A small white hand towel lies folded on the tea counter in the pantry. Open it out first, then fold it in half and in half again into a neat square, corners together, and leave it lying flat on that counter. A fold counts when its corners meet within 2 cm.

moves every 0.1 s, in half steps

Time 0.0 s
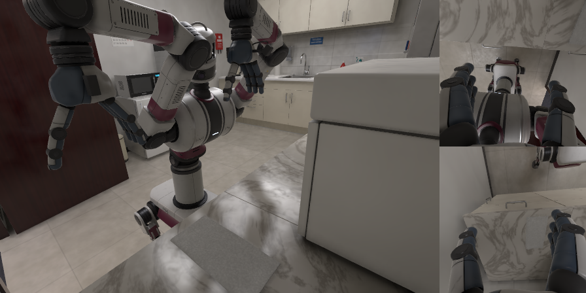C522 R440533347500600500566500575126t500425645i523574647m500574647r477574647e478490415 L515524425500600500434500425126t500576645i523426647m500426647r477426647e552494489

hold
Li500498499r500498499
Li500490495r500490495
R500500500 Li500486493r500486493
Li500480489r500480489
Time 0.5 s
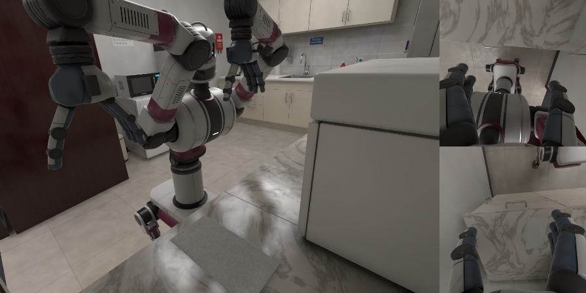C522 R440533347500600500566500575126t500425645i523574647m500574647r477574647e478490415 L515524425500600500434500425126t500576645i523416642m500426647r477416642e552494489

Li500485491r500485491
Li500487491r500487491
Li500491492r500491492
hold
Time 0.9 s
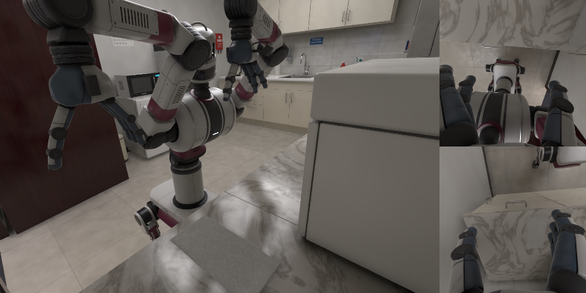C522 R440533347500600500566500575126t500425645i523574647m500574647r477574647e478490415 L515524425500600500434500425126t500576645i523400631m500426647r477400631e552494489

Li500496497r500496497
Ri500503499r500503499
Ri500511495r500511495
Ri500517491r500517491
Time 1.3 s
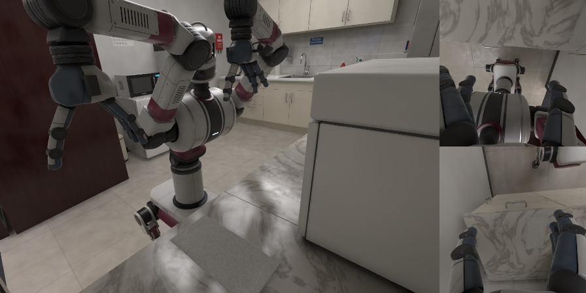C522 R440533347500600500566500575126t500425645i523580644m500574647r477580644e478490415 L515524425500600500434500425126t500576645i523397629m500426647r477397629e552494489

Ri500521487r500521487
Ri500517489r500517489
Ri500512492r500512492
Ri500507494r500507494
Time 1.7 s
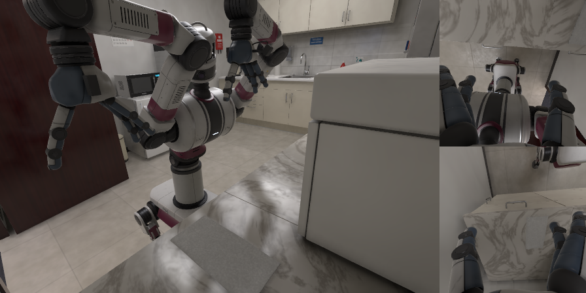C522 R440533347500600500566500575126t500424645i523600632m500574647r477600632e478490415 L515524425500600500434500425126t500576645i523397629m500426647r477397629e552494489

Ri500504496r500504496
hold
R500502500
R503506497504498502500
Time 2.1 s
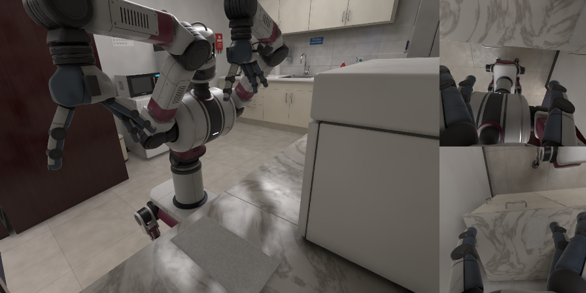C522 R440534347500600500566500575126t500424645i523602629m500574647r477602629e478490415 L515524425500600500434500425126t500576645i523398629m500426647r477398629e552494489

R507514496508494503500
R513526494515492505500e497504484
R518536493521488509500e493504480
R523542490525484510500e493506474
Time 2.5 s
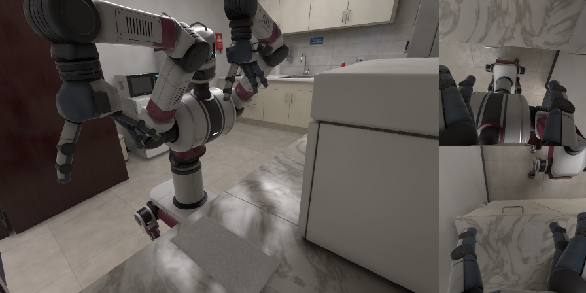C522 R443540346494599512561494579126t500424645i523603629m500574647r477603629e477491412 L515524425500600500434500425126t500576645i523398629m500426647r477398629e552494489

R528550489528482510500e494510468
R534554487529478512500e494514463
R538560488532474515500e495518457
R542562487533470514500e490518455
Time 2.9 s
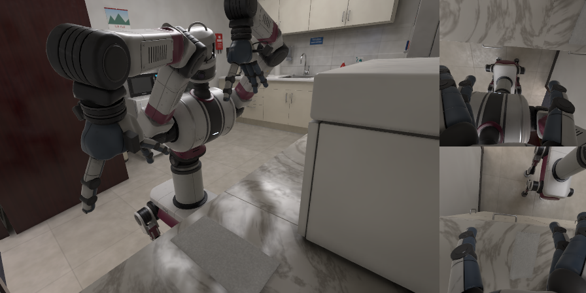C522 R450551344481593532548480586126t500424645i523603629m500574647r477603629e476494404 L515524424500600500434500425126t500576645i523398629m500426647r477398629e552494489

R548562488532466512500e488520452
R552562487530464511500e488524452
R558560487528462510500e484524451
R561554484523462509500e482526452
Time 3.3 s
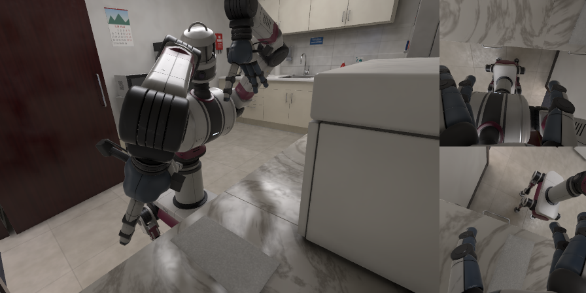C522 R461564341463582544526464590126t500424645i523603629m500574647r477603629e473499394 L516524424500600500434500425126t500576645i523398629m500426647r477398629e552494489

R563546485520462504500e484530451
R566542485514462498500e479526455
R568534484509464495500e476526454
R569524482505468490500e477528459
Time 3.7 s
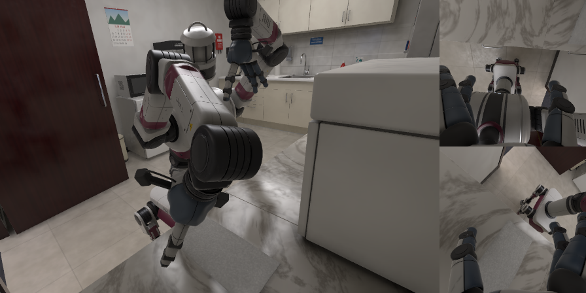C522 R475571337452578540502455589126t500424645i523603629m500574647r477603629e469505384 L515524425500600500434500425126t500576645i523398629m500426647r477398629e552494489

R567516479502472487500e479530460
R563504477498476486500e474526464
R554496477496482483500e474524467
R547490475493488480500e475524468 Le500502497
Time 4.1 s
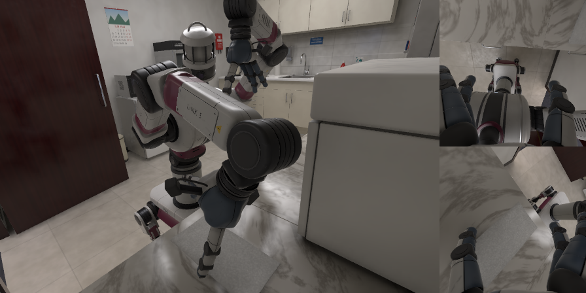C522 R487572332455584531483458589126t500424645i523603629m500574647r477603629e465511376 L515524425500600500434500425126t500576645i523398629m500426647r477398629e552494489

R542488472493492480500e472522474
R532478472491496481500e475520477
R520476474491500481500e474518480
R513478473493502482500e473516481
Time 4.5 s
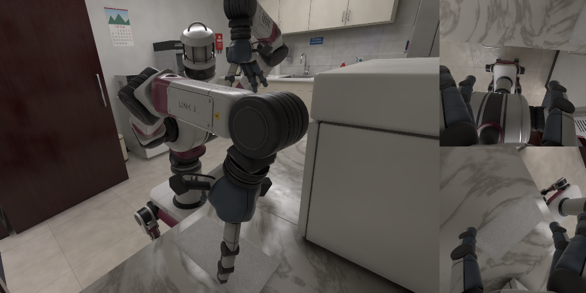C522 R494568326466591525475466591126t500424645i523603629m500574647r477603629e460515371 L515523425500600500434500425126t500576645i523398629m500426647r477398629e552494489

R509482474494502484500e481514482
R504482478495504485500e481512487
R501482483495504488500e484508490
R498488486496504493500e489506494
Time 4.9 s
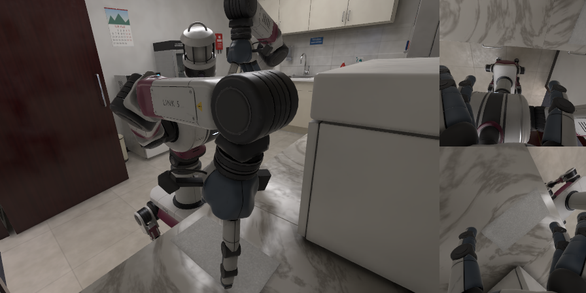C522 R494564322476594522475472593126t500424645i523603629m500574647r477603629e456518368 L515523425500600500434500425126t500576645i523398629m500426647r477398629e552494489

R498494489499504496500e495506497
R500498494500502497500e499504498
Re497502500
R498496501
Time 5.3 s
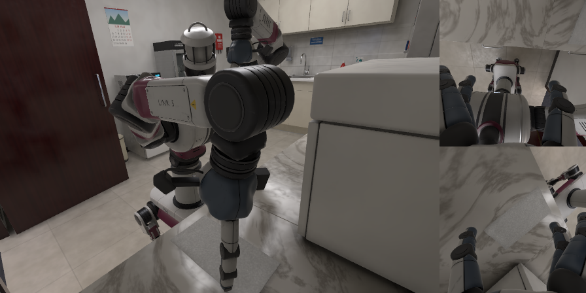C522 R494563321478595522476473593126t500424645i523603629m500574647r477603629e456519367 L515523424500600500434500425126t500576645i523398629m500426647r477398629e552494489

hold
R502502499
hold
hold
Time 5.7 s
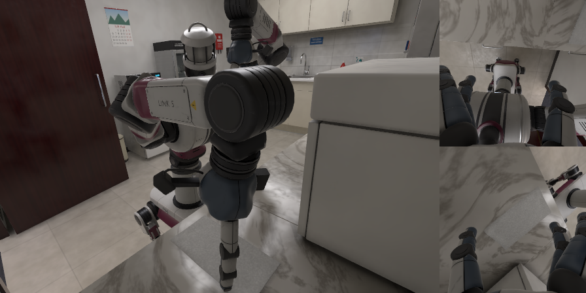C522 R494563321478595522476473593126t500424645i523603629m500574647r477603629e456519367 L515524425500600500434500425126t500576645i523398629m500426647r477398629e552494489

R500502503497500497500t500503500m500499500 L503512497501488502500t500493500m500507500
R501508507496500495500t500507502i500499501m500490503r500499501 L508524491503474503500t500488500m500512500
R499508511496500495500t500503500i500500501m500497500r500500501 L509532486504464505500t500489500m500512500
R500508516496500495500t500506502i500499501m500490503r500499501 L511536485502460506500t500490499m500511499
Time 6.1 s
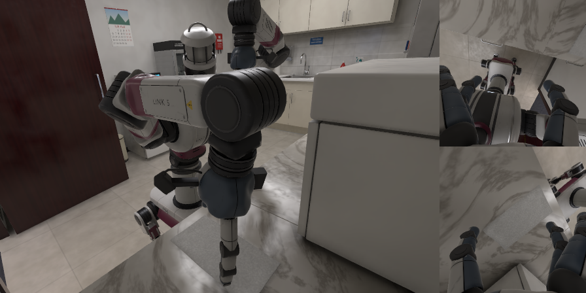C522 R494565322480596520475476594121t500429646i523603629m500568648r477603629e451517367 L517529423497600502450500414108t500565645i523398629m500438647r477398629e553495489

R500510516495500494500t500513504i500496504m500480504r500496504 L511540485502456506500t500493500m500511500e523522493
R502512517493500492500t500501500i500500501m500498500r500500501 L512544484502452506500t500494500m500511500e526526491
R502512517493500492500t500505501i500496503m500493501r500496503 L514546483501448507500t500494500m500512500
R502512517493500492500t500493497i500502498m500514496r500502498 L514548483502446509500t500493499m500512500
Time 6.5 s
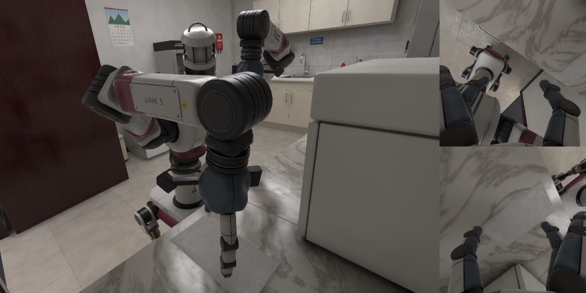C522 R495568326484598515474481595107t500435648i523599633m500559650r477599633e443513368 L519538419492600501483500401088t500557646i523398629m500452647r477398629e557499488

R500512518493500492500 L514550483501446510500t500492499m500512500e530528495
R500514518493500492500i500503498m500510497r500503498 L515552481499444508500t500492499m500511500e534532497
R503514519493500492500i500504496m500504498r500504496 L515552481498444507500t500492500m500505500
R501512520492500491500 L515550484498444507500t500491500m500505500e529524506
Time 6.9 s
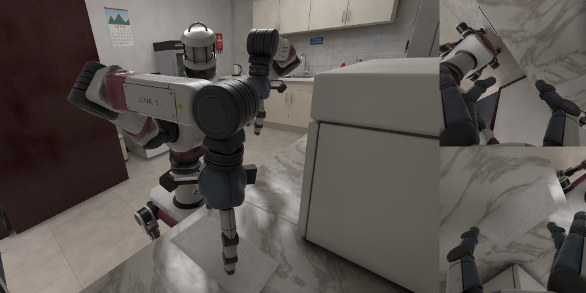C522 R495571330490599509473488595123t500429645i523601631m500569647r477601631e436511368 L522549415486599497524500403069t500549645i523398629m500462647r477398629e563504488

R500512518492500491500 L512548484497444508500t500490500e532528507
R502514517493500492500e465506496 L514550483495446510500t500490500e528522510
R502514517495500494500e467514492 L514548483495448507500t500499500m500502500e522512513
R500512516496498493500e469514492 L511544485495450507500t500496500i500501501m500511498r500501501e515506514
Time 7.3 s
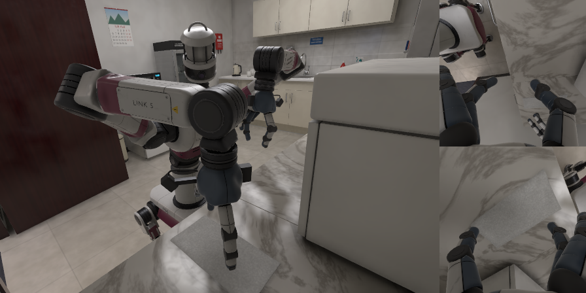C522 R496573333495600504472494596124t500428645i523603629m500570647r477603629e429511368 L525559411484598488559500420058t500541645i523398629m500465647r477398629e569509489

R500510516495498494500e473508497 L511540488494454505500t500497500i500500499m500501500r500500499
R502510517495500494500e476512494 L511538488494458505500t500494499i500501500m500505499r500501500
R502510514495500494500e478514493 L509534489495464504500t500496500i500499499m500495501r500499499
R499508508498500494500e481514493 L506528489497470503500i500496496r500496496
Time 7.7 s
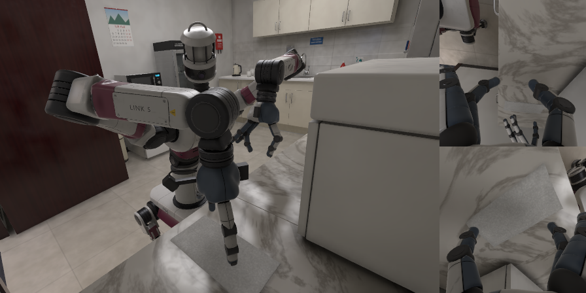C522 R496575336499600501472499596124t500428645i523603629m500570647r477603629e423514367 L527566409485597481579500438050t500537645i523401633m500469646r477401633e571509492

R500504506e489508496 L503516495498482501500i500496496r500496496
Re497506497 Li500496496r500496496
Li500498498r500498498
Lm500499500
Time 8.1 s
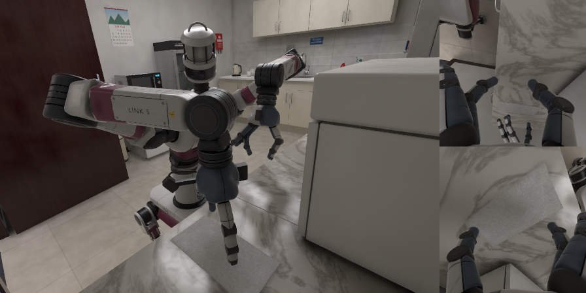C522 R496576336500600500472500596124t500428645i523603629m500570647r477603629e422515366 L527569408486597479583500445053t500536645i523401632m500466647r477401632e571509492

L500498500
hold
R500506500
R499528498e495522488
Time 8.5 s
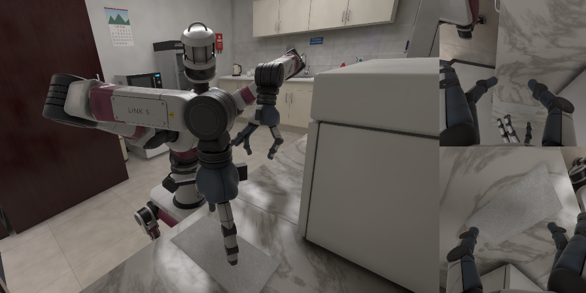C522 R496577337500600500472500596124t500428645i523603629m500570647r477603629e422515366 L527568408486597479583500445053t500536645i523401632m500465647r477401632e571509492

R497550497e490546477
R498554494500498500500e492546478 Lr500497498
R499544496e493540482
R500530500e495528488 Lr500496496
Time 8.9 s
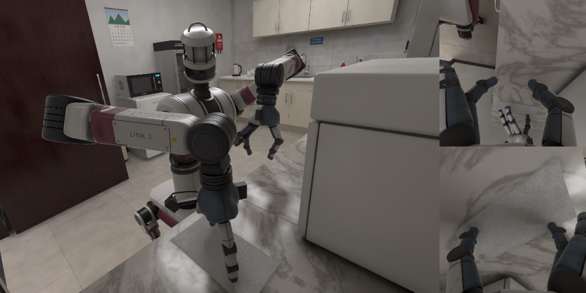C522 R496587336500600500471500596124t500428645i523603629m500570647r477603629e421524362 L527568408486597479583500444053t500536645i523401632m500465647r477399631e571509492

R500518500e495520491
R500508500e499510496 Lr500498498
Re499504498
hold
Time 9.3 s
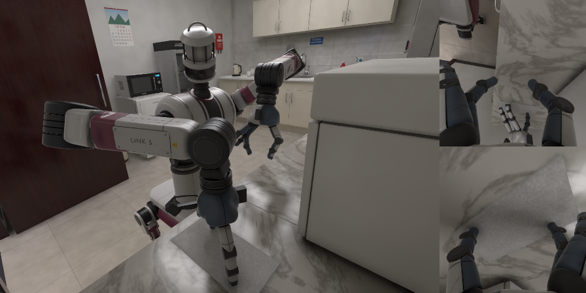C522 R496588336500600500471500596124t500428645i523603629m500570646r477603629e420527361 L527568408486597479583500444053t500536645i523401632m500465647r477397629e570509492

Li500497498
hold
R500504500 Li500496496
R500506500 Li500498498
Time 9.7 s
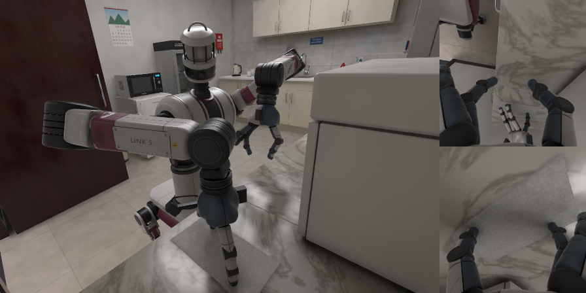C522 R496588336500600500471500596124t500428645i523603629m500570646r477603629e420527361 L527568408486597479583500444053t500536645i523399630m500465647r477397629e570509492

hold
R500506500
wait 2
Rt500501500
R501504502500502500500
R505504509500510500500m500500501
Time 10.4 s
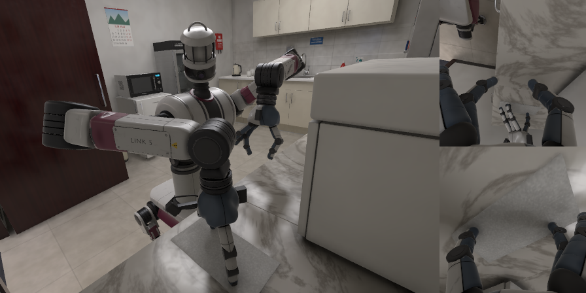C522 R496588336500600500472500596125t500428645i523603629m500570646r477603629e420527361 L527568408486597479583500444053t500536645i523398629m500465647r477397629e571509492

R511504519500518500500
R518504530500524500500
R520504533500530500500
R522504537500534500500
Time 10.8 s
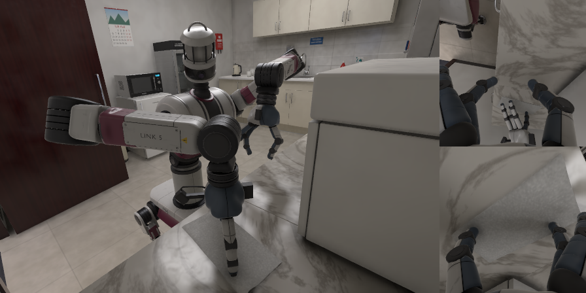C522 R499588342500600500490500600126t500428645i523603629m500571647r477603629e422525361 L527568408486597479583500444053t500536645i523398629m500465647r477397629e570509492

R523504538500536500500m500498500
R524504540500536500500e517498498
R524504540500536500500m500498500e519508494
R523504538500534500500e519504497
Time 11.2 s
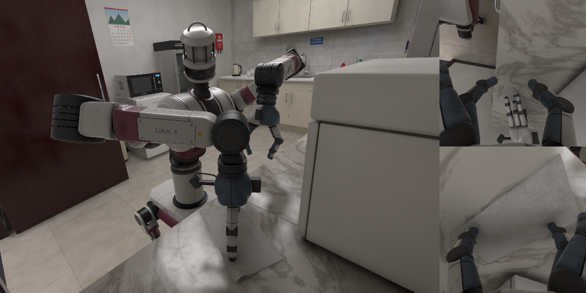C522 R504588350500600500516500599124t500428645i523603629m500570646r477603629e425524361 L527568408486597479583500444053t500536645i523398629m500465647r477397629e570509492

R522504537500532500500t500502501
R520504533500530500500
R515504527500524500500m500499501
R507504515500514500500
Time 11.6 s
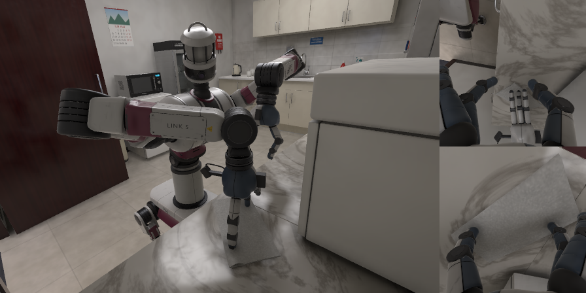C522 R508588356500600500534500594124t500428645i523603629m500570647r477603629e429522362 L527568408486597479583500444053t500536645i523398629m500465647r477397629e571509492

R504502505
R501494502
R501484502
R501468502t500501500e499502498
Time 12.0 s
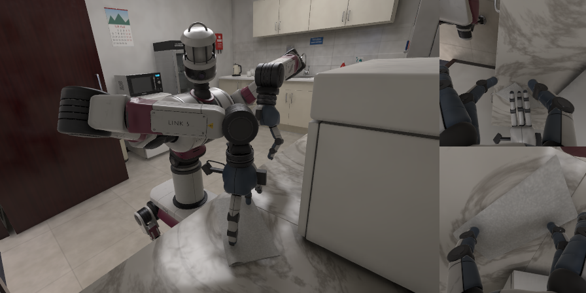C522 R508586357500600500535500594122t500429645i523603629m500569647r477603629e429521362 L527568408486597479583500444053t500536645i523398629m500465647r477397629e571509492

R500458500t500499500m500501500e497506497
R499464498m500501499e500500500
R502474499e504496502
R501486502
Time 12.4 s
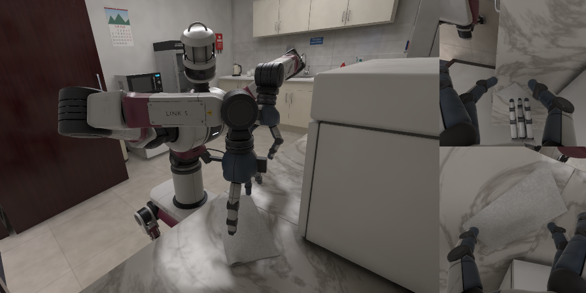C522 R508579356500600500535500594124t500428645i523603629m500570647r477603629e428521362 L527568408486597479583500444053t500536645i523398629m500465647r477397629e571509492

R500496500
hold
hold
hold
hold
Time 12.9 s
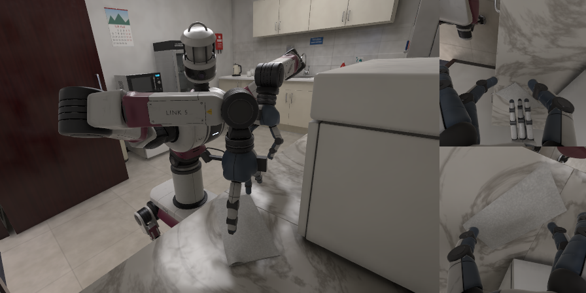C522 R508579356500600500535500594124t500428645i523603629m500570646r477603629e429521362 L527568408486597479583500444053t500536645i523398629m500465647r477397629e571509492

R516498476500502497500t500504500m500495500 L484510469
R530494450499504496500t500512500m500487500 L468518435
R541494428498504494500 L455528409500502500500
R545492424495504491500t500510499m500488500 L453530403
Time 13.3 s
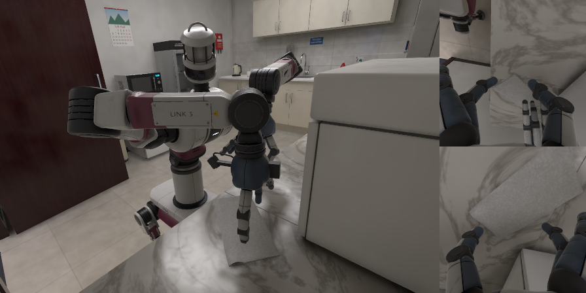C522 R513578347503600499537500593105t500437646i523603629m500559647r477603629e434521362 L521572397485597480583501444053t500536645i523398629m500465647r477397629e564512481

R545488429495504491500t500506499m500488500 L455526409497504500500
R537490439496504493500t500505499m500487500 L462522422
R523496462t500506500m500488500 L478514453
R508498485497502497500t500507500m500488500 L493506482
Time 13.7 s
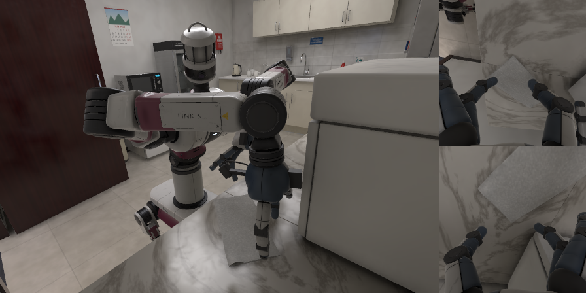C522 R521576335507600498539499592082t500444645i523603629m500544646r477603629e442522363 L514576381485597480582500442053t500536645i523398629m500465647r477397629e553518467

Rt500509500m500489500
Rt500510500m500495500
Rt500510500m500496500 L499500498
Rt500510500
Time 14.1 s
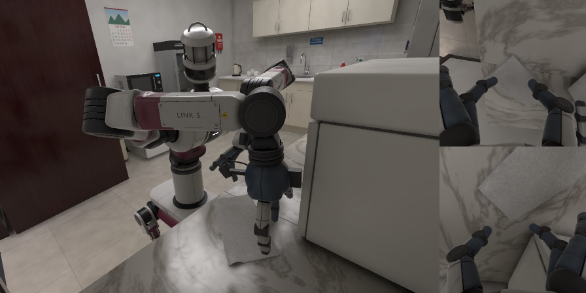C522 R521576335508600497540500592065t500454645i523603629m500536647r477603629e441522363 L514576381485597479582500442053t500536645i523398629m500465647r477397629e553518467

Rt500509500
Rt500499500m500497500
Rt500505499i500498502m500488498r500498502
R500506500t500503500i500500501m500499500r500500501 L501504502
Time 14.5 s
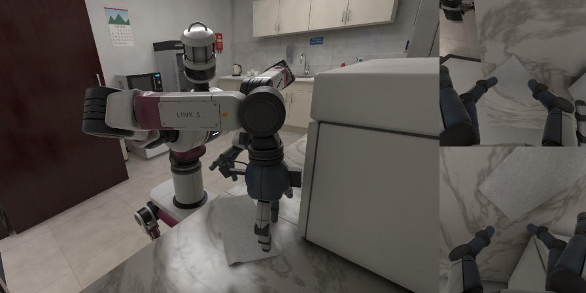C522 R521576335508600497540500592053t500459645i523602629m500530646r477602629e441522363 L514576381485597479582500443053t500536645i523398629m500465647r477397629e553518467

R498526501500502500500t500506499i500499501m500495499r500499501e493516492 L503526503500502500500
R497550503500504500500t500503500i500501500m500506501r500501500 L504550505500504500500
R498556501 L504556505
R498546501500502500500 L504546505500502500500
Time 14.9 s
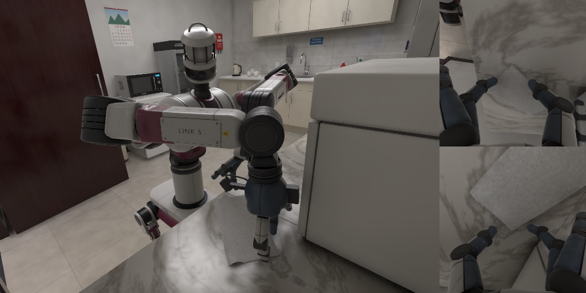C522 R521585335508600497541500591053t500463645i523602630m500534646r477602630e440525361 L514585382485597479581500441053t500536645i523398629m500465647r477397629e556521467

R498530501 L501532504500502500500
R498520501 L498522501
R500512500
L500508500
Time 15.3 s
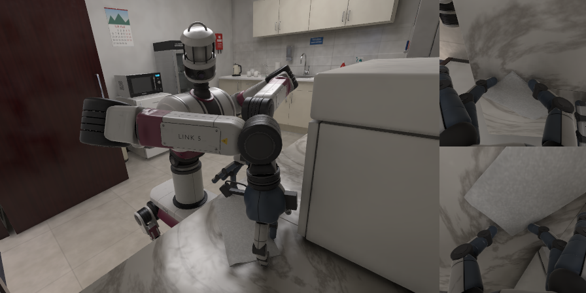C522 R521588336508600497542500591054t500463645i523603629m500534646r477603629e440526360 L514588383484596479580500440053t500537645i523398629m500465646r477397629e557523466

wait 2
R500504497 L502504499
R500500497m500502501 L502500499
R499498498
hold
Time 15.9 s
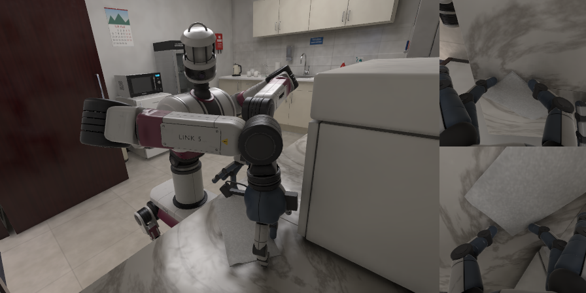C522 R521588335508600497542499591054t500463645i523603629m500535646r477603629e440527360 L514588383484597479580500440053t500536645i523398629m500465646r477397629e557523466

Lt500501500
L500500500
hold
Rt500505500m500495500 Lt500495500m500505500
Lt500495500
Rm500495500 Lm500505500
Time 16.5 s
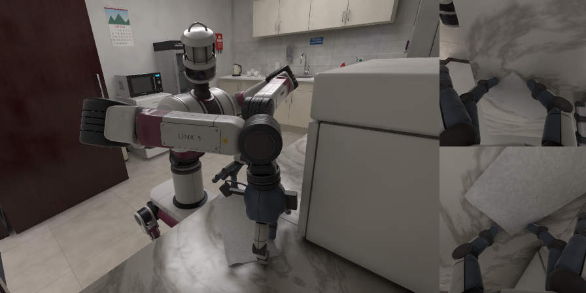C522 R520588335508600496542500591049t500466645i523603629m500532647r477603629e440526360 L514588383485597479580500440047t500533645i523398629m500468647r477397629e557522466

Rt500505500m500495500 L499500498t500495500m500505500
Rt500505500m500495500 Lt500495500m500505500
Rm500494500 Lt500495500m500505500
Rt500505500m500494500 Lt500495500m500505500
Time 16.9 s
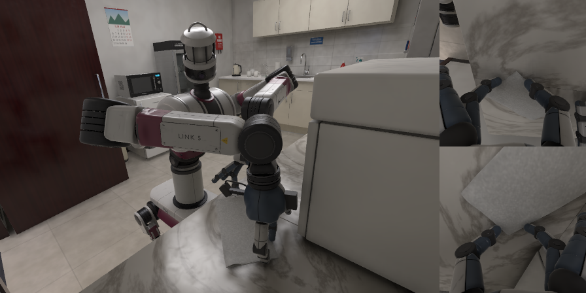C522 R520588335508600496542500591039t500471645i523603629m500527647r477603629e440526360 L514588382485597479580500440037t500529645i523398629m500474647r477397629e556522466

Rt500505500m500494500 Lt500495500m500505500
Rm500494500 Lt500495500m500505500
Rt500505500m500494500 Lt500495500m500505500
Rt500505500m500494500 Lt500495500m500505500
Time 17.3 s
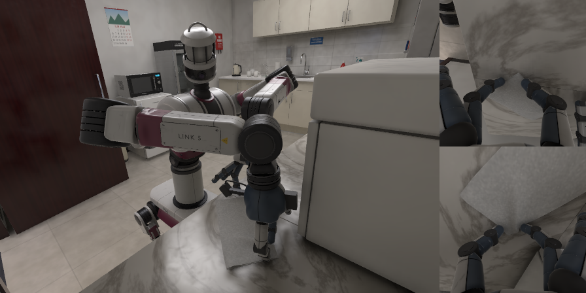C522 R520588335508600496542500591027t500476645i523603629m500521647r477603629e440526360 L514588382485597479580500440026t500523645i523398629m500479647r477397629e556522466

Rm500494499 Lt500495500m500505500
Rt500505500m500494499 Lt500495500m500505500
Rt500504500m500494500 Lt500495500m500505500
Rt500504500 Lt500495500m500505500
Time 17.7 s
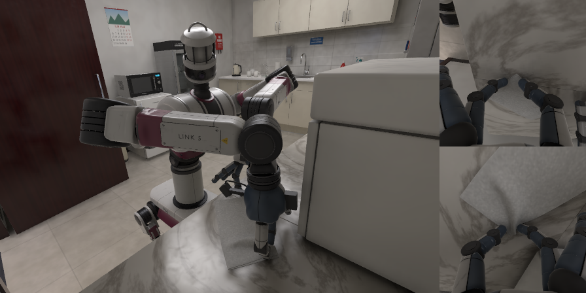C522 R520588335508600496542500591016t500481645i523603629m500514647r477603629e440526360 L514588382485597479580500440015t500518645i523398629m500485647r477397629e556522466

Rt500504500m500495500 Lt500495500m500505500
Rt500504500m500494500 Lt500495500m500505500
Rt500504500 Lt500495500m500505500
Rt500504500m500494500 Lt500495500m500505500
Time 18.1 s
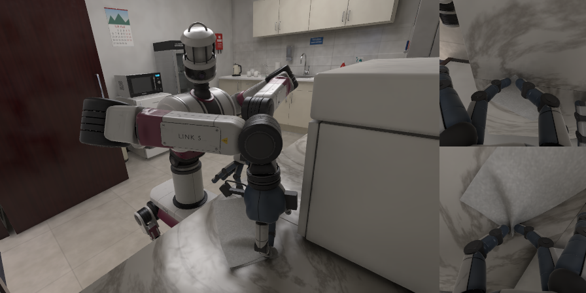C522 R520588335508600496542500591008t500484645i523603629m500510647r477603629e440526360 L514588382485597479580500440006t500514645i523398629m500490647r477397629e556522466

Rt500504500m500494499 Lt500495500m500505500
Rt500504500m500494499 Lt500495500m500506500
Rt500505500m500494499 Lt500495500m500506500
Rt500505500m500495500 Lt500494500m500506500
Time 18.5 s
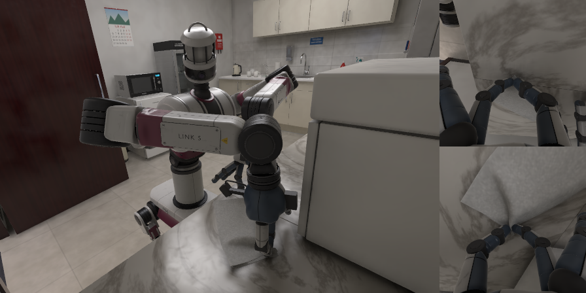C522 R520588335508600496542500591000t500488645i523603629m500505647r477603629e440526360 L514588382485597479580500440000t500509646i523398629m500495648r477397629e556522466

Rt500505500 Lm500505499
Rt500502499m500496498 Lt500493499
Rt500507497i500497502m500490495r500497502 Lt500496498m500507497r500501501
Rt500508496i500494505m500488494r500494505 Lt500492496i500504503m500512494r500504504
Ri500494505r500494505 Li500506505m500513494r500506505
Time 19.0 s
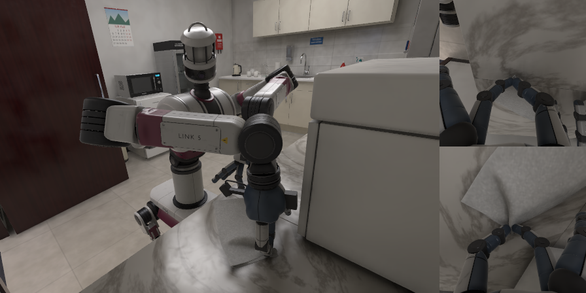C522 R520588335508600496542500591000t500488646i523601630m500505648r477601630e440526360 L514588382485597479580500440000t500508646i523398629m500495648r477397629e556522466

Rt500508497i500494505r500494505 Li500506505m500513494r500506505
R501502502i500494505r500494505 Li500506505r500506505
Ri500493505m500488495r500493505 Li500506505r500506505
Ri500493504r500493504 L502502499i500507505r500507505
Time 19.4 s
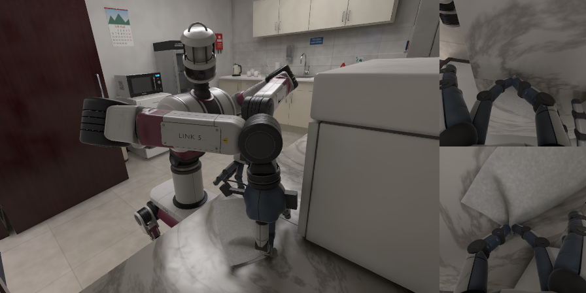C522 R520588336508600496542500591000t500488646i523593637m500505648r477593637e440526360 L514588382485597479580500440000t500508646i523406636m500496648r477405635e556522466

Ri500493504r500493504 L500502497i500507504r500504503
R501502502i500493504r500493504 L500502497i500504503
R500502503 L500502497i500505503r500502501
Ri500495503r500495503 Lr500501501
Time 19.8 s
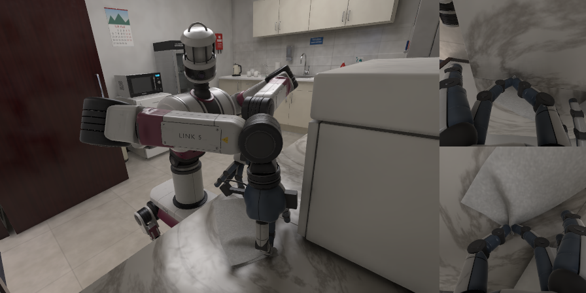C522 R520588336508600496542500591000t500488646i523585641m500505648r477585641e440526360 L514588382485597479580500440000t500508646i523411640m500495648r477409639e556523466

L500502497i500501500r500501501
Li500501500r500502501
R500502500 L500502497i500502501r500500499
R500502503 Li500503502
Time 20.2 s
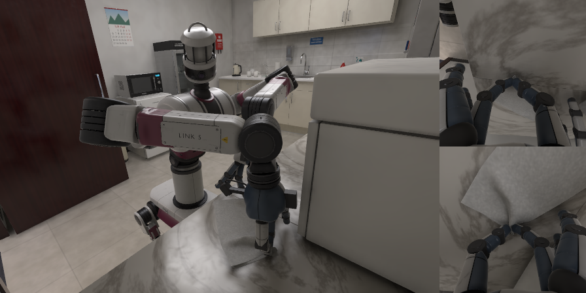C522 R520588336508600496542500591000t500488646i523582643m500505648r477582643e439526360 L514588382485597479580500440000t500508646i523415642m500495648r477413641e556523466

L500502497i500503501
Li500502501
R500502500
L502502496
R498502501
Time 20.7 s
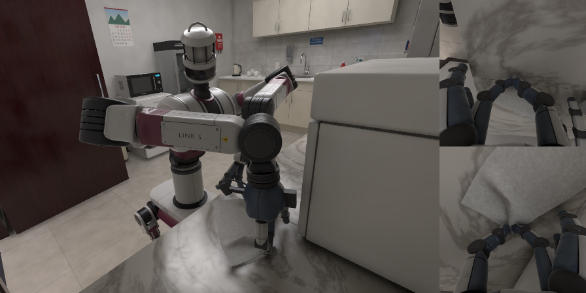C522 R520588337508600496542500591000t500488646i523582643m500505648r477582643e439526360 L514588381485597479580500440000t500508646i523418643m500495648r477414642e556523466

hold
R501502502
R501502502
L502502496
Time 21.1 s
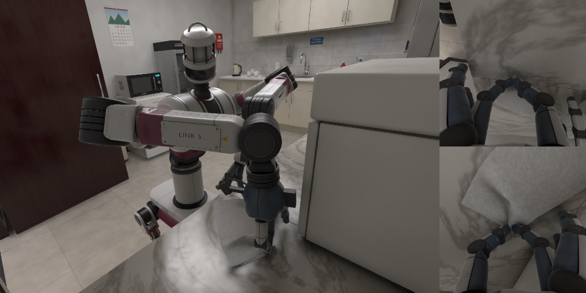C522 R520588337508600496542500591000t500488646i523582643m500505648r477582643e439526361 L514588381485597479580500440000t500508646i523418643m500495648r477414642e556523465

hold
R500502500
hold
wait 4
R500494500 L500494500
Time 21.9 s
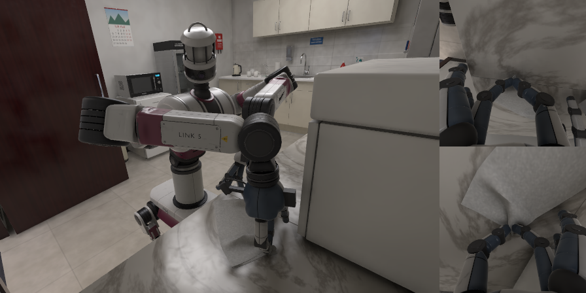C522 R520588337508600496542500591000t500488646i523582643m500505648r477582643e439526361 L514588381485597479580500440000t500508646i523418643m500495648r477414642e556523465

R500484500 L500486500
R500474500 L500474500t500493497m500512495
R500470500 L500468500t500494497i500498499m500511495r500493496
R500470500 L500470500t500493497i500497498m500512495
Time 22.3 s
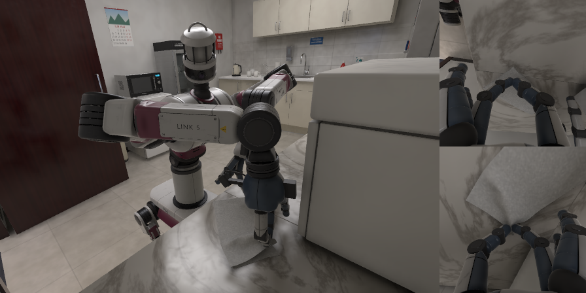C522 R520582337508600496542500591000t500488646i523582643m500505648r477582643e439524361 L514582381485597479580500440000t500508646i523417643m500495648r477411640e555521466

R500474500 L502474499i500498499m500513494
R500484500 L500484500t500498499i500495497m500501498r500496497
Li500490494r500496497
Li500487492r500494496
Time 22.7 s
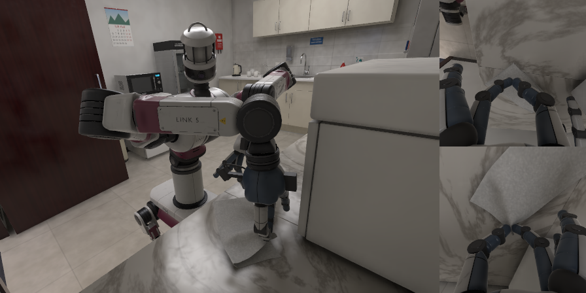C522 R520579337508600496542500591000t500488646i523582643m500505648r477582643e439522362 L514579381485597479580500440000t500508645i523410639m500493648r477406636e554520466

Lt500496499i500489493m500505498r500495496
Lt500495498i500495496m500507497
Li500498498r500498498
Lt500496499
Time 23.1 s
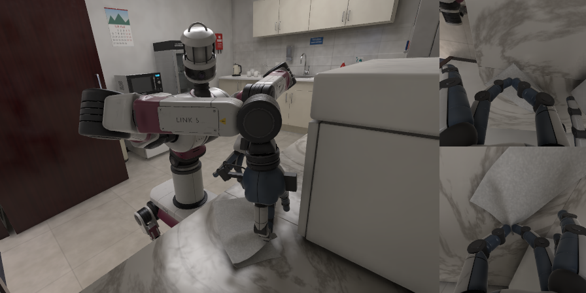C522 R520579337508600496542500591000t500488646i523582643m500505648r477582643e439522362 L514579381485597479580500440000t500507645i523405636m500493648r477404635e554520466

Li500496497
hold
Lt500498499m500505498
Li500497497m500504498r500496496
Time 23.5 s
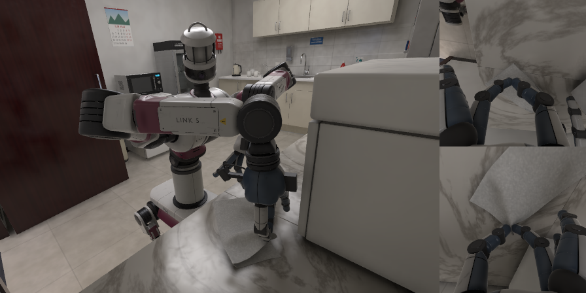C522 R520579337508600496542500591000t500488646i523582643m500505648r477582643e439522362 L514580381485597479580500440000t500507646i523401633m500493648r477404635e554520466

Li500498498r500495496
Lm500505498
Lt500498498
Li500498498r500498498
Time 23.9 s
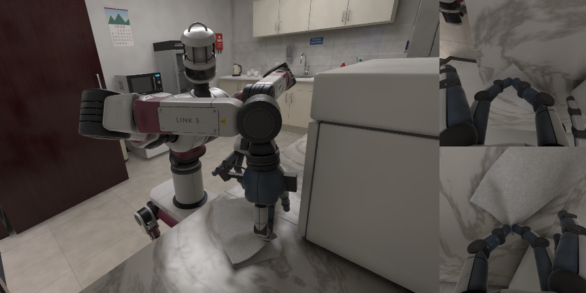C522 R520579337508600496542500591000t500488646i523582643m500505648r477582643e439522362 L514580381485597479580500440000t500507645i523403634m500493648r477400632e554520466

Lt500497498m500506497
Li500499499m500507497r500501501
R500504500t500511495i500502499m500484492r500502499 Lm500506497r500502502
R500516500t500519491i500503498m500473484r500503498e499510496 L502496499t500506500m500496499r500501501
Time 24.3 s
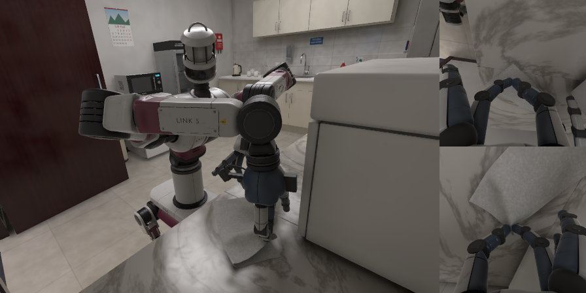C522 R520580337508600496542500591000t500488646i523583643m500505648r477583643e439523362 L514579381485597479580500440000t500507645i523405635m500494647r477401633e554520466

R500528500t500527485i500501499m500462473r500501499e499516493 L502494499t500520501m500480501r500498498
R502534499i500498501r500498501e502516493 Lt500524500i500496497m500471500r500496496
R500532500i500496502m500462473r500496502e499510496 L500498500t500526500
R500524500i500495502r500495502e499510496
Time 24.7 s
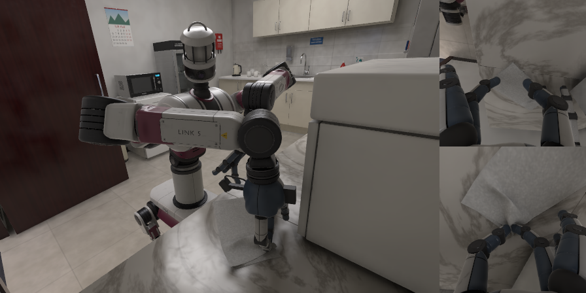C522 R520587337508600496542500591000t500488646i523581643m500504647r477581643e439525361 L515579381485597479580500440045t500530645i523402633m500468647r477401632e554520466

R500514500i500496502r500496502 Lt500510499i500496496
Li500496496
hold
Lm500501499
hold
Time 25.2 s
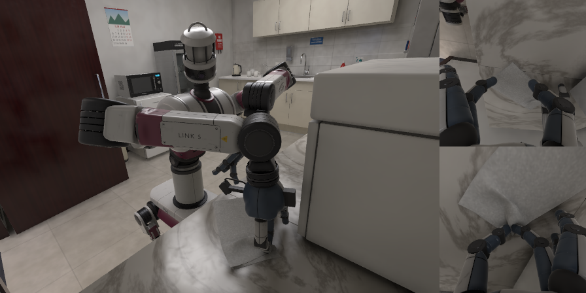C522 R520588337508600496542500591000t500488645i523578645m500504647r477578645e439526360 L515579381485597479580500440054t500537645i523402633m500465647r477401633e554520466

hold
Rt500522488i500503499m500469479r500503499
Rt500502496i500512494m500494493r500512494
Rt500482499i500519488m500522499r500519488
Rt500476500i500518488m500530500r500518488
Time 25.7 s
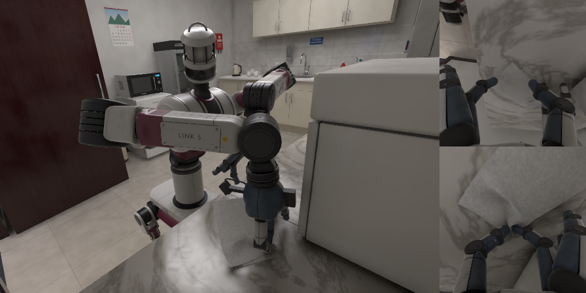C522 R520588337508600496542500591011t500483644i523591638m500511645r477591638e439526360 L515579381485597479580500440054t500537645i523402633m500466646r477401633e554520466

Rt500473501i500513491m500533501r500513491
Rt500483500i500508494m500518500r500508494
Rt500489500i500504496m500506500r500504496
Rt500497500
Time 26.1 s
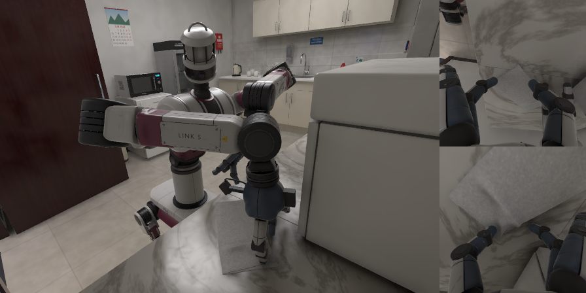C522 R520588337508600496542500591056t500462645i523601630m500536646r477601630e439526360 L515579381485597479580500440054t500537645i523402633m500466646r477401633e554520466

Rt500501500
Ri500504496r500504496
Ri500504496r500504496
Ri500504496r500504496
Ri500504496r500504496
R500498500i500504496r500504496
R500488500i500504496r500504496
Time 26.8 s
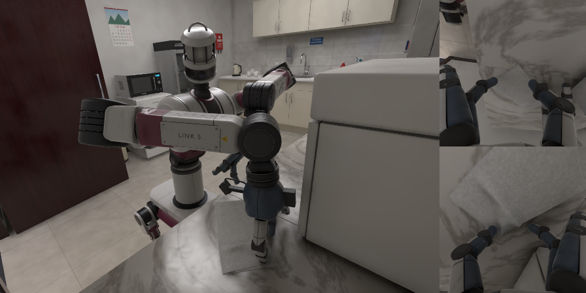C522 R520587337508600496542500591055t500463645i523599633m500535647r477599633e439526360 L515579381485597479580500440054t500537645i523402633m500466646r477401633e554520466

R500474500
R500458500
R501452502
R501468502i500504496r500504496
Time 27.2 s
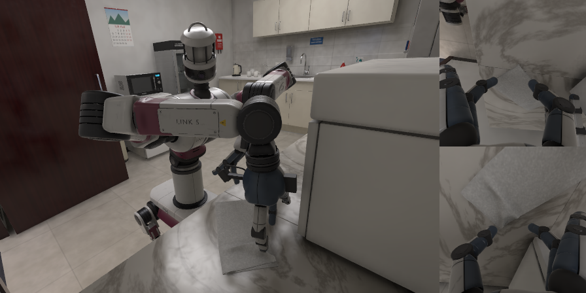C522 R520579337508600496542500591055t500463645i523599633m500535647r477599633e439523362 L515579381485597479580500440054t500537645i523402633m500466646r477401633e554520466

hold
hold
hold
R499502496500502500500i500504496r500504496 L500502497500502500500
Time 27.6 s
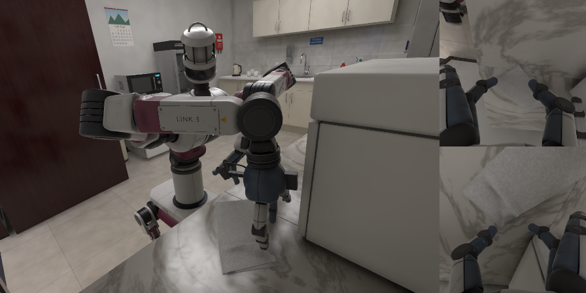C522 R520579337508600496542500591055t500463645i523598633m500535647r477598633e439523362 L515579381485597479580500440054t500537645i523402633m500466646r477401633e554520466

R492514475500510500500 L504512483503510503500
R488528455500516500500 L509526471504518505500
R491536463500512500500 L506536476503514503500
R497534487i500504496r500504496 L502536490
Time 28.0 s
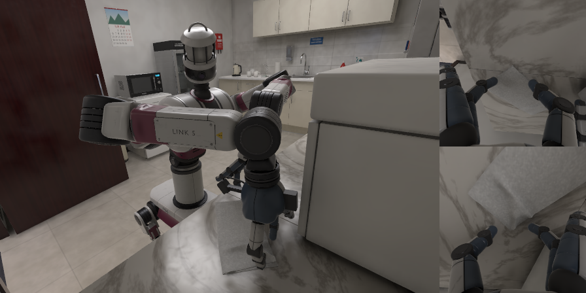C522 R519584330507600496549500587054t500463645i523598633m500535647r477598633e440525361 L516584376481597483574503433054t500537645i523402633m500466646r477401633e553526462

R498522501 L500526500
R498514501 L500520500
R502510499
Ri500504496r500504496
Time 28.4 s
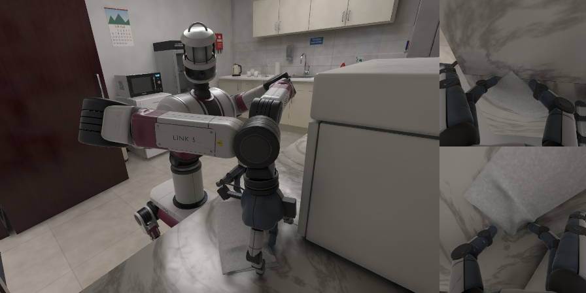C522 R518587331508600496549500587054t500463645i523598633m500535647r477598633e439526360 L516588376481597483574503433054t500537645i523402633m500466646r477401633e553528462

hold
L498500501
hold
Ri500504496r500504496 L500502500
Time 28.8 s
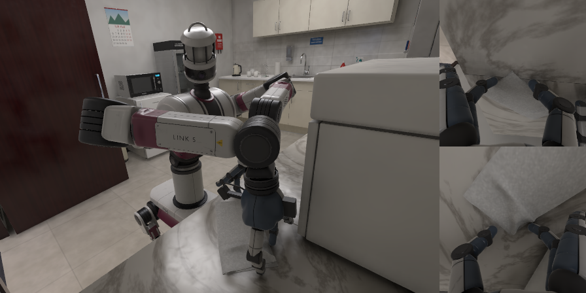C522 R518587331508600496549500587054t500463645i523597634m500535647r477597634e439526360 L516588377481597482575503433054t500537645i523402633m500466646r477401633e554528462

R500502500 L500502500
L500502500
Lt500499500
hold
Ri500504497r500504497 Lt500499501
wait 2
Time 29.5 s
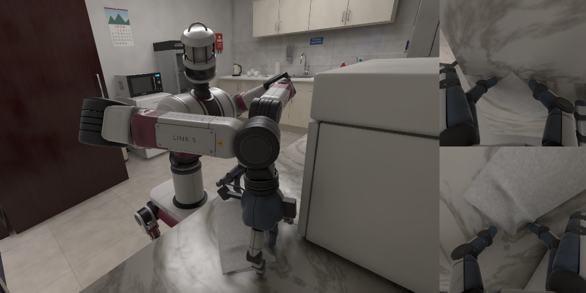C522 R518587331508600496549500587054t500463645i523598633m500535647r477598633e439526360 L516588377481597482575502433053t500537645i523402633m500466646r477401633e554528462

Ri500504496r500504496
L500504500
Ri500504497r500504497
hold
hold
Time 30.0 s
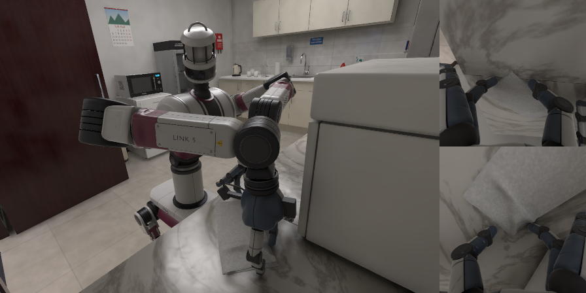C522 R518587331508600496549500587054t500463645i523602630m500535647r477602630e439526360 L516588377481597482575502433053t500537645i523402633m500466646r477401633e554528462

Rt500505500i500501499m500495500r500501499 Lt500495500m500504501
hold
R500500500t500505500m500495500 Lt500495500m500505501
Rt500505500m500495500 Lt500494500m500505500
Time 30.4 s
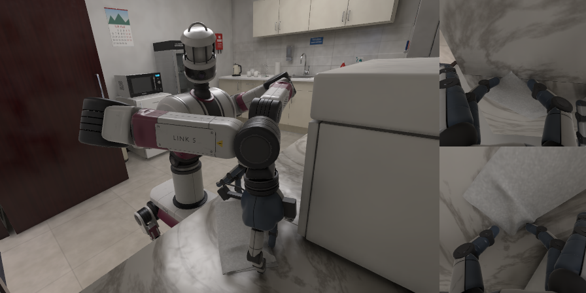C522 R518588331508600496549500587046t500467645i523602629m500530647r477602629e439526360 L516588376481597482575502433047t500535645i523402633m500470647r477401633e554528462

Rt500505500m500495500 Lm500506500
Rt500505500m500495500 Lt500494500m500506500
Rt500505500m500495500 Lt500494500m500506500
Rt500505500m500495500 Lt500494500m500506500
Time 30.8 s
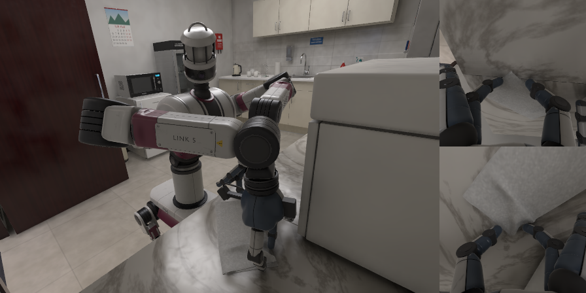C522 R518588331508600496549500587035t500472645i523602629m500525647r477602629e439526360 L516588376481597482575502433037t500531646i523402633m500476647r477401633e554528462

Rt500505500m500495500 Lt500494500m500506500
Rt500505500m500495500 Lt500494499m500506499
Rt500505500m500495500 Lt500494499m500506499
Rt500505500m500495500 Lt500494500m500506500
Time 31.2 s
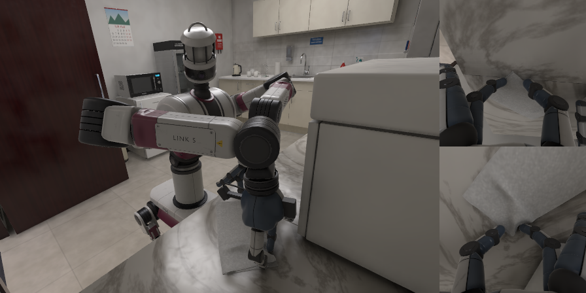C522 R518588331508600496549500587024t500478645i523602629m500519647r477602629e439526360 L516588376481597482575502433026t500527645i523402633m500483646r477401633e554528462

Rt500505500m500495500 Lt500494500
Rt500505500m500495500 Lm500505500
Rt500505500m500495500 Lt500494500m500505500
Rt500505500m500495500 Lt500494500m500506500
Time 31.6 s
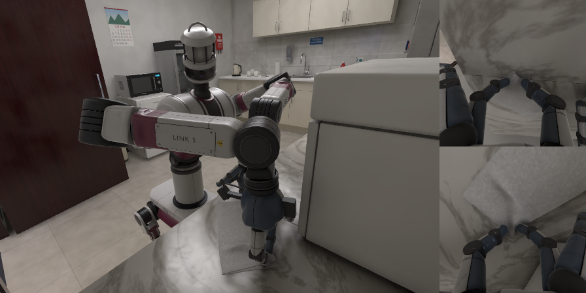C522 R518587331508600496549500587013t500483645i523602629m500513647r477602629e439526360 L516588376481597482575502433017t500523645i523402633m500488647r477401633e554528462

Rt500505500m500494500 Lt500494500m500505500
Rt500505500m500494500 Lt500494500m500506500
Rt500505500m500494500 Lt500494500m500506500
Rt500505500m500494500 Lt500493500m500506500
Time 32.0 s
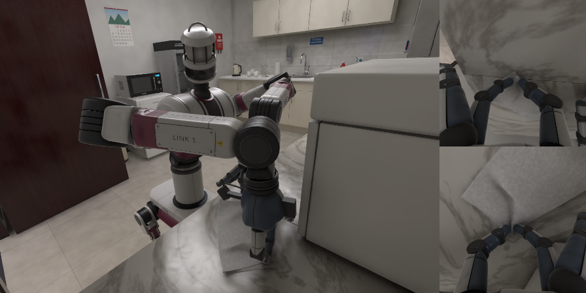C522 R518587331508600496549500587001t500488645i523602629m500507647r477602629e439526360 L516588376481597482575502433006t500518646i523402633m500495647r477401633e554528462

Rt500505500m500494500 Lt500493499m500506499
Rt500505500m500493499 Lt500493499
Rt500506500 Lt500493499
Rt500505498m500493497
Rt500509496i500496503m500487494r500496503 Lt500493499
Rt500509496i500494505m500485494r500494505 Lt500496498m500505498
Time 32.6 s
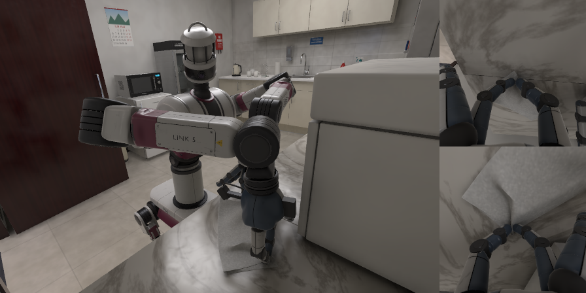C522 R518587331508600496549500587000t500489646i523602630m500507649r477602630e439526360 L516588376481597482575502433000t500514646i523402633m500497647r477401633e554528462

Ri500494505r500494505 Lt500493497i500498498m500510496r500499499
Ri500494505r500494505 Lt500492497i500502501m500511495r500502502
Ri500494505m500486494r500494505 Li500504503r500504503
Ri500493505r500493505 Li500503502r500504503
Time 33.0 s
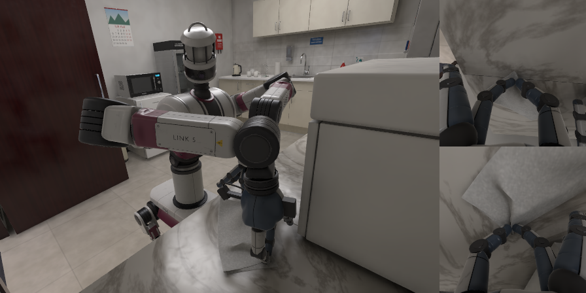C522 R518587331508600496549500587000t500489646i523595636m500506649r477595636e439526360 L516588376481597482575502433000t500514646i523407637m500497647r477404635e554528462

Ri500494504r500494504 Li500501501r500504503
Ri500497502r500497502 Lr500505503
Ri500497502r500497502 Li500499499
R501502502i500497502r500497502 L499506498r500504502
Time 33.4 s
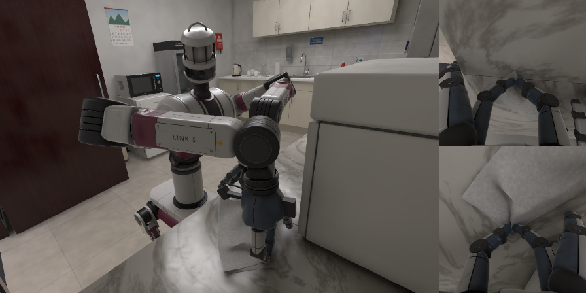C522 R518587331508600496549500587000t500489646i523589640m500506649r477589640e439526360 L516588376481597482575502433000t500514646i523409638m500497647r477410639e554528462

Ri500498501r500498501 Lr500505503
R500500500 Li500502501r500506503
Ri500499500r500499500 Li500504502r500506503
R500502500i500498501r500498501
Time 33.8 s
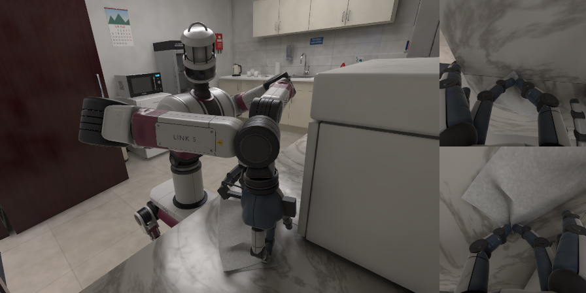C522 R518587331508600496549500587000t500489646i523586641m500506649r477586641e439526360 L516588376481597482575502434000t500514646i523412640m500497647r477417642e554528462

Ri500497501r500497501 Li500504502
Ri500497502r500497502 Li500505502
R500500500i500497501r500497501 Li500504502
Ri500498501r500498501 L497506497
Li500501501
R500502500
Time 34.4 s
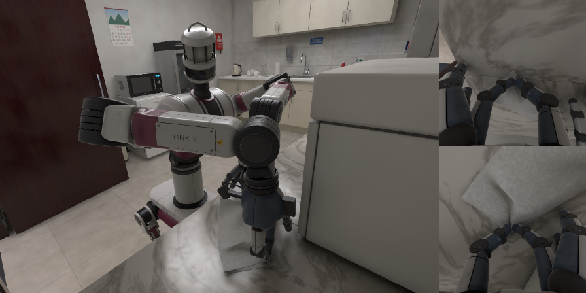C522 R518587331508600496549500587000t500489646i523582643m500506649r477582643e439526360 L516588376481597482575502434000t500513646i523417643m500497647r477417642e553528461

hold
hold
hold
R500502500
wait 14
R500494500e499504498 L499496498
R500482500 L499484498
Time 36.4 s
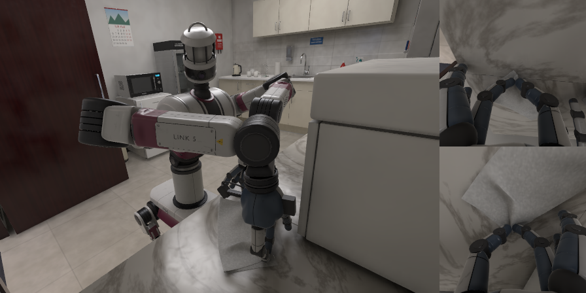C522 R518587332508600496549500587000t500489646i523582643m500506649r477582643e439526360 L516587376481597482575502433000t500513646i523418643m500497647r477417642e553528461

R499470498 L499472498t500494498m500509496
R500464500 L500464500t500495498i500497498m500507497r500497499
R500466500 L500464500i500495497r500495498
R502472499 L500470500i500494496r500494497
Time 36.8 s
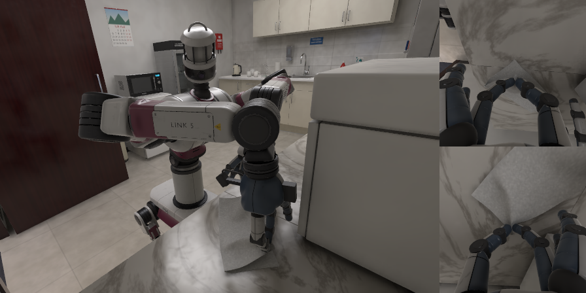C522 R518579331508600496549500587000t500489646i523582643m500506649r477582643e439524361 L516580376481597482575502433000t500514646i523415641m500497647r477413641e552525462

R500482500 L500482500i500495497
R501492502 Li500496498r500497498
hold
hold
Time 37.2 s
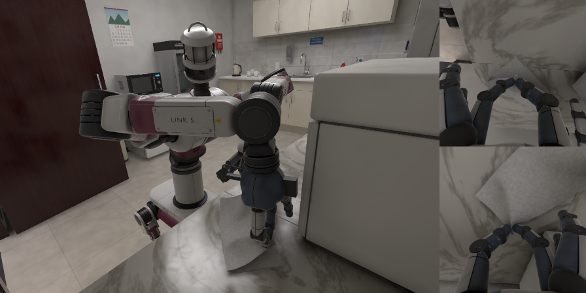C522 R518578331508600496549500587000t500489646i523582643m500506649r477582643e439523362 L516578376481597482575503433000t500514646i523410639m500497647r477410639e551524462

hold
L500500500
hold
hold
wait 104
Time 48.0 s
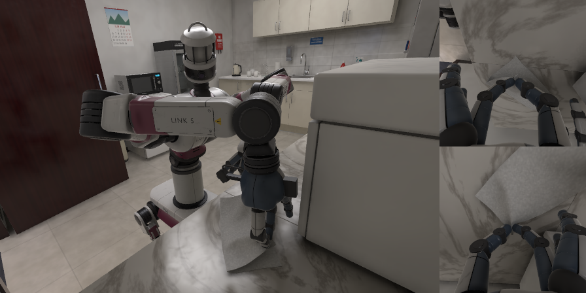C522 R518578331508600496549500587000t500489646i523582643m500506649r477582643e439523362 L516578376481597482575503433000t500513646i523410639m500497648r477410639e551524462

hold
R494482508503504503500 L501480510496502501500
R489462518504506507500 L500460521491506502500
R487446527505508509500 L501444531489508502500
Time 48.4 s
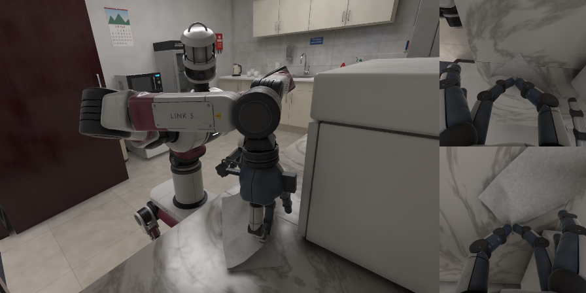C522 R517574333505600497551500586000t500489646i523582643m500506649r477582643e440521363 L516574378480596480573501432000t500513646i523410639m500497648r477410639e554522465

R484444530505510509500 L498442534489510502500
R482446531504512507500e496478511 L499442535490510501500
R478446535501514504500e484480509 L499444538492512499500
R473444542500518500500 L500442543495516497500
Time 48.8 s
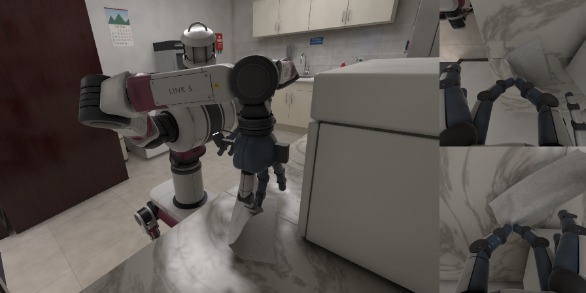C522 R513562340501600499558500581000t500489646i523582643m500506649r477582643e438516365 L516562385478594474568496427000t500513646i523410639m500497648r477410639e559515473

R468442549498520494500 L501442544496518495500
R465442554495522491500e444484509 L504442547495520494500
R463444558494524490500e443504499 L504444550495524494500e513472539
R460448561494526487500e445518492 L502448551496526493500
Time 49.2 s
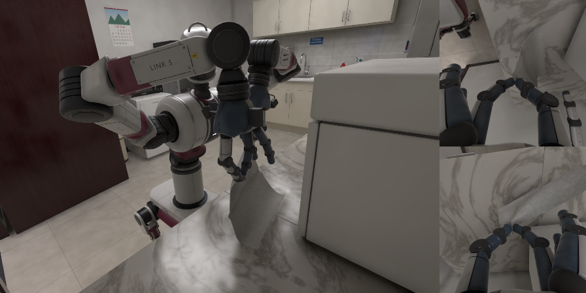C522 R507550351506600494570500571000t500489646i523582643m500506649r477582643e427513367 L516550395478594473556490418000t500513645i523410639m500497648r477410639e563509481

R460452564494526487500e451520492 L501450552496526493500
R458458568495526488500e459516496 L499458554498524494500
R461466571495526488500e466518495 L499466557500524494500
R456470578495526485500e466516498 L496470559503526492500
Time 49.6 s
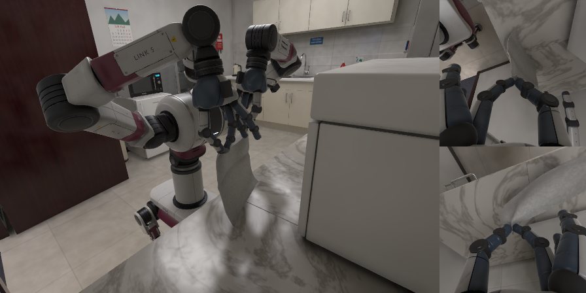C522 R499541365514598487582495557000t500489646i523582643m500506649r477582643e418517366 L516541407478594475540485409000t500513645i523410639m500497648r477410639e566505489

R450472589497526484500e470518497 L491470566507526486500
R449474594497526484500e479514497 L490474567510526484500t500495498i500501500m500509496r500501500e504496510
R454480590498524486500e484502503 L491478563510524484500t500494498i500502501r500502501e504500505
R464486574499520487500e491496505 L494484551508522485500t500494498i500503502m500509496r500503502
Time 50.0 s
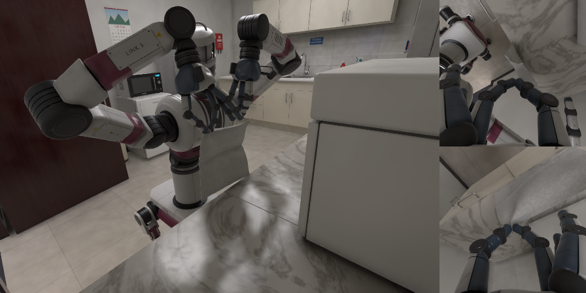C522 R489536384523595479590487541000t500489646i523582643m500506649r477582643e412519366 L515536420484597483521486403000t500512645i523411639m500499647r477411639e567504493

R473490555501518492500e500496503 L493488538507518486500i500504503r500504503
R488502529507514502500e511498498 L500504518505514493500i500505503r500505503
R501518507514510509500 L506520500503510497500m500506496
R513536491517506517500 L516536488502506499500i500502501r500502501
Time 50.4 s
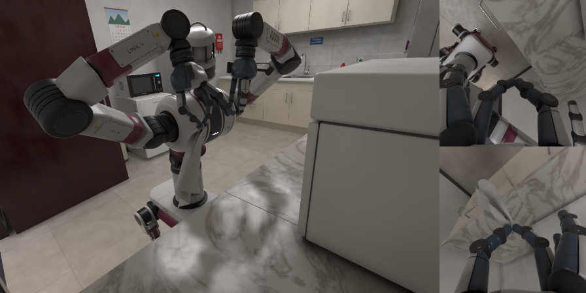C522 R485536391522595480594485530000t500489646i523582643m500506649r477582643e413518366 L515536425489598487509488401000t500512645i523416642m500499647r477416642e567503493

R517548486519504518500 L520548480500504500500i500502501r500502501
R523550480513502512500 L527552474502504499500t500497499i500501500m500503498r500501500
R530550474 L533550471505502496500i500498499r500498498
R538548467 L538548464508500493500i500495497m500503498r500495497
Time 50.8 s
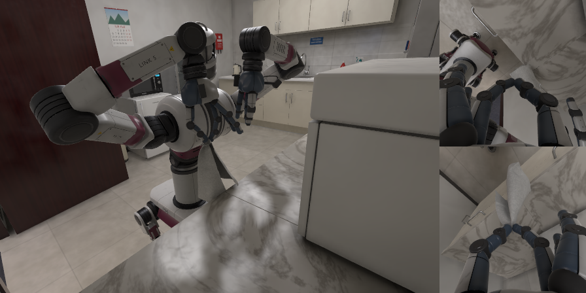C522 R490546387513599489596491527000t500489646i523582643m500506649r477582643e416522363 L520546420490599489506490401000t500511645i523417643m500497647r477417642e569509490

R545548461500500500500 L544548459511500491500i500494497r500494497
R550548457 L549548455514500488500i500495497r500495497e482514460
R550548457 L546548455512500487500e477510462
R544544462499498498500 L538544462509498486500r500498499
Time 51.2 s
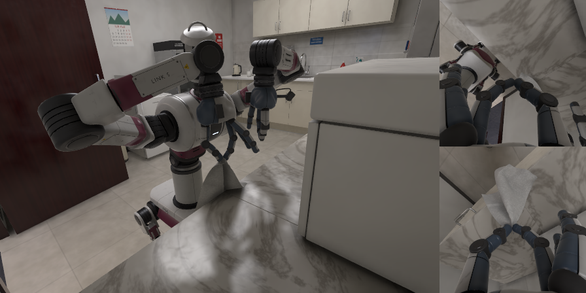C522 R500557378512599489596491527000t500489646i523582643m500506649r477582643e421525361 L530556412497600498506498400000t500511645i523411639m500497646r477411639e566512483

R538542467499496498500 L535542467507498486500i500499499
R535540470497488500500 L533540471504500486500
R530538474496478501500 L529538472503500485500
R529536475494470502500 L526536475501500483500
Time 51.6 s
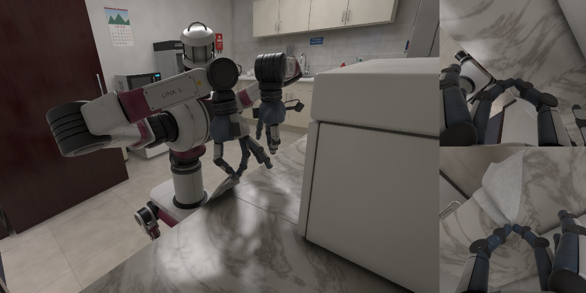C522 R507565372512599489593492536000t500489646i523582643m500506649r477582643e425529359 L537565405506600502506502400000t500511645i523410638m500497646r477409638e563515477

R527536476494466502500 L524536476500500482500t500498499
R526536478495464504500 L523534478498500483500
R524532479495464504500 L521534479498500486500
R524532479494466502500 L523534480498500486500
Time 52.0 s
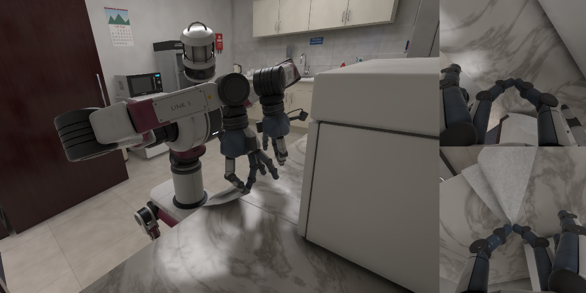C522 R512573367512599489581496558000t500489646i523582643m500506649r477582643e429531358 L542572400518598502506501400000t500511645i523410638m500497646r477409638e561517473

R524532479496470501500e516518494 L521534479498500489500
R524532479496478501500e516518494 L523532478499500493500m500503498
R526530478498488501500e517516496 L526530478499500496500
R526530478e519514497 L526530478
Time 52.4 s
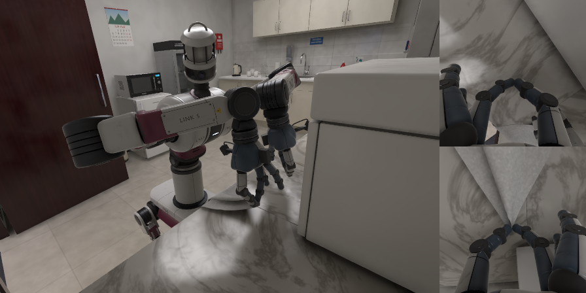C522 R518579362512599489570499571000t500489646i523582643m500506649r477582643e433535357 L547579396524597502506500400000t500511645i523410638m500496646r477409638e560521470

R526530478 L526530478
R527532476499500498500 L527532476
R527530476 L528530478
R521524482 L521522482
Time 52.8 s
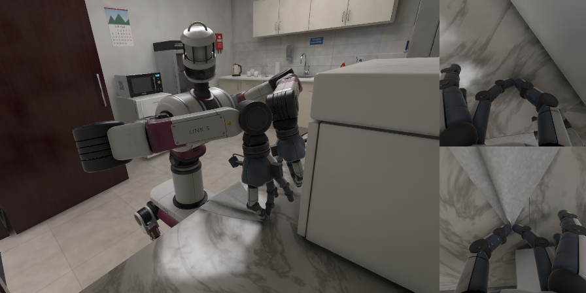C522 R523586358513599489570499571000t500489646i523582643m500506649r477582643e437537357 L553586391524597502507500400000t500511645i523410638m500496646r477409638e559526467

R517518486 L517516486
R509510492 L509512492
R503506497
hold
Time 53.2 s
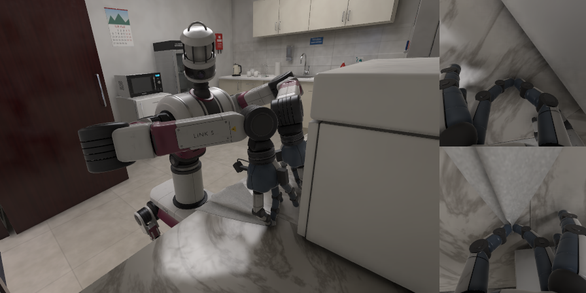C522 R525588356513598489570499571000t500489646i523582643m500506649r477582643e439538357 L555588389524597501506500400000t500511645i523410638m500496646r477409638e559528466

L502500499
hold
L502500499502500499500
hold
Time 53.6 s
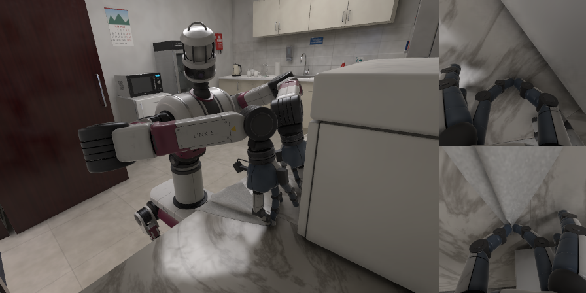C522 R525588356513598488570499571000t500489646i523582643m500506649r477582643e439538357 L555588389524597502506500400000t500511645i523410638m500496646r477409638e559528465

hold
hold
hold
hold
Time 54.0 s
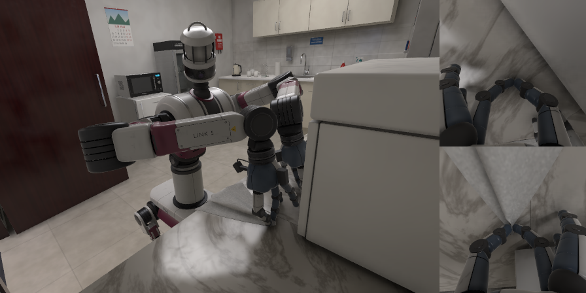C522 R525588356513598488570499571000t500489646i523582643m500506649r477582643e439538357 L555588389525597502506500400000t500511645i523410638m500496646r477409638e559528465

hold
hold
hold
hold
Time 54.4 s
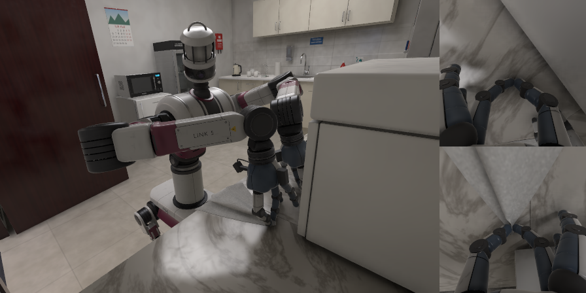C522 R525588356513598488570499571000t500489646i523582643m500506649r477582643e439538357 L555588389525597502506500400000t500511645i523410638m500496646r477409638e559528465

hold
R500504494500494500500t500511495i500501500m500484492r500501500 L479488510498486507500t500499499i500499500m500502499r500499499
R501504489499486498500t500515493i500501499m500476488r500501499 L457478521497472515500t500508501i500496497m500492501r500496497
R500504484497482497500t500519490i500499500m500471483r500499500 L443470529497462521500t500520501i500491493m500477502r500491493
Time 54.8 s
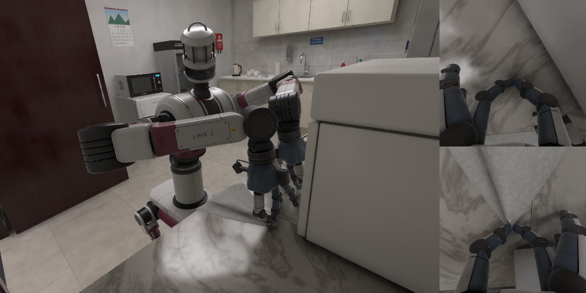C522 R526588355514598489567499575000t500490646i523583643m500506648r477583643e438538357 L551586391520598503516499401000t500512645i523408638m500495646r477409638e559526466

R497502484497478497500i500497501r500497501 L434470531497454524500t500523501i500489492m500469501r500489492
R498502483497476497500i500497502r500497502 L426470525493450525500t500521500m500475500r500491493
R498500483497474497500i500497502r500497502e486512496 L422472517491446526500t500513499
R498500483496474495500e486514496 L419478504488446526500t500506499m500495499
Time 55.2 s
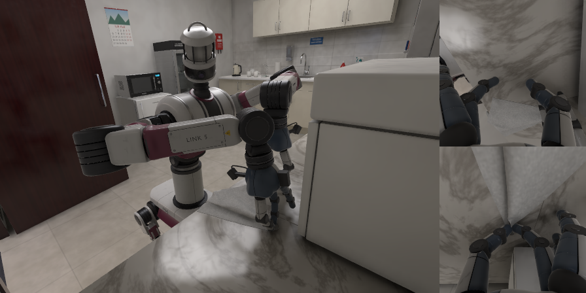C522 R525588351518598490553499585000t500490646i523580644m500506648r477580644e436539356 L535579396502600501549500413050t500534645i523398630m500466647r477398629e562523470

R497498481496476495500t500517492i500498501m500474486r500498501 L421486492485446526500
R498498483496476495500t500514494i500498501m500478489r500498501 L424490479484448524500
R500498484497478497500t500510496m500483493 L428494472483452520500
R500500484497480497500m500483492 L436498469485458516500
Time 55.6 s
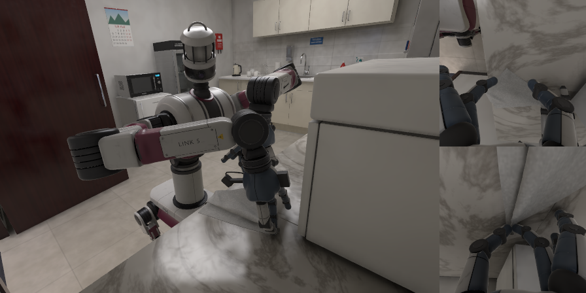C522 R525587348523597491537500593000t500490646i523578645m500506648r477578645e433541356 L519577393488599488577502437053t500536645i523398629m500465647r477397629e561521471

R498500489499484496500 L447500472485466513500
R499500496500490497500 L469500482489480509500
L489500494495492504500
hold
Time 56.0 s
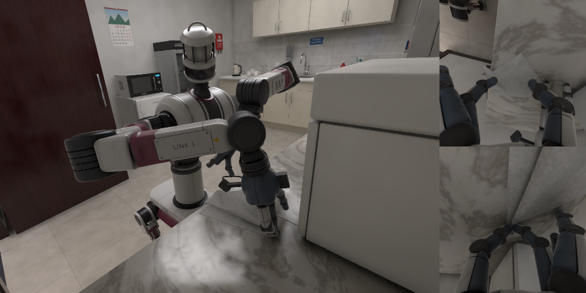C522 R525587347525597492530500595000t500490646i523578645m500506649r477578645e432541356 L512577389485597479587503450053t500536645i523398629m500465647r477397629e559519470

hold
hold
hold
hold
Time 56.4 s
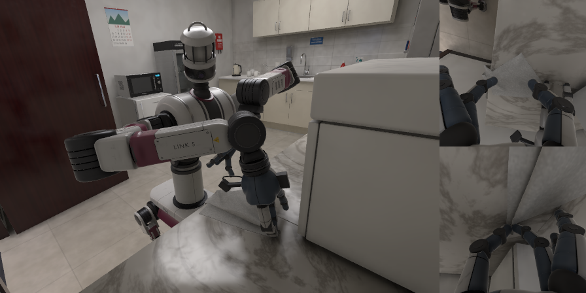C522 R525587347525597492530500595000t500490646i523578645m500506649r477578645e432541356 L512577389485597479587503450053t500536645i523398629m500465647r477397629e559519471

hold
hold
L513524502500504500500
L524546503500510500500
L524552503500510500500
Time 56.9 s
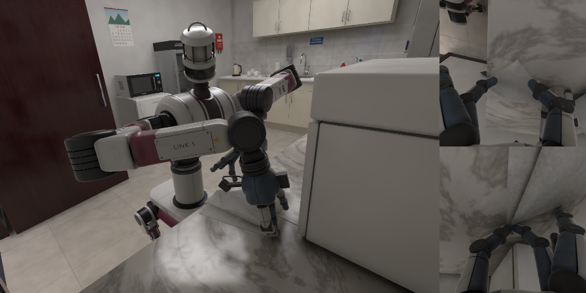C522 R525587347525597492530500595000t500490646i523578645m500506649r477578645e432541356 L515583389484597479584503446053t500536645i523398629m500465647r477397629e562522471

L517540501500506500500
R500498500 L507528502
L503518500
L500510500
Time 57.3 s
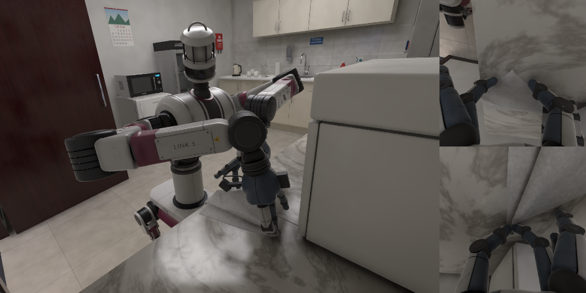C522 R525587347525597492530500595000t500490646i523578645m500506649r477578645e432541356 L516588389484597480583502445053t500536645i523398629m500465647r477397629e564525471

L500504500
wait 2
Lt500495500m500505500
hold
Lm500505500
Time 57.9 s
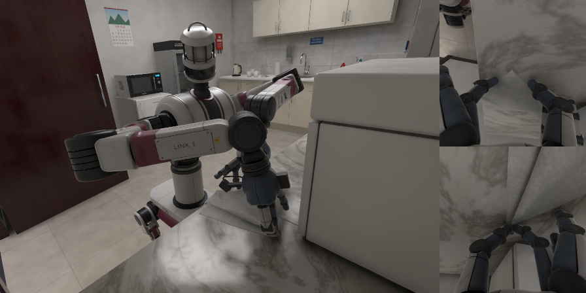C522 R525587347525597492530500595000t500490646i523578645m500506649r477578645e432541356 L517588389484597479584502445049t500535645i523398629m500468647r477397629e564525471

Lt500495500m500505500
Lt500495500m500505500
Lm500505500
Lt500495500m500505500
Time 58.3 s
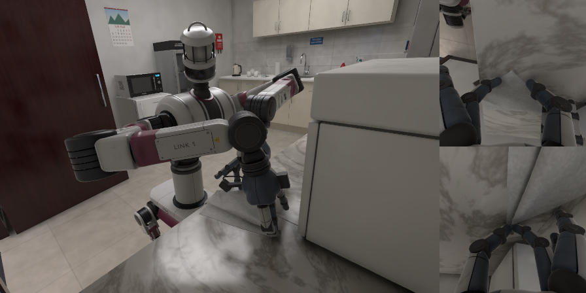C522 R525587347525597492530500595000t500490646i523578645m500506649r477578645e432541356 L517588389484597479584502445041t500532645i523398629m500474647r477397629e564525471

Lt500495500m500505500
Lt500495500m500505500
Lt500495500m500505500
Lt500495500m500505500
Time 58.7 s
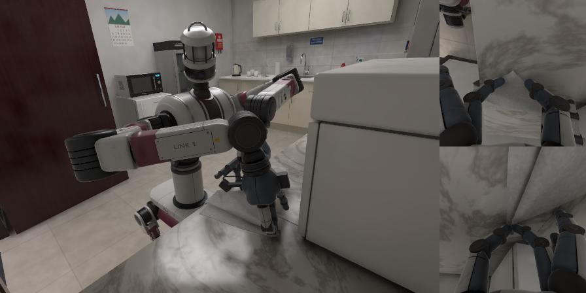C522 R525587347525597492530500595000t500490646i523578645m500506649r477578645e432541356 L517588389484597479584502445032t500529645i523398629m500479647r477397629e564525471

Lt500495500m500505500
Lt500495500m500505500
Lt500495500m500505500
Lt500495500m500505500
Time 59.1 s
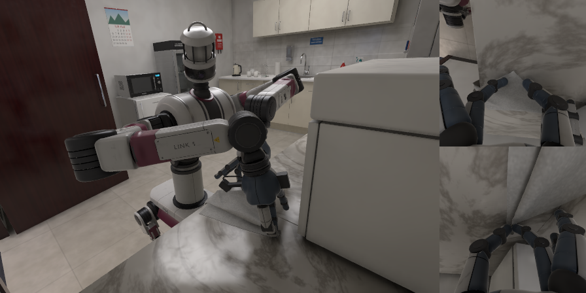C522 R525587347525597492530500595000t500490646i523578645m500506649r477578645e432541356 L517588389484597479584502445024t500526645i523398629m500485647r477397629e564525471

Lt500495500m500505500
Lt500495500m500506500
Lt500494500m500506500
Lm500506500
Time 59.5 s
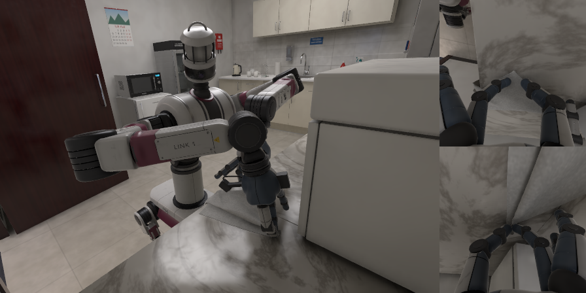C522 R525587347525597492530500595000t500490646i523578645m500506649r477578645e432541356 L517588389484597479584502445014t500523645i523398629m500491647r477397629e564525471

Lt500494500m500506500
Lt500494500m500506500
Lt500494500m500506500
Lt500494499
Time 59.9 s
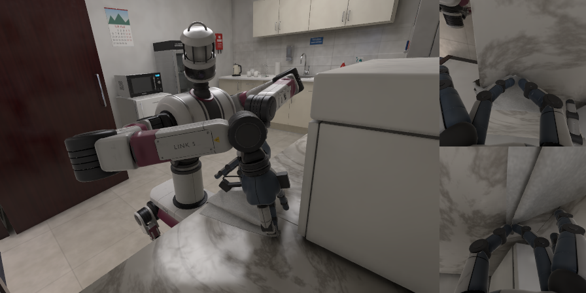C522 R525587347525597492530500595000t500490646i523578645m500506649r477578645e432541356 L517588389484597479584502445003t500518645i523398629m500497647r477397629e564525471

Lt500494499
Lt500494499
Lt500495500
Lt500495500
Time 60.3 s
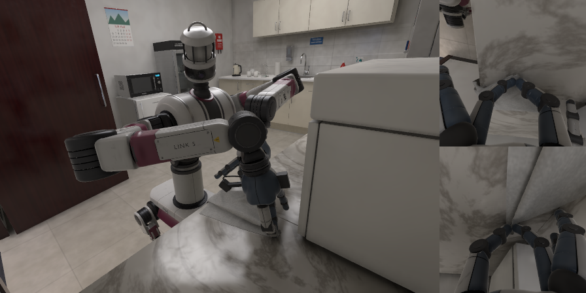C522 R525587347525597492530500595000t500490646i523578645m500506649r477578645e432541356 L517588389484597479584502445000t500514645i523398629m500499648r477397629e564525471

Lt500495500m500501499
Lt500494499
Lt500493499
hold
Lt500494499
Lt500493499
hold
Lt500493499
Lt500492499
Lt500494497i500501501m500509496r500501501
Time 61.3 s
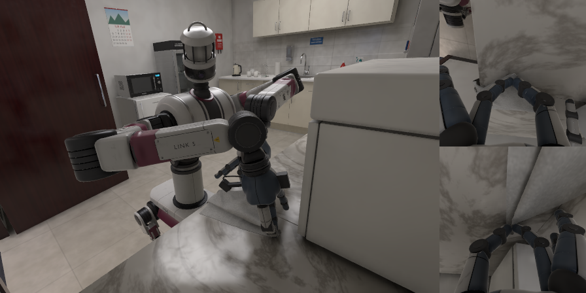C522 R525587347525597492530500595000t500490646i523578645m500506649r477578645e432541356 L517588389484596479584502445000t500508647i523398629m500495648r477397629e564525471

Lt500492496i500505504m500514494r500504503
Lt500492496i500506505r500507506
L497506500i500506505
Li500506505r500506505
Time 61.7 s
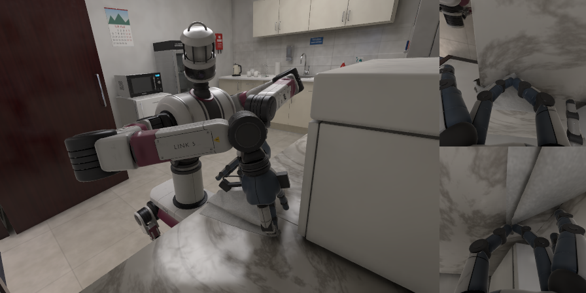C522 R525587347525597492530500595000t500490646i523578645m500506649r477578645e432541356 L517588389484597479584502445000t500508646i523403634m500496648r477403634e564525471

L499506498i500506505r500506505
Li500507505
L499506496i500504503
Li500501501
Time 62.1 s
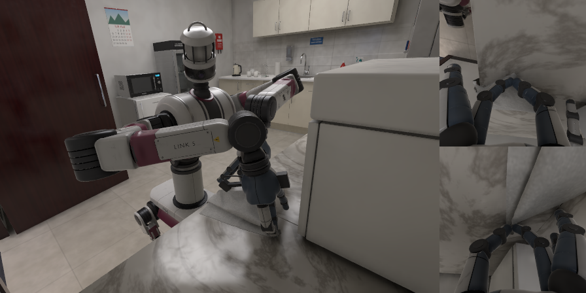C522 R525587347525597492530500595000t500490646i523578645m500506649r477578645e432541356 L517588389484597479584502445000t500508646i523409639m500496648r477409639e564525471

Li500501500
L500506497i500500499
hold
L500506497
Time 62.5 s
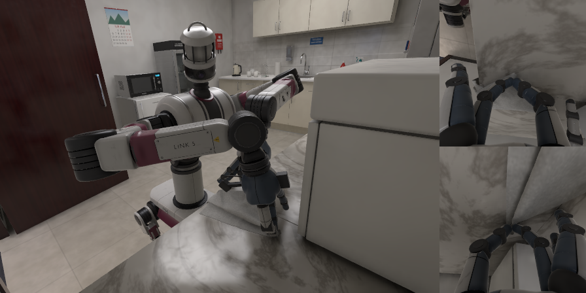C522 R525587347525597492530500595000t500490646i523578645m500506649r477578645e432541356 L517588388484597480583502445000t500508646i523414642m500496648r477410639e564526470

L500506497
hold
L500506497
L500506497
L500506497
L502506496
hold
L502506496
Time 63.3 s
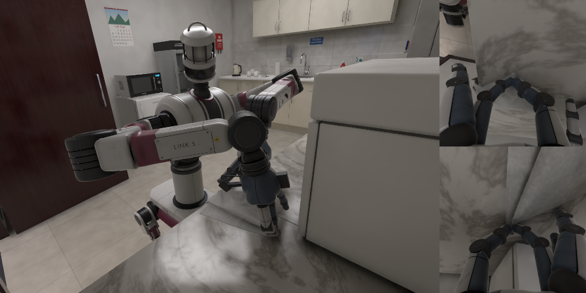C522 R525587347525597492530500595000t500490646i523578645m500506649r477578645e432541356 L517588388484597480583503445000t500508646i523414642m500496648r477410639e563526470

hold
L500506497
L500506497
hold
L500506497
L500506497
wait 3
L500498497t500488495i500494496m500519491
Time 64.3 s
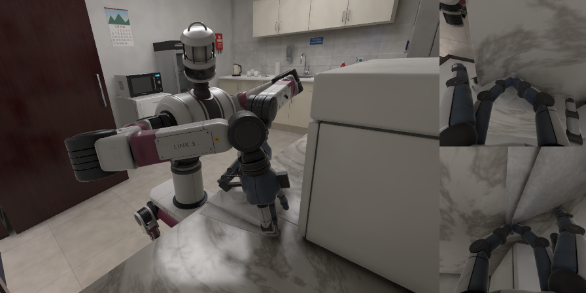C522 R525587347525597492530500595000t500490646i523578645m500506649r477578645e432541356 L517588387484597480584503445000t500508646i523414642m500496648r477410639e563526470

L500492497t500483492i500495497m500526485
L500480500t500484492i500496498m500525486r500501500
L500474500t500489495i500499499m500518491
L500480500t500488494m500521489r500501500
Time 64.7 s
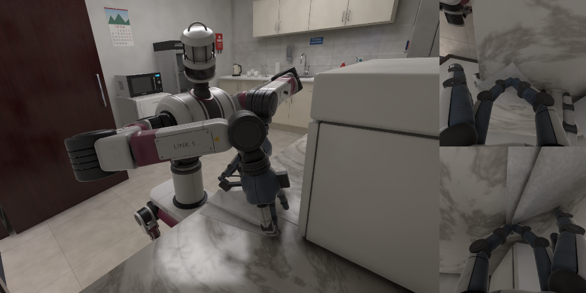C522 R525587347525596492530500595000t500490646i523578645m500506649r477578645e432541356 L517584387484597480583502445000t500507645i523412641m500495649r477414642e562524470

Lt500487493m500523487
Lt500499499m500502498r500496497
Li500491494m500501498r500490493
Li500487491m500501498r500486490
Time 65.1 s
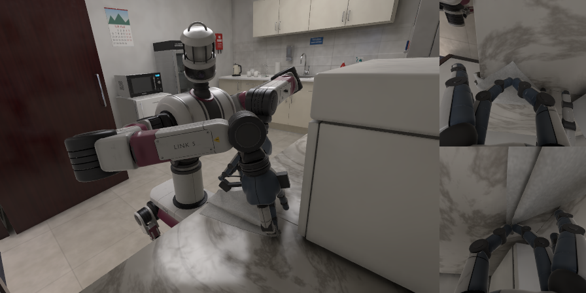C522 R525587347525597492530500595000t500490646i523578645m500506649r477578645e432541356 L517583387484597480584502445000t500508645i523412640m500493648r477413641e562524470

Lt500492497i500487490m500511494r500486490
Lt500491497i500499499m500513494r500497498
Lt500496499i500504503m500507497r500502502
Lt500498499i500501500m500505498r500501501
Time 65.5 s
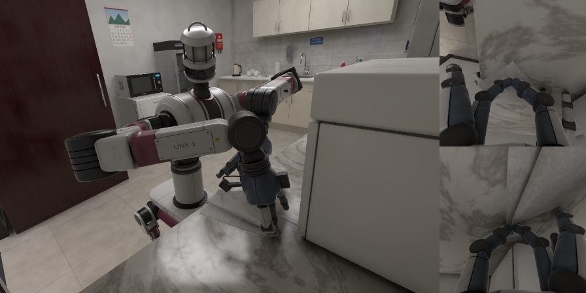C522 R525587347525597492530500595000t500490646i523578645m500506649r477578645e432541356 L517583387484597480584503445000t500506645i523409639m500493648r477408638e562524470

Li500495496m500505498r500497498
Lt500498499i500492494m500505498r500494495
Lr500494495
Li500493494
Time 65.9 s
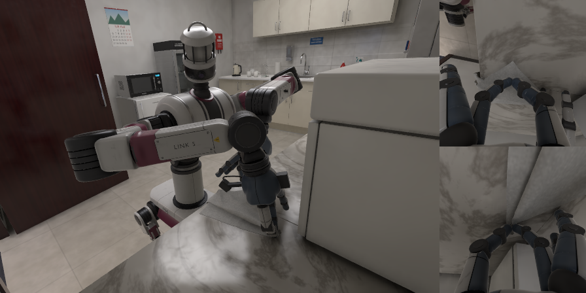C522 R525587347525597492530500595000t500490646i523578645m500506649r477578645e432541356 L517583387484597480584503445000t500507645i523404635m500493648r477403634e562524470

Lr500500499
Lt500498498i500498498r500501501
hold
Lm500505497r500501501
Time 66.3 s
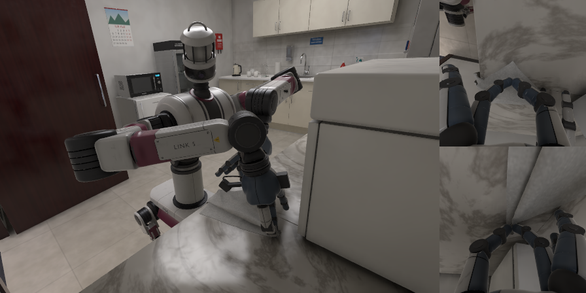C522 R525587347525597492530500595000t500490646i523578645m500506649r477578645e432541356 L517583387484597480584503445000t500507645i523405635m500493648r477402633e562524470

L500498500t500499499m500504498
L500492500t500508500m500494499r500499499
L500486500t500520501m500480500r500495496
Lt500527500m500473500r500494495
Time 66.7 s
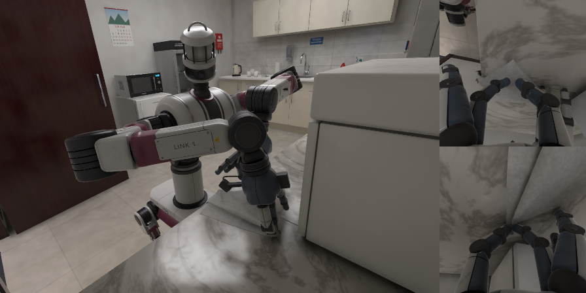C522 R525587347525597492530500595000t500490646i523578645m500506649r477578645e432541356 L517581387484597480584502445016t500517645i523405635m500484647r477400632e562523470

Lt500523500
hold
Lr500498498
Lt500502500
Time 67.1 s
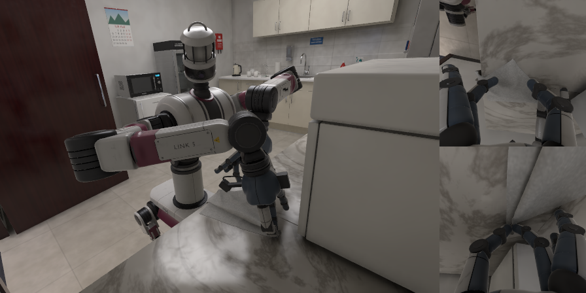C522 R525587347525597492530500595000t500490646i523578645m500506649r477578645e432541356 L517581387484597480584503445051t500535645i523405635m500466647r477399631e562523470

L500514500501500502500
L498534501503502503500m500501499
L498538501
L498528501
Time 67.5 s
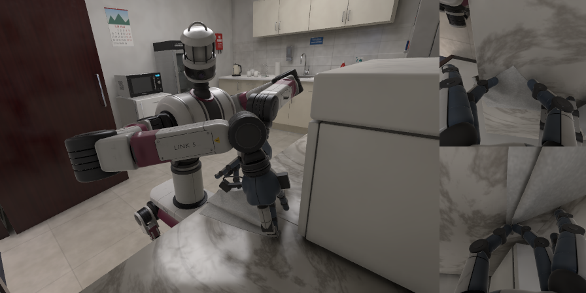C522 R525587346525597492530500595000t500490646i523578645m500506649r477578645e432542356 L517587387482597481583504444050t500535645i523405635m500467646r477399631e563526469

L501514502
hold
hold
Lt500499500
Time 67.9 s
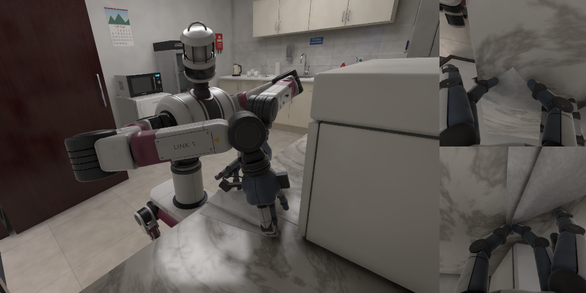C522 R525587347525597492530500595000t500490646i523578645m500506649r477578645e432541356 L517588387483597480583504444050t500535645i523405635m500467646r477399631e563527469

L500506500
Rt500509496m500485493 Lt500495500i500493494m500504500r500498498
Ri500502499m500487494r500502499
Rt500508497i500504498m500488495r500504498 L500504500m500504500
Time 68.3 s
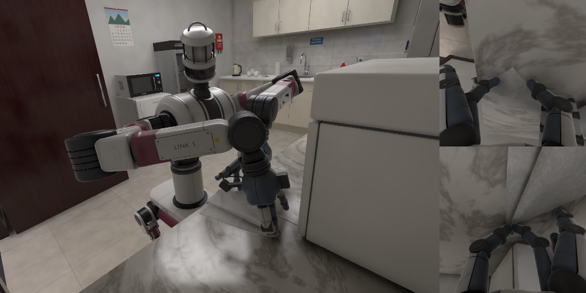C522 R525587347525597492530500595000t500490646i523578645m500506649r477578645e432541356 L517588387483597480583503444046t500534645i523401633m500470646r477399631e563526469

Rt500507497i500506497r500506497 Lt500495500m500504500r500498498
Ri500507496m500489495r500507496 Lt500495500m500504500
Ri500507496r500507496 Lt500495500m500504500
Ri500506496r500506496 Lt500495500m500504500
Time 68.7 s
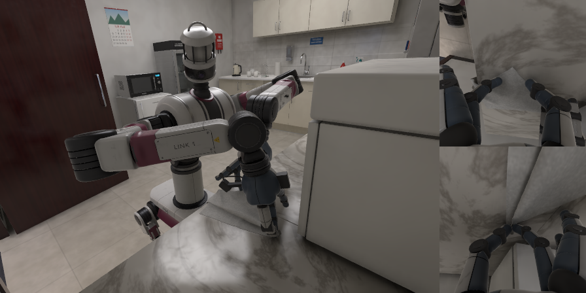C522 R525587347525597492530500595000t500489646i523586641m500506649r477586641e432541356 L517588387483597480583503444039t500531645i523400632m500474646r477400631e563526469

Ri500505497r500505497 Lt500495500m500504500
Lt500495500m500504500
Lt500495500m500504500
Ri500502499r500502499 Lt500495500m500504500
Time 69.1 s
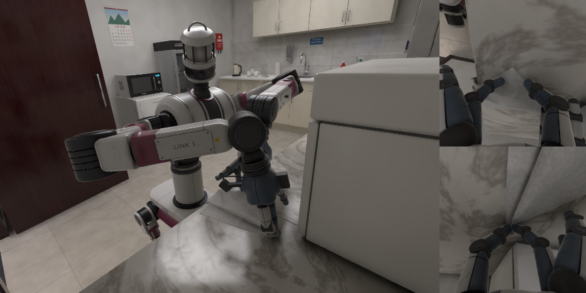C522 R525587347525597492530500595000t500490646i523589639m500506649r477589639e432541356 L517588387483597480583504444031t500528645i523400631m500479646r477400631e563526469

Lt500495500m500504500
Lt500500499m500504501
Lt500501500m500504501
Lm500505500
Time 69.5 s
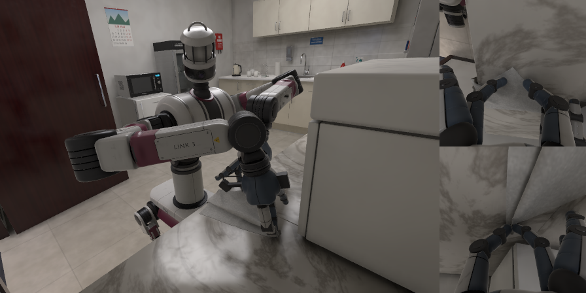C522 R525587347525597492530500595000t500490646i523591638m500506649r477591638e432541356 L517588387483597481583504444026t500527645i523400631m500483647r477400631e563527469

Lm500506499
Lm500506499
R500500500 Lm500505500
Lm500504500
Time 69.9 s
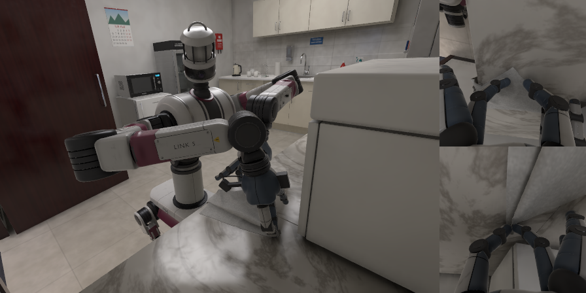C522 R525587347525597492530500595000t500490646i523591638m500506649r477591638e432541356 L517588387483597481583504444020t500528645i523400631m500489646r477400631e563527469

Lm500504500
Lm500505500
Lm500505500
Lt500498500m500502499r500498498
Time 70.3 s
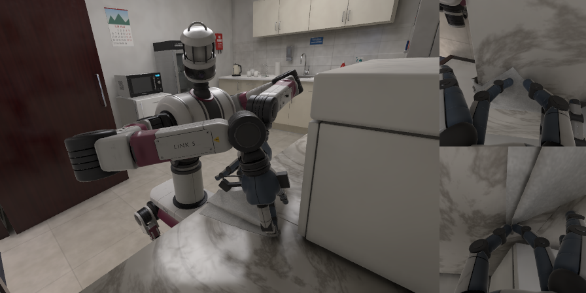C522 R525587347525597492530500595000t500490646i523591638m500506649r477591638e432541356 L517588387483597481583504444015t500528645i523400631m500494647r477400631e563527469

Lt500494499i500501500m500506497r500501500
Lt500493499i500504503m500506497r500504503
Li500505504r500505504
Li500504503m500503499r500503502
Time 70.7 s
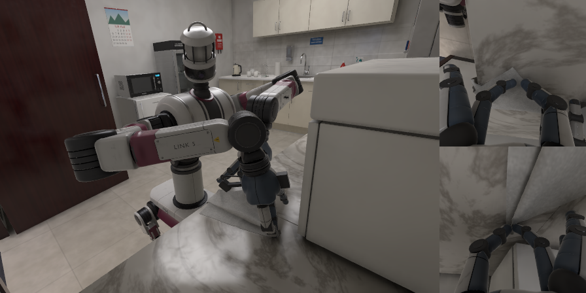C522 R525587347525597492530500595000t500490646i523591638m500506649r477591638e432541356 L517588387483597481583504444005t500523644i523407637m500500644r477407637e563527469

Lt500496499i500502501m500502499r500501501
Lm500502499r500501500
Li500499499r500499499
Lt500498500
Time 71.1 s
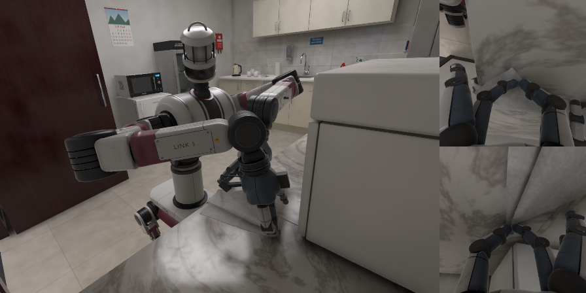C522 R525587347525597492530500595000t500490646i523591638m500506649r477591638e432541356 L517588387482597481583504444001t500520643i523412641m500502643r477409638e563527469

Lm500501500r500504502
hold
Lm500501500r500505503
Lt500498500m500501500r500505503
Lm500501500r500505502
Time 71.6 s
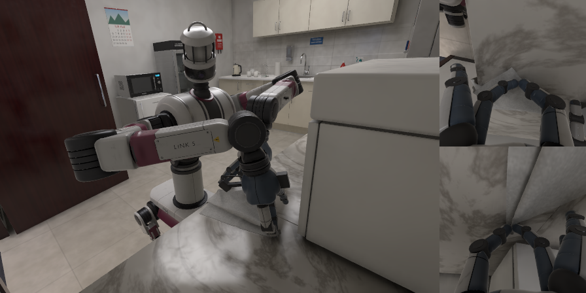C522 R525587347525597492530500595000t500490646i523591638m500506649r477591638e432541356 L517588387482597481583504444000t500520643i523413641m500502643r477414641e563527469

Lm500501500r500503501
Lt500498500m500502500r500502501
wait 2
Lt500497500
Lm500502499
R500500503
L500502500501500502500m500503499
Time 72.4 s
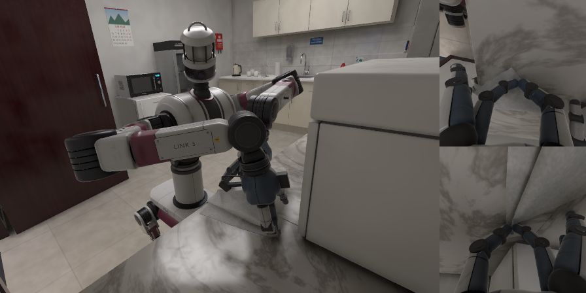C522 R525587347525597492530500595000t500490646i523591638m500506649r477591638e432541356 L517588387483597481583504444000t500518644i523413641m500503644r477418643e563527469

R498500501
R498500501 Lt500497499
R500500503 L500504500501500502500
R500500503 Lm500503499
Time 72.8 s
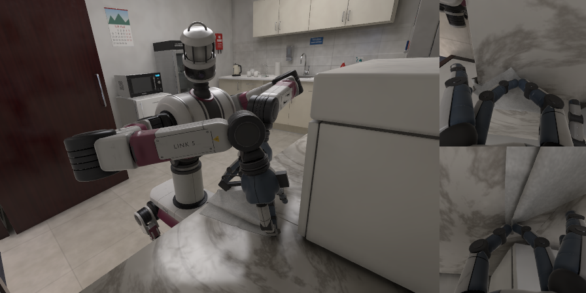C522 R525587347525597492530500595000t500490646i523591638m500506649r477591638e432541356 L517588387482597481583505444000t500518644i523413641m500503644r477418643e563527469

R500502503
L498502501503500503500
R500500503
hold
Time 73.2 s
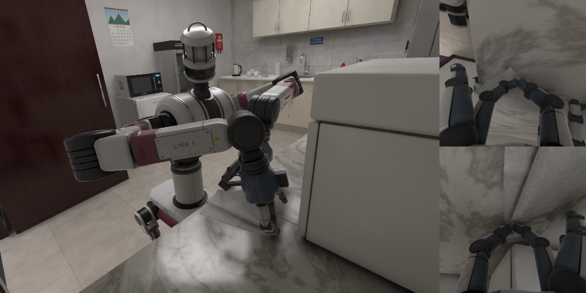C522 R525587348525597492530500595000t500490646i523591638m500506649r477591638e431541356 L517588387481596482583506445000t500518644i523413641m500503644r477418643e563527469

R500500503 L500504500501502502500
R498500501
R498502501 L500504500501500504500
R500500503
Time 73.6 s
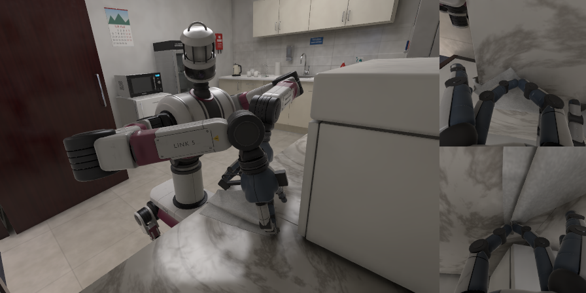C522 R525587348525597492530500595000t500490646i523591638m500506649r477591638e431541356 L517588387480596483583507444000t500518644i523413641m500503644r477418643e563528469

R500500503 L500504500503500503500
R500500503
L498504501503502503500
R500500503
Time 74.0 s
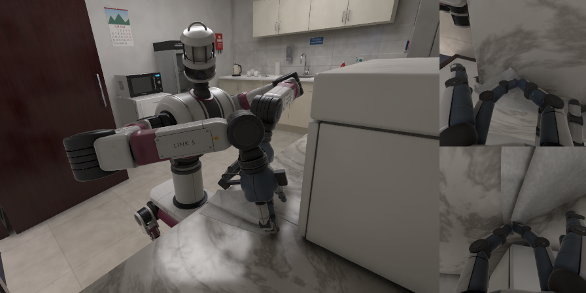C522 R525587349525597492530500595000t500490646i523591638m500506649r477591638e431541356 L517588387478596484582509444000t500518644i523413641m500503644r477418643e564529469

hold
R498500501 L500504500503500503500
R500500503
hold
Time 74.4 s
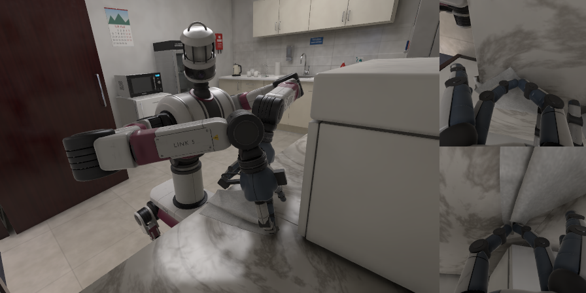C522 R524587349525597492530500595000t500490646i523591638m500506649r477591638e431541356 L517588387477596485582511444000t500518644i523413641m500503644r477418643e564529469

R500500500
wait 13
L498498501
L498490501
L499478498
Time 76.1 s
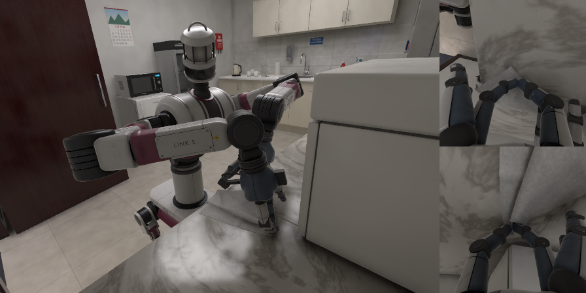C522 R525587349525597492530500595000t500490646i523591638m500506649r477591638e431541356 L517587387476596485582511444000t500518644i523413641m500503644r477418643e564529469

L500472500
L500482500t500498501i500485488m500497502r500479486
hold
Lt500497501m500493502
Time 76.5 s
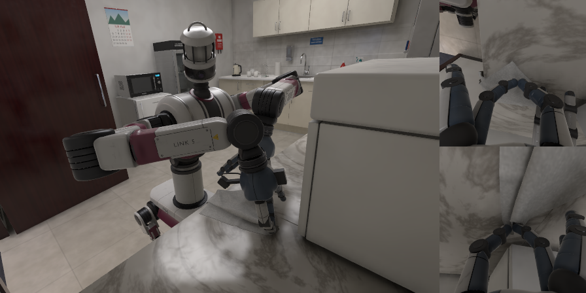C522 R524587349525597492530500595000t500490646i523591638m500506649r477591638e431541356 L517583387476596485582511444000t500518645i523405636m500501646r477404634e563527469

Lt500496500
Lt500495500
Lt500495500
Lt500495500
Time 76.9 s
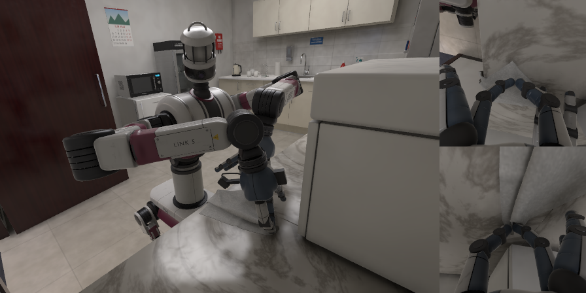C522 R524587349525597492530500595000t500490646i523591638m500506649r477591638e431541356 L517583387476596485582511444000t500513645i523402633m500496647r477398629e563527469

Lt500495500
R498494501t500509496i500498501m500486494r500498501 L505492509t500506500i500498498m500488500
R496480501i500495503r500495503 L517478525t500515500m500480500
R493466504i500494504m500485493r500494504 L526466539t500523500m500474500
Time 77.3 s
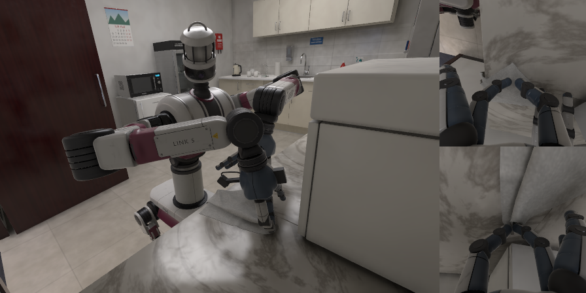C522 R524585350525597492530500595000t500490646i523589639m500506649r477589639e431540356 L518581390476596485582511444010t500515645i523402634m500487647r477398629e565526471

R491458505i500493504r500493504e498490501 L529462546t500526500i500498498m500473500
R491454508500502503500 L528466545498502501500
R488450510502506506500 L526474539496504501500
R485440519505512512500i500497501r500497501 L520476535490506501500
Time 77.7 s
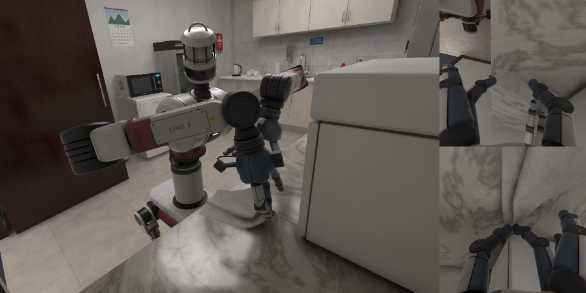C522 R522576351523597492532500595000t500490646i523583643m500506648r477583643e431537357 L524574398476596483581510443059t500539645i523404635m500462647r477398629e572523480

R478434524509518519500 L516478534486508502500
R478432527510522523500t500510496i500498501m500484493r500498501 L518482532483510502500t500502500
R477432528511524525500t500511495i500498501m500482492r500498501 L518486530483510502500
R474432531510522521500t500513495m500480491 L512486526483510502500
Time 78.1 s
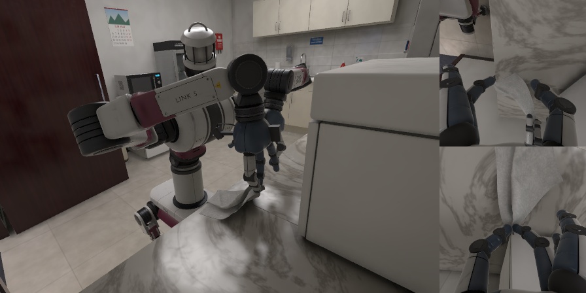C522 R517561357508600497546499589000t500490646i523580644m500506648r477580644e436528360 L528570405474593473577504437063t500541645i523404635m500461647r477398629e579522491

R471434531506516516500t500514494i500498501m500479489r500498501e507454520 L508488522487508501500
R469440532505508512500t500515493m500477488 L507492518493504501500
R469442532t500514494i500498501m500479489r500498501 L506494513
R468444533t500515493m500477488 L505494512
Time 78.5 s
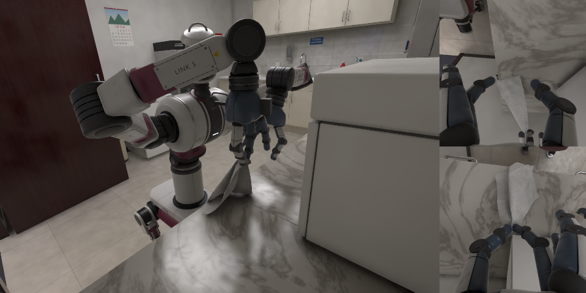C522 R510548364500600500552500585000t500490646i523579645m500506648r477579645e436519363 L529568409472591468575500434063t500541645i523404635m500461647r477398629e583523497

R465444536t500514494m500479489 L504494510
R465448536t500513494m500481490 L504496510
R466452534t500511495m500483492 L504498507
R471460531t500513494m500481490 L502498506
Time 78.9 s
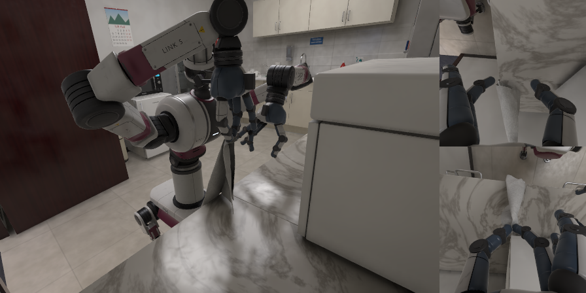C522 R503537371500600500552500585000t500490646i523578645m500506649r477578645e432514366 L530567411472591468575500434063t500541645i523404635m500461647r477398629e583522499

R475466527t500509496m500486493 L502496506
R485476519i500501500r500501500
R494488508i500501499r500501499
Ri500502499r500502499
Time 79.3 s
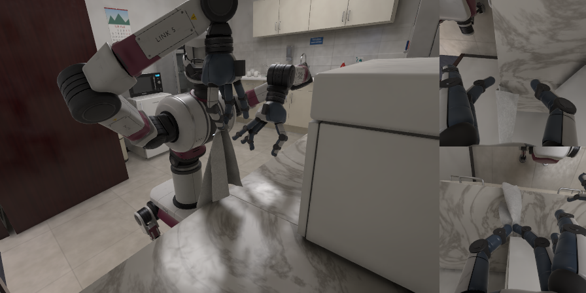C522 R500532375500600500552500585000t500490646i523578645m500506648r477578645e430512367 L530567412472591468575500434063t500541645i523404635m500461647r477398629e584522500

hold
hold
hold
hold
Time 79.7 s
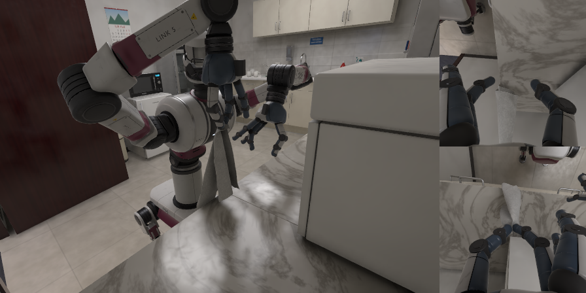C522 R500532375500600500552500585000t500490646i523580644m500506648r477580644e430512367 L530567412472591468575500434063t500541645i523404635m500461647r477398629e584522500

hold
hold
hold
hold
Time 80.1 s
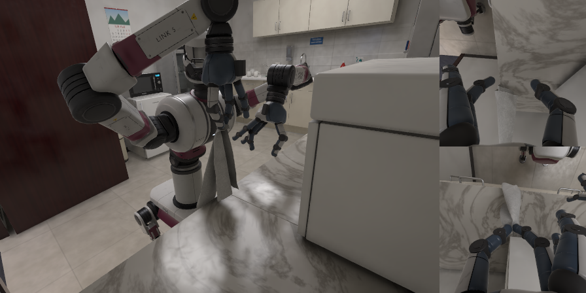C522 R500532375500600500552500585000t500490646i523580644m500506648r477580644e430512367 L530567412472591468575500434063t500541645i523404635m500461647r477398629e584522500

hold
hold
hold
hold
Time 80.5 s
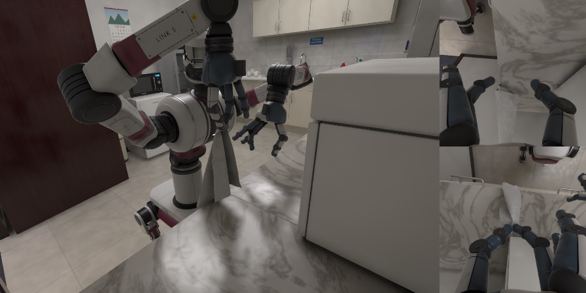C522 R500532375500600500552500585000t500490646i523580644m500506648r477580644e430512367 L530567412472591468575500434063t500541645i523404635m500461647r477398629e584522500

hold
hold
hold
hold
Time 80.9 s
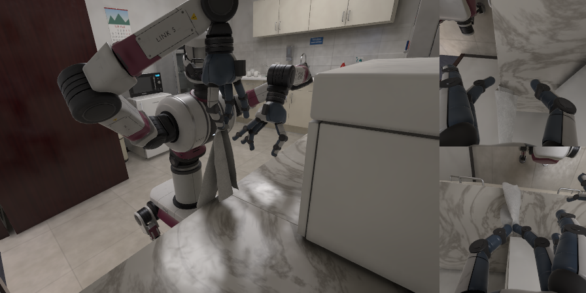C522 R500532375500600500552500585000t500490646i523580644m500506648r477580644e430512367 L530567412472591468575500434063t500541645i523404635m500461647r477398629e584522500

hold
hold
hold
hold
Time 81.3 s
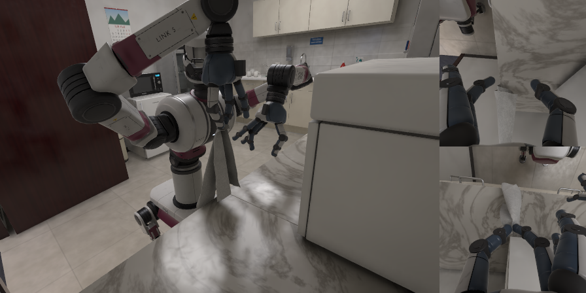C522 R500532375500600500552500585000t500490646i523580644m500506648r477580644e430512367 L530567412472591468575500434063t500541645i523404635m500461647r477398629e584522500

hold
hold
hold
hold
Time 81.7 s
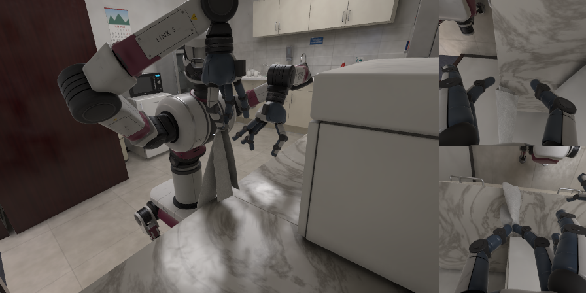C522 R500532375500600500552500585000t500490646i523580644m500506648r477580644e430512367 L530567412472591468575500434063t500541645i523404635m500461647r477398629e584522500

hold
hold
hold
hold
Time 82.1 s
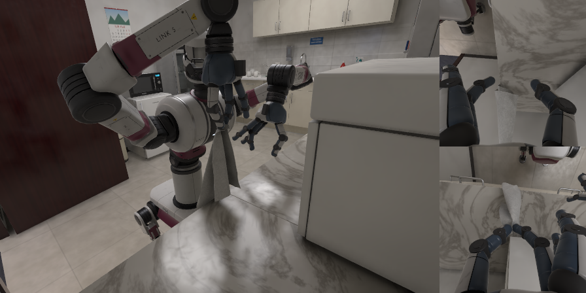C522 R500532375500600500552500585000t500490646i523580644m500506648r477580644e430512367 L530567412472591468575500434063t500541645i523404635m500461647r477398629e584522500

hold
hold
hold
hold
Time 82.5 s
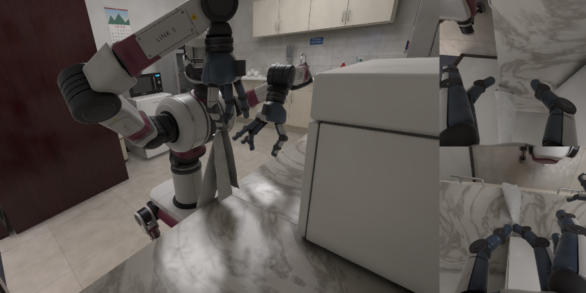C522 R500532375500600500552500585000t500490646i523580644m500506648r477580644e430512367 L530567412472591468575500434063t500541645i523404635m500461647r477398629e584522500

hold
hold
R500498500499490498500 L496498495498502501500t500498500i500493494m500503500
R500496500498478494500 L492498491495504504500t500495500m500505500
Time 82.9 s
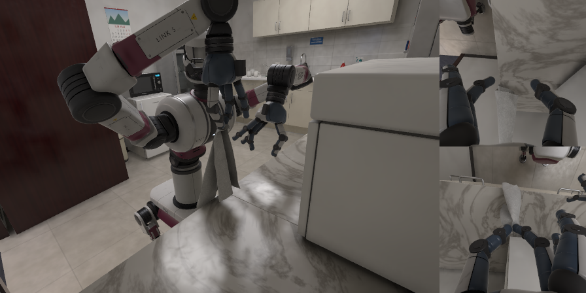C522 R500532375500600500550500587000t500490646i523580644m500506648r477580644e430512367 L530567411472590468575500434063t500541645i523404635m500461647r477398629e584522500

R500494500498468494500 L491496487494506505500
R500494500498462494500 L490496485494506505500t500495500m500504500
R500494500496458493500t500510496m500484493 L487496482494506505500t500498499m500503499
R500494500498456491500t500511495i500499500m500482492r500499500 L486496481492506507500t500494499i500499499m500510498r500502501
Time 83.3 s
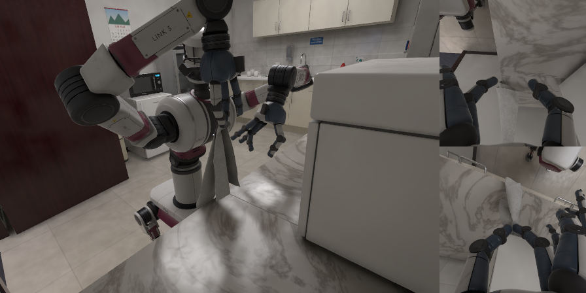C522 R500530375505600498525500597000t500490646i523580644m500506648r477580644e429513367 L528566408467588466572500430053t500537645i523400631m500466647r477398629e584524498

R502492499499454490500t500512495m500480491 L486494481492506507500t500498500i500498498m500503500r500500499
R502492499501452492500t500514494i500499501m500478489r500499501 L486494481492508507500t500494499i500500499m500508499r500503502
R502492499501452492500t500515493m500477488 L484494479492508509500t500501500i500496496m500496501r500498499
R500492500502450490500t500516493i500499501m500475487r500499501 L484496479492508509500t500501500i500496496
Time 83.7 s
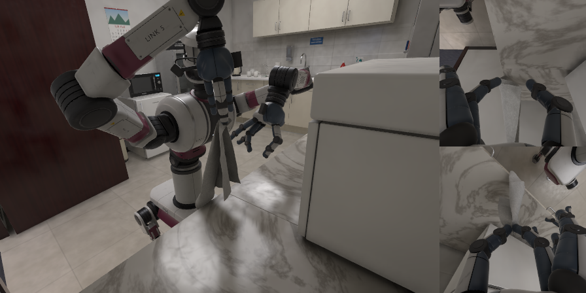C522 R500529375512599501491500600000t500490646i523579645m500506648r477579645e428515366 L524565404460584463568500427042t500533644i523402633m500472646r477399630e584527495

R502492499502450490500 L486496478491508508500i500498498
R502492499502452490500 L484496479491508508500i500498498
R502492499503454492500 L486494481494506508500
R502492499503456492500e508516491 L486494481494506508500i500497498
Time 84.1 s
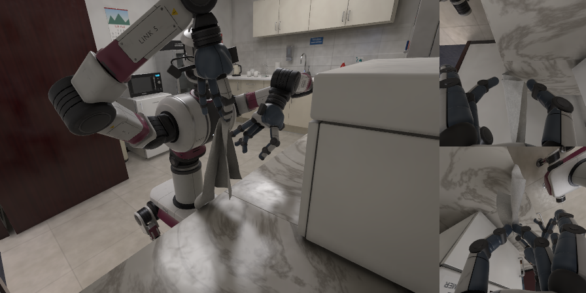C522 R501527375517598508457500590000t500490646i523578645m500506648r477578645e427517364 L521563400453580461564500423049t500534645i523403634m500467647r477397629e583531492

R502492499503458492500 L487496482494506508500
R502494499505460493500 L488496484495506507500i500496496
R502496499505466496500 L490498485495506507500i500496496
R502496499503472497500 L491498487i500497497
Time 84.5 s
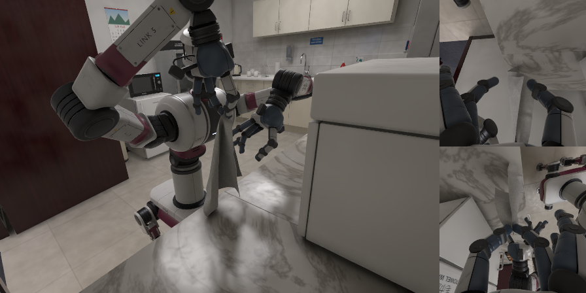C522 R501526375518597517433500574000t500490646i523578645m500506648r477578645e429520363 L518562396448576461560500420049t500534645i523399631m500467647r477397629e583533489

R500496500502484499500t500514494m500478489 L496498493497502503500
Rt500510496i500499500m500484493r500499500 L499498498
Rt500509496i500500499m500485493r500500499
R502502499500500500500i500501499r500501499
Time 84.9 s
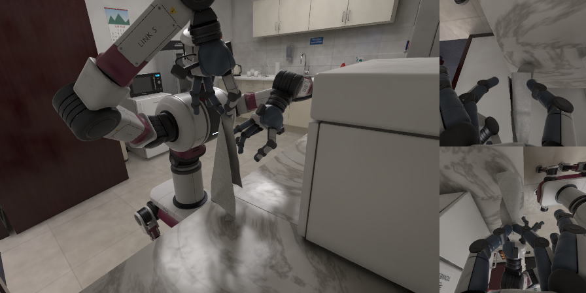C522 R501525375518597519428500569000t500490646i523577645m500506649r477577645e430520363 L518562395446574460560500420049t500534645i523398629m500467647r477397629e582534489

Ri500502499r500502499 L500500500
Ri500502499r500502499
hold
hold
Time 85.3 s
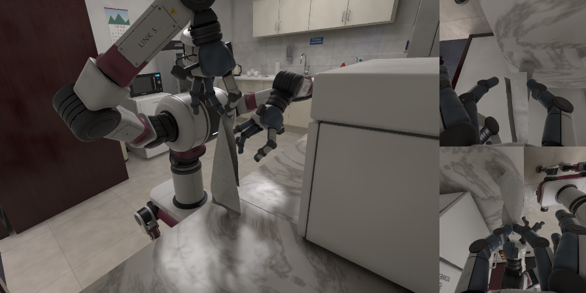C522 R501525375518597519428500569000t500490646i523579644m500506649r477579644e430520363 L518562395447575460560500420049t500534645i523398629m500467647r477397629e583534489

Ri500501500r500501500
hold
hold
hold
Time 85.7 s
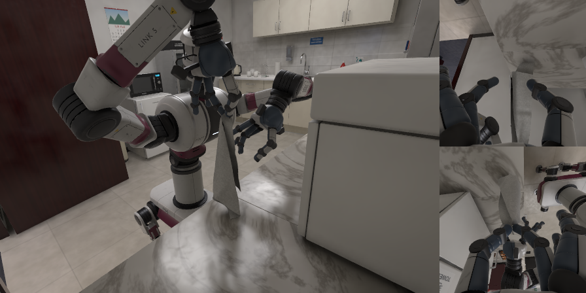C522 R501525375518597519428500569000t500490646i523580644m500506649r477580644e430520363 L518562395447575460560500420049t500534645i523398629m500467647r477397629e583534489

hold
hold
hold
hold
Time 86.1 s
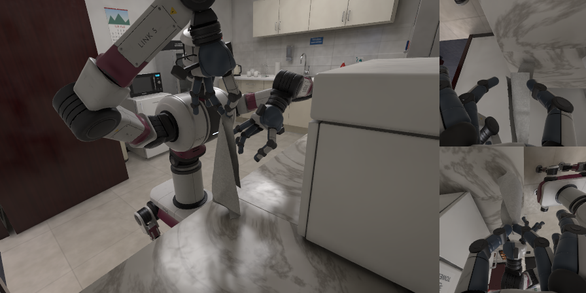C522 R501525375518597519428500569000t500490646i523580644m500506649r477580644e430520363 L518562395447575460560500420049t500534645i523398629m500467647r477397629e583534489

hold
hold
hold
hold
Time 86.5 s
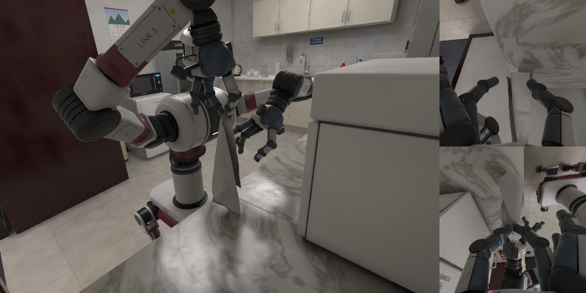C522 R501525375518597519428500569000t500490646i523580644m500506649r477580644e430520363 L518562395447575460560500420049t500534645i523398629m500467647r477397629e583534489

hold
hold
hold
hold
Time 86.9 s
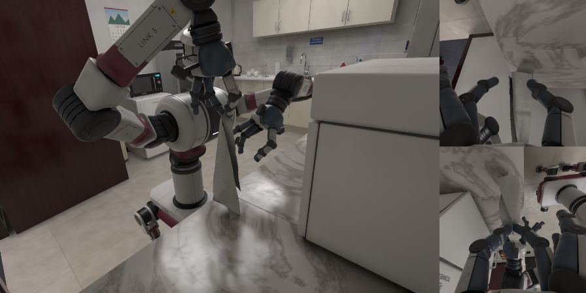C522 R501525375518597519428500569000t500490646i523580644m500506649r477580644e430520363 L518562395447575460560500420049t500534645i523398629m500467647r477397629e583534489

hold
hold
hold
hold
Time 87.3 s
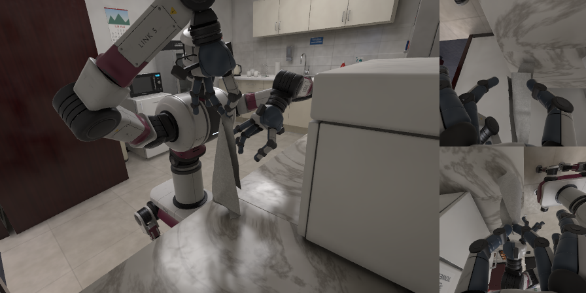C522 R501525375518597519428500569000t500490646i523580644m500506649r477580644e430520363 L518562395447575460560500420049t500534645i523398629m500467647r477397629e583534489

hold
hold
hold
hold
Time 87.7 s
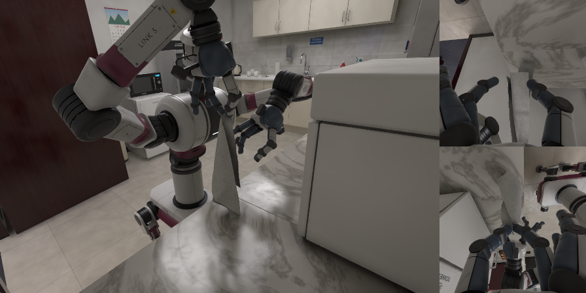C522 R501525375518597519428500569000t500490646i523580644m500506649r477580644e430520363 L518562395447575460560500420049t500534645i523398629m500467647r477397629e583534489

hold
hold
hold
hold
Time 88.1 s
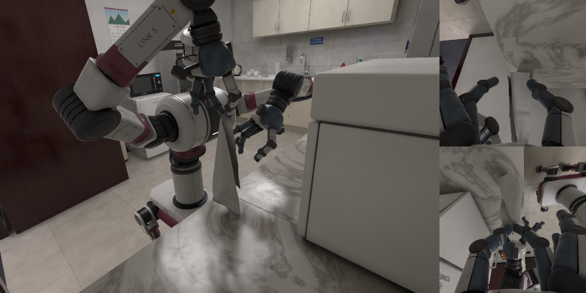C522 R501525375518597519428500569000t500490646i523580644m500506649r477580644e430520363 L518562395447575460560500420049t500534645i523398629m500467647r477397629e583534489

hold
hold
hold
hold
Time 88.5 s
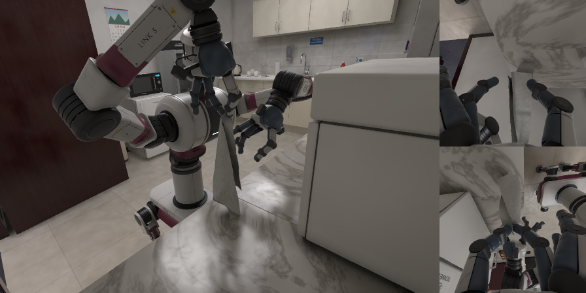C522 R501525375518597519428500569000t500490646i523580644m500506649r477580644e430520363 L518562395447575460560500420049t500534645i523398629m500467647r477397629e583534489

hold
hold
hold
hold
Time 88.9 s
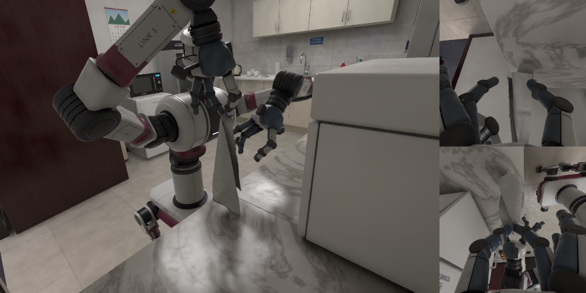C522 R501525375518597519428500569000t500490646i523580644m500506649r477580644e430520363 L518562395447575460560500420049t500534645i523398629m500467647r477397629e583534489

hold
hold
hold
hold
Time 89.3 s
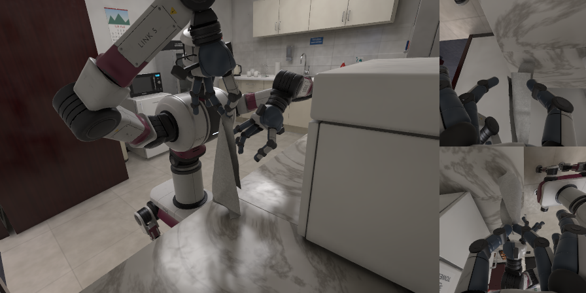C522 R501525375518597519428500569000t500490646i523580644m500506649r477580644e430520363 L518562395447575460560500420049t500534645i523398629m500467647r477397629e583534489

hold
hold
hold
hold
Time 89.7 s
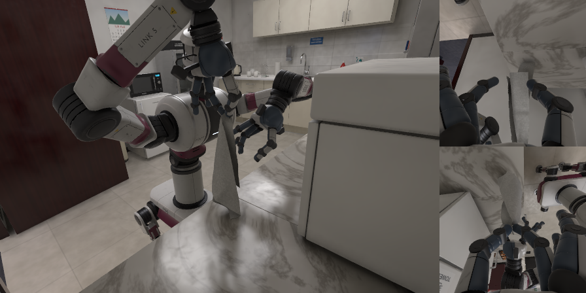C522 R501525375518597519428500569000t500490646i523580644m500506649r477580644e430520363 L518562395447575460560500420049t500534645i523398629m500467647r477397629e583534489

hold
hold
hold
hold
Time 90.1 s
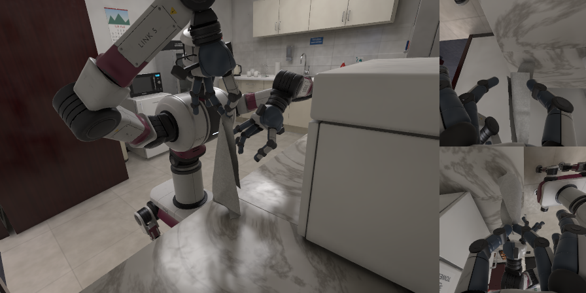C522 R501525375518597519428500569000t500490646i523580644m500506649r477580644e430520363 L518562395447575460560500420049t500534645i523398629m500467647r477397629e583534489

hold
hold
hold
hold
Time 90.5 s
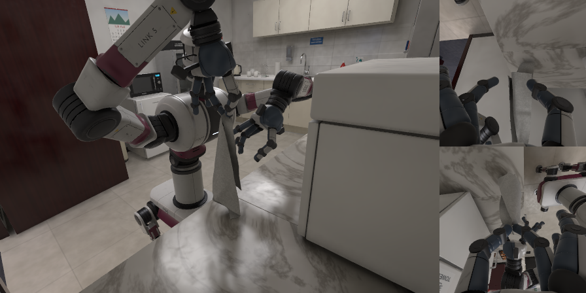C522 R501525375518597519428500569000t500490646i523580644m500506649r477580644e430520363 L518562395447575460560500420049t500534645i523398629m500467647r477397629e583534489

hold
hold
hold
L479506494500492500500t500496500m500505500
L458514486500486500500
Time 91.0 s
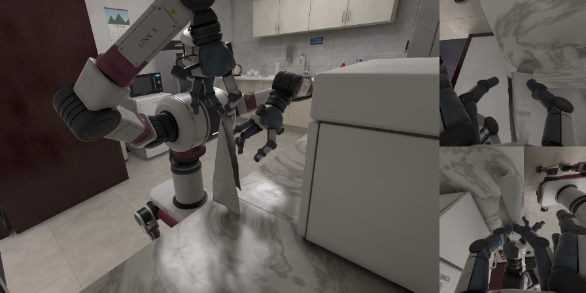C522 R501525375518597519428500569000t500490646i523580644m500506649r477580644e430520363 L516563395447575459561500421048t500534645i523398629m500468647r477397629e582533488

L446516481500482500500t500495500m500505500
L446516481500482500500t500496500m500504500
L455514478500488500500t500498500i500500501m500504499
L466510476t500494499i500504503m500510498r500502502
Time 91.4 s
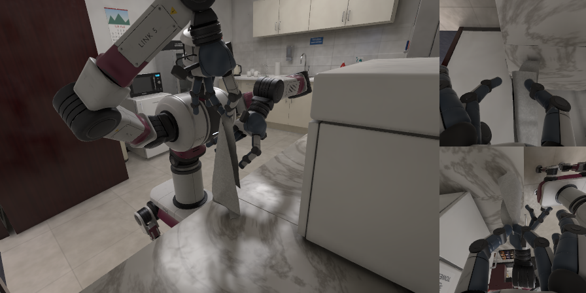C522 R501525375518597519428500569000t500490646i523580644m500506649r477580644e430520363 L506566390452575454570500428038t500530645i523397629m500474646r477397629e577529484

R500500500 L475508477t500499500i500500501m500502500r500501500
L479506479t500495499i500502501m500507499r500502501
L480504483t500500501i500497497m500495501r500499499
L485502486i500496496m500496501r500496496
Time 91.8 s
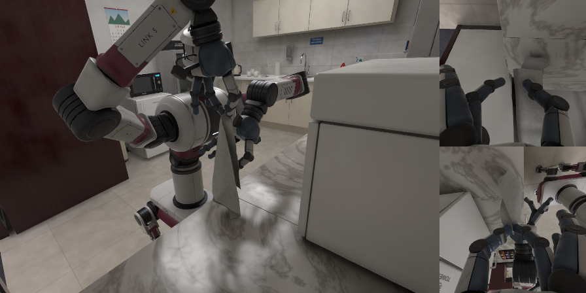C522 R501525375518597519428500569000t500490646i523580644m500506649r477580644e430520363 L501567386452575454570500429029t500526644i523402633m500479646r477402633e573529479

L491502492i500496496r500496496
Lt500501500r500496496
L500500500
Lr500496496
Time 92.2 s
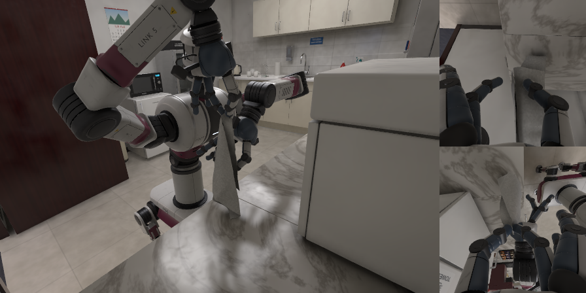C522 R501525375518597519428500569000t500490646i523580644m500506649r477580644e430520363 L500568385452575454570500429035t500527645i523402633m500475647r477401633e572529477

hold
Li500496496
hold
Lr500496496
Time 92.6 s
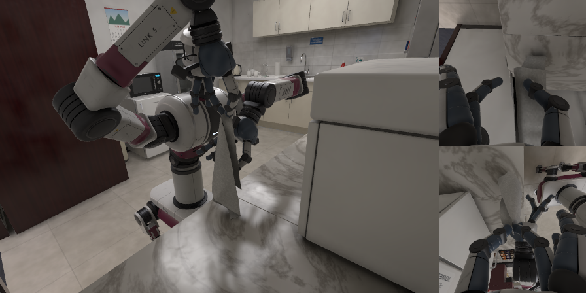C522 R501525375518597519428500569000t500490646i523580644m500506649r477580644e430520363 L500568385452575453570500429035t500528645i523402633m500475647r477402633e572529478

hold
Li500496496
Lr500496496
L498500501t500495500i500495495m500505500
L491500505
L487500506m500505500
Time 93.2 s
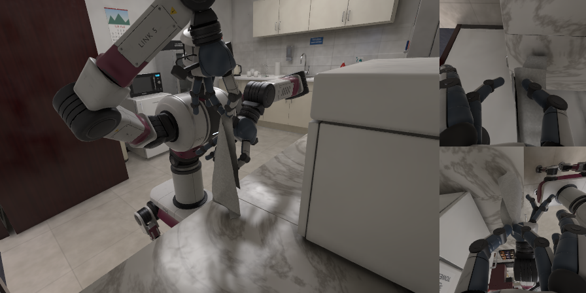C522 R501525375518597519428500569000t500490646i523580644m500506649r477580644e430520363 L499568385452575453570500429030t500525645i523402633m500478647r477402633e572528478

L485502505i500495496m500503499
L489504499t500494498i500497497m500509497r500497498
L490506495t500499500i500496496m500502500r500495496
L492506491t500496499i500498498m500506499r500497497
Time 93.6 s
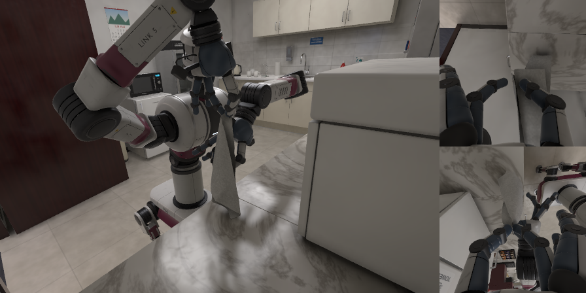C522 R501525375518597519428500569000t500490646i523580644m500506649r477580644e430520363 L496568385452575453570500429020t500521644i523402633m500484645r477399631e571528477

L495504491t500497501i500496496m500501502r500497497
L499502493m500503501
L502500496t500497501m500503501r500497497
L505500496t500496500m500505500
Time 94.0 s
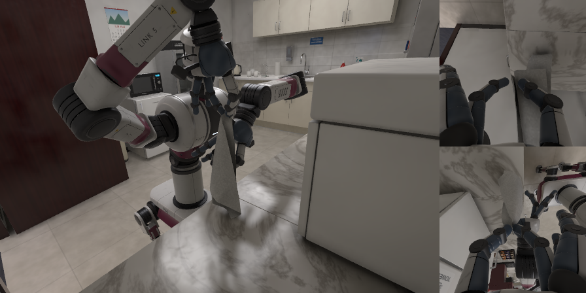C522 R501525375518597519428500569000t500490646i523580644m500506649r477580644e430520363 L496569384452575453570500429013t500518645i523402633m500487647r477401632e570528475

L506500495t500495500m500505500
L506500495t500495500m500505500
L505500496t500495500m500505500
L503500497t500495500m500505500
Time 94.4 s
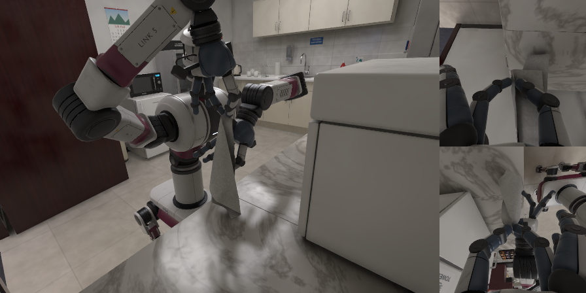C522 R501525375518597519428500569000t500490646i523580644m500506649r477580644e430520363 L497569383452575453570500429002t500513645i523402633m500492647r477401632e570529475

L503500497t500495500m500505500
Lt500495500m500505500
L502500499t500495500m500506500
Lt500494500
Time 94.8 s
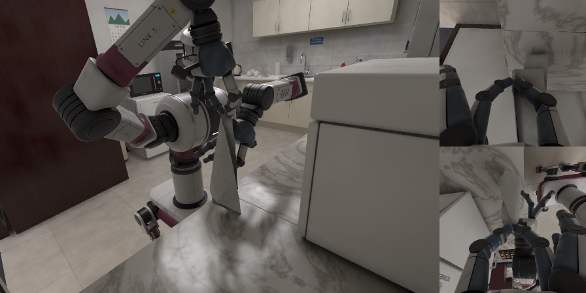C522 R501525375518597519428500569000t500490646i523580644m500506649r477580644e430520363 L498569382452575453570500429000t500511646i523402633m500494649r477401632e570529475

Lt500496498m500507497
Lt500489495i500497498m500515492r500498498
Lt500485493i500501501m500523488r500502501
Lt500483492i500504503m500525486r500505504
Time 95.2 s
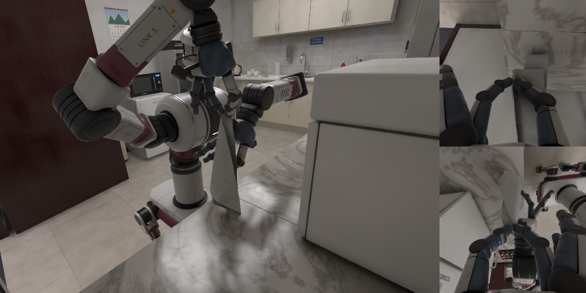C522 R501525375518597519428500569000t500490646i523580644m500506649r477580644e430520363 L498569382452575453570500429000t500510646i523401633m500494648r477404635e570529475

Li500507506m500525487r500505504
Li500507505r500504503
Li500506504r500503502
hold
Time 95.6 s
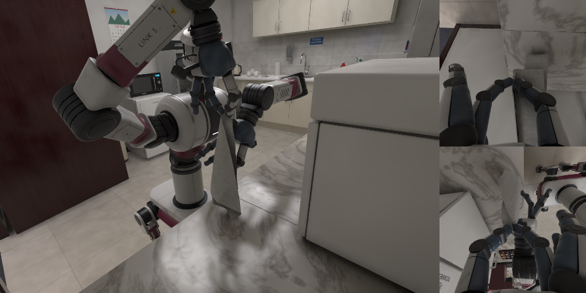C522 R501525375518597519428500569000t500490646i523580644m500506649r477580644e430520363 L498569382452575453570500429000t500510646i523412641m500494648r477410639e570529475

hold
L505500509r500502501
L513498521i500496498r500502501
L519496531r500503502
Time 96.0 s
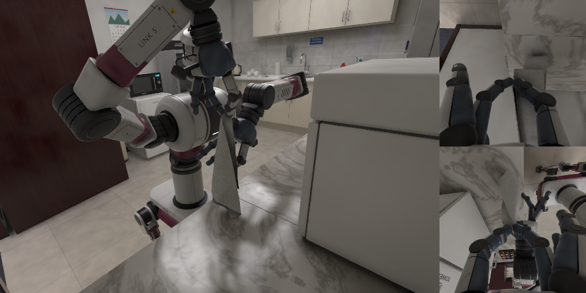C522 R501525375518597519428500569000t500490646i523580644m500506649r477580644e430520363 L499569385452575453570500429000t500510646i523414642m500494648r477412641e572529477

L522492534r500504502
L523492536500500500500
L523492536i500501500r500502501
L519492531r500503501
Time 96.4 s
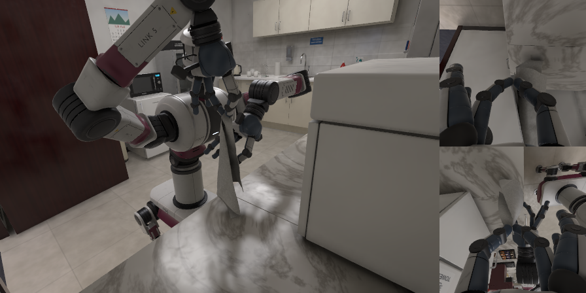C522 R501525375518597519428500569000t500490646i523580644m500506649r477580644e430520363 L504567393453574453570500429000t500510646i523412641m500494648r477416642e577528484

L514492522i500502501
L506496510i500504502r500503501
L501500504i500505503r500504502
hold
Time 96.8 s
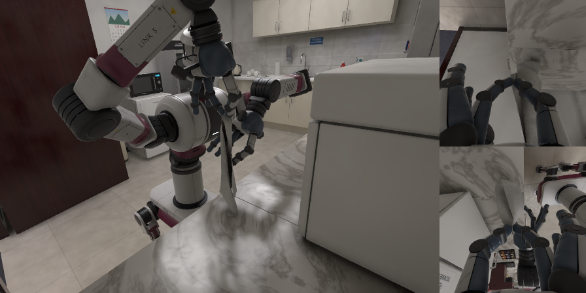C522 R501525375518597519428500569000t500490646i523580644m500506649r477580644e430520363 L505566395452574453570500429000t500510646i523417643m500494648r477420644e579528487

Li500504502
Li500502501
hold
Li500501500
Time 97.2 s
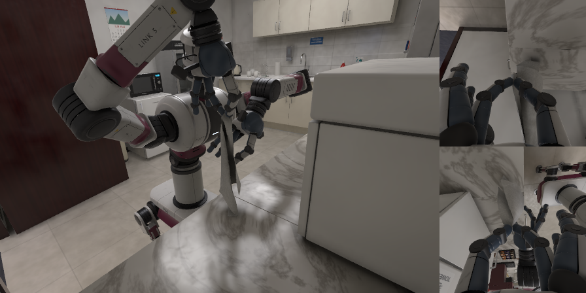C522 R501525375518597519428500569000t500490646i523580644m500506649r477580644e430520363 L505566395452574453570500429000t500510646i523419644m500494648r477422645e579528487

hold
Li500501500
L500500500i500502501
hold
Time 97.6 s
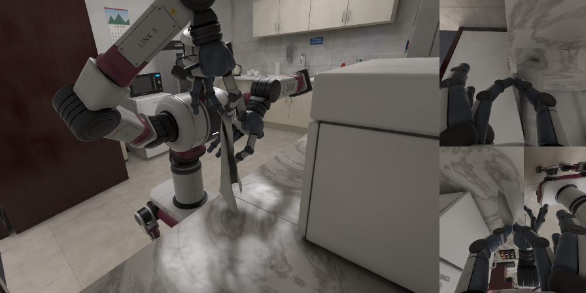C522 R501525375518597519428500569000t500490646i523580644m500506649r477580644e430520363 L505566395452575453570500429000t500510646i523421645m500494648r477422645e579528487

hold
hold
hold
hold
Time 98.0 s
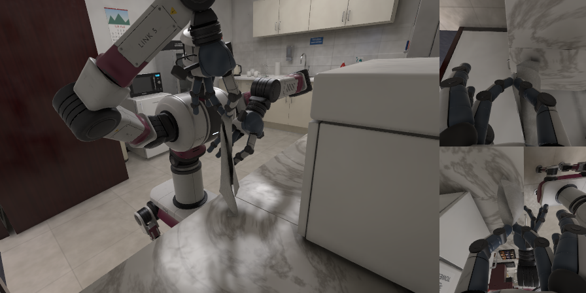C522 R501525375518597519428500569000t500490646i523580644m500506649r477580644e430520363 L505566395452575453570500429000t500510646i523422645m500494648r477422645e579528487

hold
hold
hold
hold
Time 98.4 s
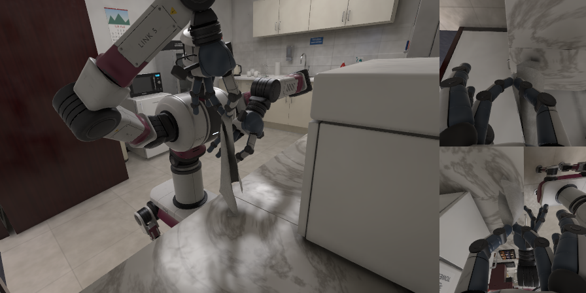C522 R501525375518597519428500569000t500490646i523580644m500506649r477580644e430520363 L505566395452575453570500429000t500510646i523422645m500494648r477422645e579528487

hold
hold
hold
hold
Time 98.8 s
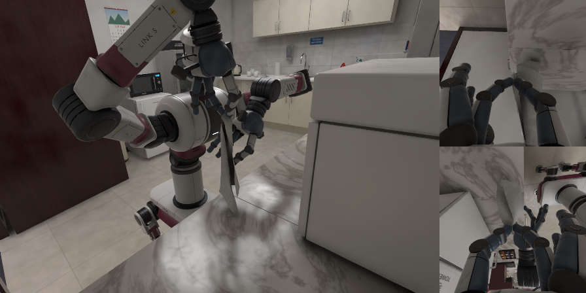C522 R501525375518597519428500569000t500490646i523580644m500506649r477580644e430520363 L505566395452575453570500429000t500510646i523422645m500494648r477422645e579528487

hold
R497500503500508500500 L502494506500500497500
R492500507501518502500 L506488513502500496500
R491500511503526500500 L509484516502500493500
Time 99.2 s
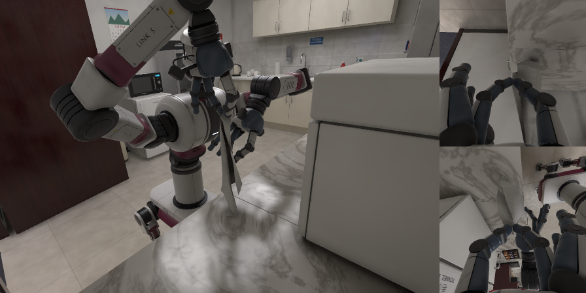C522 R500525376519597518434499575000t500490646i523580644m500506649r477580644e428520363 L506564397454576454570499429000t500510646i523422645m500494648r477422645e579526488

R491500511504530502500 L510482518502500493500
R489502509503532503500t500510496m500484493 L510480518502500493500
R489500512503532503500t500511495i500499500m500482491r500499500 L510480521502500490500
R488500513503534503500t500512494i500498501m500480490r500498501 L508478522502500490500
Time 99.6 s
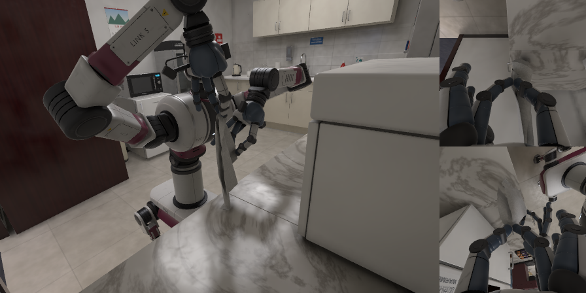C522 R498526378521597515453497588000t500490646i523579644m500506649r477579644e424519364 L509560401459579455570495429000t500510646i523422645m500494648r477422645e579522491

R488502513504536502500t500514494m500479489 L510478523502500490500
R488502513504536502500t500515493m500477488 L511478522503500492500
R488502513504536502500t500516493m500475487 L511476522504500489500
R488500513501536502500 L508476522504500489500
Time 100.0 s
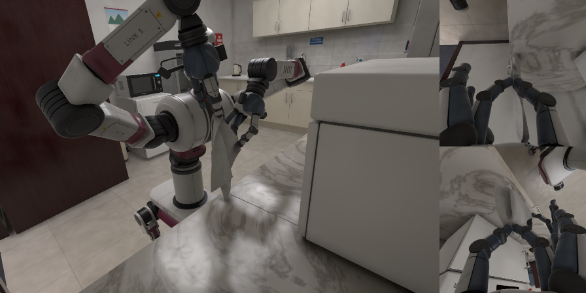C522 R496526381524597511478494597000t500490646i523578645m500506648r477578645e420518365 L511556405465583456570492429000t500510646i523422645m500494648r477422645e578517495

R486502515501536502500i500499500r500499500 L506476522504500489500
R488504513503534500500 L507476520505500490500
R488506513503534500500 L506476522505500488500
R486506515502534499500e483504502 L504472523507500486500
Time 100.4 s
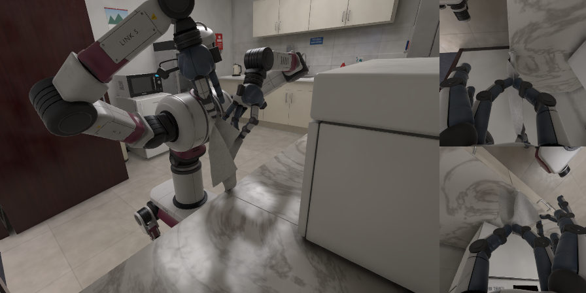C522 R493527384525597506504493600000t500490646i523577645m500506648r477577645e416517366 L512551410472587459569488428000t500510646i523422645m500494648r477422645e576512497

R483508517502536499500e487510498 L501470526508502485500
R483512517502538499500e489512496 L501470526510502484500
R485514519502538499500e486508499 L501470526510502484500
R485514519503538497500e486508499 L500468527511502482500
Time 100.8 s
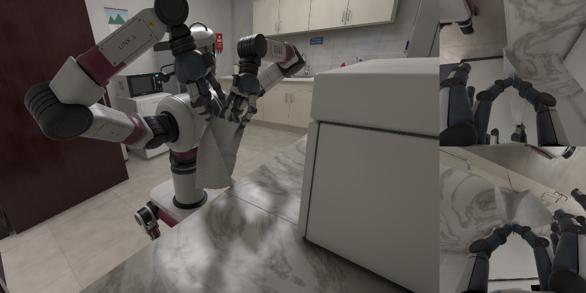C522 R490529387527596500528492596000t500490646i523577645m500506648r477577645e413519365 L513545415480591464567485427000t500510646i523422645m500494648r477422645e572506498

R485516519502538496500e492510497 L498468525511504482500e476478494
R486518517503536497500e490508498 L497470524510504484500e483490486
R488516516503534497500e490504501 L498474523510504484500e485492489
R488514516502530499500e494504500 L498474523508502485500e483490486
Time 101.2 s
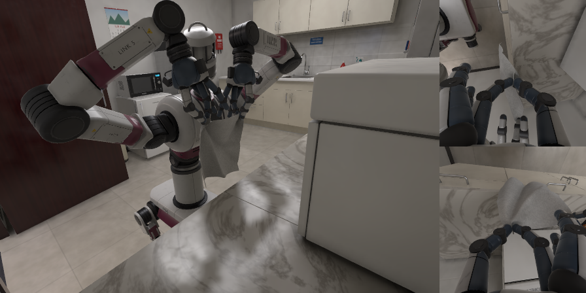C522 R487533391529595493554490583000t500490646i523577645m500506648r477577645e410521365 L513538421492596472562483424000t500510646i523422645m500495648r477422645e568502497

R486512515502528499500e500508497 L499474520508502485500e486494483
R489510512502524499500e500506497 L499480517508502488500e487494488
R494510508502518499500t500512495m500481491 L499486511505502490500
R497504505502510499500t500509496m500485493 L499490508
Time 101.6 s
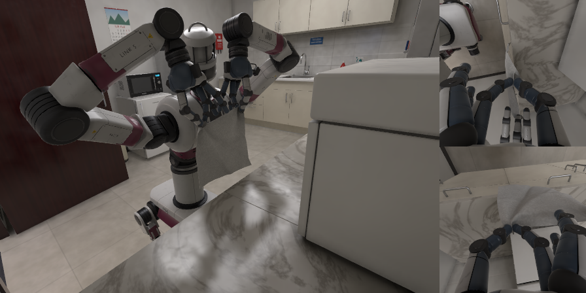C522 R485535393529595489566488574000t500490646i523577645m500506649r477577645e410522365 L513534424499597475560481422000t500510646i523422645m500495648r477422645e565501495

Ri500501500r500501500 L498496504
Ri500502499r500502499
hold
Ri500502499r500502499
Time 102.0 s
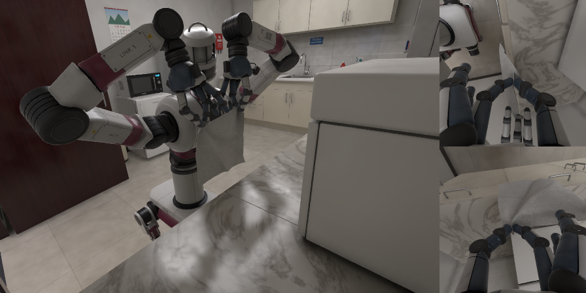C522 R485535393529595489567488573000t500490646i523579644m500506649r477579644e410522365 L513534424499597476560481422000t500510646i523422645m500495648r477422645e565501495

hold
hold
hold
hold
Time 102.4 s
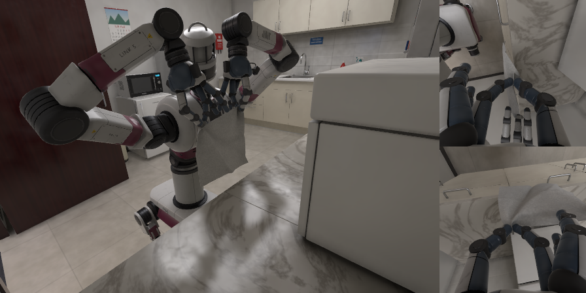C522 R485535393529595489567488573000t500490646i523580644m500506649r477580644e410522365 L513534425499597475560481422000t500510646i523422645m500495648r477422645e565500495

hold
hold
hold
hold
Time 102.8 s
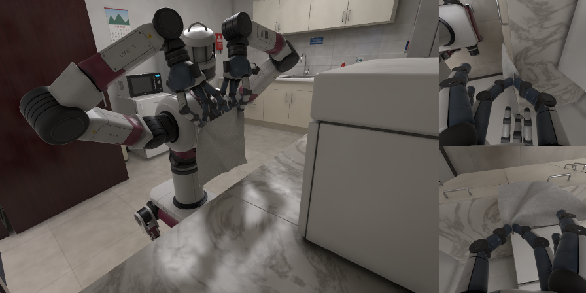C522 R485535393529595489567488573000t500490646i523580644m500506649r477580644e410522365 L513534425499597475560481422000t500510646i523422645m500495648r477422645e565500495

hold
hold
hold
hold
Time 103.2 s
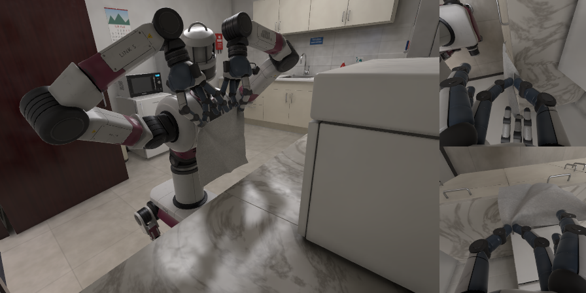C522 R485535393529595489567488573000t500490646i523580644m500506649r477580644e410522365 L513534425499597475560481422000t500510646i523422645m500495648r477422645e565500495

hold
hold
hold
hold
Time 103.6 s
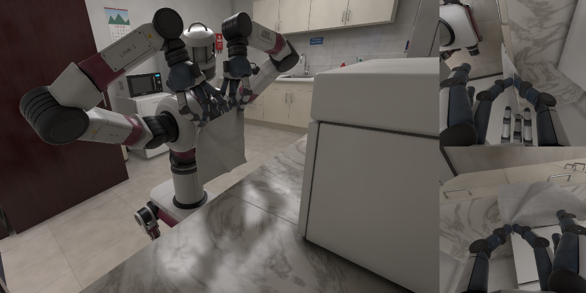C522 R485535393529595489567488573000t500490646i523580644m500506649r477580644e410522365 L513534425499597475560481422000t500510646i523422645m500495648r477422645e565500495

hold
hold
hold
hold
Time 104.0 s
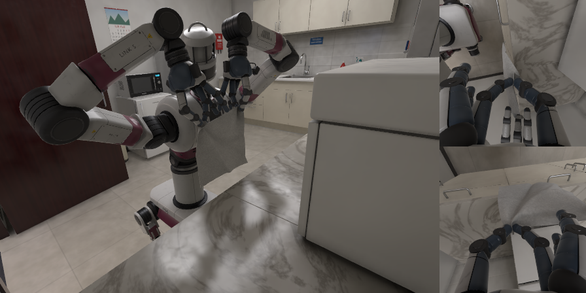C522 R485535393529595489567488573000t500490646i523580644m500506649r477580644e410522365 L513534425499597475560481422000t500510646i523422645m500495648r477422645e565500495

hold
hold
hold
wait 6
R508522493 L508524493503504497500
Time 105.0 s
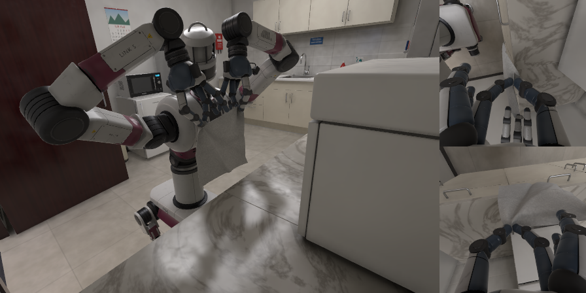C522 R485535393529595489567488573000t500490646i523580644m500506649r477580644e410522365 L513534425499597475560481422000t500510646i523422645m500495648r477422645e565500495

R515544487497498500500 L515548487506508495500
R521558479497496500500 L523560478508510493500
R527556474499494498500 L529558472508512493500
R536552469499494498500t500510496m500484493 L538556467508514493500
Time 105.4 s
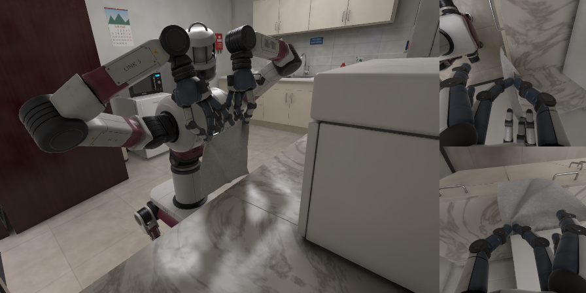C522 R489545389529595489565489575000t500490646i523580644m500506649r477580644e409526363 L517545420502598480553482417000t500510646i523422645m500495648r477422645e567505491

R545552461497492497500t500511495i500499501m500482491r500499501 L545554461508516491500
R553554454497492497500t500512494m500480490 L550552454509518489500
R552552453497492497500t500514494i500498501m500478489r500498501 L550550451511518488500
R550550454497492497500t500515494m500477488e521528487 L550550454511518488500
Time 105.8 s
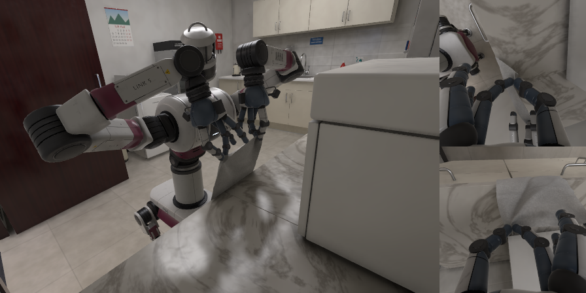C522 R499556380531594489561489579000t500490646i523579645m500506649r477579645e412531361 L527556411506599487541485410000t500510646i523422645m500495648r477422645e567512484

R548552458497492497500t500516493m500475487 L550552457511518488500
R547554459497492497500 L545554458511520488500
R542552460496490495500 L544552459512522487500
R541552462496490495500 L541552462512522487500
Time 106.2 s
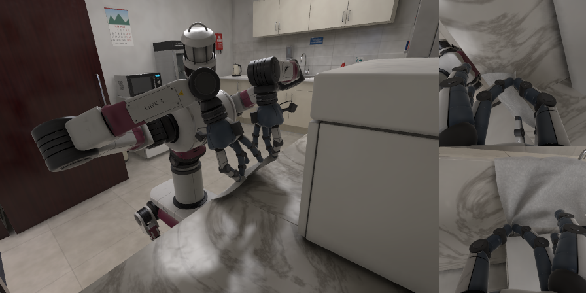C522 R509568372533594490555489583000t500490646i523578645m500506649r477578645e416536358 L537567403513599494526491404000t500510646i523422645m500495648r477422645e565519476

R539552463496490495500 L541552462511520488500
R539548466497492497500 L541548465509518489500
R536544469497494497500 L536542469508514491500
R533538468497496497500 L533538471505510493500
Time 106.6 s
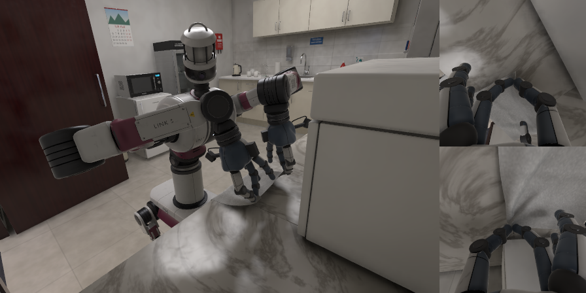C522 R517578364535593490550490586000t500490646i523578645m500506649r477578645e420540357 L546577395520598500513498401000t500510646i523422645m500495648r477422645e562525469

R530536471e519520494 L532536472503508495500
R529532472499498498500 L530534474502506496500
R527528474499498498500 L530530477502506496500
R523524478499498498500m500475486 L525524481502504496500
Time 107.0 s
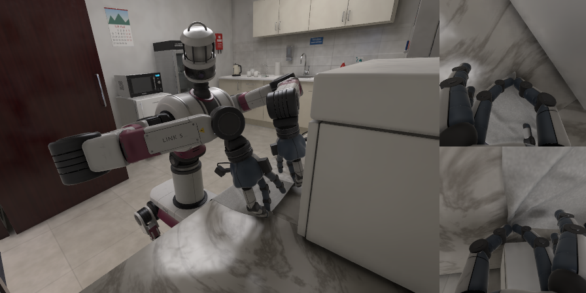C522 R523585358536593490548490587000t500490646i523578645m500506649r477578645e424543356 L552585390523597502508500400000t500511646i523422645m500495648r477422645e560530465

R518520481 L521518484500502497500
R509510489 L511510491
hold
hold
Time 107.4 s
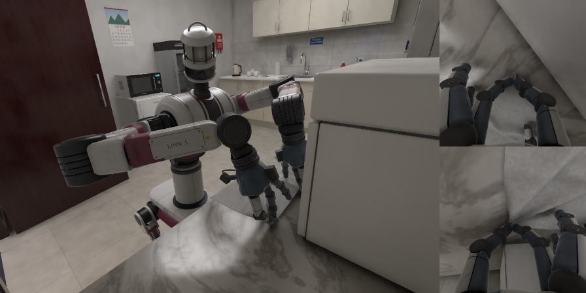C522 R526587356537592490548490587000t500490646i523578645m500506649r477578645e426544355 L555587387524597502507500400000t500511646i523422645m500495648r477422645e559531464

Rt500514494i500499500m500477489r500499500
Rt500510496m500483492
Rt500509496i500501500m500485493r500501500
hold
Ri500502499r500502499
Rr500501499
Ri500501499
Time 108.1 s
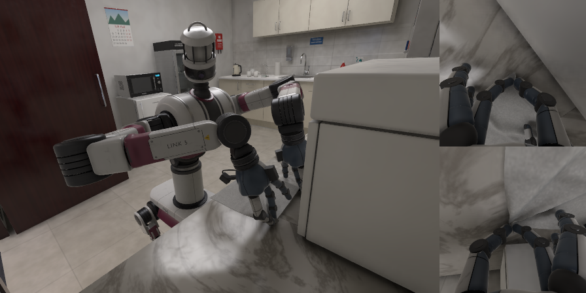C522 R526587356537592490548490587000t500490646i523579645m500507649r477579644e426544355 L555587387524597501507500400000t500511646i523422645m500495648r477422645e559531464

hold
Rr500501500
Ri500501500
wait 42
R497500497t500508497i500501500m500486494r500501499 Lt500484493i500499499m500522488
R496500495t500497499i500507496m500499497r500508496 Lt500497496i500492496m500507494r500492496
R496500493t500482500i500514492m500517499r500514492 Lt500515499i500481489m500484499r500483490
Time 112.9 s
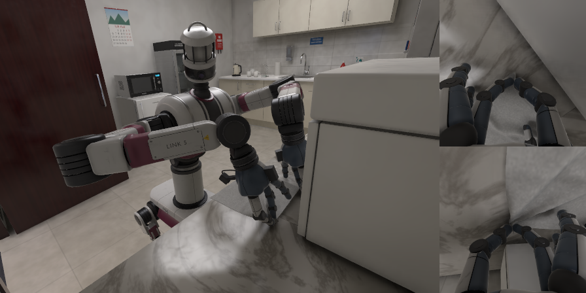C522 R525587356537592490548490587000t500490646i523582643m500507649r477582643e425544355 L555587387524597501507500400000t500511646i523420644m500494648r477421645e559531464

R496500493t500478499i500515490m500527498r500517489 Lt500525499i500482488m500471499r500483489
R496500493t500476499i500513491m500528498r500513491 Lt500527499i500484488m500469500r500487491
R496500495t500482499i500509493m500517499r500511492 Lt500518500i500491492m500480500r500488491
R496498495t500486499i500507494 L500500500t500508499i500491492m500492499r500492494
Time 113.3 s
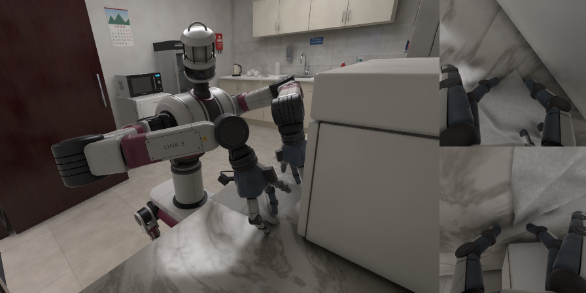C522 R525587354537592490548490587048t500468645i523599632m500534646r477600632e424544355 L555587387524597501507500400050t500534645i523403634m500467647r477402633e559531464

R496498495t500490499 L500498500r500495496
R499496496t500496499 L500496500i500496496
R500494497t500501500i500503497 L500494500i500497497
R500488500t500503500i500503497 L500490500
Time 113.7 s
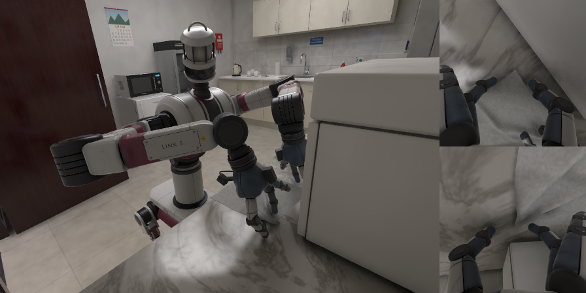C522 R524586353537592490548490587058t500460644i523600631m500535647r477601630e424544356 L555586388524597501507500400054t500536645i523400632m500465646r477397629e559531464

R500482500t500503501 L500484500
R500474500 L500474500
R500470500500496500500 L498470501i500496496
R497474505501486504500t500501500 L491474508501494502500
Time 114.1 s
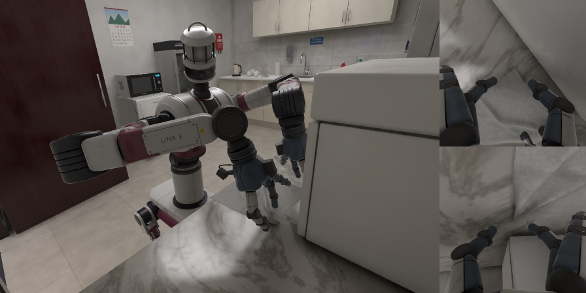C522 R524581353537592490547490588055t500463645i523600631m500535647r477601630e424542356 L555582388524597501507500400054t500536645i523400631m500465646r477397629e558529464

R491482511502474509500 L482482516501486504500
R489486515502464514500e513498499 L474486522498478507500
R488484516500458516500e520498499 L471484525498474507500
R487484522500452518500 L470482526499472508500
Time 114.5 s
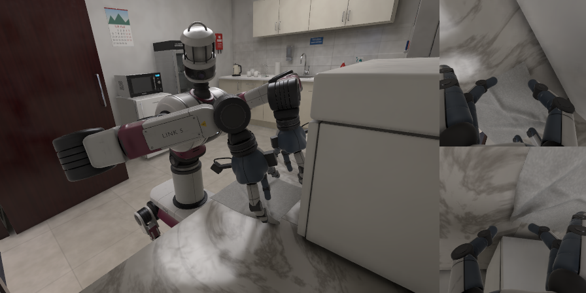C522 R522578356530595499525493596055t500463645i523600631m500535647r477601630e427541356 L550578392520598504520499402054t500536645i523400631m500465646r477397629e559526466

R484484522500450518500 L470484526498472510500
R484484524497446518500 L473484526498470510500
R485486526494444518500 L474486525498468510500
R484492524493444519500 L477490520496468511500
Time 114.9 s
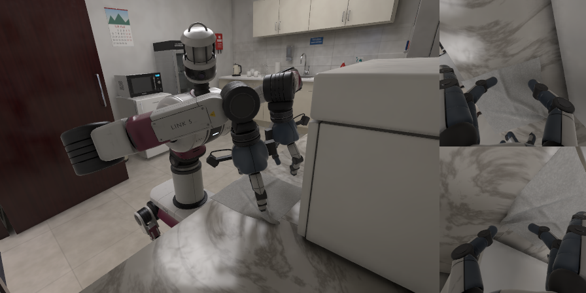C522 R518575362516598507487495599054t500463645i523600631m500535647r477601630e432537356 L544575397513599505542500409054t500536645i523400631m500465646r477397629e562524469

R484496524491444521500e530492503 L480494517495468510500
R485496526489446518500e527494503 L485496516495468510500
R485498526489448515500e518484506 L486498512495470510500
R484502524488452513500e509466511 L489502509495472507500
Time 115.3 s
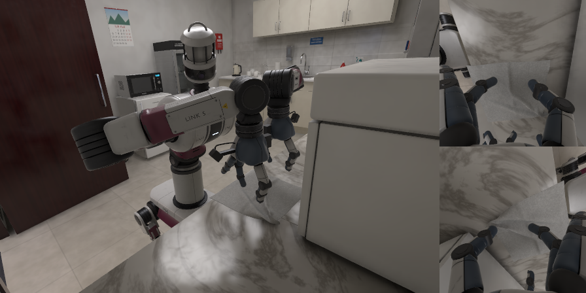C522 R515574367502600503450498587054t500463645i523600631m500535647r477601630e437535357 L540574401505600504561500421054t500536645i523400631m500465646r477397629e565523473

R486504520489456512500e503460513 L494504505495474507500e515506511
R487502519489460509500 L495502507495478507500e515506511
R490502516491468508500 L497502505497482505500e512504511
R495502510495482504500 L498502501497488503500
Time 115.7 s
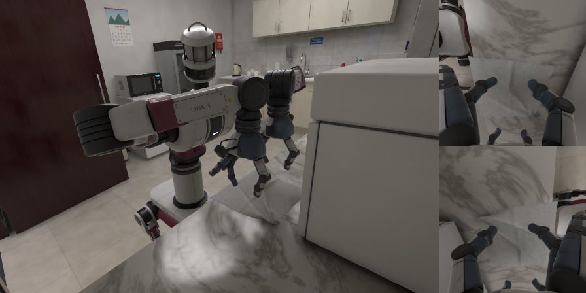C522 R512574371495600494427500569054t500463645i523600631m500535647r477601630e438529359 L539574402500600501574500432054t500536645i523400631m500465646r477397629e567524475

R497500503498494501500
hold
R500500500500500500500
hold
R505504503506500498500 L500504500
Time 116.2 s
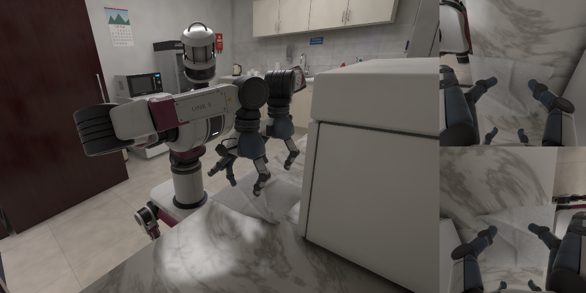C522 R512574371494600493425500566054t500463645i523600631m500535647r477601630e438529359 L539574402500600500575500434054t500536645i523400631m500465646r477397629e568524475

R514510509518500493500 L502510499501500502500
R522516516528500486500 L502518499503500503500
R524520519534500484500 L502524496503500503500
R524524519532498485500 L503526497503500503500
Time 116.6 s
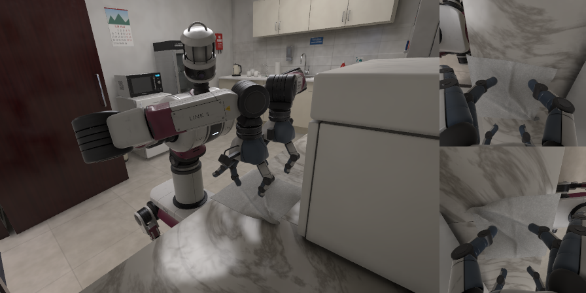C522 R516577374502599511425495566054t500463645i523600631m500535647r477601630e437533358 L539578401498600501575502434054t500536645i523400631m500465646r477397629e568526475

R522528516528498489500 L502528499503500503500
R515532508519500491500 L502532499
R507536499509500495500 L500538500
R503534495 L500536500
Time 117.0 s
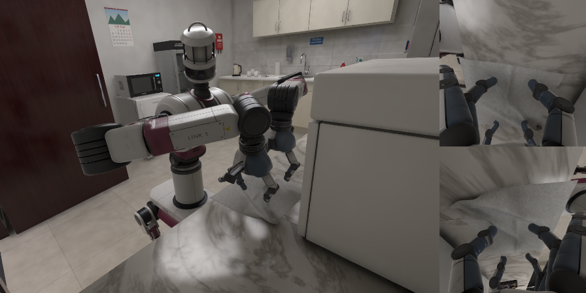C522 R519584377508597525424490564054t500463645i523600631m500535647r477601630e436539356 L539585401497600503575504434054t500536645i523400631m500465646r477397629e569529474

R502526493 L500528500
R501516489 L500518500
R501508483
R500506476
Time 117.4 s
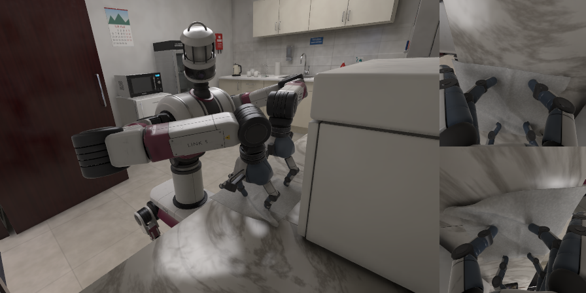C522 R519587374508597525424490564053t500464645i523600631m500535647r477601630e436540356 L539588401498600502575503434054t500537644i523400631m500465646r477397629e570531474

R501506470 L502504499t500500501
R500504466
R500504466t500497501e503510497 Lt500500501
R502504466
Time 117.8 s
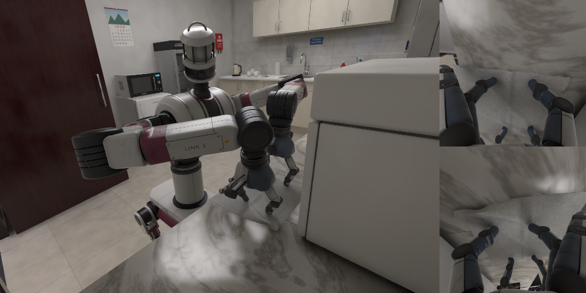C522 R519587369509597525424491564052t500466644i523600631m500535647r477601630e436541356 L539588401498600502575503434054t500537645i523400631m500465646r477397629e570531474

R504504468t500496501
R503504470t500495501
R502504472
R501504470t500495501
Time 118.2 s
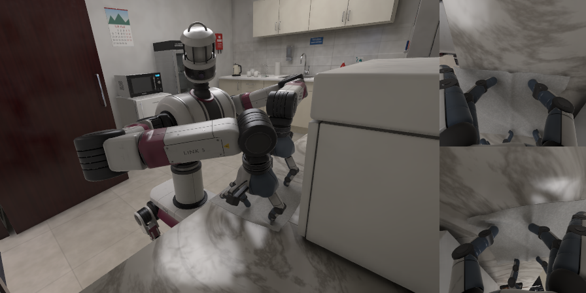C522 R520587362509597525424491564053t500465645i523600631m500535647r477601630e437542356 L539588401498600502575503434054t500536645i523400631m500465646r477397629e570531474

R501504470t500495501
R501506470t500495501
R501506470t500495501
R499506472
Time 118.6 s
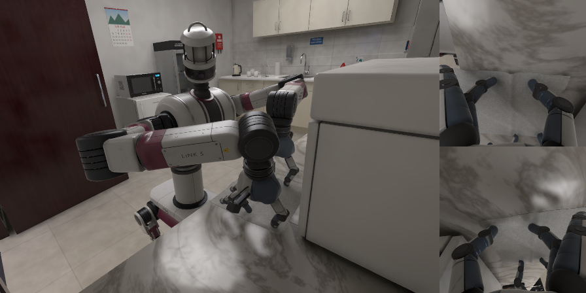C522 R520587357509597525423491564054t500464645i523600631m500535647r477601630e437542356 L539588401498600502575503434054t500537645i523400631m500465646r477397629e570531474

R496506471t500495501
R494506471
R492506470t500495500
R491500474
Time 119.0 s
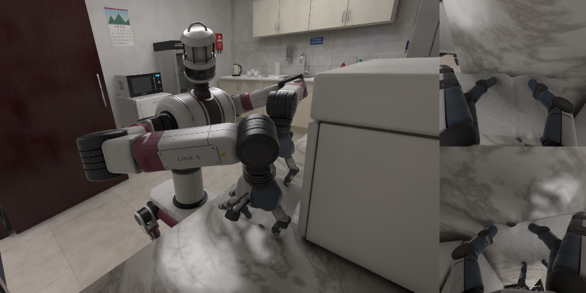C522 R519587351509597525423491564055t500463645i523600631m500535647r477601630e437542356 L539588401498600502575503434054t500537645i523400631m500465646r477397629e570531474

R489490481
R489474494
R488458508t500502500 Lt500501501
R487458527495500504500t500503500e490484504
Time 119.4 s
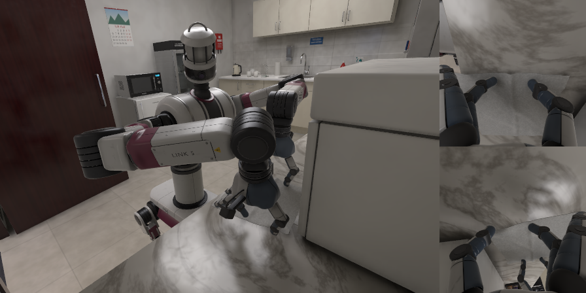C522 R517582350508597524424490564058t500459645i523600631m500535647r477601630e436540356 L539588401498600502575503434053t500536645i523400631m500465646r477397629e570531474

R488466545485500507500t500504500e491480505
R489474560475502511500e495474507 Lt500502500
R485478571469502513500
R485488574468500515500
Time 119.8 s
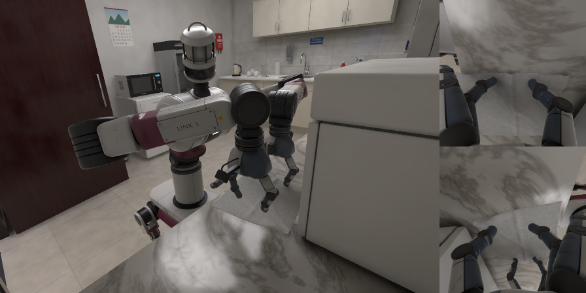C522 R514576361502600509425496566055t500463645i523600631m500535647r477601630e435534357 L539588401498600502575503434054t500536645i523400631m500465646r477397629e570530474

R490498567471500515500
R494502548481500511500
R496502522
hold
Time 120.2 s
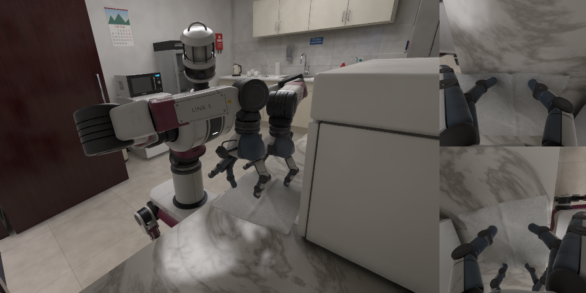C522 R512576371494600493425500566055t500463645i523600631m500535647r477601630e438529359 L539588401498600502575503434054t500537645i523400631m500465646r477397629e570530474

hold
R502500499500500500500
R502502496500498500500
R506516482500490500500 L500494500
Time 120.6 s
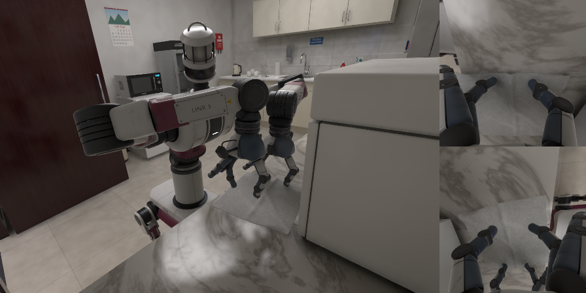C522 R512576371494600493425500566055t500463645i523600631m500535647r477601630e438529359 L539588401498600502575503434054t500537645i523400631m500465646r477397629e570530474

R509530468501484502500 L499484498
R508538469501486502500 L495482494500494500500
R504538483500490500500 L492490491500488500500t500499500
R502536493 L491500489500486500500
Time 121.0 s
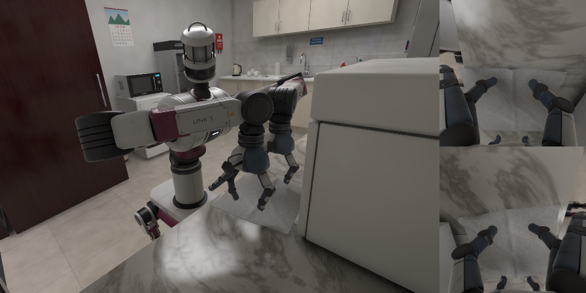C522 R513583366494600494419499558055t500463645i523600631m500535647r477601630e438533358 L538585400497600502578503437055t500538645i523400631m500465646r477397629e569529473

R502532499e500520494 L491510489499486498500
R501526502 L495516494
R500520500 L499518498
R500510500 L500512500
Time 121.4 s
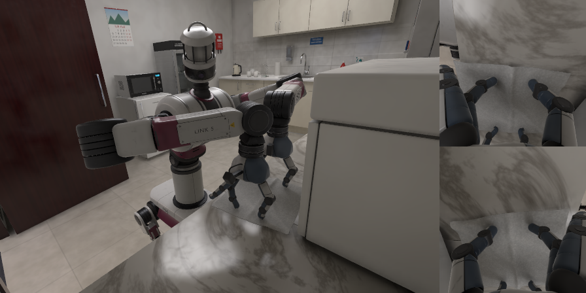C522 R513588365495600493419499558055t500463645i523600631m500535647r477601630e438536357 L537588399498600501582502442054t500537645i523400631m500465646r477397629e568530472

L500506500
hold
R500504500
Rm500499500
Rt500505500i500502498m500495500 Lt500495500i500498498m500505501
Lm500505500
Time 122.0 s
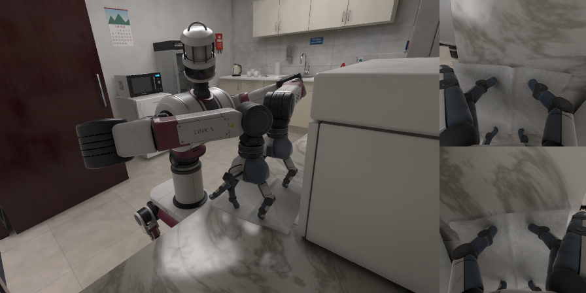C522 R513588366495600493419500558054t500463645i523600631m500535646r477601630e438536357 L537588399498600501582502442053t500537645i523400631m500465646r477397629e568530472

Rm500495500 Lt500495500
Rt500505500m500495500 Lt500495500i500497497m500505500
Rt500505500m500495500 Lt500495500m500505500
Rt500506499m500495500 Lt500495500m500505500
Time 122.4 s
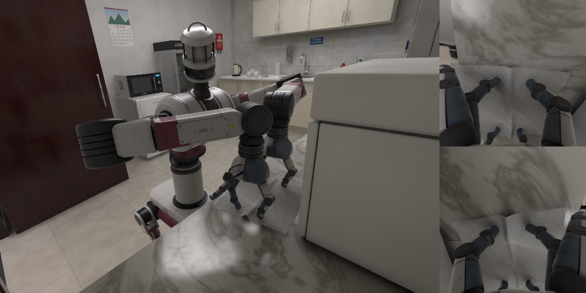C522 R513588366495600493419500558045t500467645i523599632m500529646r477601630e438536357 L537588399498600501582502442043t500533645i523401632m500472647r477397629e568530472

Rm500495500 Lt500495500m500505500
Rt500506500m500495500 Lt500495500m500505500
Rt500505500 Lt500495500m500505500
Rt500504500m500496500 Lt500494500m500505500
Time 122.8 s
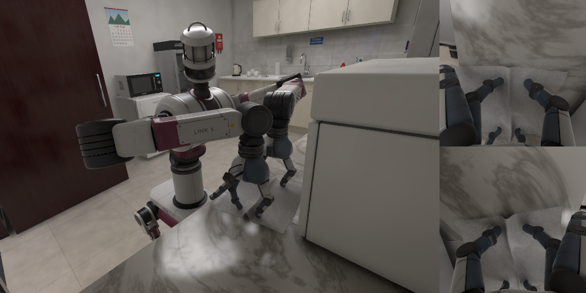C522 R513588366495600493419500558036t500472645i523599632m500525646r477601630e438536357 L537588399498600501582502442035t500529645i523401632m500477647r477397629e568530472

Rt500505500m500496500 Lm500505500
Rt500505500m500496500 Lt500495500m500505500
Rt500505500m500496500 L500504500503500503500t500495500m500505500
Rt500505500m500496500 Lt500495500m500505500
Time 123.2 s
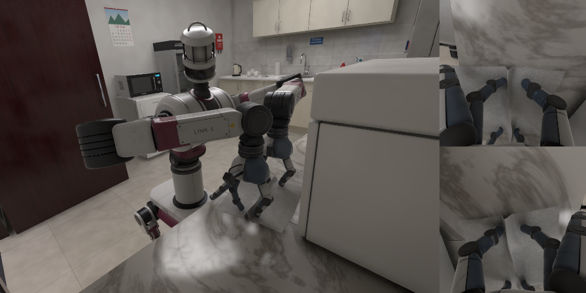C522 R513588366495600493419500558027t500476645i523599632m500520646r477601630e438536357 L537588399498600501582502442023t500524645i523401632m500483647r477397629e568530472

R500506500501500502500t500505500m500496500 Lt500495500m500505500
Rt500505500m500496500 Lt500495500m500505500
Rt500505500m500496500 Lt500495500m500505500
Rt500505500m500496500 L500504500501500502500t500495500m500505500
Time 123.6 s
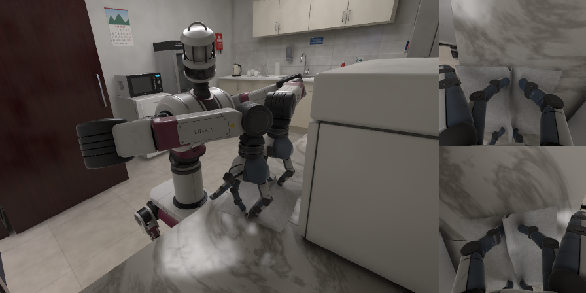C522 R513588366495600493419500558019t500480645i523599632m500516646r477601630e438536357 L537588399498600501582503442013t500519645i523401632m500488647r477397629e568530472

Rt500505500m500496500 Lt500495500m500505500
Rt500505500m500496500 L500504500501500502500t500495500m500505500
R497506500503500503500t500505500m500496500 Lt500495500m500505500
Rt500505500m500496500 L499504498503500503500t500496500m500505500
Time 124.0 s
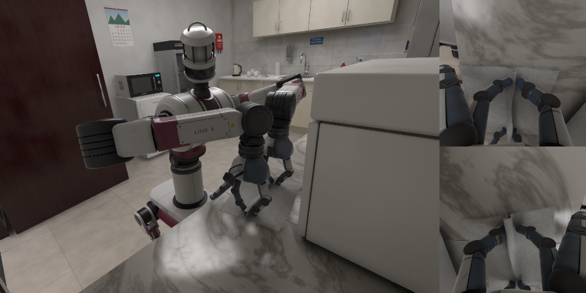C522 R513588366495600494419500558010t500484645i523599632m500512646r477601630e438536357 L537588399497600502582504442002t500514645i523401632m500493647r477397629e568530472

Rt500505500m500496500 Lt500496500m500506500
Rt500505500m500496500 Lt500496500
Rm500495500 Lt500495500m500502499
Rt500504500m500495500 L500506500501500502500t500496499i500497497m500507497
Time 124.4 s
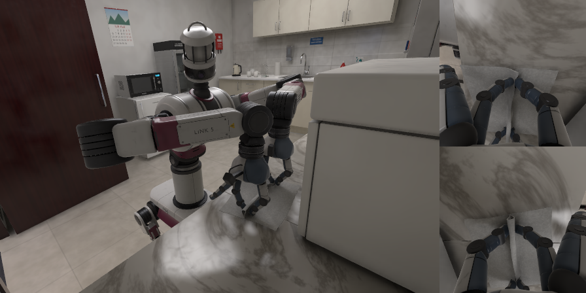C522 R513588366494600494419499558001t500489645i523599632m500507646r477601630e438536357 L537588399496600503582505442000t500512646i523401632m500495648r477397629e568531471

Rt500504500m500495500 Lt500493497i500500499m500512494r500503503
R500506500500500503500t500505500m500494500 Li500503502r500507506
Rt500502499m500497498 Li500504503r500508506
Rt500506498i500501499m500491496r500499500 Li500503502m500512495r500507506
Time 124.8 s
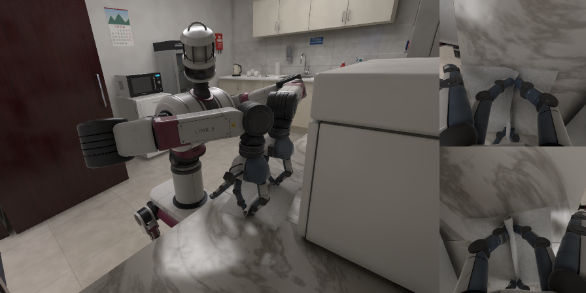C522 R513588366494600494419499558000t500489646i523599632m500506648r477601630e439536357 L537588399495600503582505442000t500512645i523407637m500495648r477403634e568531471

R499508498501500502500t500508497i500498502m500489495r500496504 Lr500506505
Ri500496504r500494505 Li500499499r500507504
Ri500495504r500495504 L500506500501500502500i500498499r500503502
Ri500495504r500495503
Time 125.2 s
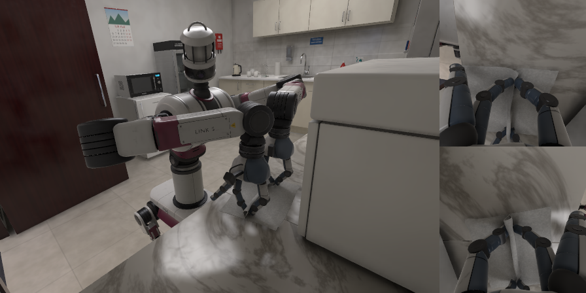C522 R513588366494600494419499558000t500489645i523595636m500506647r477596635e438536357 L537588399495600503582506442000t500512645i523412640m500495648r477412641e568531472

Rr500496503
Rr500496503 L500504500
Ri500498501r500494504 L500500500500500497500t500498498i500496497m500505497
Rr500497502 L499494498499500496500t500506500i500495496m500492499r500489492
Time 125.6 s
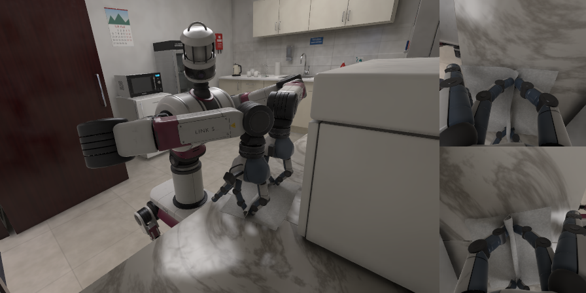C522 R513588366494600494419499558000t500489645i523592638m500507647r477591639e438536357 L537588399496600503582505443000t500512645i523408638m500495648r477413641e568531471

Rr500499500 L497494500497500497500t500511500i500490491m500484499
Ri500497502r500499500 Lt500511500i500491492m500482500r500491493
Ri500496503r500498501 L498500501m500488500
Rr500496502 L498500501i500496497r500495495
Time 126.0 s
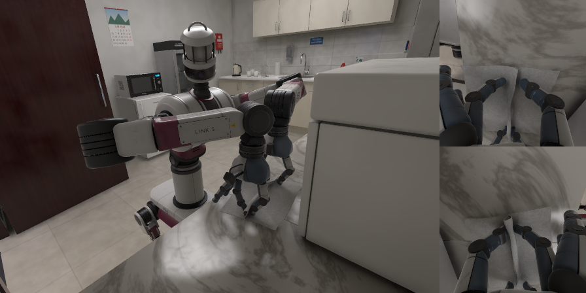C522 R513588366494600494419499558000t500489646i523589640m500507647r477588640e438536357 L537587399497600502582503442024t500522645i523399630m500480647r477403634e568530472

Ri500499501r500496502 L497502503r500494495
Ri500502498r500496502 L497502503
Ri500504497r500497502 L497502503
Ri500503498r500498501
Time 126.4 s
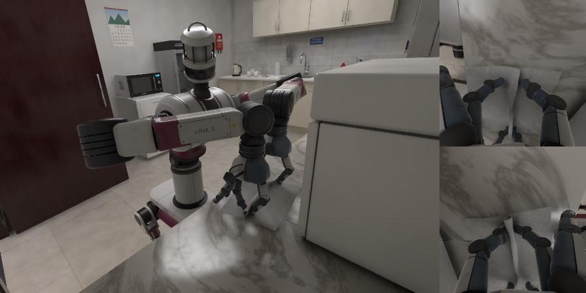C522 R513588366494600494419499558000t500489646i523587641m500507647r477583642e438536357 L536587400497600502582504442028t500524645i523397629m500478646r477397629e568529472

L497500500
hold
hold
L500502500
hold
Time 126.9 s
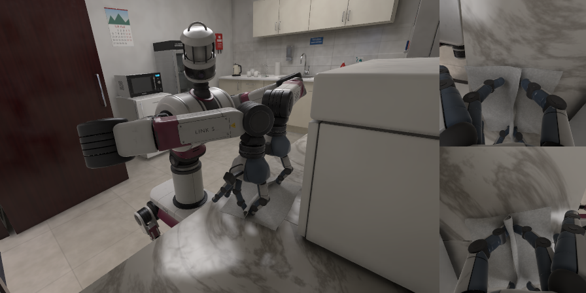C522 R513588366494600494419499558000t500489646i523591639m500507647r477582643e438536357 L535587400497600502582504442028t500524645i523397629m500478646r477397629e568529472

hold
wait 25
L500504500499500498500
L500508500499500496500
L500508500
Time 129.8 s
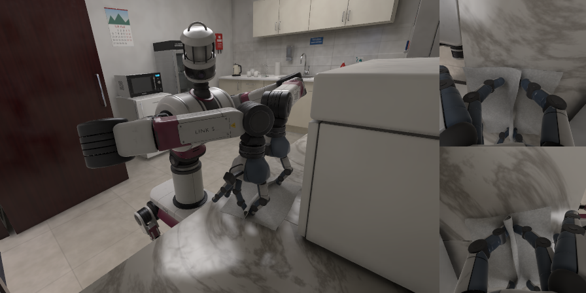C522 R513588366494600494419499558000t500489646i523591639m500507647r477582643e438536357 L535588400499600501582502443028t500524645i523397629m500478646r477397629e568529472

L499506498
hold
Lt500496500m500504500
hold
Lt500496500m500504500
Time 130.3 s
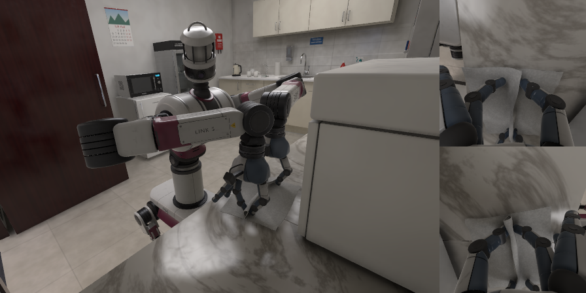C522 R513588366494600494419499558000t500489646i523591639m500507647r477582643e438536357 L535588400499600501582501442022t500521645i523397629m500481646r477397629e568529472

Lt500496500m500505500
Lt500496500
Lt500496500m500505500
Lt500496500m500505500
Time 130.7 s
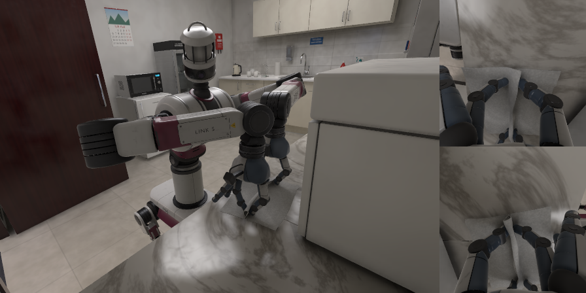C522 R513588366494600494419499558000t500489646i523591639m500507647r477582643e438536357 L535588400499600501582502442013t500517645i523397629m500486646r477397629e568529472

Lt500496500m500505500
Lt500496500m500505500
Lt500496500m500505500
Lt500496500m500505500
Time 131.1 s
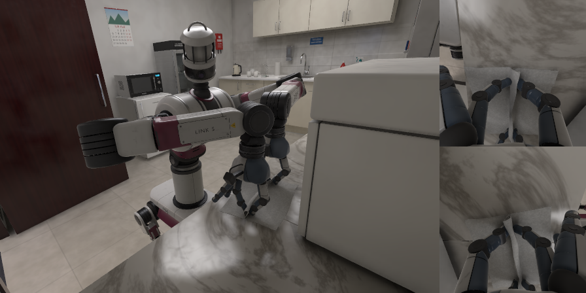C522 R513588366494600494419499558000t500489646i523591639m500507647r477582643e438536357 L535588400499600501582502442004t500513644i523397629m500491647r477397629e568529472

Lt500496500m500505500
Lt500496501m500505500
Lt500496501m500505500
Lt500495500m500506499
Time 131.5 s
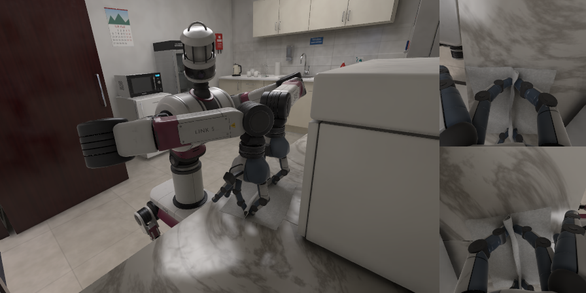C522 R513588366494600494419499558000t500489646i523591639m500507647r477582643e438536357 L535588400499600501582502442000t500511646i523397629m500493648r477397629e568529472

Lt500497499m500505498
Lt500493497i500502502m500511495r500502502
Lt500492496i500506505m500513494r500506505
Lt500492497i500507506r500508506
L502504499i500507506r500507506
L503504497i500506505m500512495r500506505
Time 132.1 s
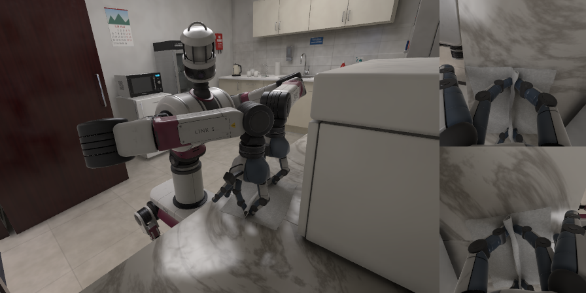C522 R513588366494600494419499558000t500489646i523591639m500507647r477582643e438536357 L535588400499600501582502442000t500511646i523403634m500494648r477404635e568529472

L505504496r500507505
L505504496i500503502r500504503
L505504496i500502501
L506504498r500501501
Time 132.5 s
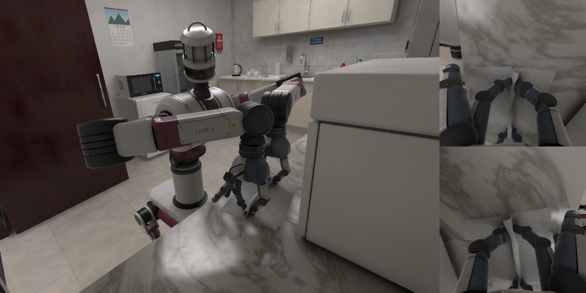C522 R513588366494600494419499558000t500489646i523591639m500507647r477582643e438536357 L536588400499600501582502442000t500511646i523409638m500494648r477409639e568529472

L507504496i500503502r500501500
Li500505503r500500499
L505504496
L505504496r500497498
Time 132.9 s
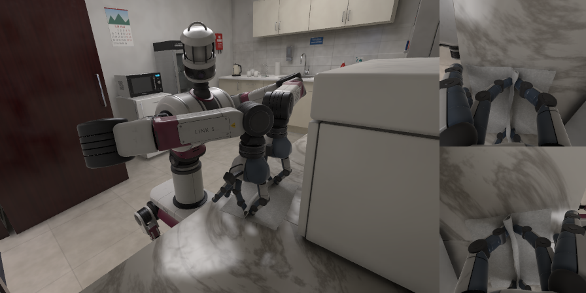C522 R513588366494600494419499558000t500489646i523591639m500507647r477582643e438536357 L537588399499600501582502442000t500511646i523412640m500494648r477413641e568529472

L506504495i500503501
Li500503501
L505504496i500503501
L505504496i500502501
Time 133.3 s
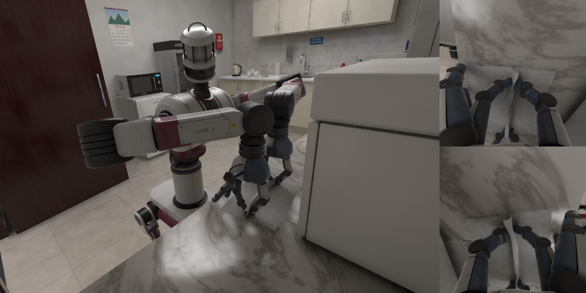C522 R513588366494600494419499558000t500489646i523591639m500507647r477582643e438536357 L537588399499600501582502442000t500511646i523416642m500494648r477411640e567530472

L505504496
hold
hold
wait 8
L503500497501500502500r500497498
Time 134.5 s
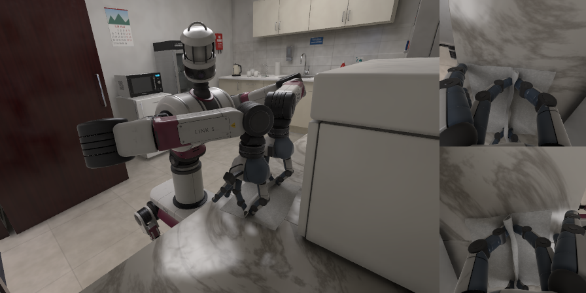C522 R513588366494600494419499558000t500489646i523591639m500507647r477582643e438536357 L538588398499600501582502442000t500511646i523418643m500494648r477411640e567530472

L502496499501500504500t500496498i500497499m500508496r500496497
Lt500505499i500489494m500496498r500492494
L496498501t500514499i500487491m500484499r500494495
L494500502t500516499i500487491m500481499r500488490
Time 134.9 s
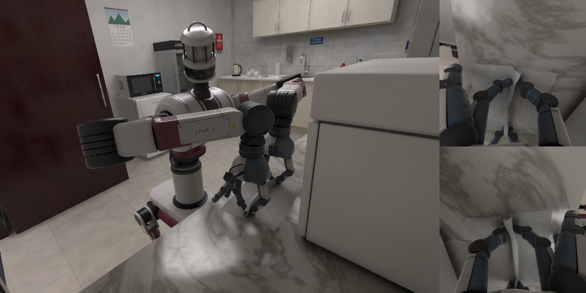C522 R513588366494600494419499558000t500489646i523591639m500507647r477582643e438536357 L538587399497600502582504442006t500514645i523409638m500490646r477407637e568530472

L494500502t500513500i500489491
L497502503t500507500i500492494m500492500
L495502504r500496496
L495502504i500498498r500497497
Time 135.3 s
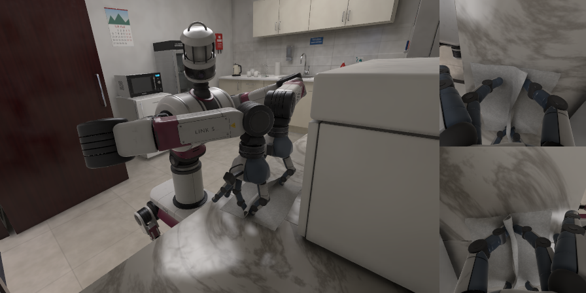C522 R513588366494600494419499558000t500489646i523591639m500507647r477582643e438536357 L537587399497600502582503442033t500526645i523398629m500475646r477400631e568530472

L494500502r500497497
L494500502r500497498
Li500497497
L497502503i500496496r500497497
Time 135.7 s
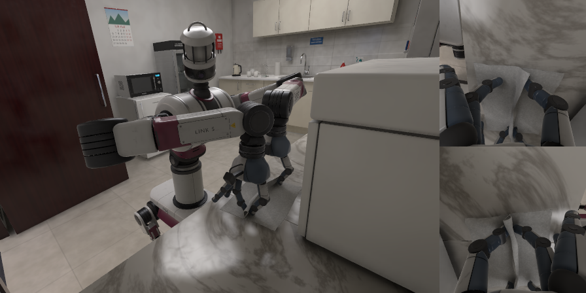C522 R513588366494600494419499558000t500489646i523591639m500507647r477582643e438536357 L535587400497600502582503442034t500527645i523401632m500475646r477399631e568529472

Li500496496
L498500501r500499499
L500500500
hold
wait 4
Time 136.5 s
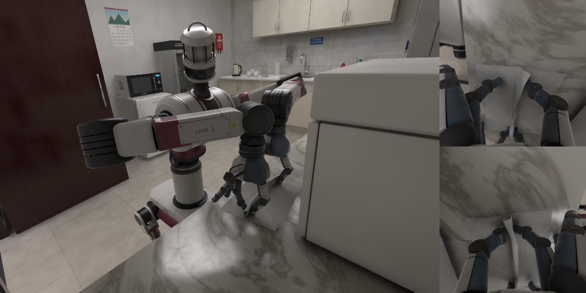C522 R513588366494600494419499558000t500489646i523591639m500507647r477582643e438536357 L535587401497600502582503442034t500527645i523401632m500475646r477397629e568529473

L500504500500500497500
L500508500499500496500
L499508498
hold
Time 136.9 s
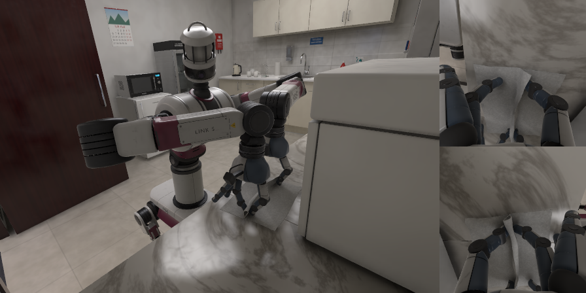C522 R513588366494600494419499558000t500489646i523591639m500507647r477582643e438536357 L535588401499600501582501442033t500526645i523401632m500475646r477397629e568529473

hold
Lt500496500i500496497m500504500
Lt500495500m500505500
hold
Lt500495500m500505500
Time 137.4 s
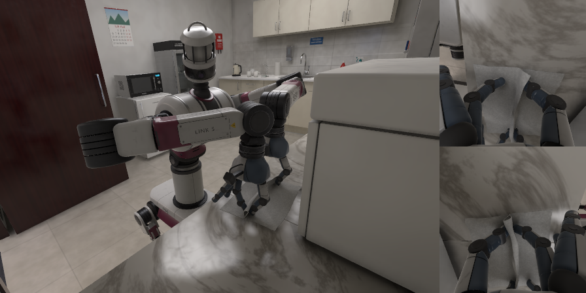C522 R513588366494600494419499558000t500489646i523591639m500507647r477582643e438536357 L535588401499600501582501442025t500523645i523398629m500480646r477397629e568529473

Lt500495500m500505500
Lm500505500
Lt500495500m500505500
Lt500496500m500505500
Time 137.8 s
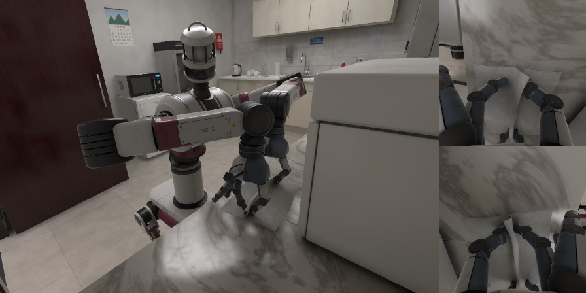C522 R513588366494600494419499558000t500489646i523591639m500507647r477582643e438536357 L535588401499600501582501442015t500518645i523397629m500485647r477397629e568529473

Lt500496500m500505500
Lt500496500m500505500
Lt500496500m500505500
Lt500496500m500505500
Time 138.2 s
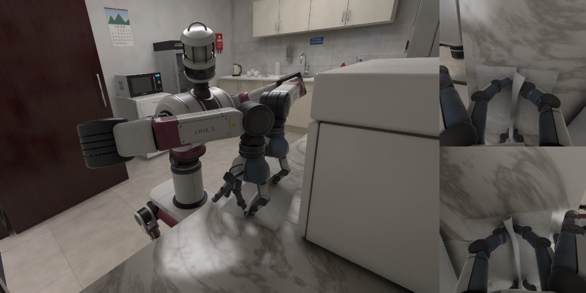C522 R513588366494600494419499558000t500489646i523591639m500507647r477582643e438536357 L535588401499600501582501442007t500514645i523397629m500490647r477397629e568529473

Lt500496500m500505500
Lt500496500m500505500
Lt500496500m500505500
L502504499t500496500m500506499
L502504499t500495500m500507499
Lt500498499m500504498
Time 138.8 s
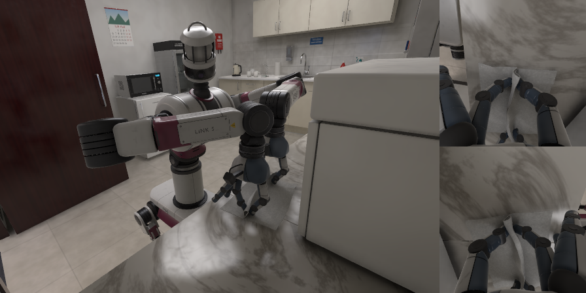C522 R513588366494600494419499558000t500489646i523591639m500507647r477582643e438536357 L535588401499600501582502442000t500511646i523397629m500494648r477397629e568529473

Lt500494498i500503502m500510496r500502502
Lt500492497i500506505m500512495r500506505
Li500506505m500512495
Li500506505r500506505
L503504497i500506505r500506505
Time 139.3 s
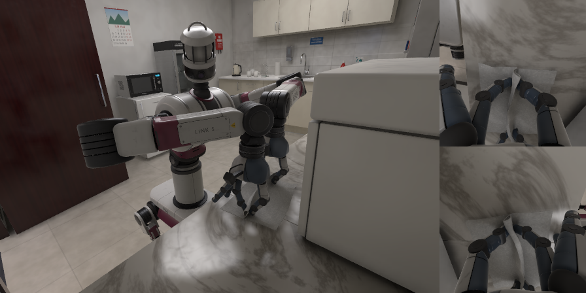C522 R513588366494600494419499558000t500489646i523591639m500507647r477582643e438536357 L535588401499600501582502442000t500511646i523403634m500494648r477403634e568529473

L505504496i500507505r500507505
L505506496i500507504r500507505
L505506496r500504502
L505504496i500505503r500504502
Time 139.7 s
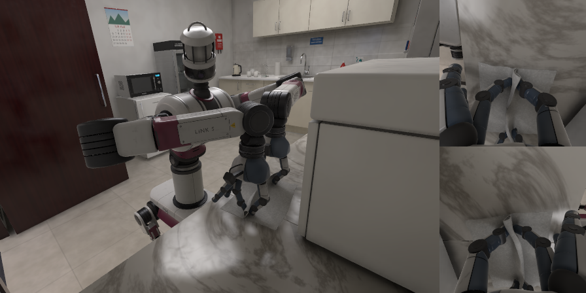C522 R513588366494600494419499558000t500489646i523591639m500507647r477582643e438536357 L536588400499600501582502442000t500511646i523412640m500494648r477410639e568529472

L507504496i500506503r500503502
Lr500505503
L505506496i500504502
L505506496r500503501
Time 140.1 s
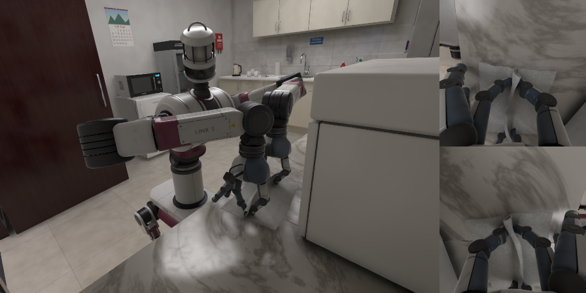C522 R513588366494600494419499558000t500489646i523591639m500507647r477582643e438536357 L536588400499600501582502442000t500511646i523417642m500494648r477415642e568529472

L506504495r500502501
L507504496r500502501
L505506496
L505506496
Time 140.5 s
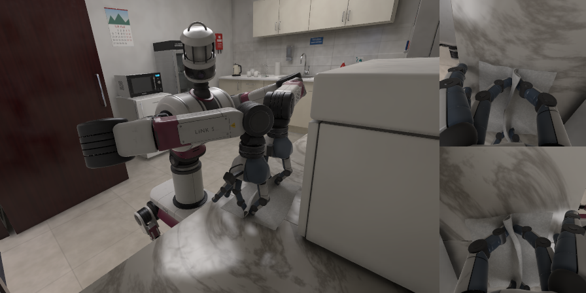C522 R513588366494600494419499558000t500489646i523591639m500507647r477582643e438536357 L537588399499600501582502442000t500511646i523418643m500494648r477417643e568529472

L505506496
L506506498
L506506498
hold
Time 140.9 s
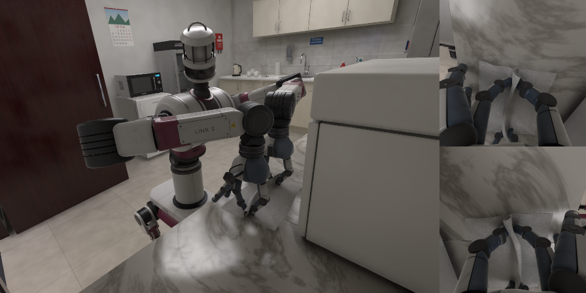C522 R513588366494600494419499558000t500489646i523591639m500507647r477582643e438536357 L538588399499600501582502442000t500511646i523418643m500494648r477418643e568530472

L503506497
hold
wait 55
R496478501 L498476501
R491448505 L494446505
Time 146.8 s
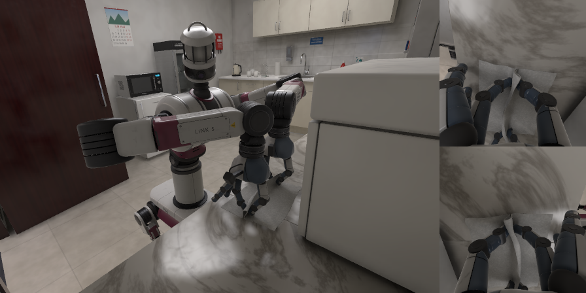C522 R513587366493600494419498558000t500489646i523591639m500507647r477582643e438535357 L538587399499600501582502442000t500511646i523418643m500494648r477418643e567529472

R488422510 L487422509
R483418514e490450516 L482418513
R476424518 L476426518
R466432525 L466434525
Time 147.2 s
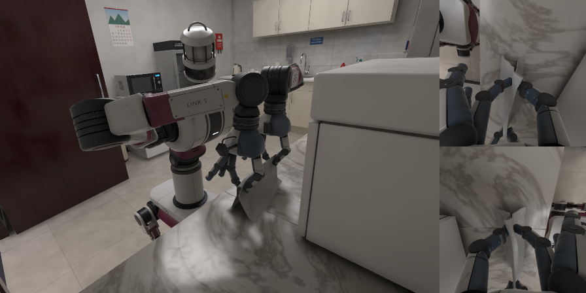C522 R509570368494600494419498558000t500489646i523591639m500507647r477582643e436526360 L535570401499600501582501442000t500511646i523418643m500494648r477418643e564521474

R449446539 L448446537
R439466545 L437464547500500500500e497476515
R449500539 L449500539
R473532521 L475532519
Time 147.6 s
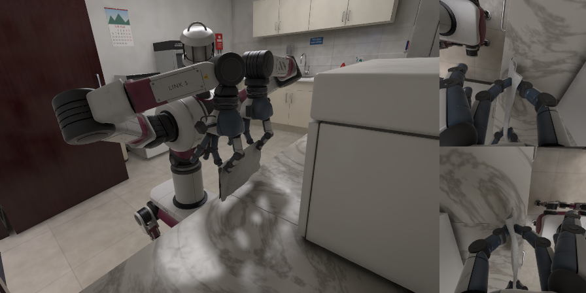C522 R498563377494600493419499558000t500489646i523591639m500507647r477582643e427523361 L523562410500600500582500442000t500511646i523418643m500494648r477418643e564515477

R511556491 L512558492
R541568467 L542566469
R558570457 L558570457
R560566456e550528491 L557566456
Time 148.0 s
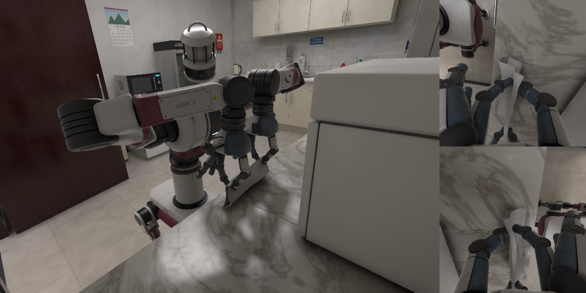C522 R503574373493600494419498558000t500489646i523591639m500507647r477582643e431527360 L528573406499600501582501442000t500511646i523418643m500494648r477418643e566522475

R552554460e543528492 L552554460
R546542465 L548542464
R540532470 L540532470
R533524477 L533522477
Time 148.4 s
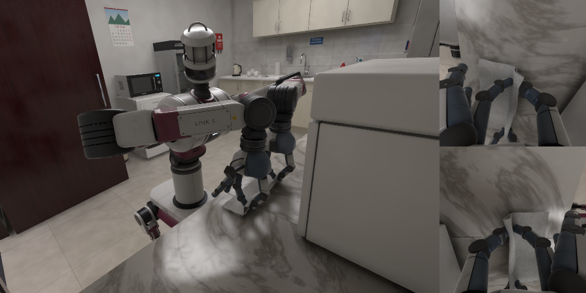C522 R514585365493600495419497558000t500489646i523591639m500507647r477582643e440531359 L540585397499600501582502442000t500511646i523418643m500494648r477418643e567529472

R518514487 L518512487
L506506495
R502502499 L500502500
hold
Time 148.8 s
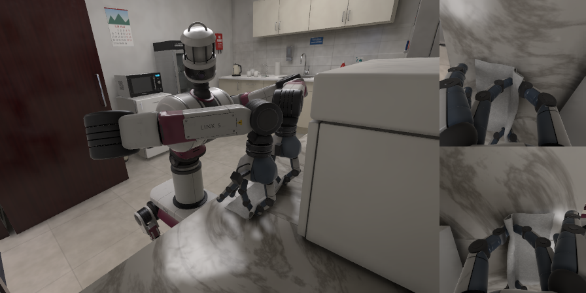C522 R517586363493600494419498558000t500489646i523591639m500507647r477582643e442532359 L542586396499600501582501442000t500511646i523418643m500494648r477418643e567530471

hold
hold
hold
R503500497t500506497i500501499m500490496r500501499 L503500497t500494497i500498499m500510495r500499499
R506500495t500498499i500504497m500501498r500509495 L506500495t500503499i500491495m500499498r500491495
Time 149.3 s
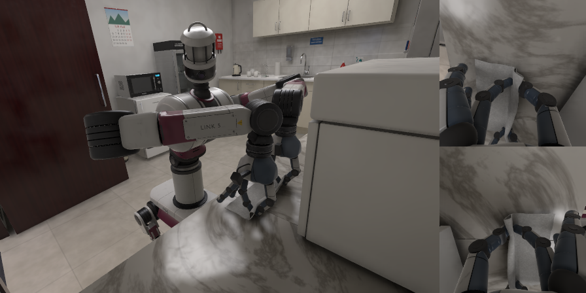C522 R517586363493600494419498558000t500489646i523591639m500507647r477582643e442532359 L542586395499600501582501442000t500511646i523418643m500494648r477418643e567530471

R506500495t500487499i500508494m500514499r500514492 L506502495t500513499i500486492m500486499r500485491
R507500496t500484499m500519499r500513491 L506502495t500517499i500487491m500480499r500484489
R507500496t500485500m500518500r500512491 L506500495t500515500i500488491r500489492
R506502495i500504496r500505496 L509500495t500509500i500495495
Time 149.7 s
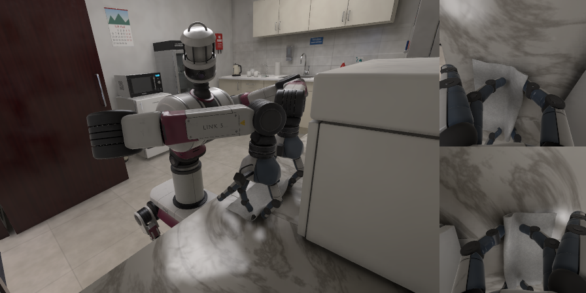C522 R519586362493600494419498558027t500477645i523598634m500522646r477596635e443532359 L543586394499600501582501442028t500524645i523404635m500478647r477403634e566531470

R506502495i500504496r500508493 L509500495
R506500495r500504496 L506500495i500496496r500496496
R508500493r500503497 L506500495i500494495
R506498495i500504496r500502498 L506500495r500497497
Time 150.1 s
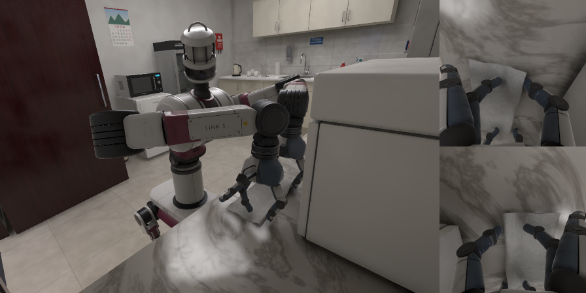C522 R520586360493600494419498558037t500472645i523597634m500526646r477600632e444532359 L545586393499600501582501442036t500528645i523403634m500474647r477401632e566531470

R505490496r500503498 L505492496r500496496
R502478499 L502480499r500496496
R500462500 L498462501
R500454503i500504497 L498454501
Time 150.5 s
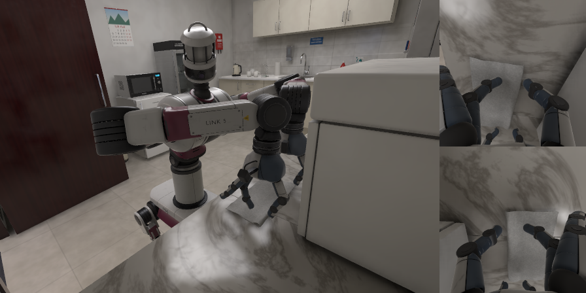C522 R520582360493600494419498558037t500472645i523597634m500526646r477602630e445530360 L545582393499600501582501442036t500528645i523397629m500474647r477401632e565529470

R501468502r500501499 L500466500
R500490500
Ri500504496
Lr500496496
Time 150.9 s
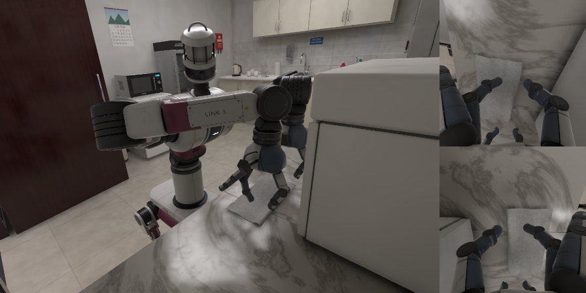C522 R520578360493600494419498558037t500472645i523600632m500526646r477602629e445528361 L546578393499600501582502442036t500528645i523397629m500474647r477401633e564527470

Ri500504497
hold
R500500500500502500500t500496500m500504500 L501500502t500504500m500496500
R502496506500514500500t500491500i500501499m500509500e504506499 L508494509t500509500m500491500r500496496
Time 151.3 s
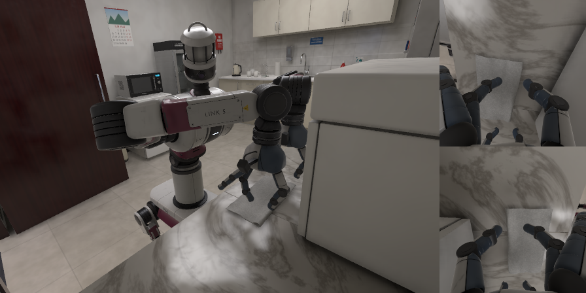C522 R520578360493600494419498558038t500472645i523602629m500527646r477603629e445528361 L546578393499600501582501442037t500528645i523397629m500473647r477402633e564527470

R503492513502526499500 L514484519
R503490519502536499500 L518476530
R503490521502544499500 L520474533
R505490524502548499500 L523474536r500496496
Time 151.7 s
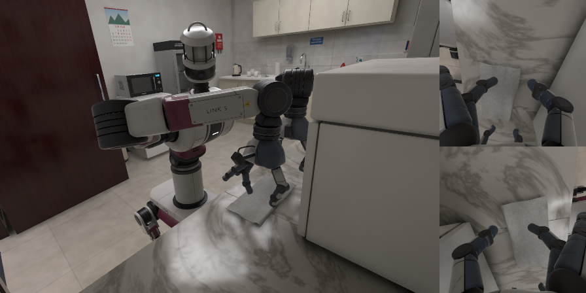C522 R521576364493600497436498577053t500464645i523602629m500535646r477603629e446527361 L549573398499600500582501442052t500536645i523397629m500465646r477402633e568525475

R505488524502552496500 L526472539
R504488526502554496500 L528470542
R504490529500556497500e501490504 L528470542
R505492530500558497500e503494503 L530474543r500494494
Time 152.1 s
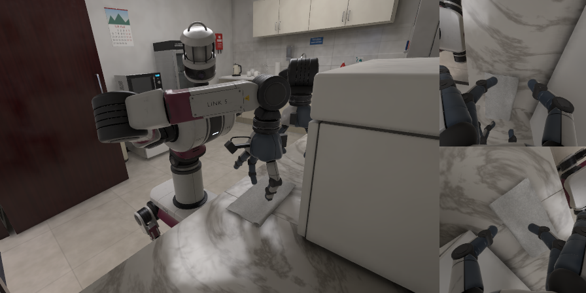C522 R522574369495600499470499595054t500464645i523602629m500535646r477603629e446524362 L555567407499600500582501442053t500536645i523397629m500465646r477402633e573521483

R506494529500560497500e502488506 L531476545
R505494527500558497500e498484507 L530476543r500496496
R504496529500558497500e498484507 L527478543r500496496
R504502526500556497500e500488506 L527482540
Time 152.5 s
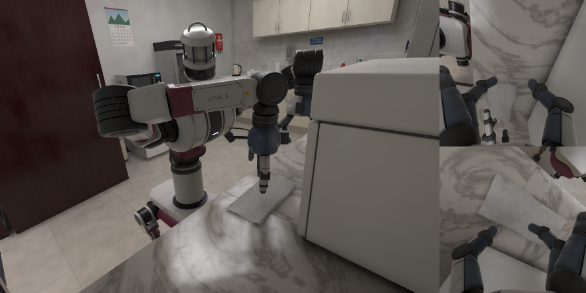C522 R523573375497600501512500599054t500463645i523602629m500535646r477603629e446521364 L561562416499600500582501442053t500536645i523397629m500465646r477402633e578520492

R504502526500552497500e500488506 L527484540r500496496
R504500526500550497500e497488505 L524484537
R503502524499546498500e501486507 L522488534
R503502519499540498500e502490506 L522490528
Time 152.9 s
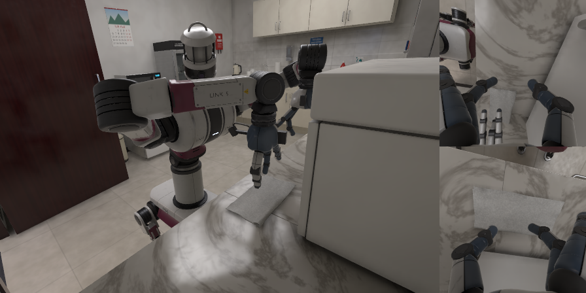C522 R524573381499600501547500588054t500463645i523602629m500535646r477603629e446518365 L566559424499600500582501442053t500536645i523397629m500465646r477402633e581519500

R503502516499534498500 L517492525r500496496
R502502509499520498500 L510494515
R500502503
L500500500
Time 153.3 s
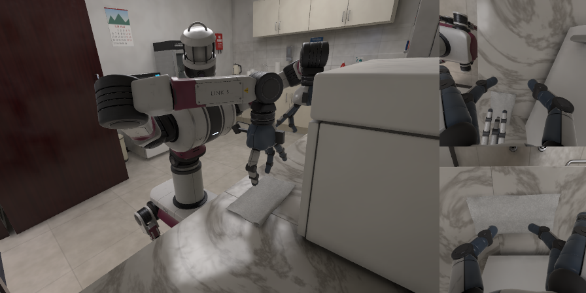C522 R524573383500600500561500579054t500463645i523602629m500535646r477603629e447517366 L569558427499600501582501442053t500536645i523397629m500465646r477402633e583518503

Lr500496496
hold
hold
R500530494502502499500
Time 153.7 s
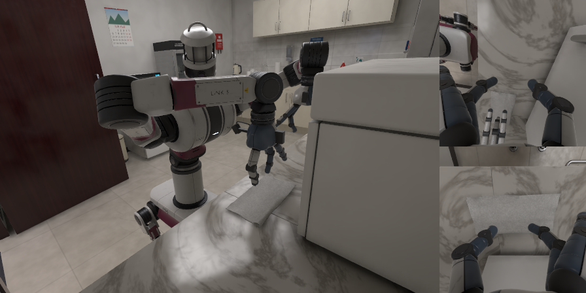C522 R524573383500600500561500580054t500463645i523602629m500535646r477603629e447517366 L568558427499600501582501442053t500536645i523397629m500465646r477402633e583518503

R499558490502504499500 Lr500496496
R498566489502504499500
R499556490500504500500
R499540496
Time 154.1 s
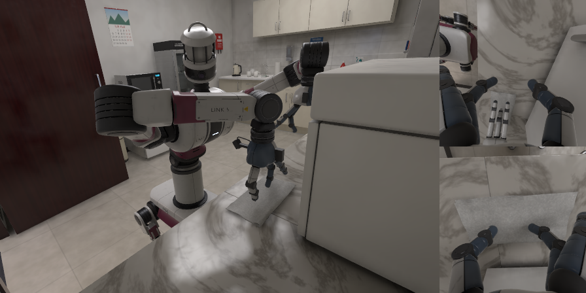C522 R524585381500600500563499578054t500463645i523602629m500535646r477603629e446522363 L569558427499600501582501442053t500536645i523397629m500465646r477403634e583518503

R500524500
R500510500 Lr500496496
R500504500
hold
hold
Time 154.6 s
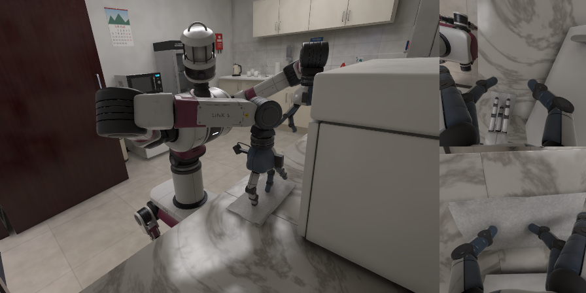C522 R524588381500600500563500578054t500463645i523602629m500535646r477603629e447522363 L568558427499600501582501442053t500536645i523397629m500465646r477403634e583518503

Rm500500501 Lr500496497
Rt500505500m500495501
hold
R500506500m500495500 Lr500496496
Rt500505500m500495500
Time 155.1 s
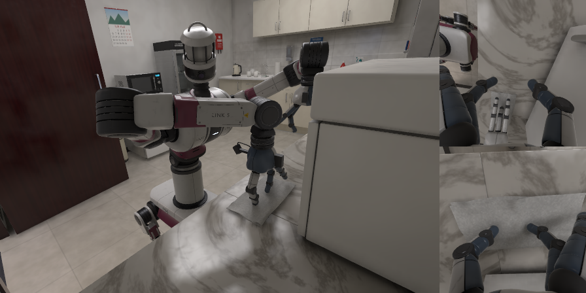C522 R524588381501600500563499578049t500466645i523602629m500532647r477603629e447522363 L568558427499600501582501442053t500536645i523397629m500465646r477400632e583518503

Rt500505500m500495500 Lr500496497
Rt500505500m500495500
Rt500505500m500495500
Rt500505500m500495500 L502500499r500499499
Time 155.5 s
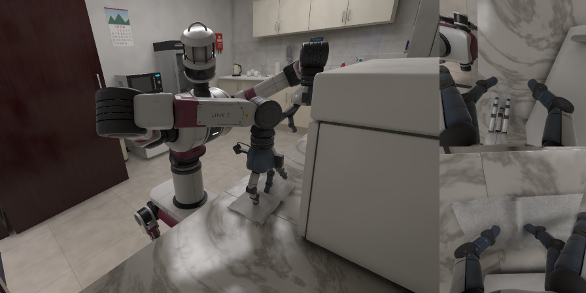C522 R524588381501600500563500578042t500469645i523602629m500528647r477603629e447522363 L568558427499600501582501442053t500536645i523397629m500465646r477398629e583518503

Rt500505500m500495500
Rt500505500m500495500
Rt500505500m500495500
Rt500501500m500495500
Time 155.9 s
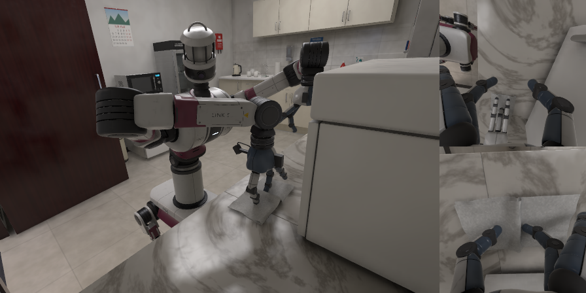C522 R524588380500600500563500578034t500472645i523602629m500523646r477603629e447522363 L569558427499600501582501442053t500536645i523397629m500465646r477398629e583518503

Rm500495500
Rm500495500
Rm500495500
R500506500503500500500m500496500
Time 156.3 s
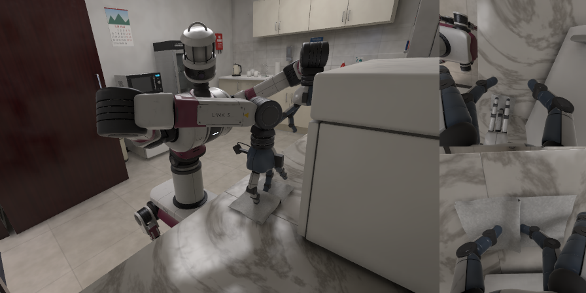C522 R524588381500600500563500578028t500472645i523602629m500518646r477603629e447522363 L569558427499600501582501442053t500536645i523397629m500465646r477398629e583518503

Rm500496500
Rm500496500
R500506500502500499500m500496500
Rm500496500
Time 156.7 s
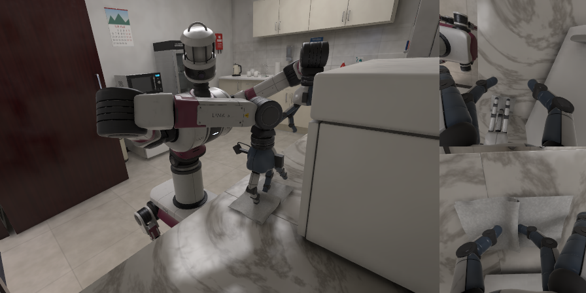C522 R524588381500600500563499578024t500472645i523602629m500513646r477603629e447522363 L569558427499600501582501442053t500536645i523397629m500465646r477398629e583518503

Rm500496500
Rm500496500
Rm500496500
Rm500496500
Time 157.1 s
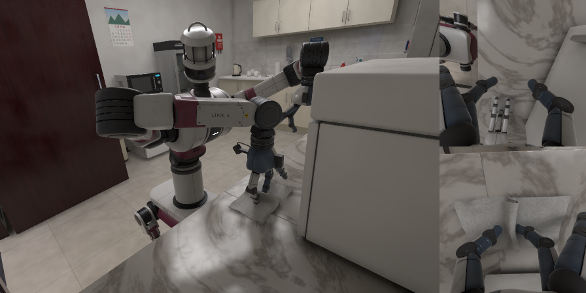C522 R524588381501600500563499578020t500472645i523602629m500509646r477603629e447522363 L569558427499600501582501442053t500536645i523397629m500465646r477398629e583518503

R499506498503500497500m500496500
Rm500496500e495512494
R500506500503500500500m500495500
Rm500495500
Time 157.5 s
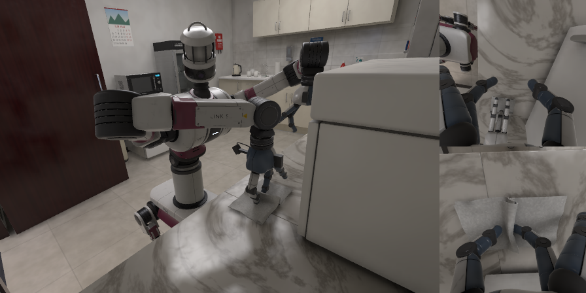C522 R524588380501600501563498578015t500472645i523602629m500505647r477603629e446523363 L568558427499600501582501442053t500536645i523397629m500465646r477398629e582518503

Rm500495500
Rt500504499i500499501m500497498r500499501
Rt500507499i500495504m500493496r500494505
Ri500494505
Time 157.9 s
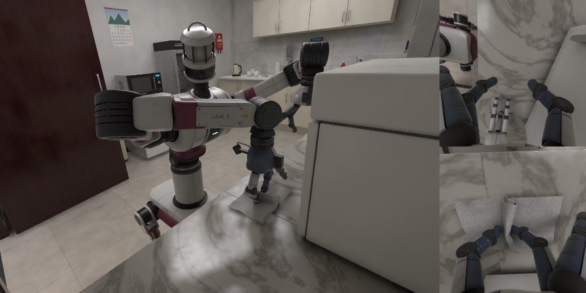C522 R524588380501600501563499578010t500472645i523602630m500500646r477602629e446523363 L569558427499600501582501442053t500536645i523397629m500465646r477398629e582518503

Rt500506499i500494505r500494505
Ri500494505r500494505
Ri500494505r500494505
Ri500493505r500493505
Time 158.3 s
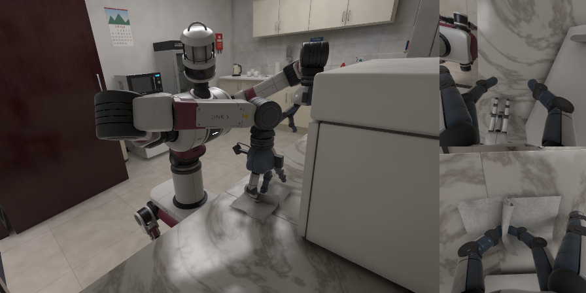C522 R524588380501600501563498578002t500477644i523594636m500497643r477594636e446524363 L569558427499600501582501442053t500536645i523397629m500465646r477398629e582518503

Ri500496502r500496503
Ri500499501r500499501
Ri500498501r500499501
Ri500496502r500500499
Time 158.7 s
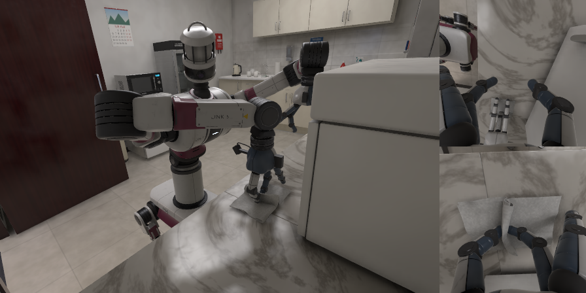C522 R524588381501600501563498578002t500477644i523591638m500497643r477591639e446524363 L569558427499600501582501442053t500536645i523397629m500465646r477398629e582518503

Ri500499500
R499490498i500504497r500501499
R499466498r500495503
R499438496r500493504
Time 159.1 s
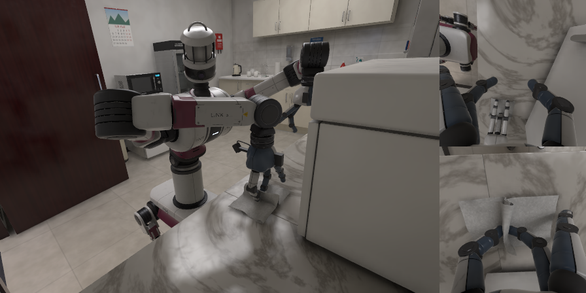C522 R524585380501600502563498577002t500478644i523585642m500497643r477590639e446522363 L569558427499600501582501442053t500536645i523397629m500465646r477398629e582518503

R497424497r500495503
R495422494r500497502e489478509
R488426486r500497501
R477436470r500498501
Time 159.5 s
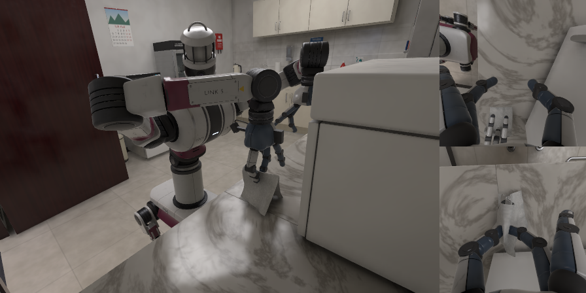C522 R523569379501600502563498578002t500478644i523586642m500497643r477584643e444517365 L569558427499600501582501442053t500536645i523397629m500465646r477398629e582518503

R464452452
R467486459
R492528488r500499500
R518556521
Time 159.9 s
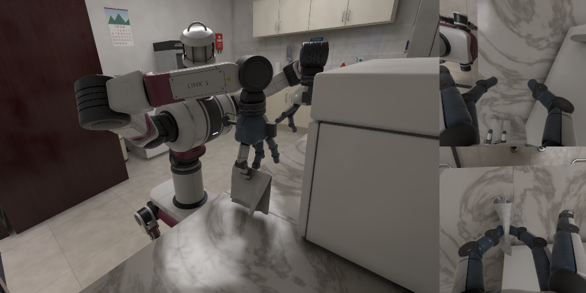C522 R517566372501600502563497578002t500478644i523586642m500497643r477582643e438517365 L568558427499600501582501442053t500536645i523397629m500465646r477398629e582518503

R534564542e533518495
R539562551
R542560551
R539552548
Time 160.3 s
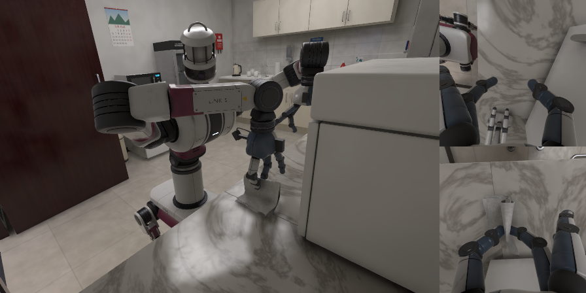C522 R525579381501600502563498577002t500478644i523586642m500497643r477582643e447520364 L569558427499600501582501442053t500536645i523397629m500465646r477398629e583518503

R535540544
R530532538
R526524533
R518516524
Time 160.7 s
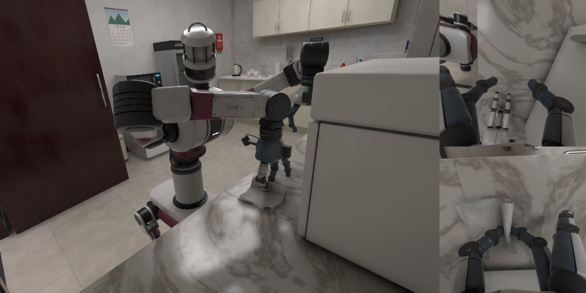C522 R532586390501600502563498577002t500478644i523586642m500497643r477582643e455520367 L569558427499600501582501442053t500536645i523397629m500465646r477398629e583518503

hold
hold
hold
hold
R501500502t500502500i500505497r500501500
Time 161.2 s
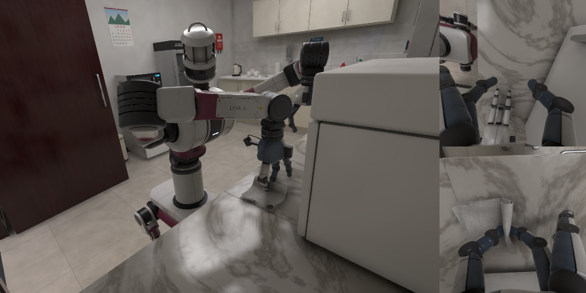C522 R533587391501600502563498578002t500478644i523586642m500497643r477582643e457520367 L569558427499600501582501442053t500536645i523397629m500465646r477398629e583518503

Rt500501500m500506501r500506497
R503500503t500497501i500509494m500520503r500512493e500506497
Rt500494501i500512490m500528503r500513491
R503502503m500525502r500513491
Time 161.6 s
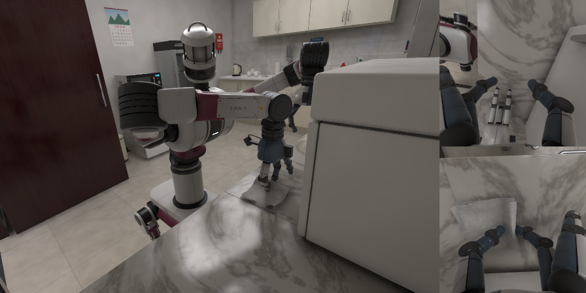C522 R533587392501600502563498577018t500476644i523593637m500512646r477591638e457521367 L569558427499600501582501442053t500536645i523397629m500465646r477398629e582518503

Ri500508493r500510493
R503500503t500497500
Ri500506495r500504497
R503500503i500506495
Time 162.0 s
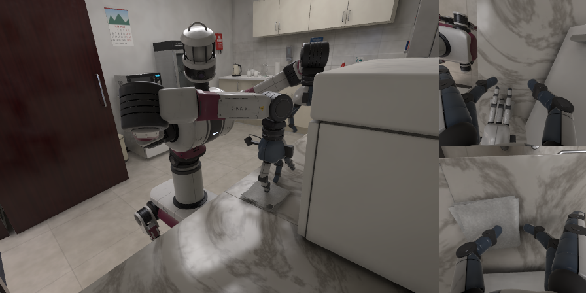C522 R534587392501600502563498577038t500472645i523597634m500527646r477602630e458521367 L569558427499600501582501442053t500536645i523397629m500465646r477398629e582518503

R503498503
R503492503
R503478503i500502498
R504458505
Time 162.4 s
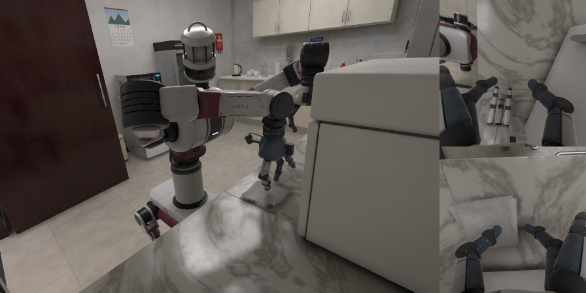C522 R534585393501600502563498578038t500471645i523602630m500527646r477602630e458520368 L569558427499600501582501442053t500536645i523397629m500465646r477398629e582518503

R504446505
R503462503i500502498
hold
hold
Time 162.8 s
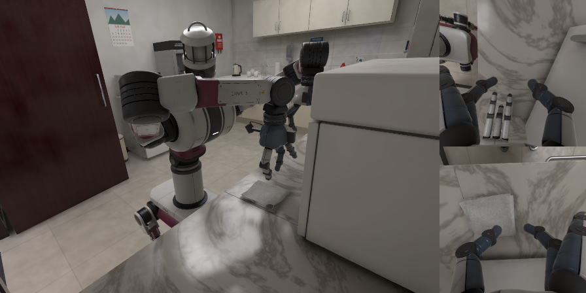C522 R535577393501600502563498578038t500471645i523601631m500527646r477602630e458516370 L569558427499600501582501442053t500536645i523397629m500465646r477398629e582518503

hold
hold
R500498500500486500500t500491500m500509500
R499496498500472500500t500486500m500514500e500510494
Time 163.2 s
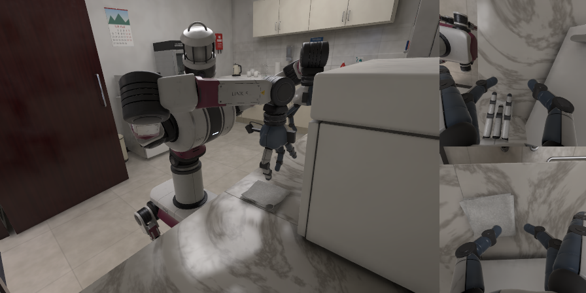C522 R535577393501600502560498580041t500470645i523601631m500529646r477602630e458516370 L569558427499600501582501442053t500536645i523397629m500465646r477398629e582518503

R497496497500464500500
R497496497500458500500
R497494497497454500500
R497494497497450500500
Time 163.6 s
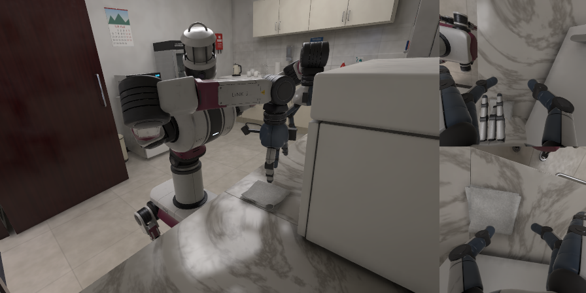C522 R534576393501600501534498594065t500458645i523601631m500541646r477602630e458518368 L569558427499600501582501442053t500536645i523397629m500465646r477398629e583518503

R499498496500446500500e502514493
R499500496500444500500
R497502497500444500500
R496502498498444501500
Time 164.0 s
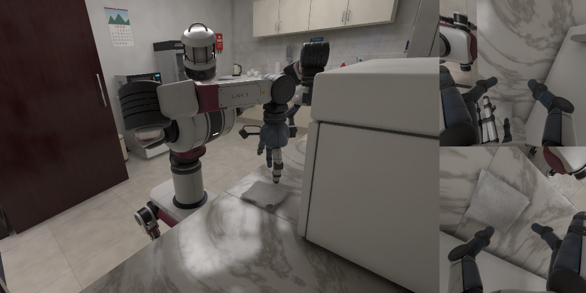C522 R534576392500600501495499600066t500458645i523601631m500541646r477602630e458521367 L569558427499600501582501442053t500536645i523397629m500465646r477398629e583519503

R496506495498442501500e501518492
R499510496499442498500
R499510496499446498500
R497510497500448500500
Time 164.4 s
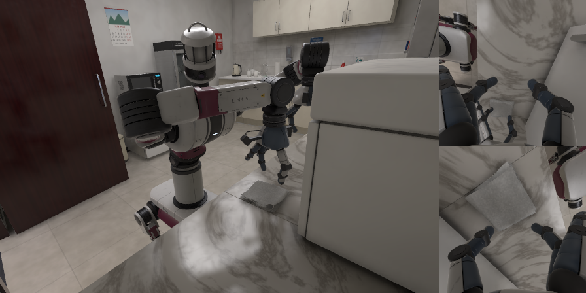C522 R533577391500600500455500589066t500458645i523601631m500541646r477602630e458524366 L569558427499600501582501442053t500536645i523397629m500465646r477398629e583519503

R497510497500452500500
R497512497500456500500e499516493
R497512497499462498500e499516493
R497512497499468498500e500514494
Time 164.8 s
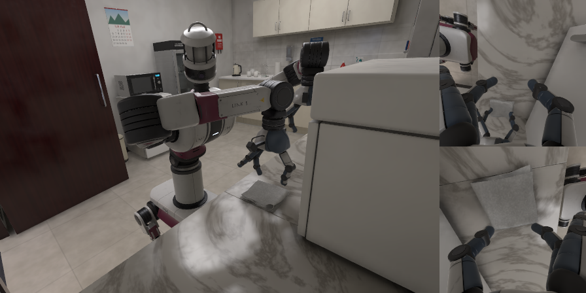C522 R533580390500600500428500570066t500458645i523601631m500541646r477602630e458527364 L569558427499600501582501442053t500536645i523397629m500465646r477398629e583518503

R499522498500480500500e500514494
R500534500e503518495
R500538500
R500530500
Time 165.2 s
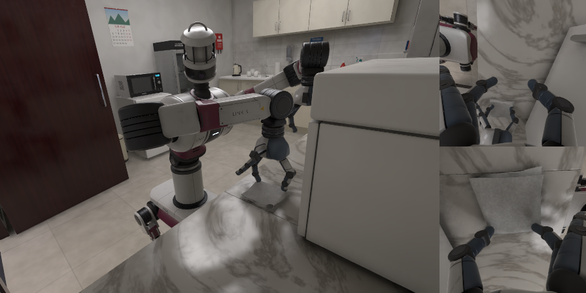C522 R533586390500600500422500563066t500458645i523601631m500541646r477602630e458530363 L569558427499600501582501442053t500536645i523397629m500465646r477398629e583518503

R500518500
hold
R500492500
R499478498
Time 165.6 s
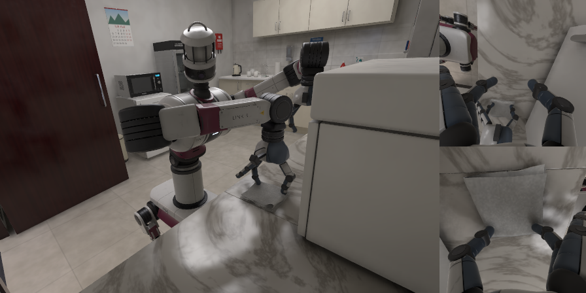C522 R533587390500600500422500563066t500458645i523601631m500541646r477602630e458531363 L569558427499600501582501442053t500536645i523397629m500465646r477398629e583518503

R488466486
R476464473
R462476453
R454490442e445510482
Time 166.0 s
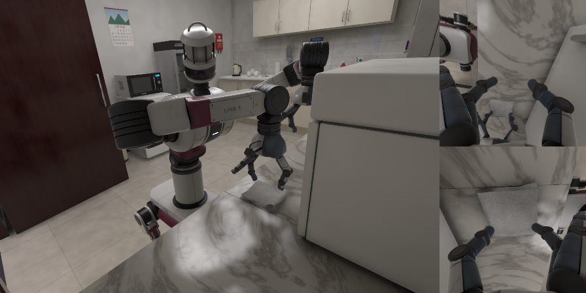C522 R528581385500600500423500563066t500458645i523601631m500541646r477602630e452528362 L569558427499600501582501442053t500536645i523397629m500465646r477398629e582518503

R457512447e449520481
R469528461e466524485
R484534479
R495532494
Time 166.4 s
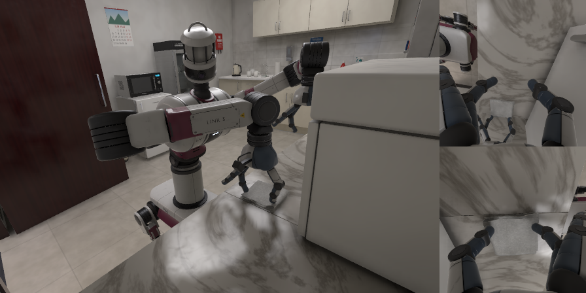C522 R521585376500600500423500563066t500458645i523601631m500541646r477602630e444533359 L569558427499600501582501442053t500536645i523397629m500465646r477398629e583518503

R498522501
hold
R502494499
R502484499
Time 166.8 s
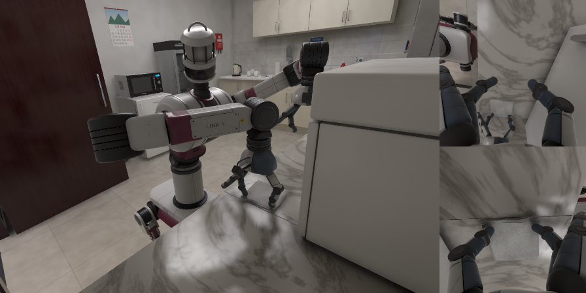C522 R521587376500600500423500563066t500457645i523601631m500541646r477602630e444533359 L569558427499600501582501442053t500536645i523397629m500465646r477398629e583518503

R501484502
hold
R500498500
hold
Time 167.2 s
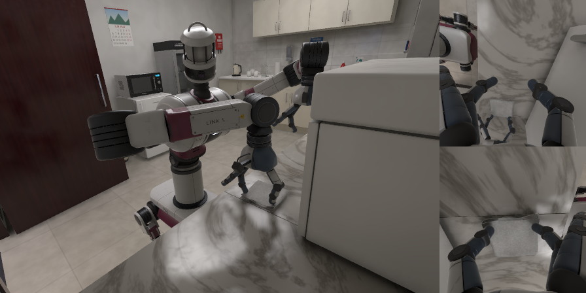C522 R521585377500600500423500563066t500457645i523601631m500541646r477602630e444532359 L569558427499600501582501442053t500536645i523397629m500465646r477398629e583518503

hold
R500474500
R496452501
R473448505
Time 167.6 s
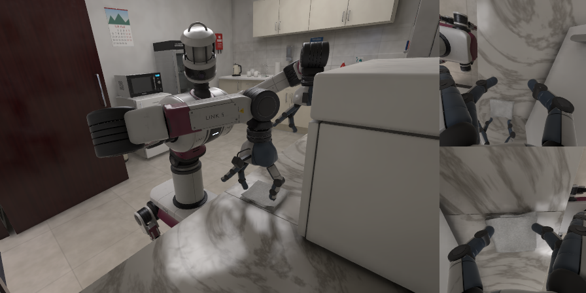C522 R521580376500600500423500563066t500457645i523601631m500541646r477602630e444530360 L569558427499600501582501442053t500536645i523397629m500465646r477398629e583518503

R446458508
R422458507e434494497
R409454511e422502496
R397452513
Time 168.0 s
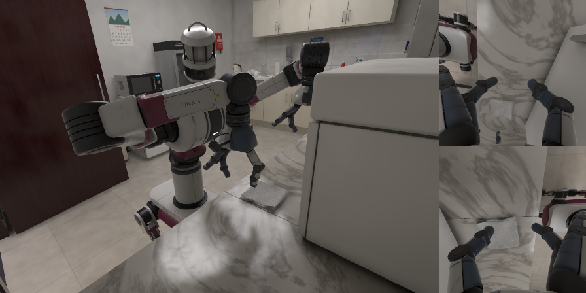C522 R506571378501600500423501563066t500457645i523601631m500541646r477602630e430528359 L569558427499600501582501442053t500536645i523397629m500465646r477398629e582518503

R393454514
R390460514
R390466514
R394474512
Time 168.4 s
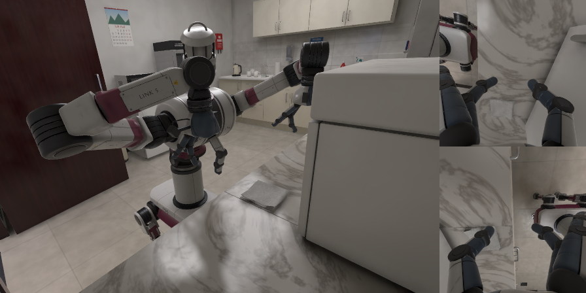C522 R484562381501600500423501563066t500457645i523601631m500541646r477602630e411530361 L569558427499600501582501442053t500536645i523397629m500465646r477398629e583518503

R404480512
R416484510
R430488508
R457494505
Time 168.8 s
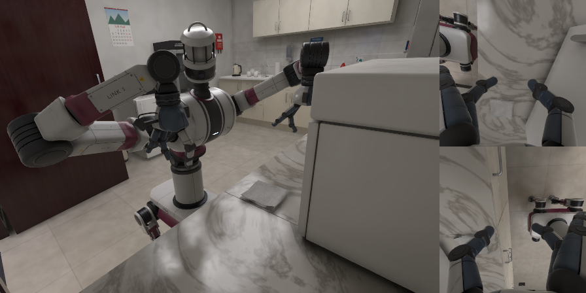C522 R466559384501600500423501563066t500457645i523601631m500541646r477602630e396535365 L569558427499600501582501442053t500536645i523397629m500465646r477398629e583518503

hold
hold
hold
hold
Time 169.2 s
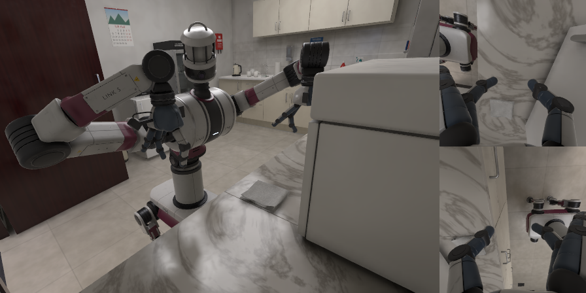C522 R464558384500600500423500563066t500457645i523601631m500541646r477602630e395536365 L569558427499600501582501442053t500536645i523397629m500465646r477398629e583518503

R527506495t500495500m500505500
R559512491
R582520487
R592524487e574480481
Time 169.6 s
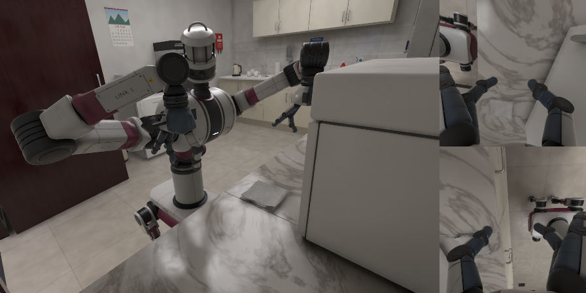C522 R474561382499600501423499563074t500454645i523601631m500545646r477602630e403532363 L569558427499600501582501442053t500536645i523397629m500465646r477398629e583518503

R600528484
R607534483
R612540482
R610542484
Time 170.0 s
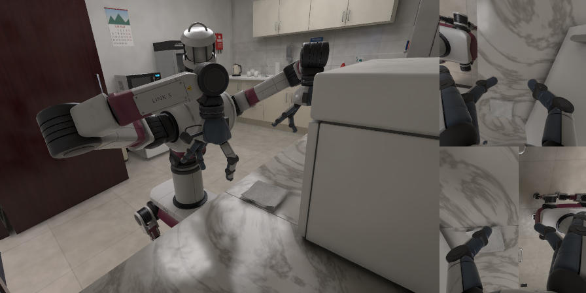C522 R496568379499600501423499563076t500453645i523601631m500546646r477602630e421529360 L569558427499600501582501442053t500536645i523397629m500465646r477398629e583518503

R606544485
R599544486e584508499
R586542486e574514500
R572536488e558510503
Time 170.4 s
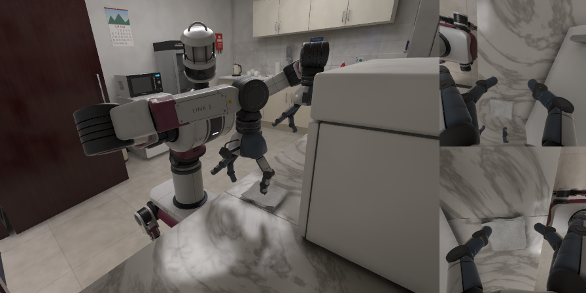C522 R516576376499600501423499563076t500453645i523601631m500546646r477602630e440529359 L569558427499600501582501442053t500536645i523397629m500465646r477398629e582518503

R543522492e534506502
Re511504501
hold
R498500501
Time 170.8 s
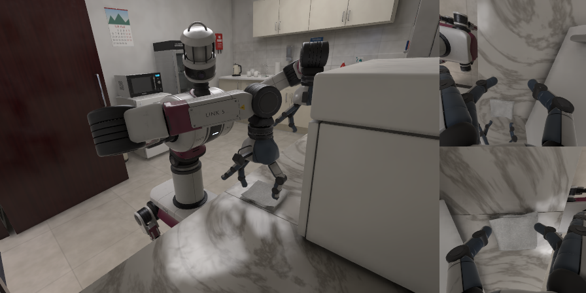C522 R521579375500600500423500563076t500453645i523601631m500546646r477602630e444530360 L568558427499600501582501442053t500536645i523397629m500465646r477398629e582518503

hold
R502504496503502503500
R502506493507502508500
R503510492509500511500
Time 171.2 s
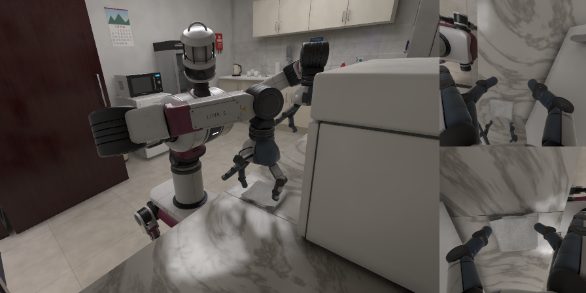C522 R522580374497600503423496564076t500453645i523601631m500546646r477602630e445531360 L569558427499600501582501442053t500536645i523397629m500465646r477398629e582518503

R506516492509498511500
R503518495
R500518500501500504500
R497516503
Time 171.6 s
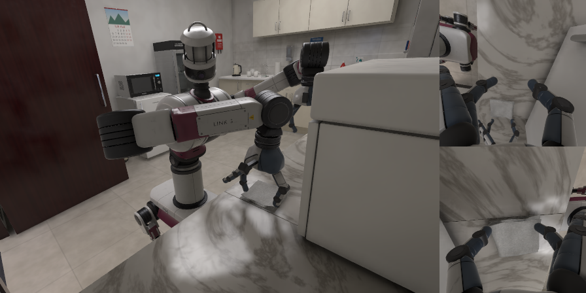C522 R522583373492599507423489563076t500453645i523601631m500546646r477602630e448532360 L569558427499600501582501442053t500536645i523397629m500465646r477398629e582518503

R495516504
R495514504
R495512504
R495510504
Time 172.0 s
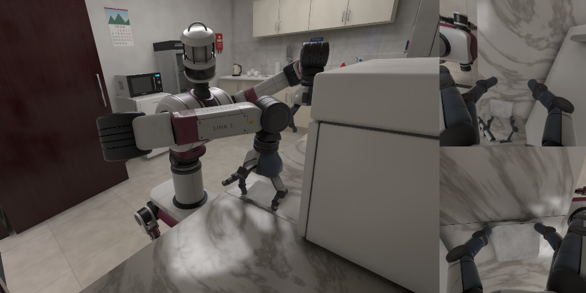C522 R521586374491599506423489563076t500453645i523601631m500546646r477602630e448533359 L569558427499600501582501442053t500536645i523397629m500465646r477398629e582518503

R497510503
hold
hold
hold
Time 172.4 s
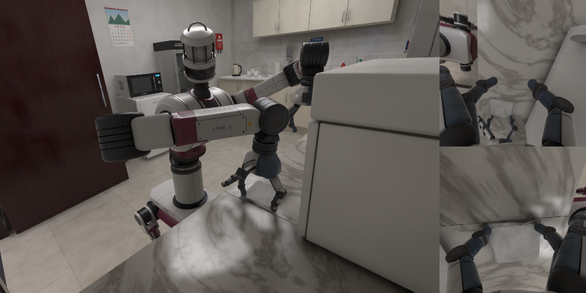C522 R521587374492599506423490563076t500452644i523601631m500546646r477602630e447533359 L569558427499600501582501442053t500536645i523397629m500465646r477398629e582518503

hold
R500502500t500500501
R500496500
R500484500500500500500
R500472500496500495500
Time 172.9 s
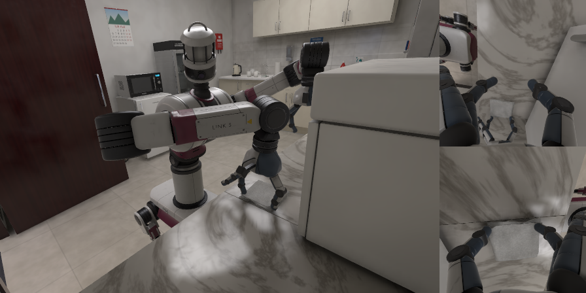C522 R521585374492600506423491563076t500452645i523601631m500546646r477602630e447533359 L569558427499600501582501442053t500536645i523397629m500465646r477398629e582518503

R500466503495500491500
R501468504492500488500
R503476503491500489500
hold
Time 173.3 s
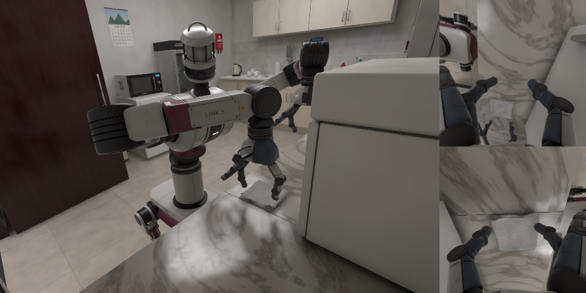C522 R521579375500600500423500563076t500452645i523601631m500546646r477602630e444529360 L569558427499600501582501442053t500536645i523397629m500465646r477398629e582518503

hold
hold
R473484505e475502495
R443468510e451496495
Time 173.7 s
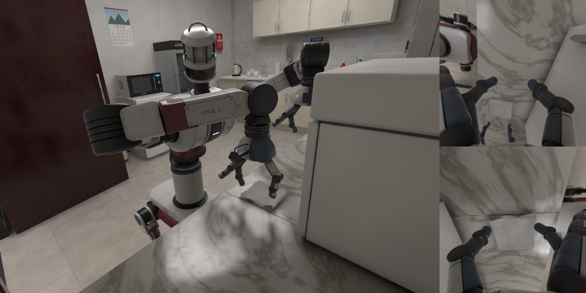C522 R518577375500600500423500564076t500452645i523601631m500546646r477602630e442529360 L569558427499600501582502442053t500536645i523397629m500465646r477398629e582518503

R418456513e428492496
R408452513e422496499
R400452516
R393454517
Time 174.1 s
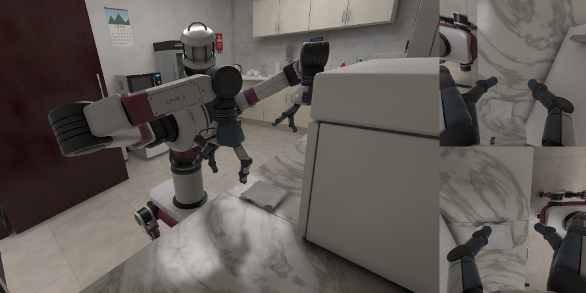C522 R498567379501600499423501564076t500452645i523601631m500546646r477602630e426528359 L569558427499600501582501442053t500536645i523397629m500465646r477398629e582518503

R390460516
R391466515
R394472515
R401478514
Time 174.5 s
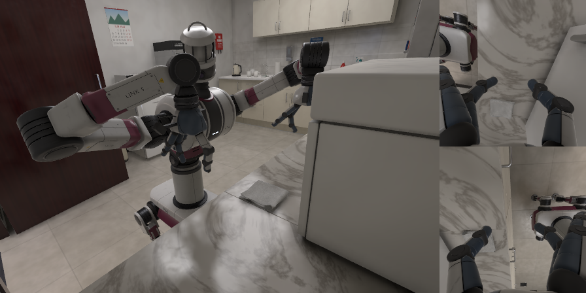C522 R476560382501600499423501564076t500452645i523601631m500546646r477602630e406531362 L569558427499600501582501442053t500536645i523397629m500465646r477398629e582518503

R414484514
R430488511
R458492507
hold
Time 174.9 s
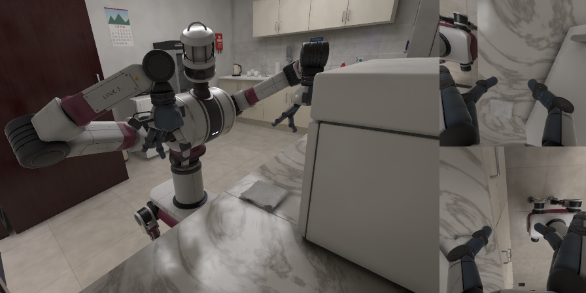C522 R464558384501600500423501564076t500452645i523601631m500546646r477602630e395536365 L569558427499600501582501442053t500536645i523397629m500465646r477398629e582518503

hold
hold
hold
hold
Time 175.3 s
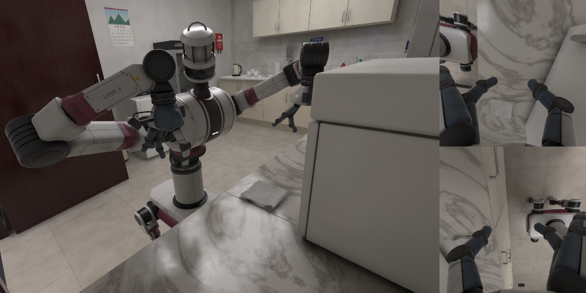C522 R464558384500600500423500564076t500452645i523601631m500546646r477602630e396535365 L569558427499600501582501442053t500536645i523397629m500465646r477398629e582518503

hold
hold
hold
hold
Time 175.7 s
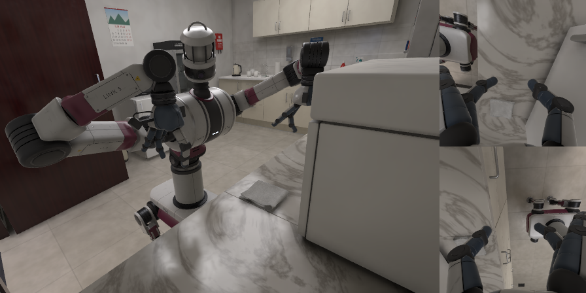C522 R464558384500600500423500564076t500452645i523601631m500546646r477602630e396535365 L569558427499600501582501442053t500536645i523397629m500465646r477398629e582518503

hold
hold
hold
hold
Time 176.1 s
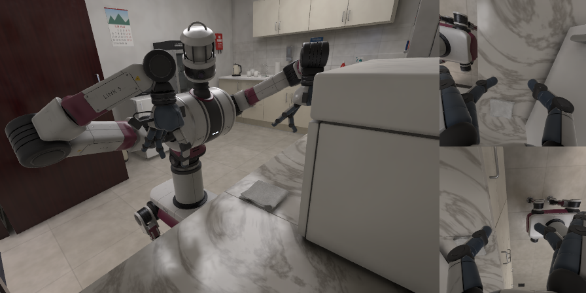C522 R464558384500600500423500564076t500452645i523601631m500546646r477602630e396535365 L569558427499600501582501442053t500536645i523397629m500465646r477398629e582518503

done
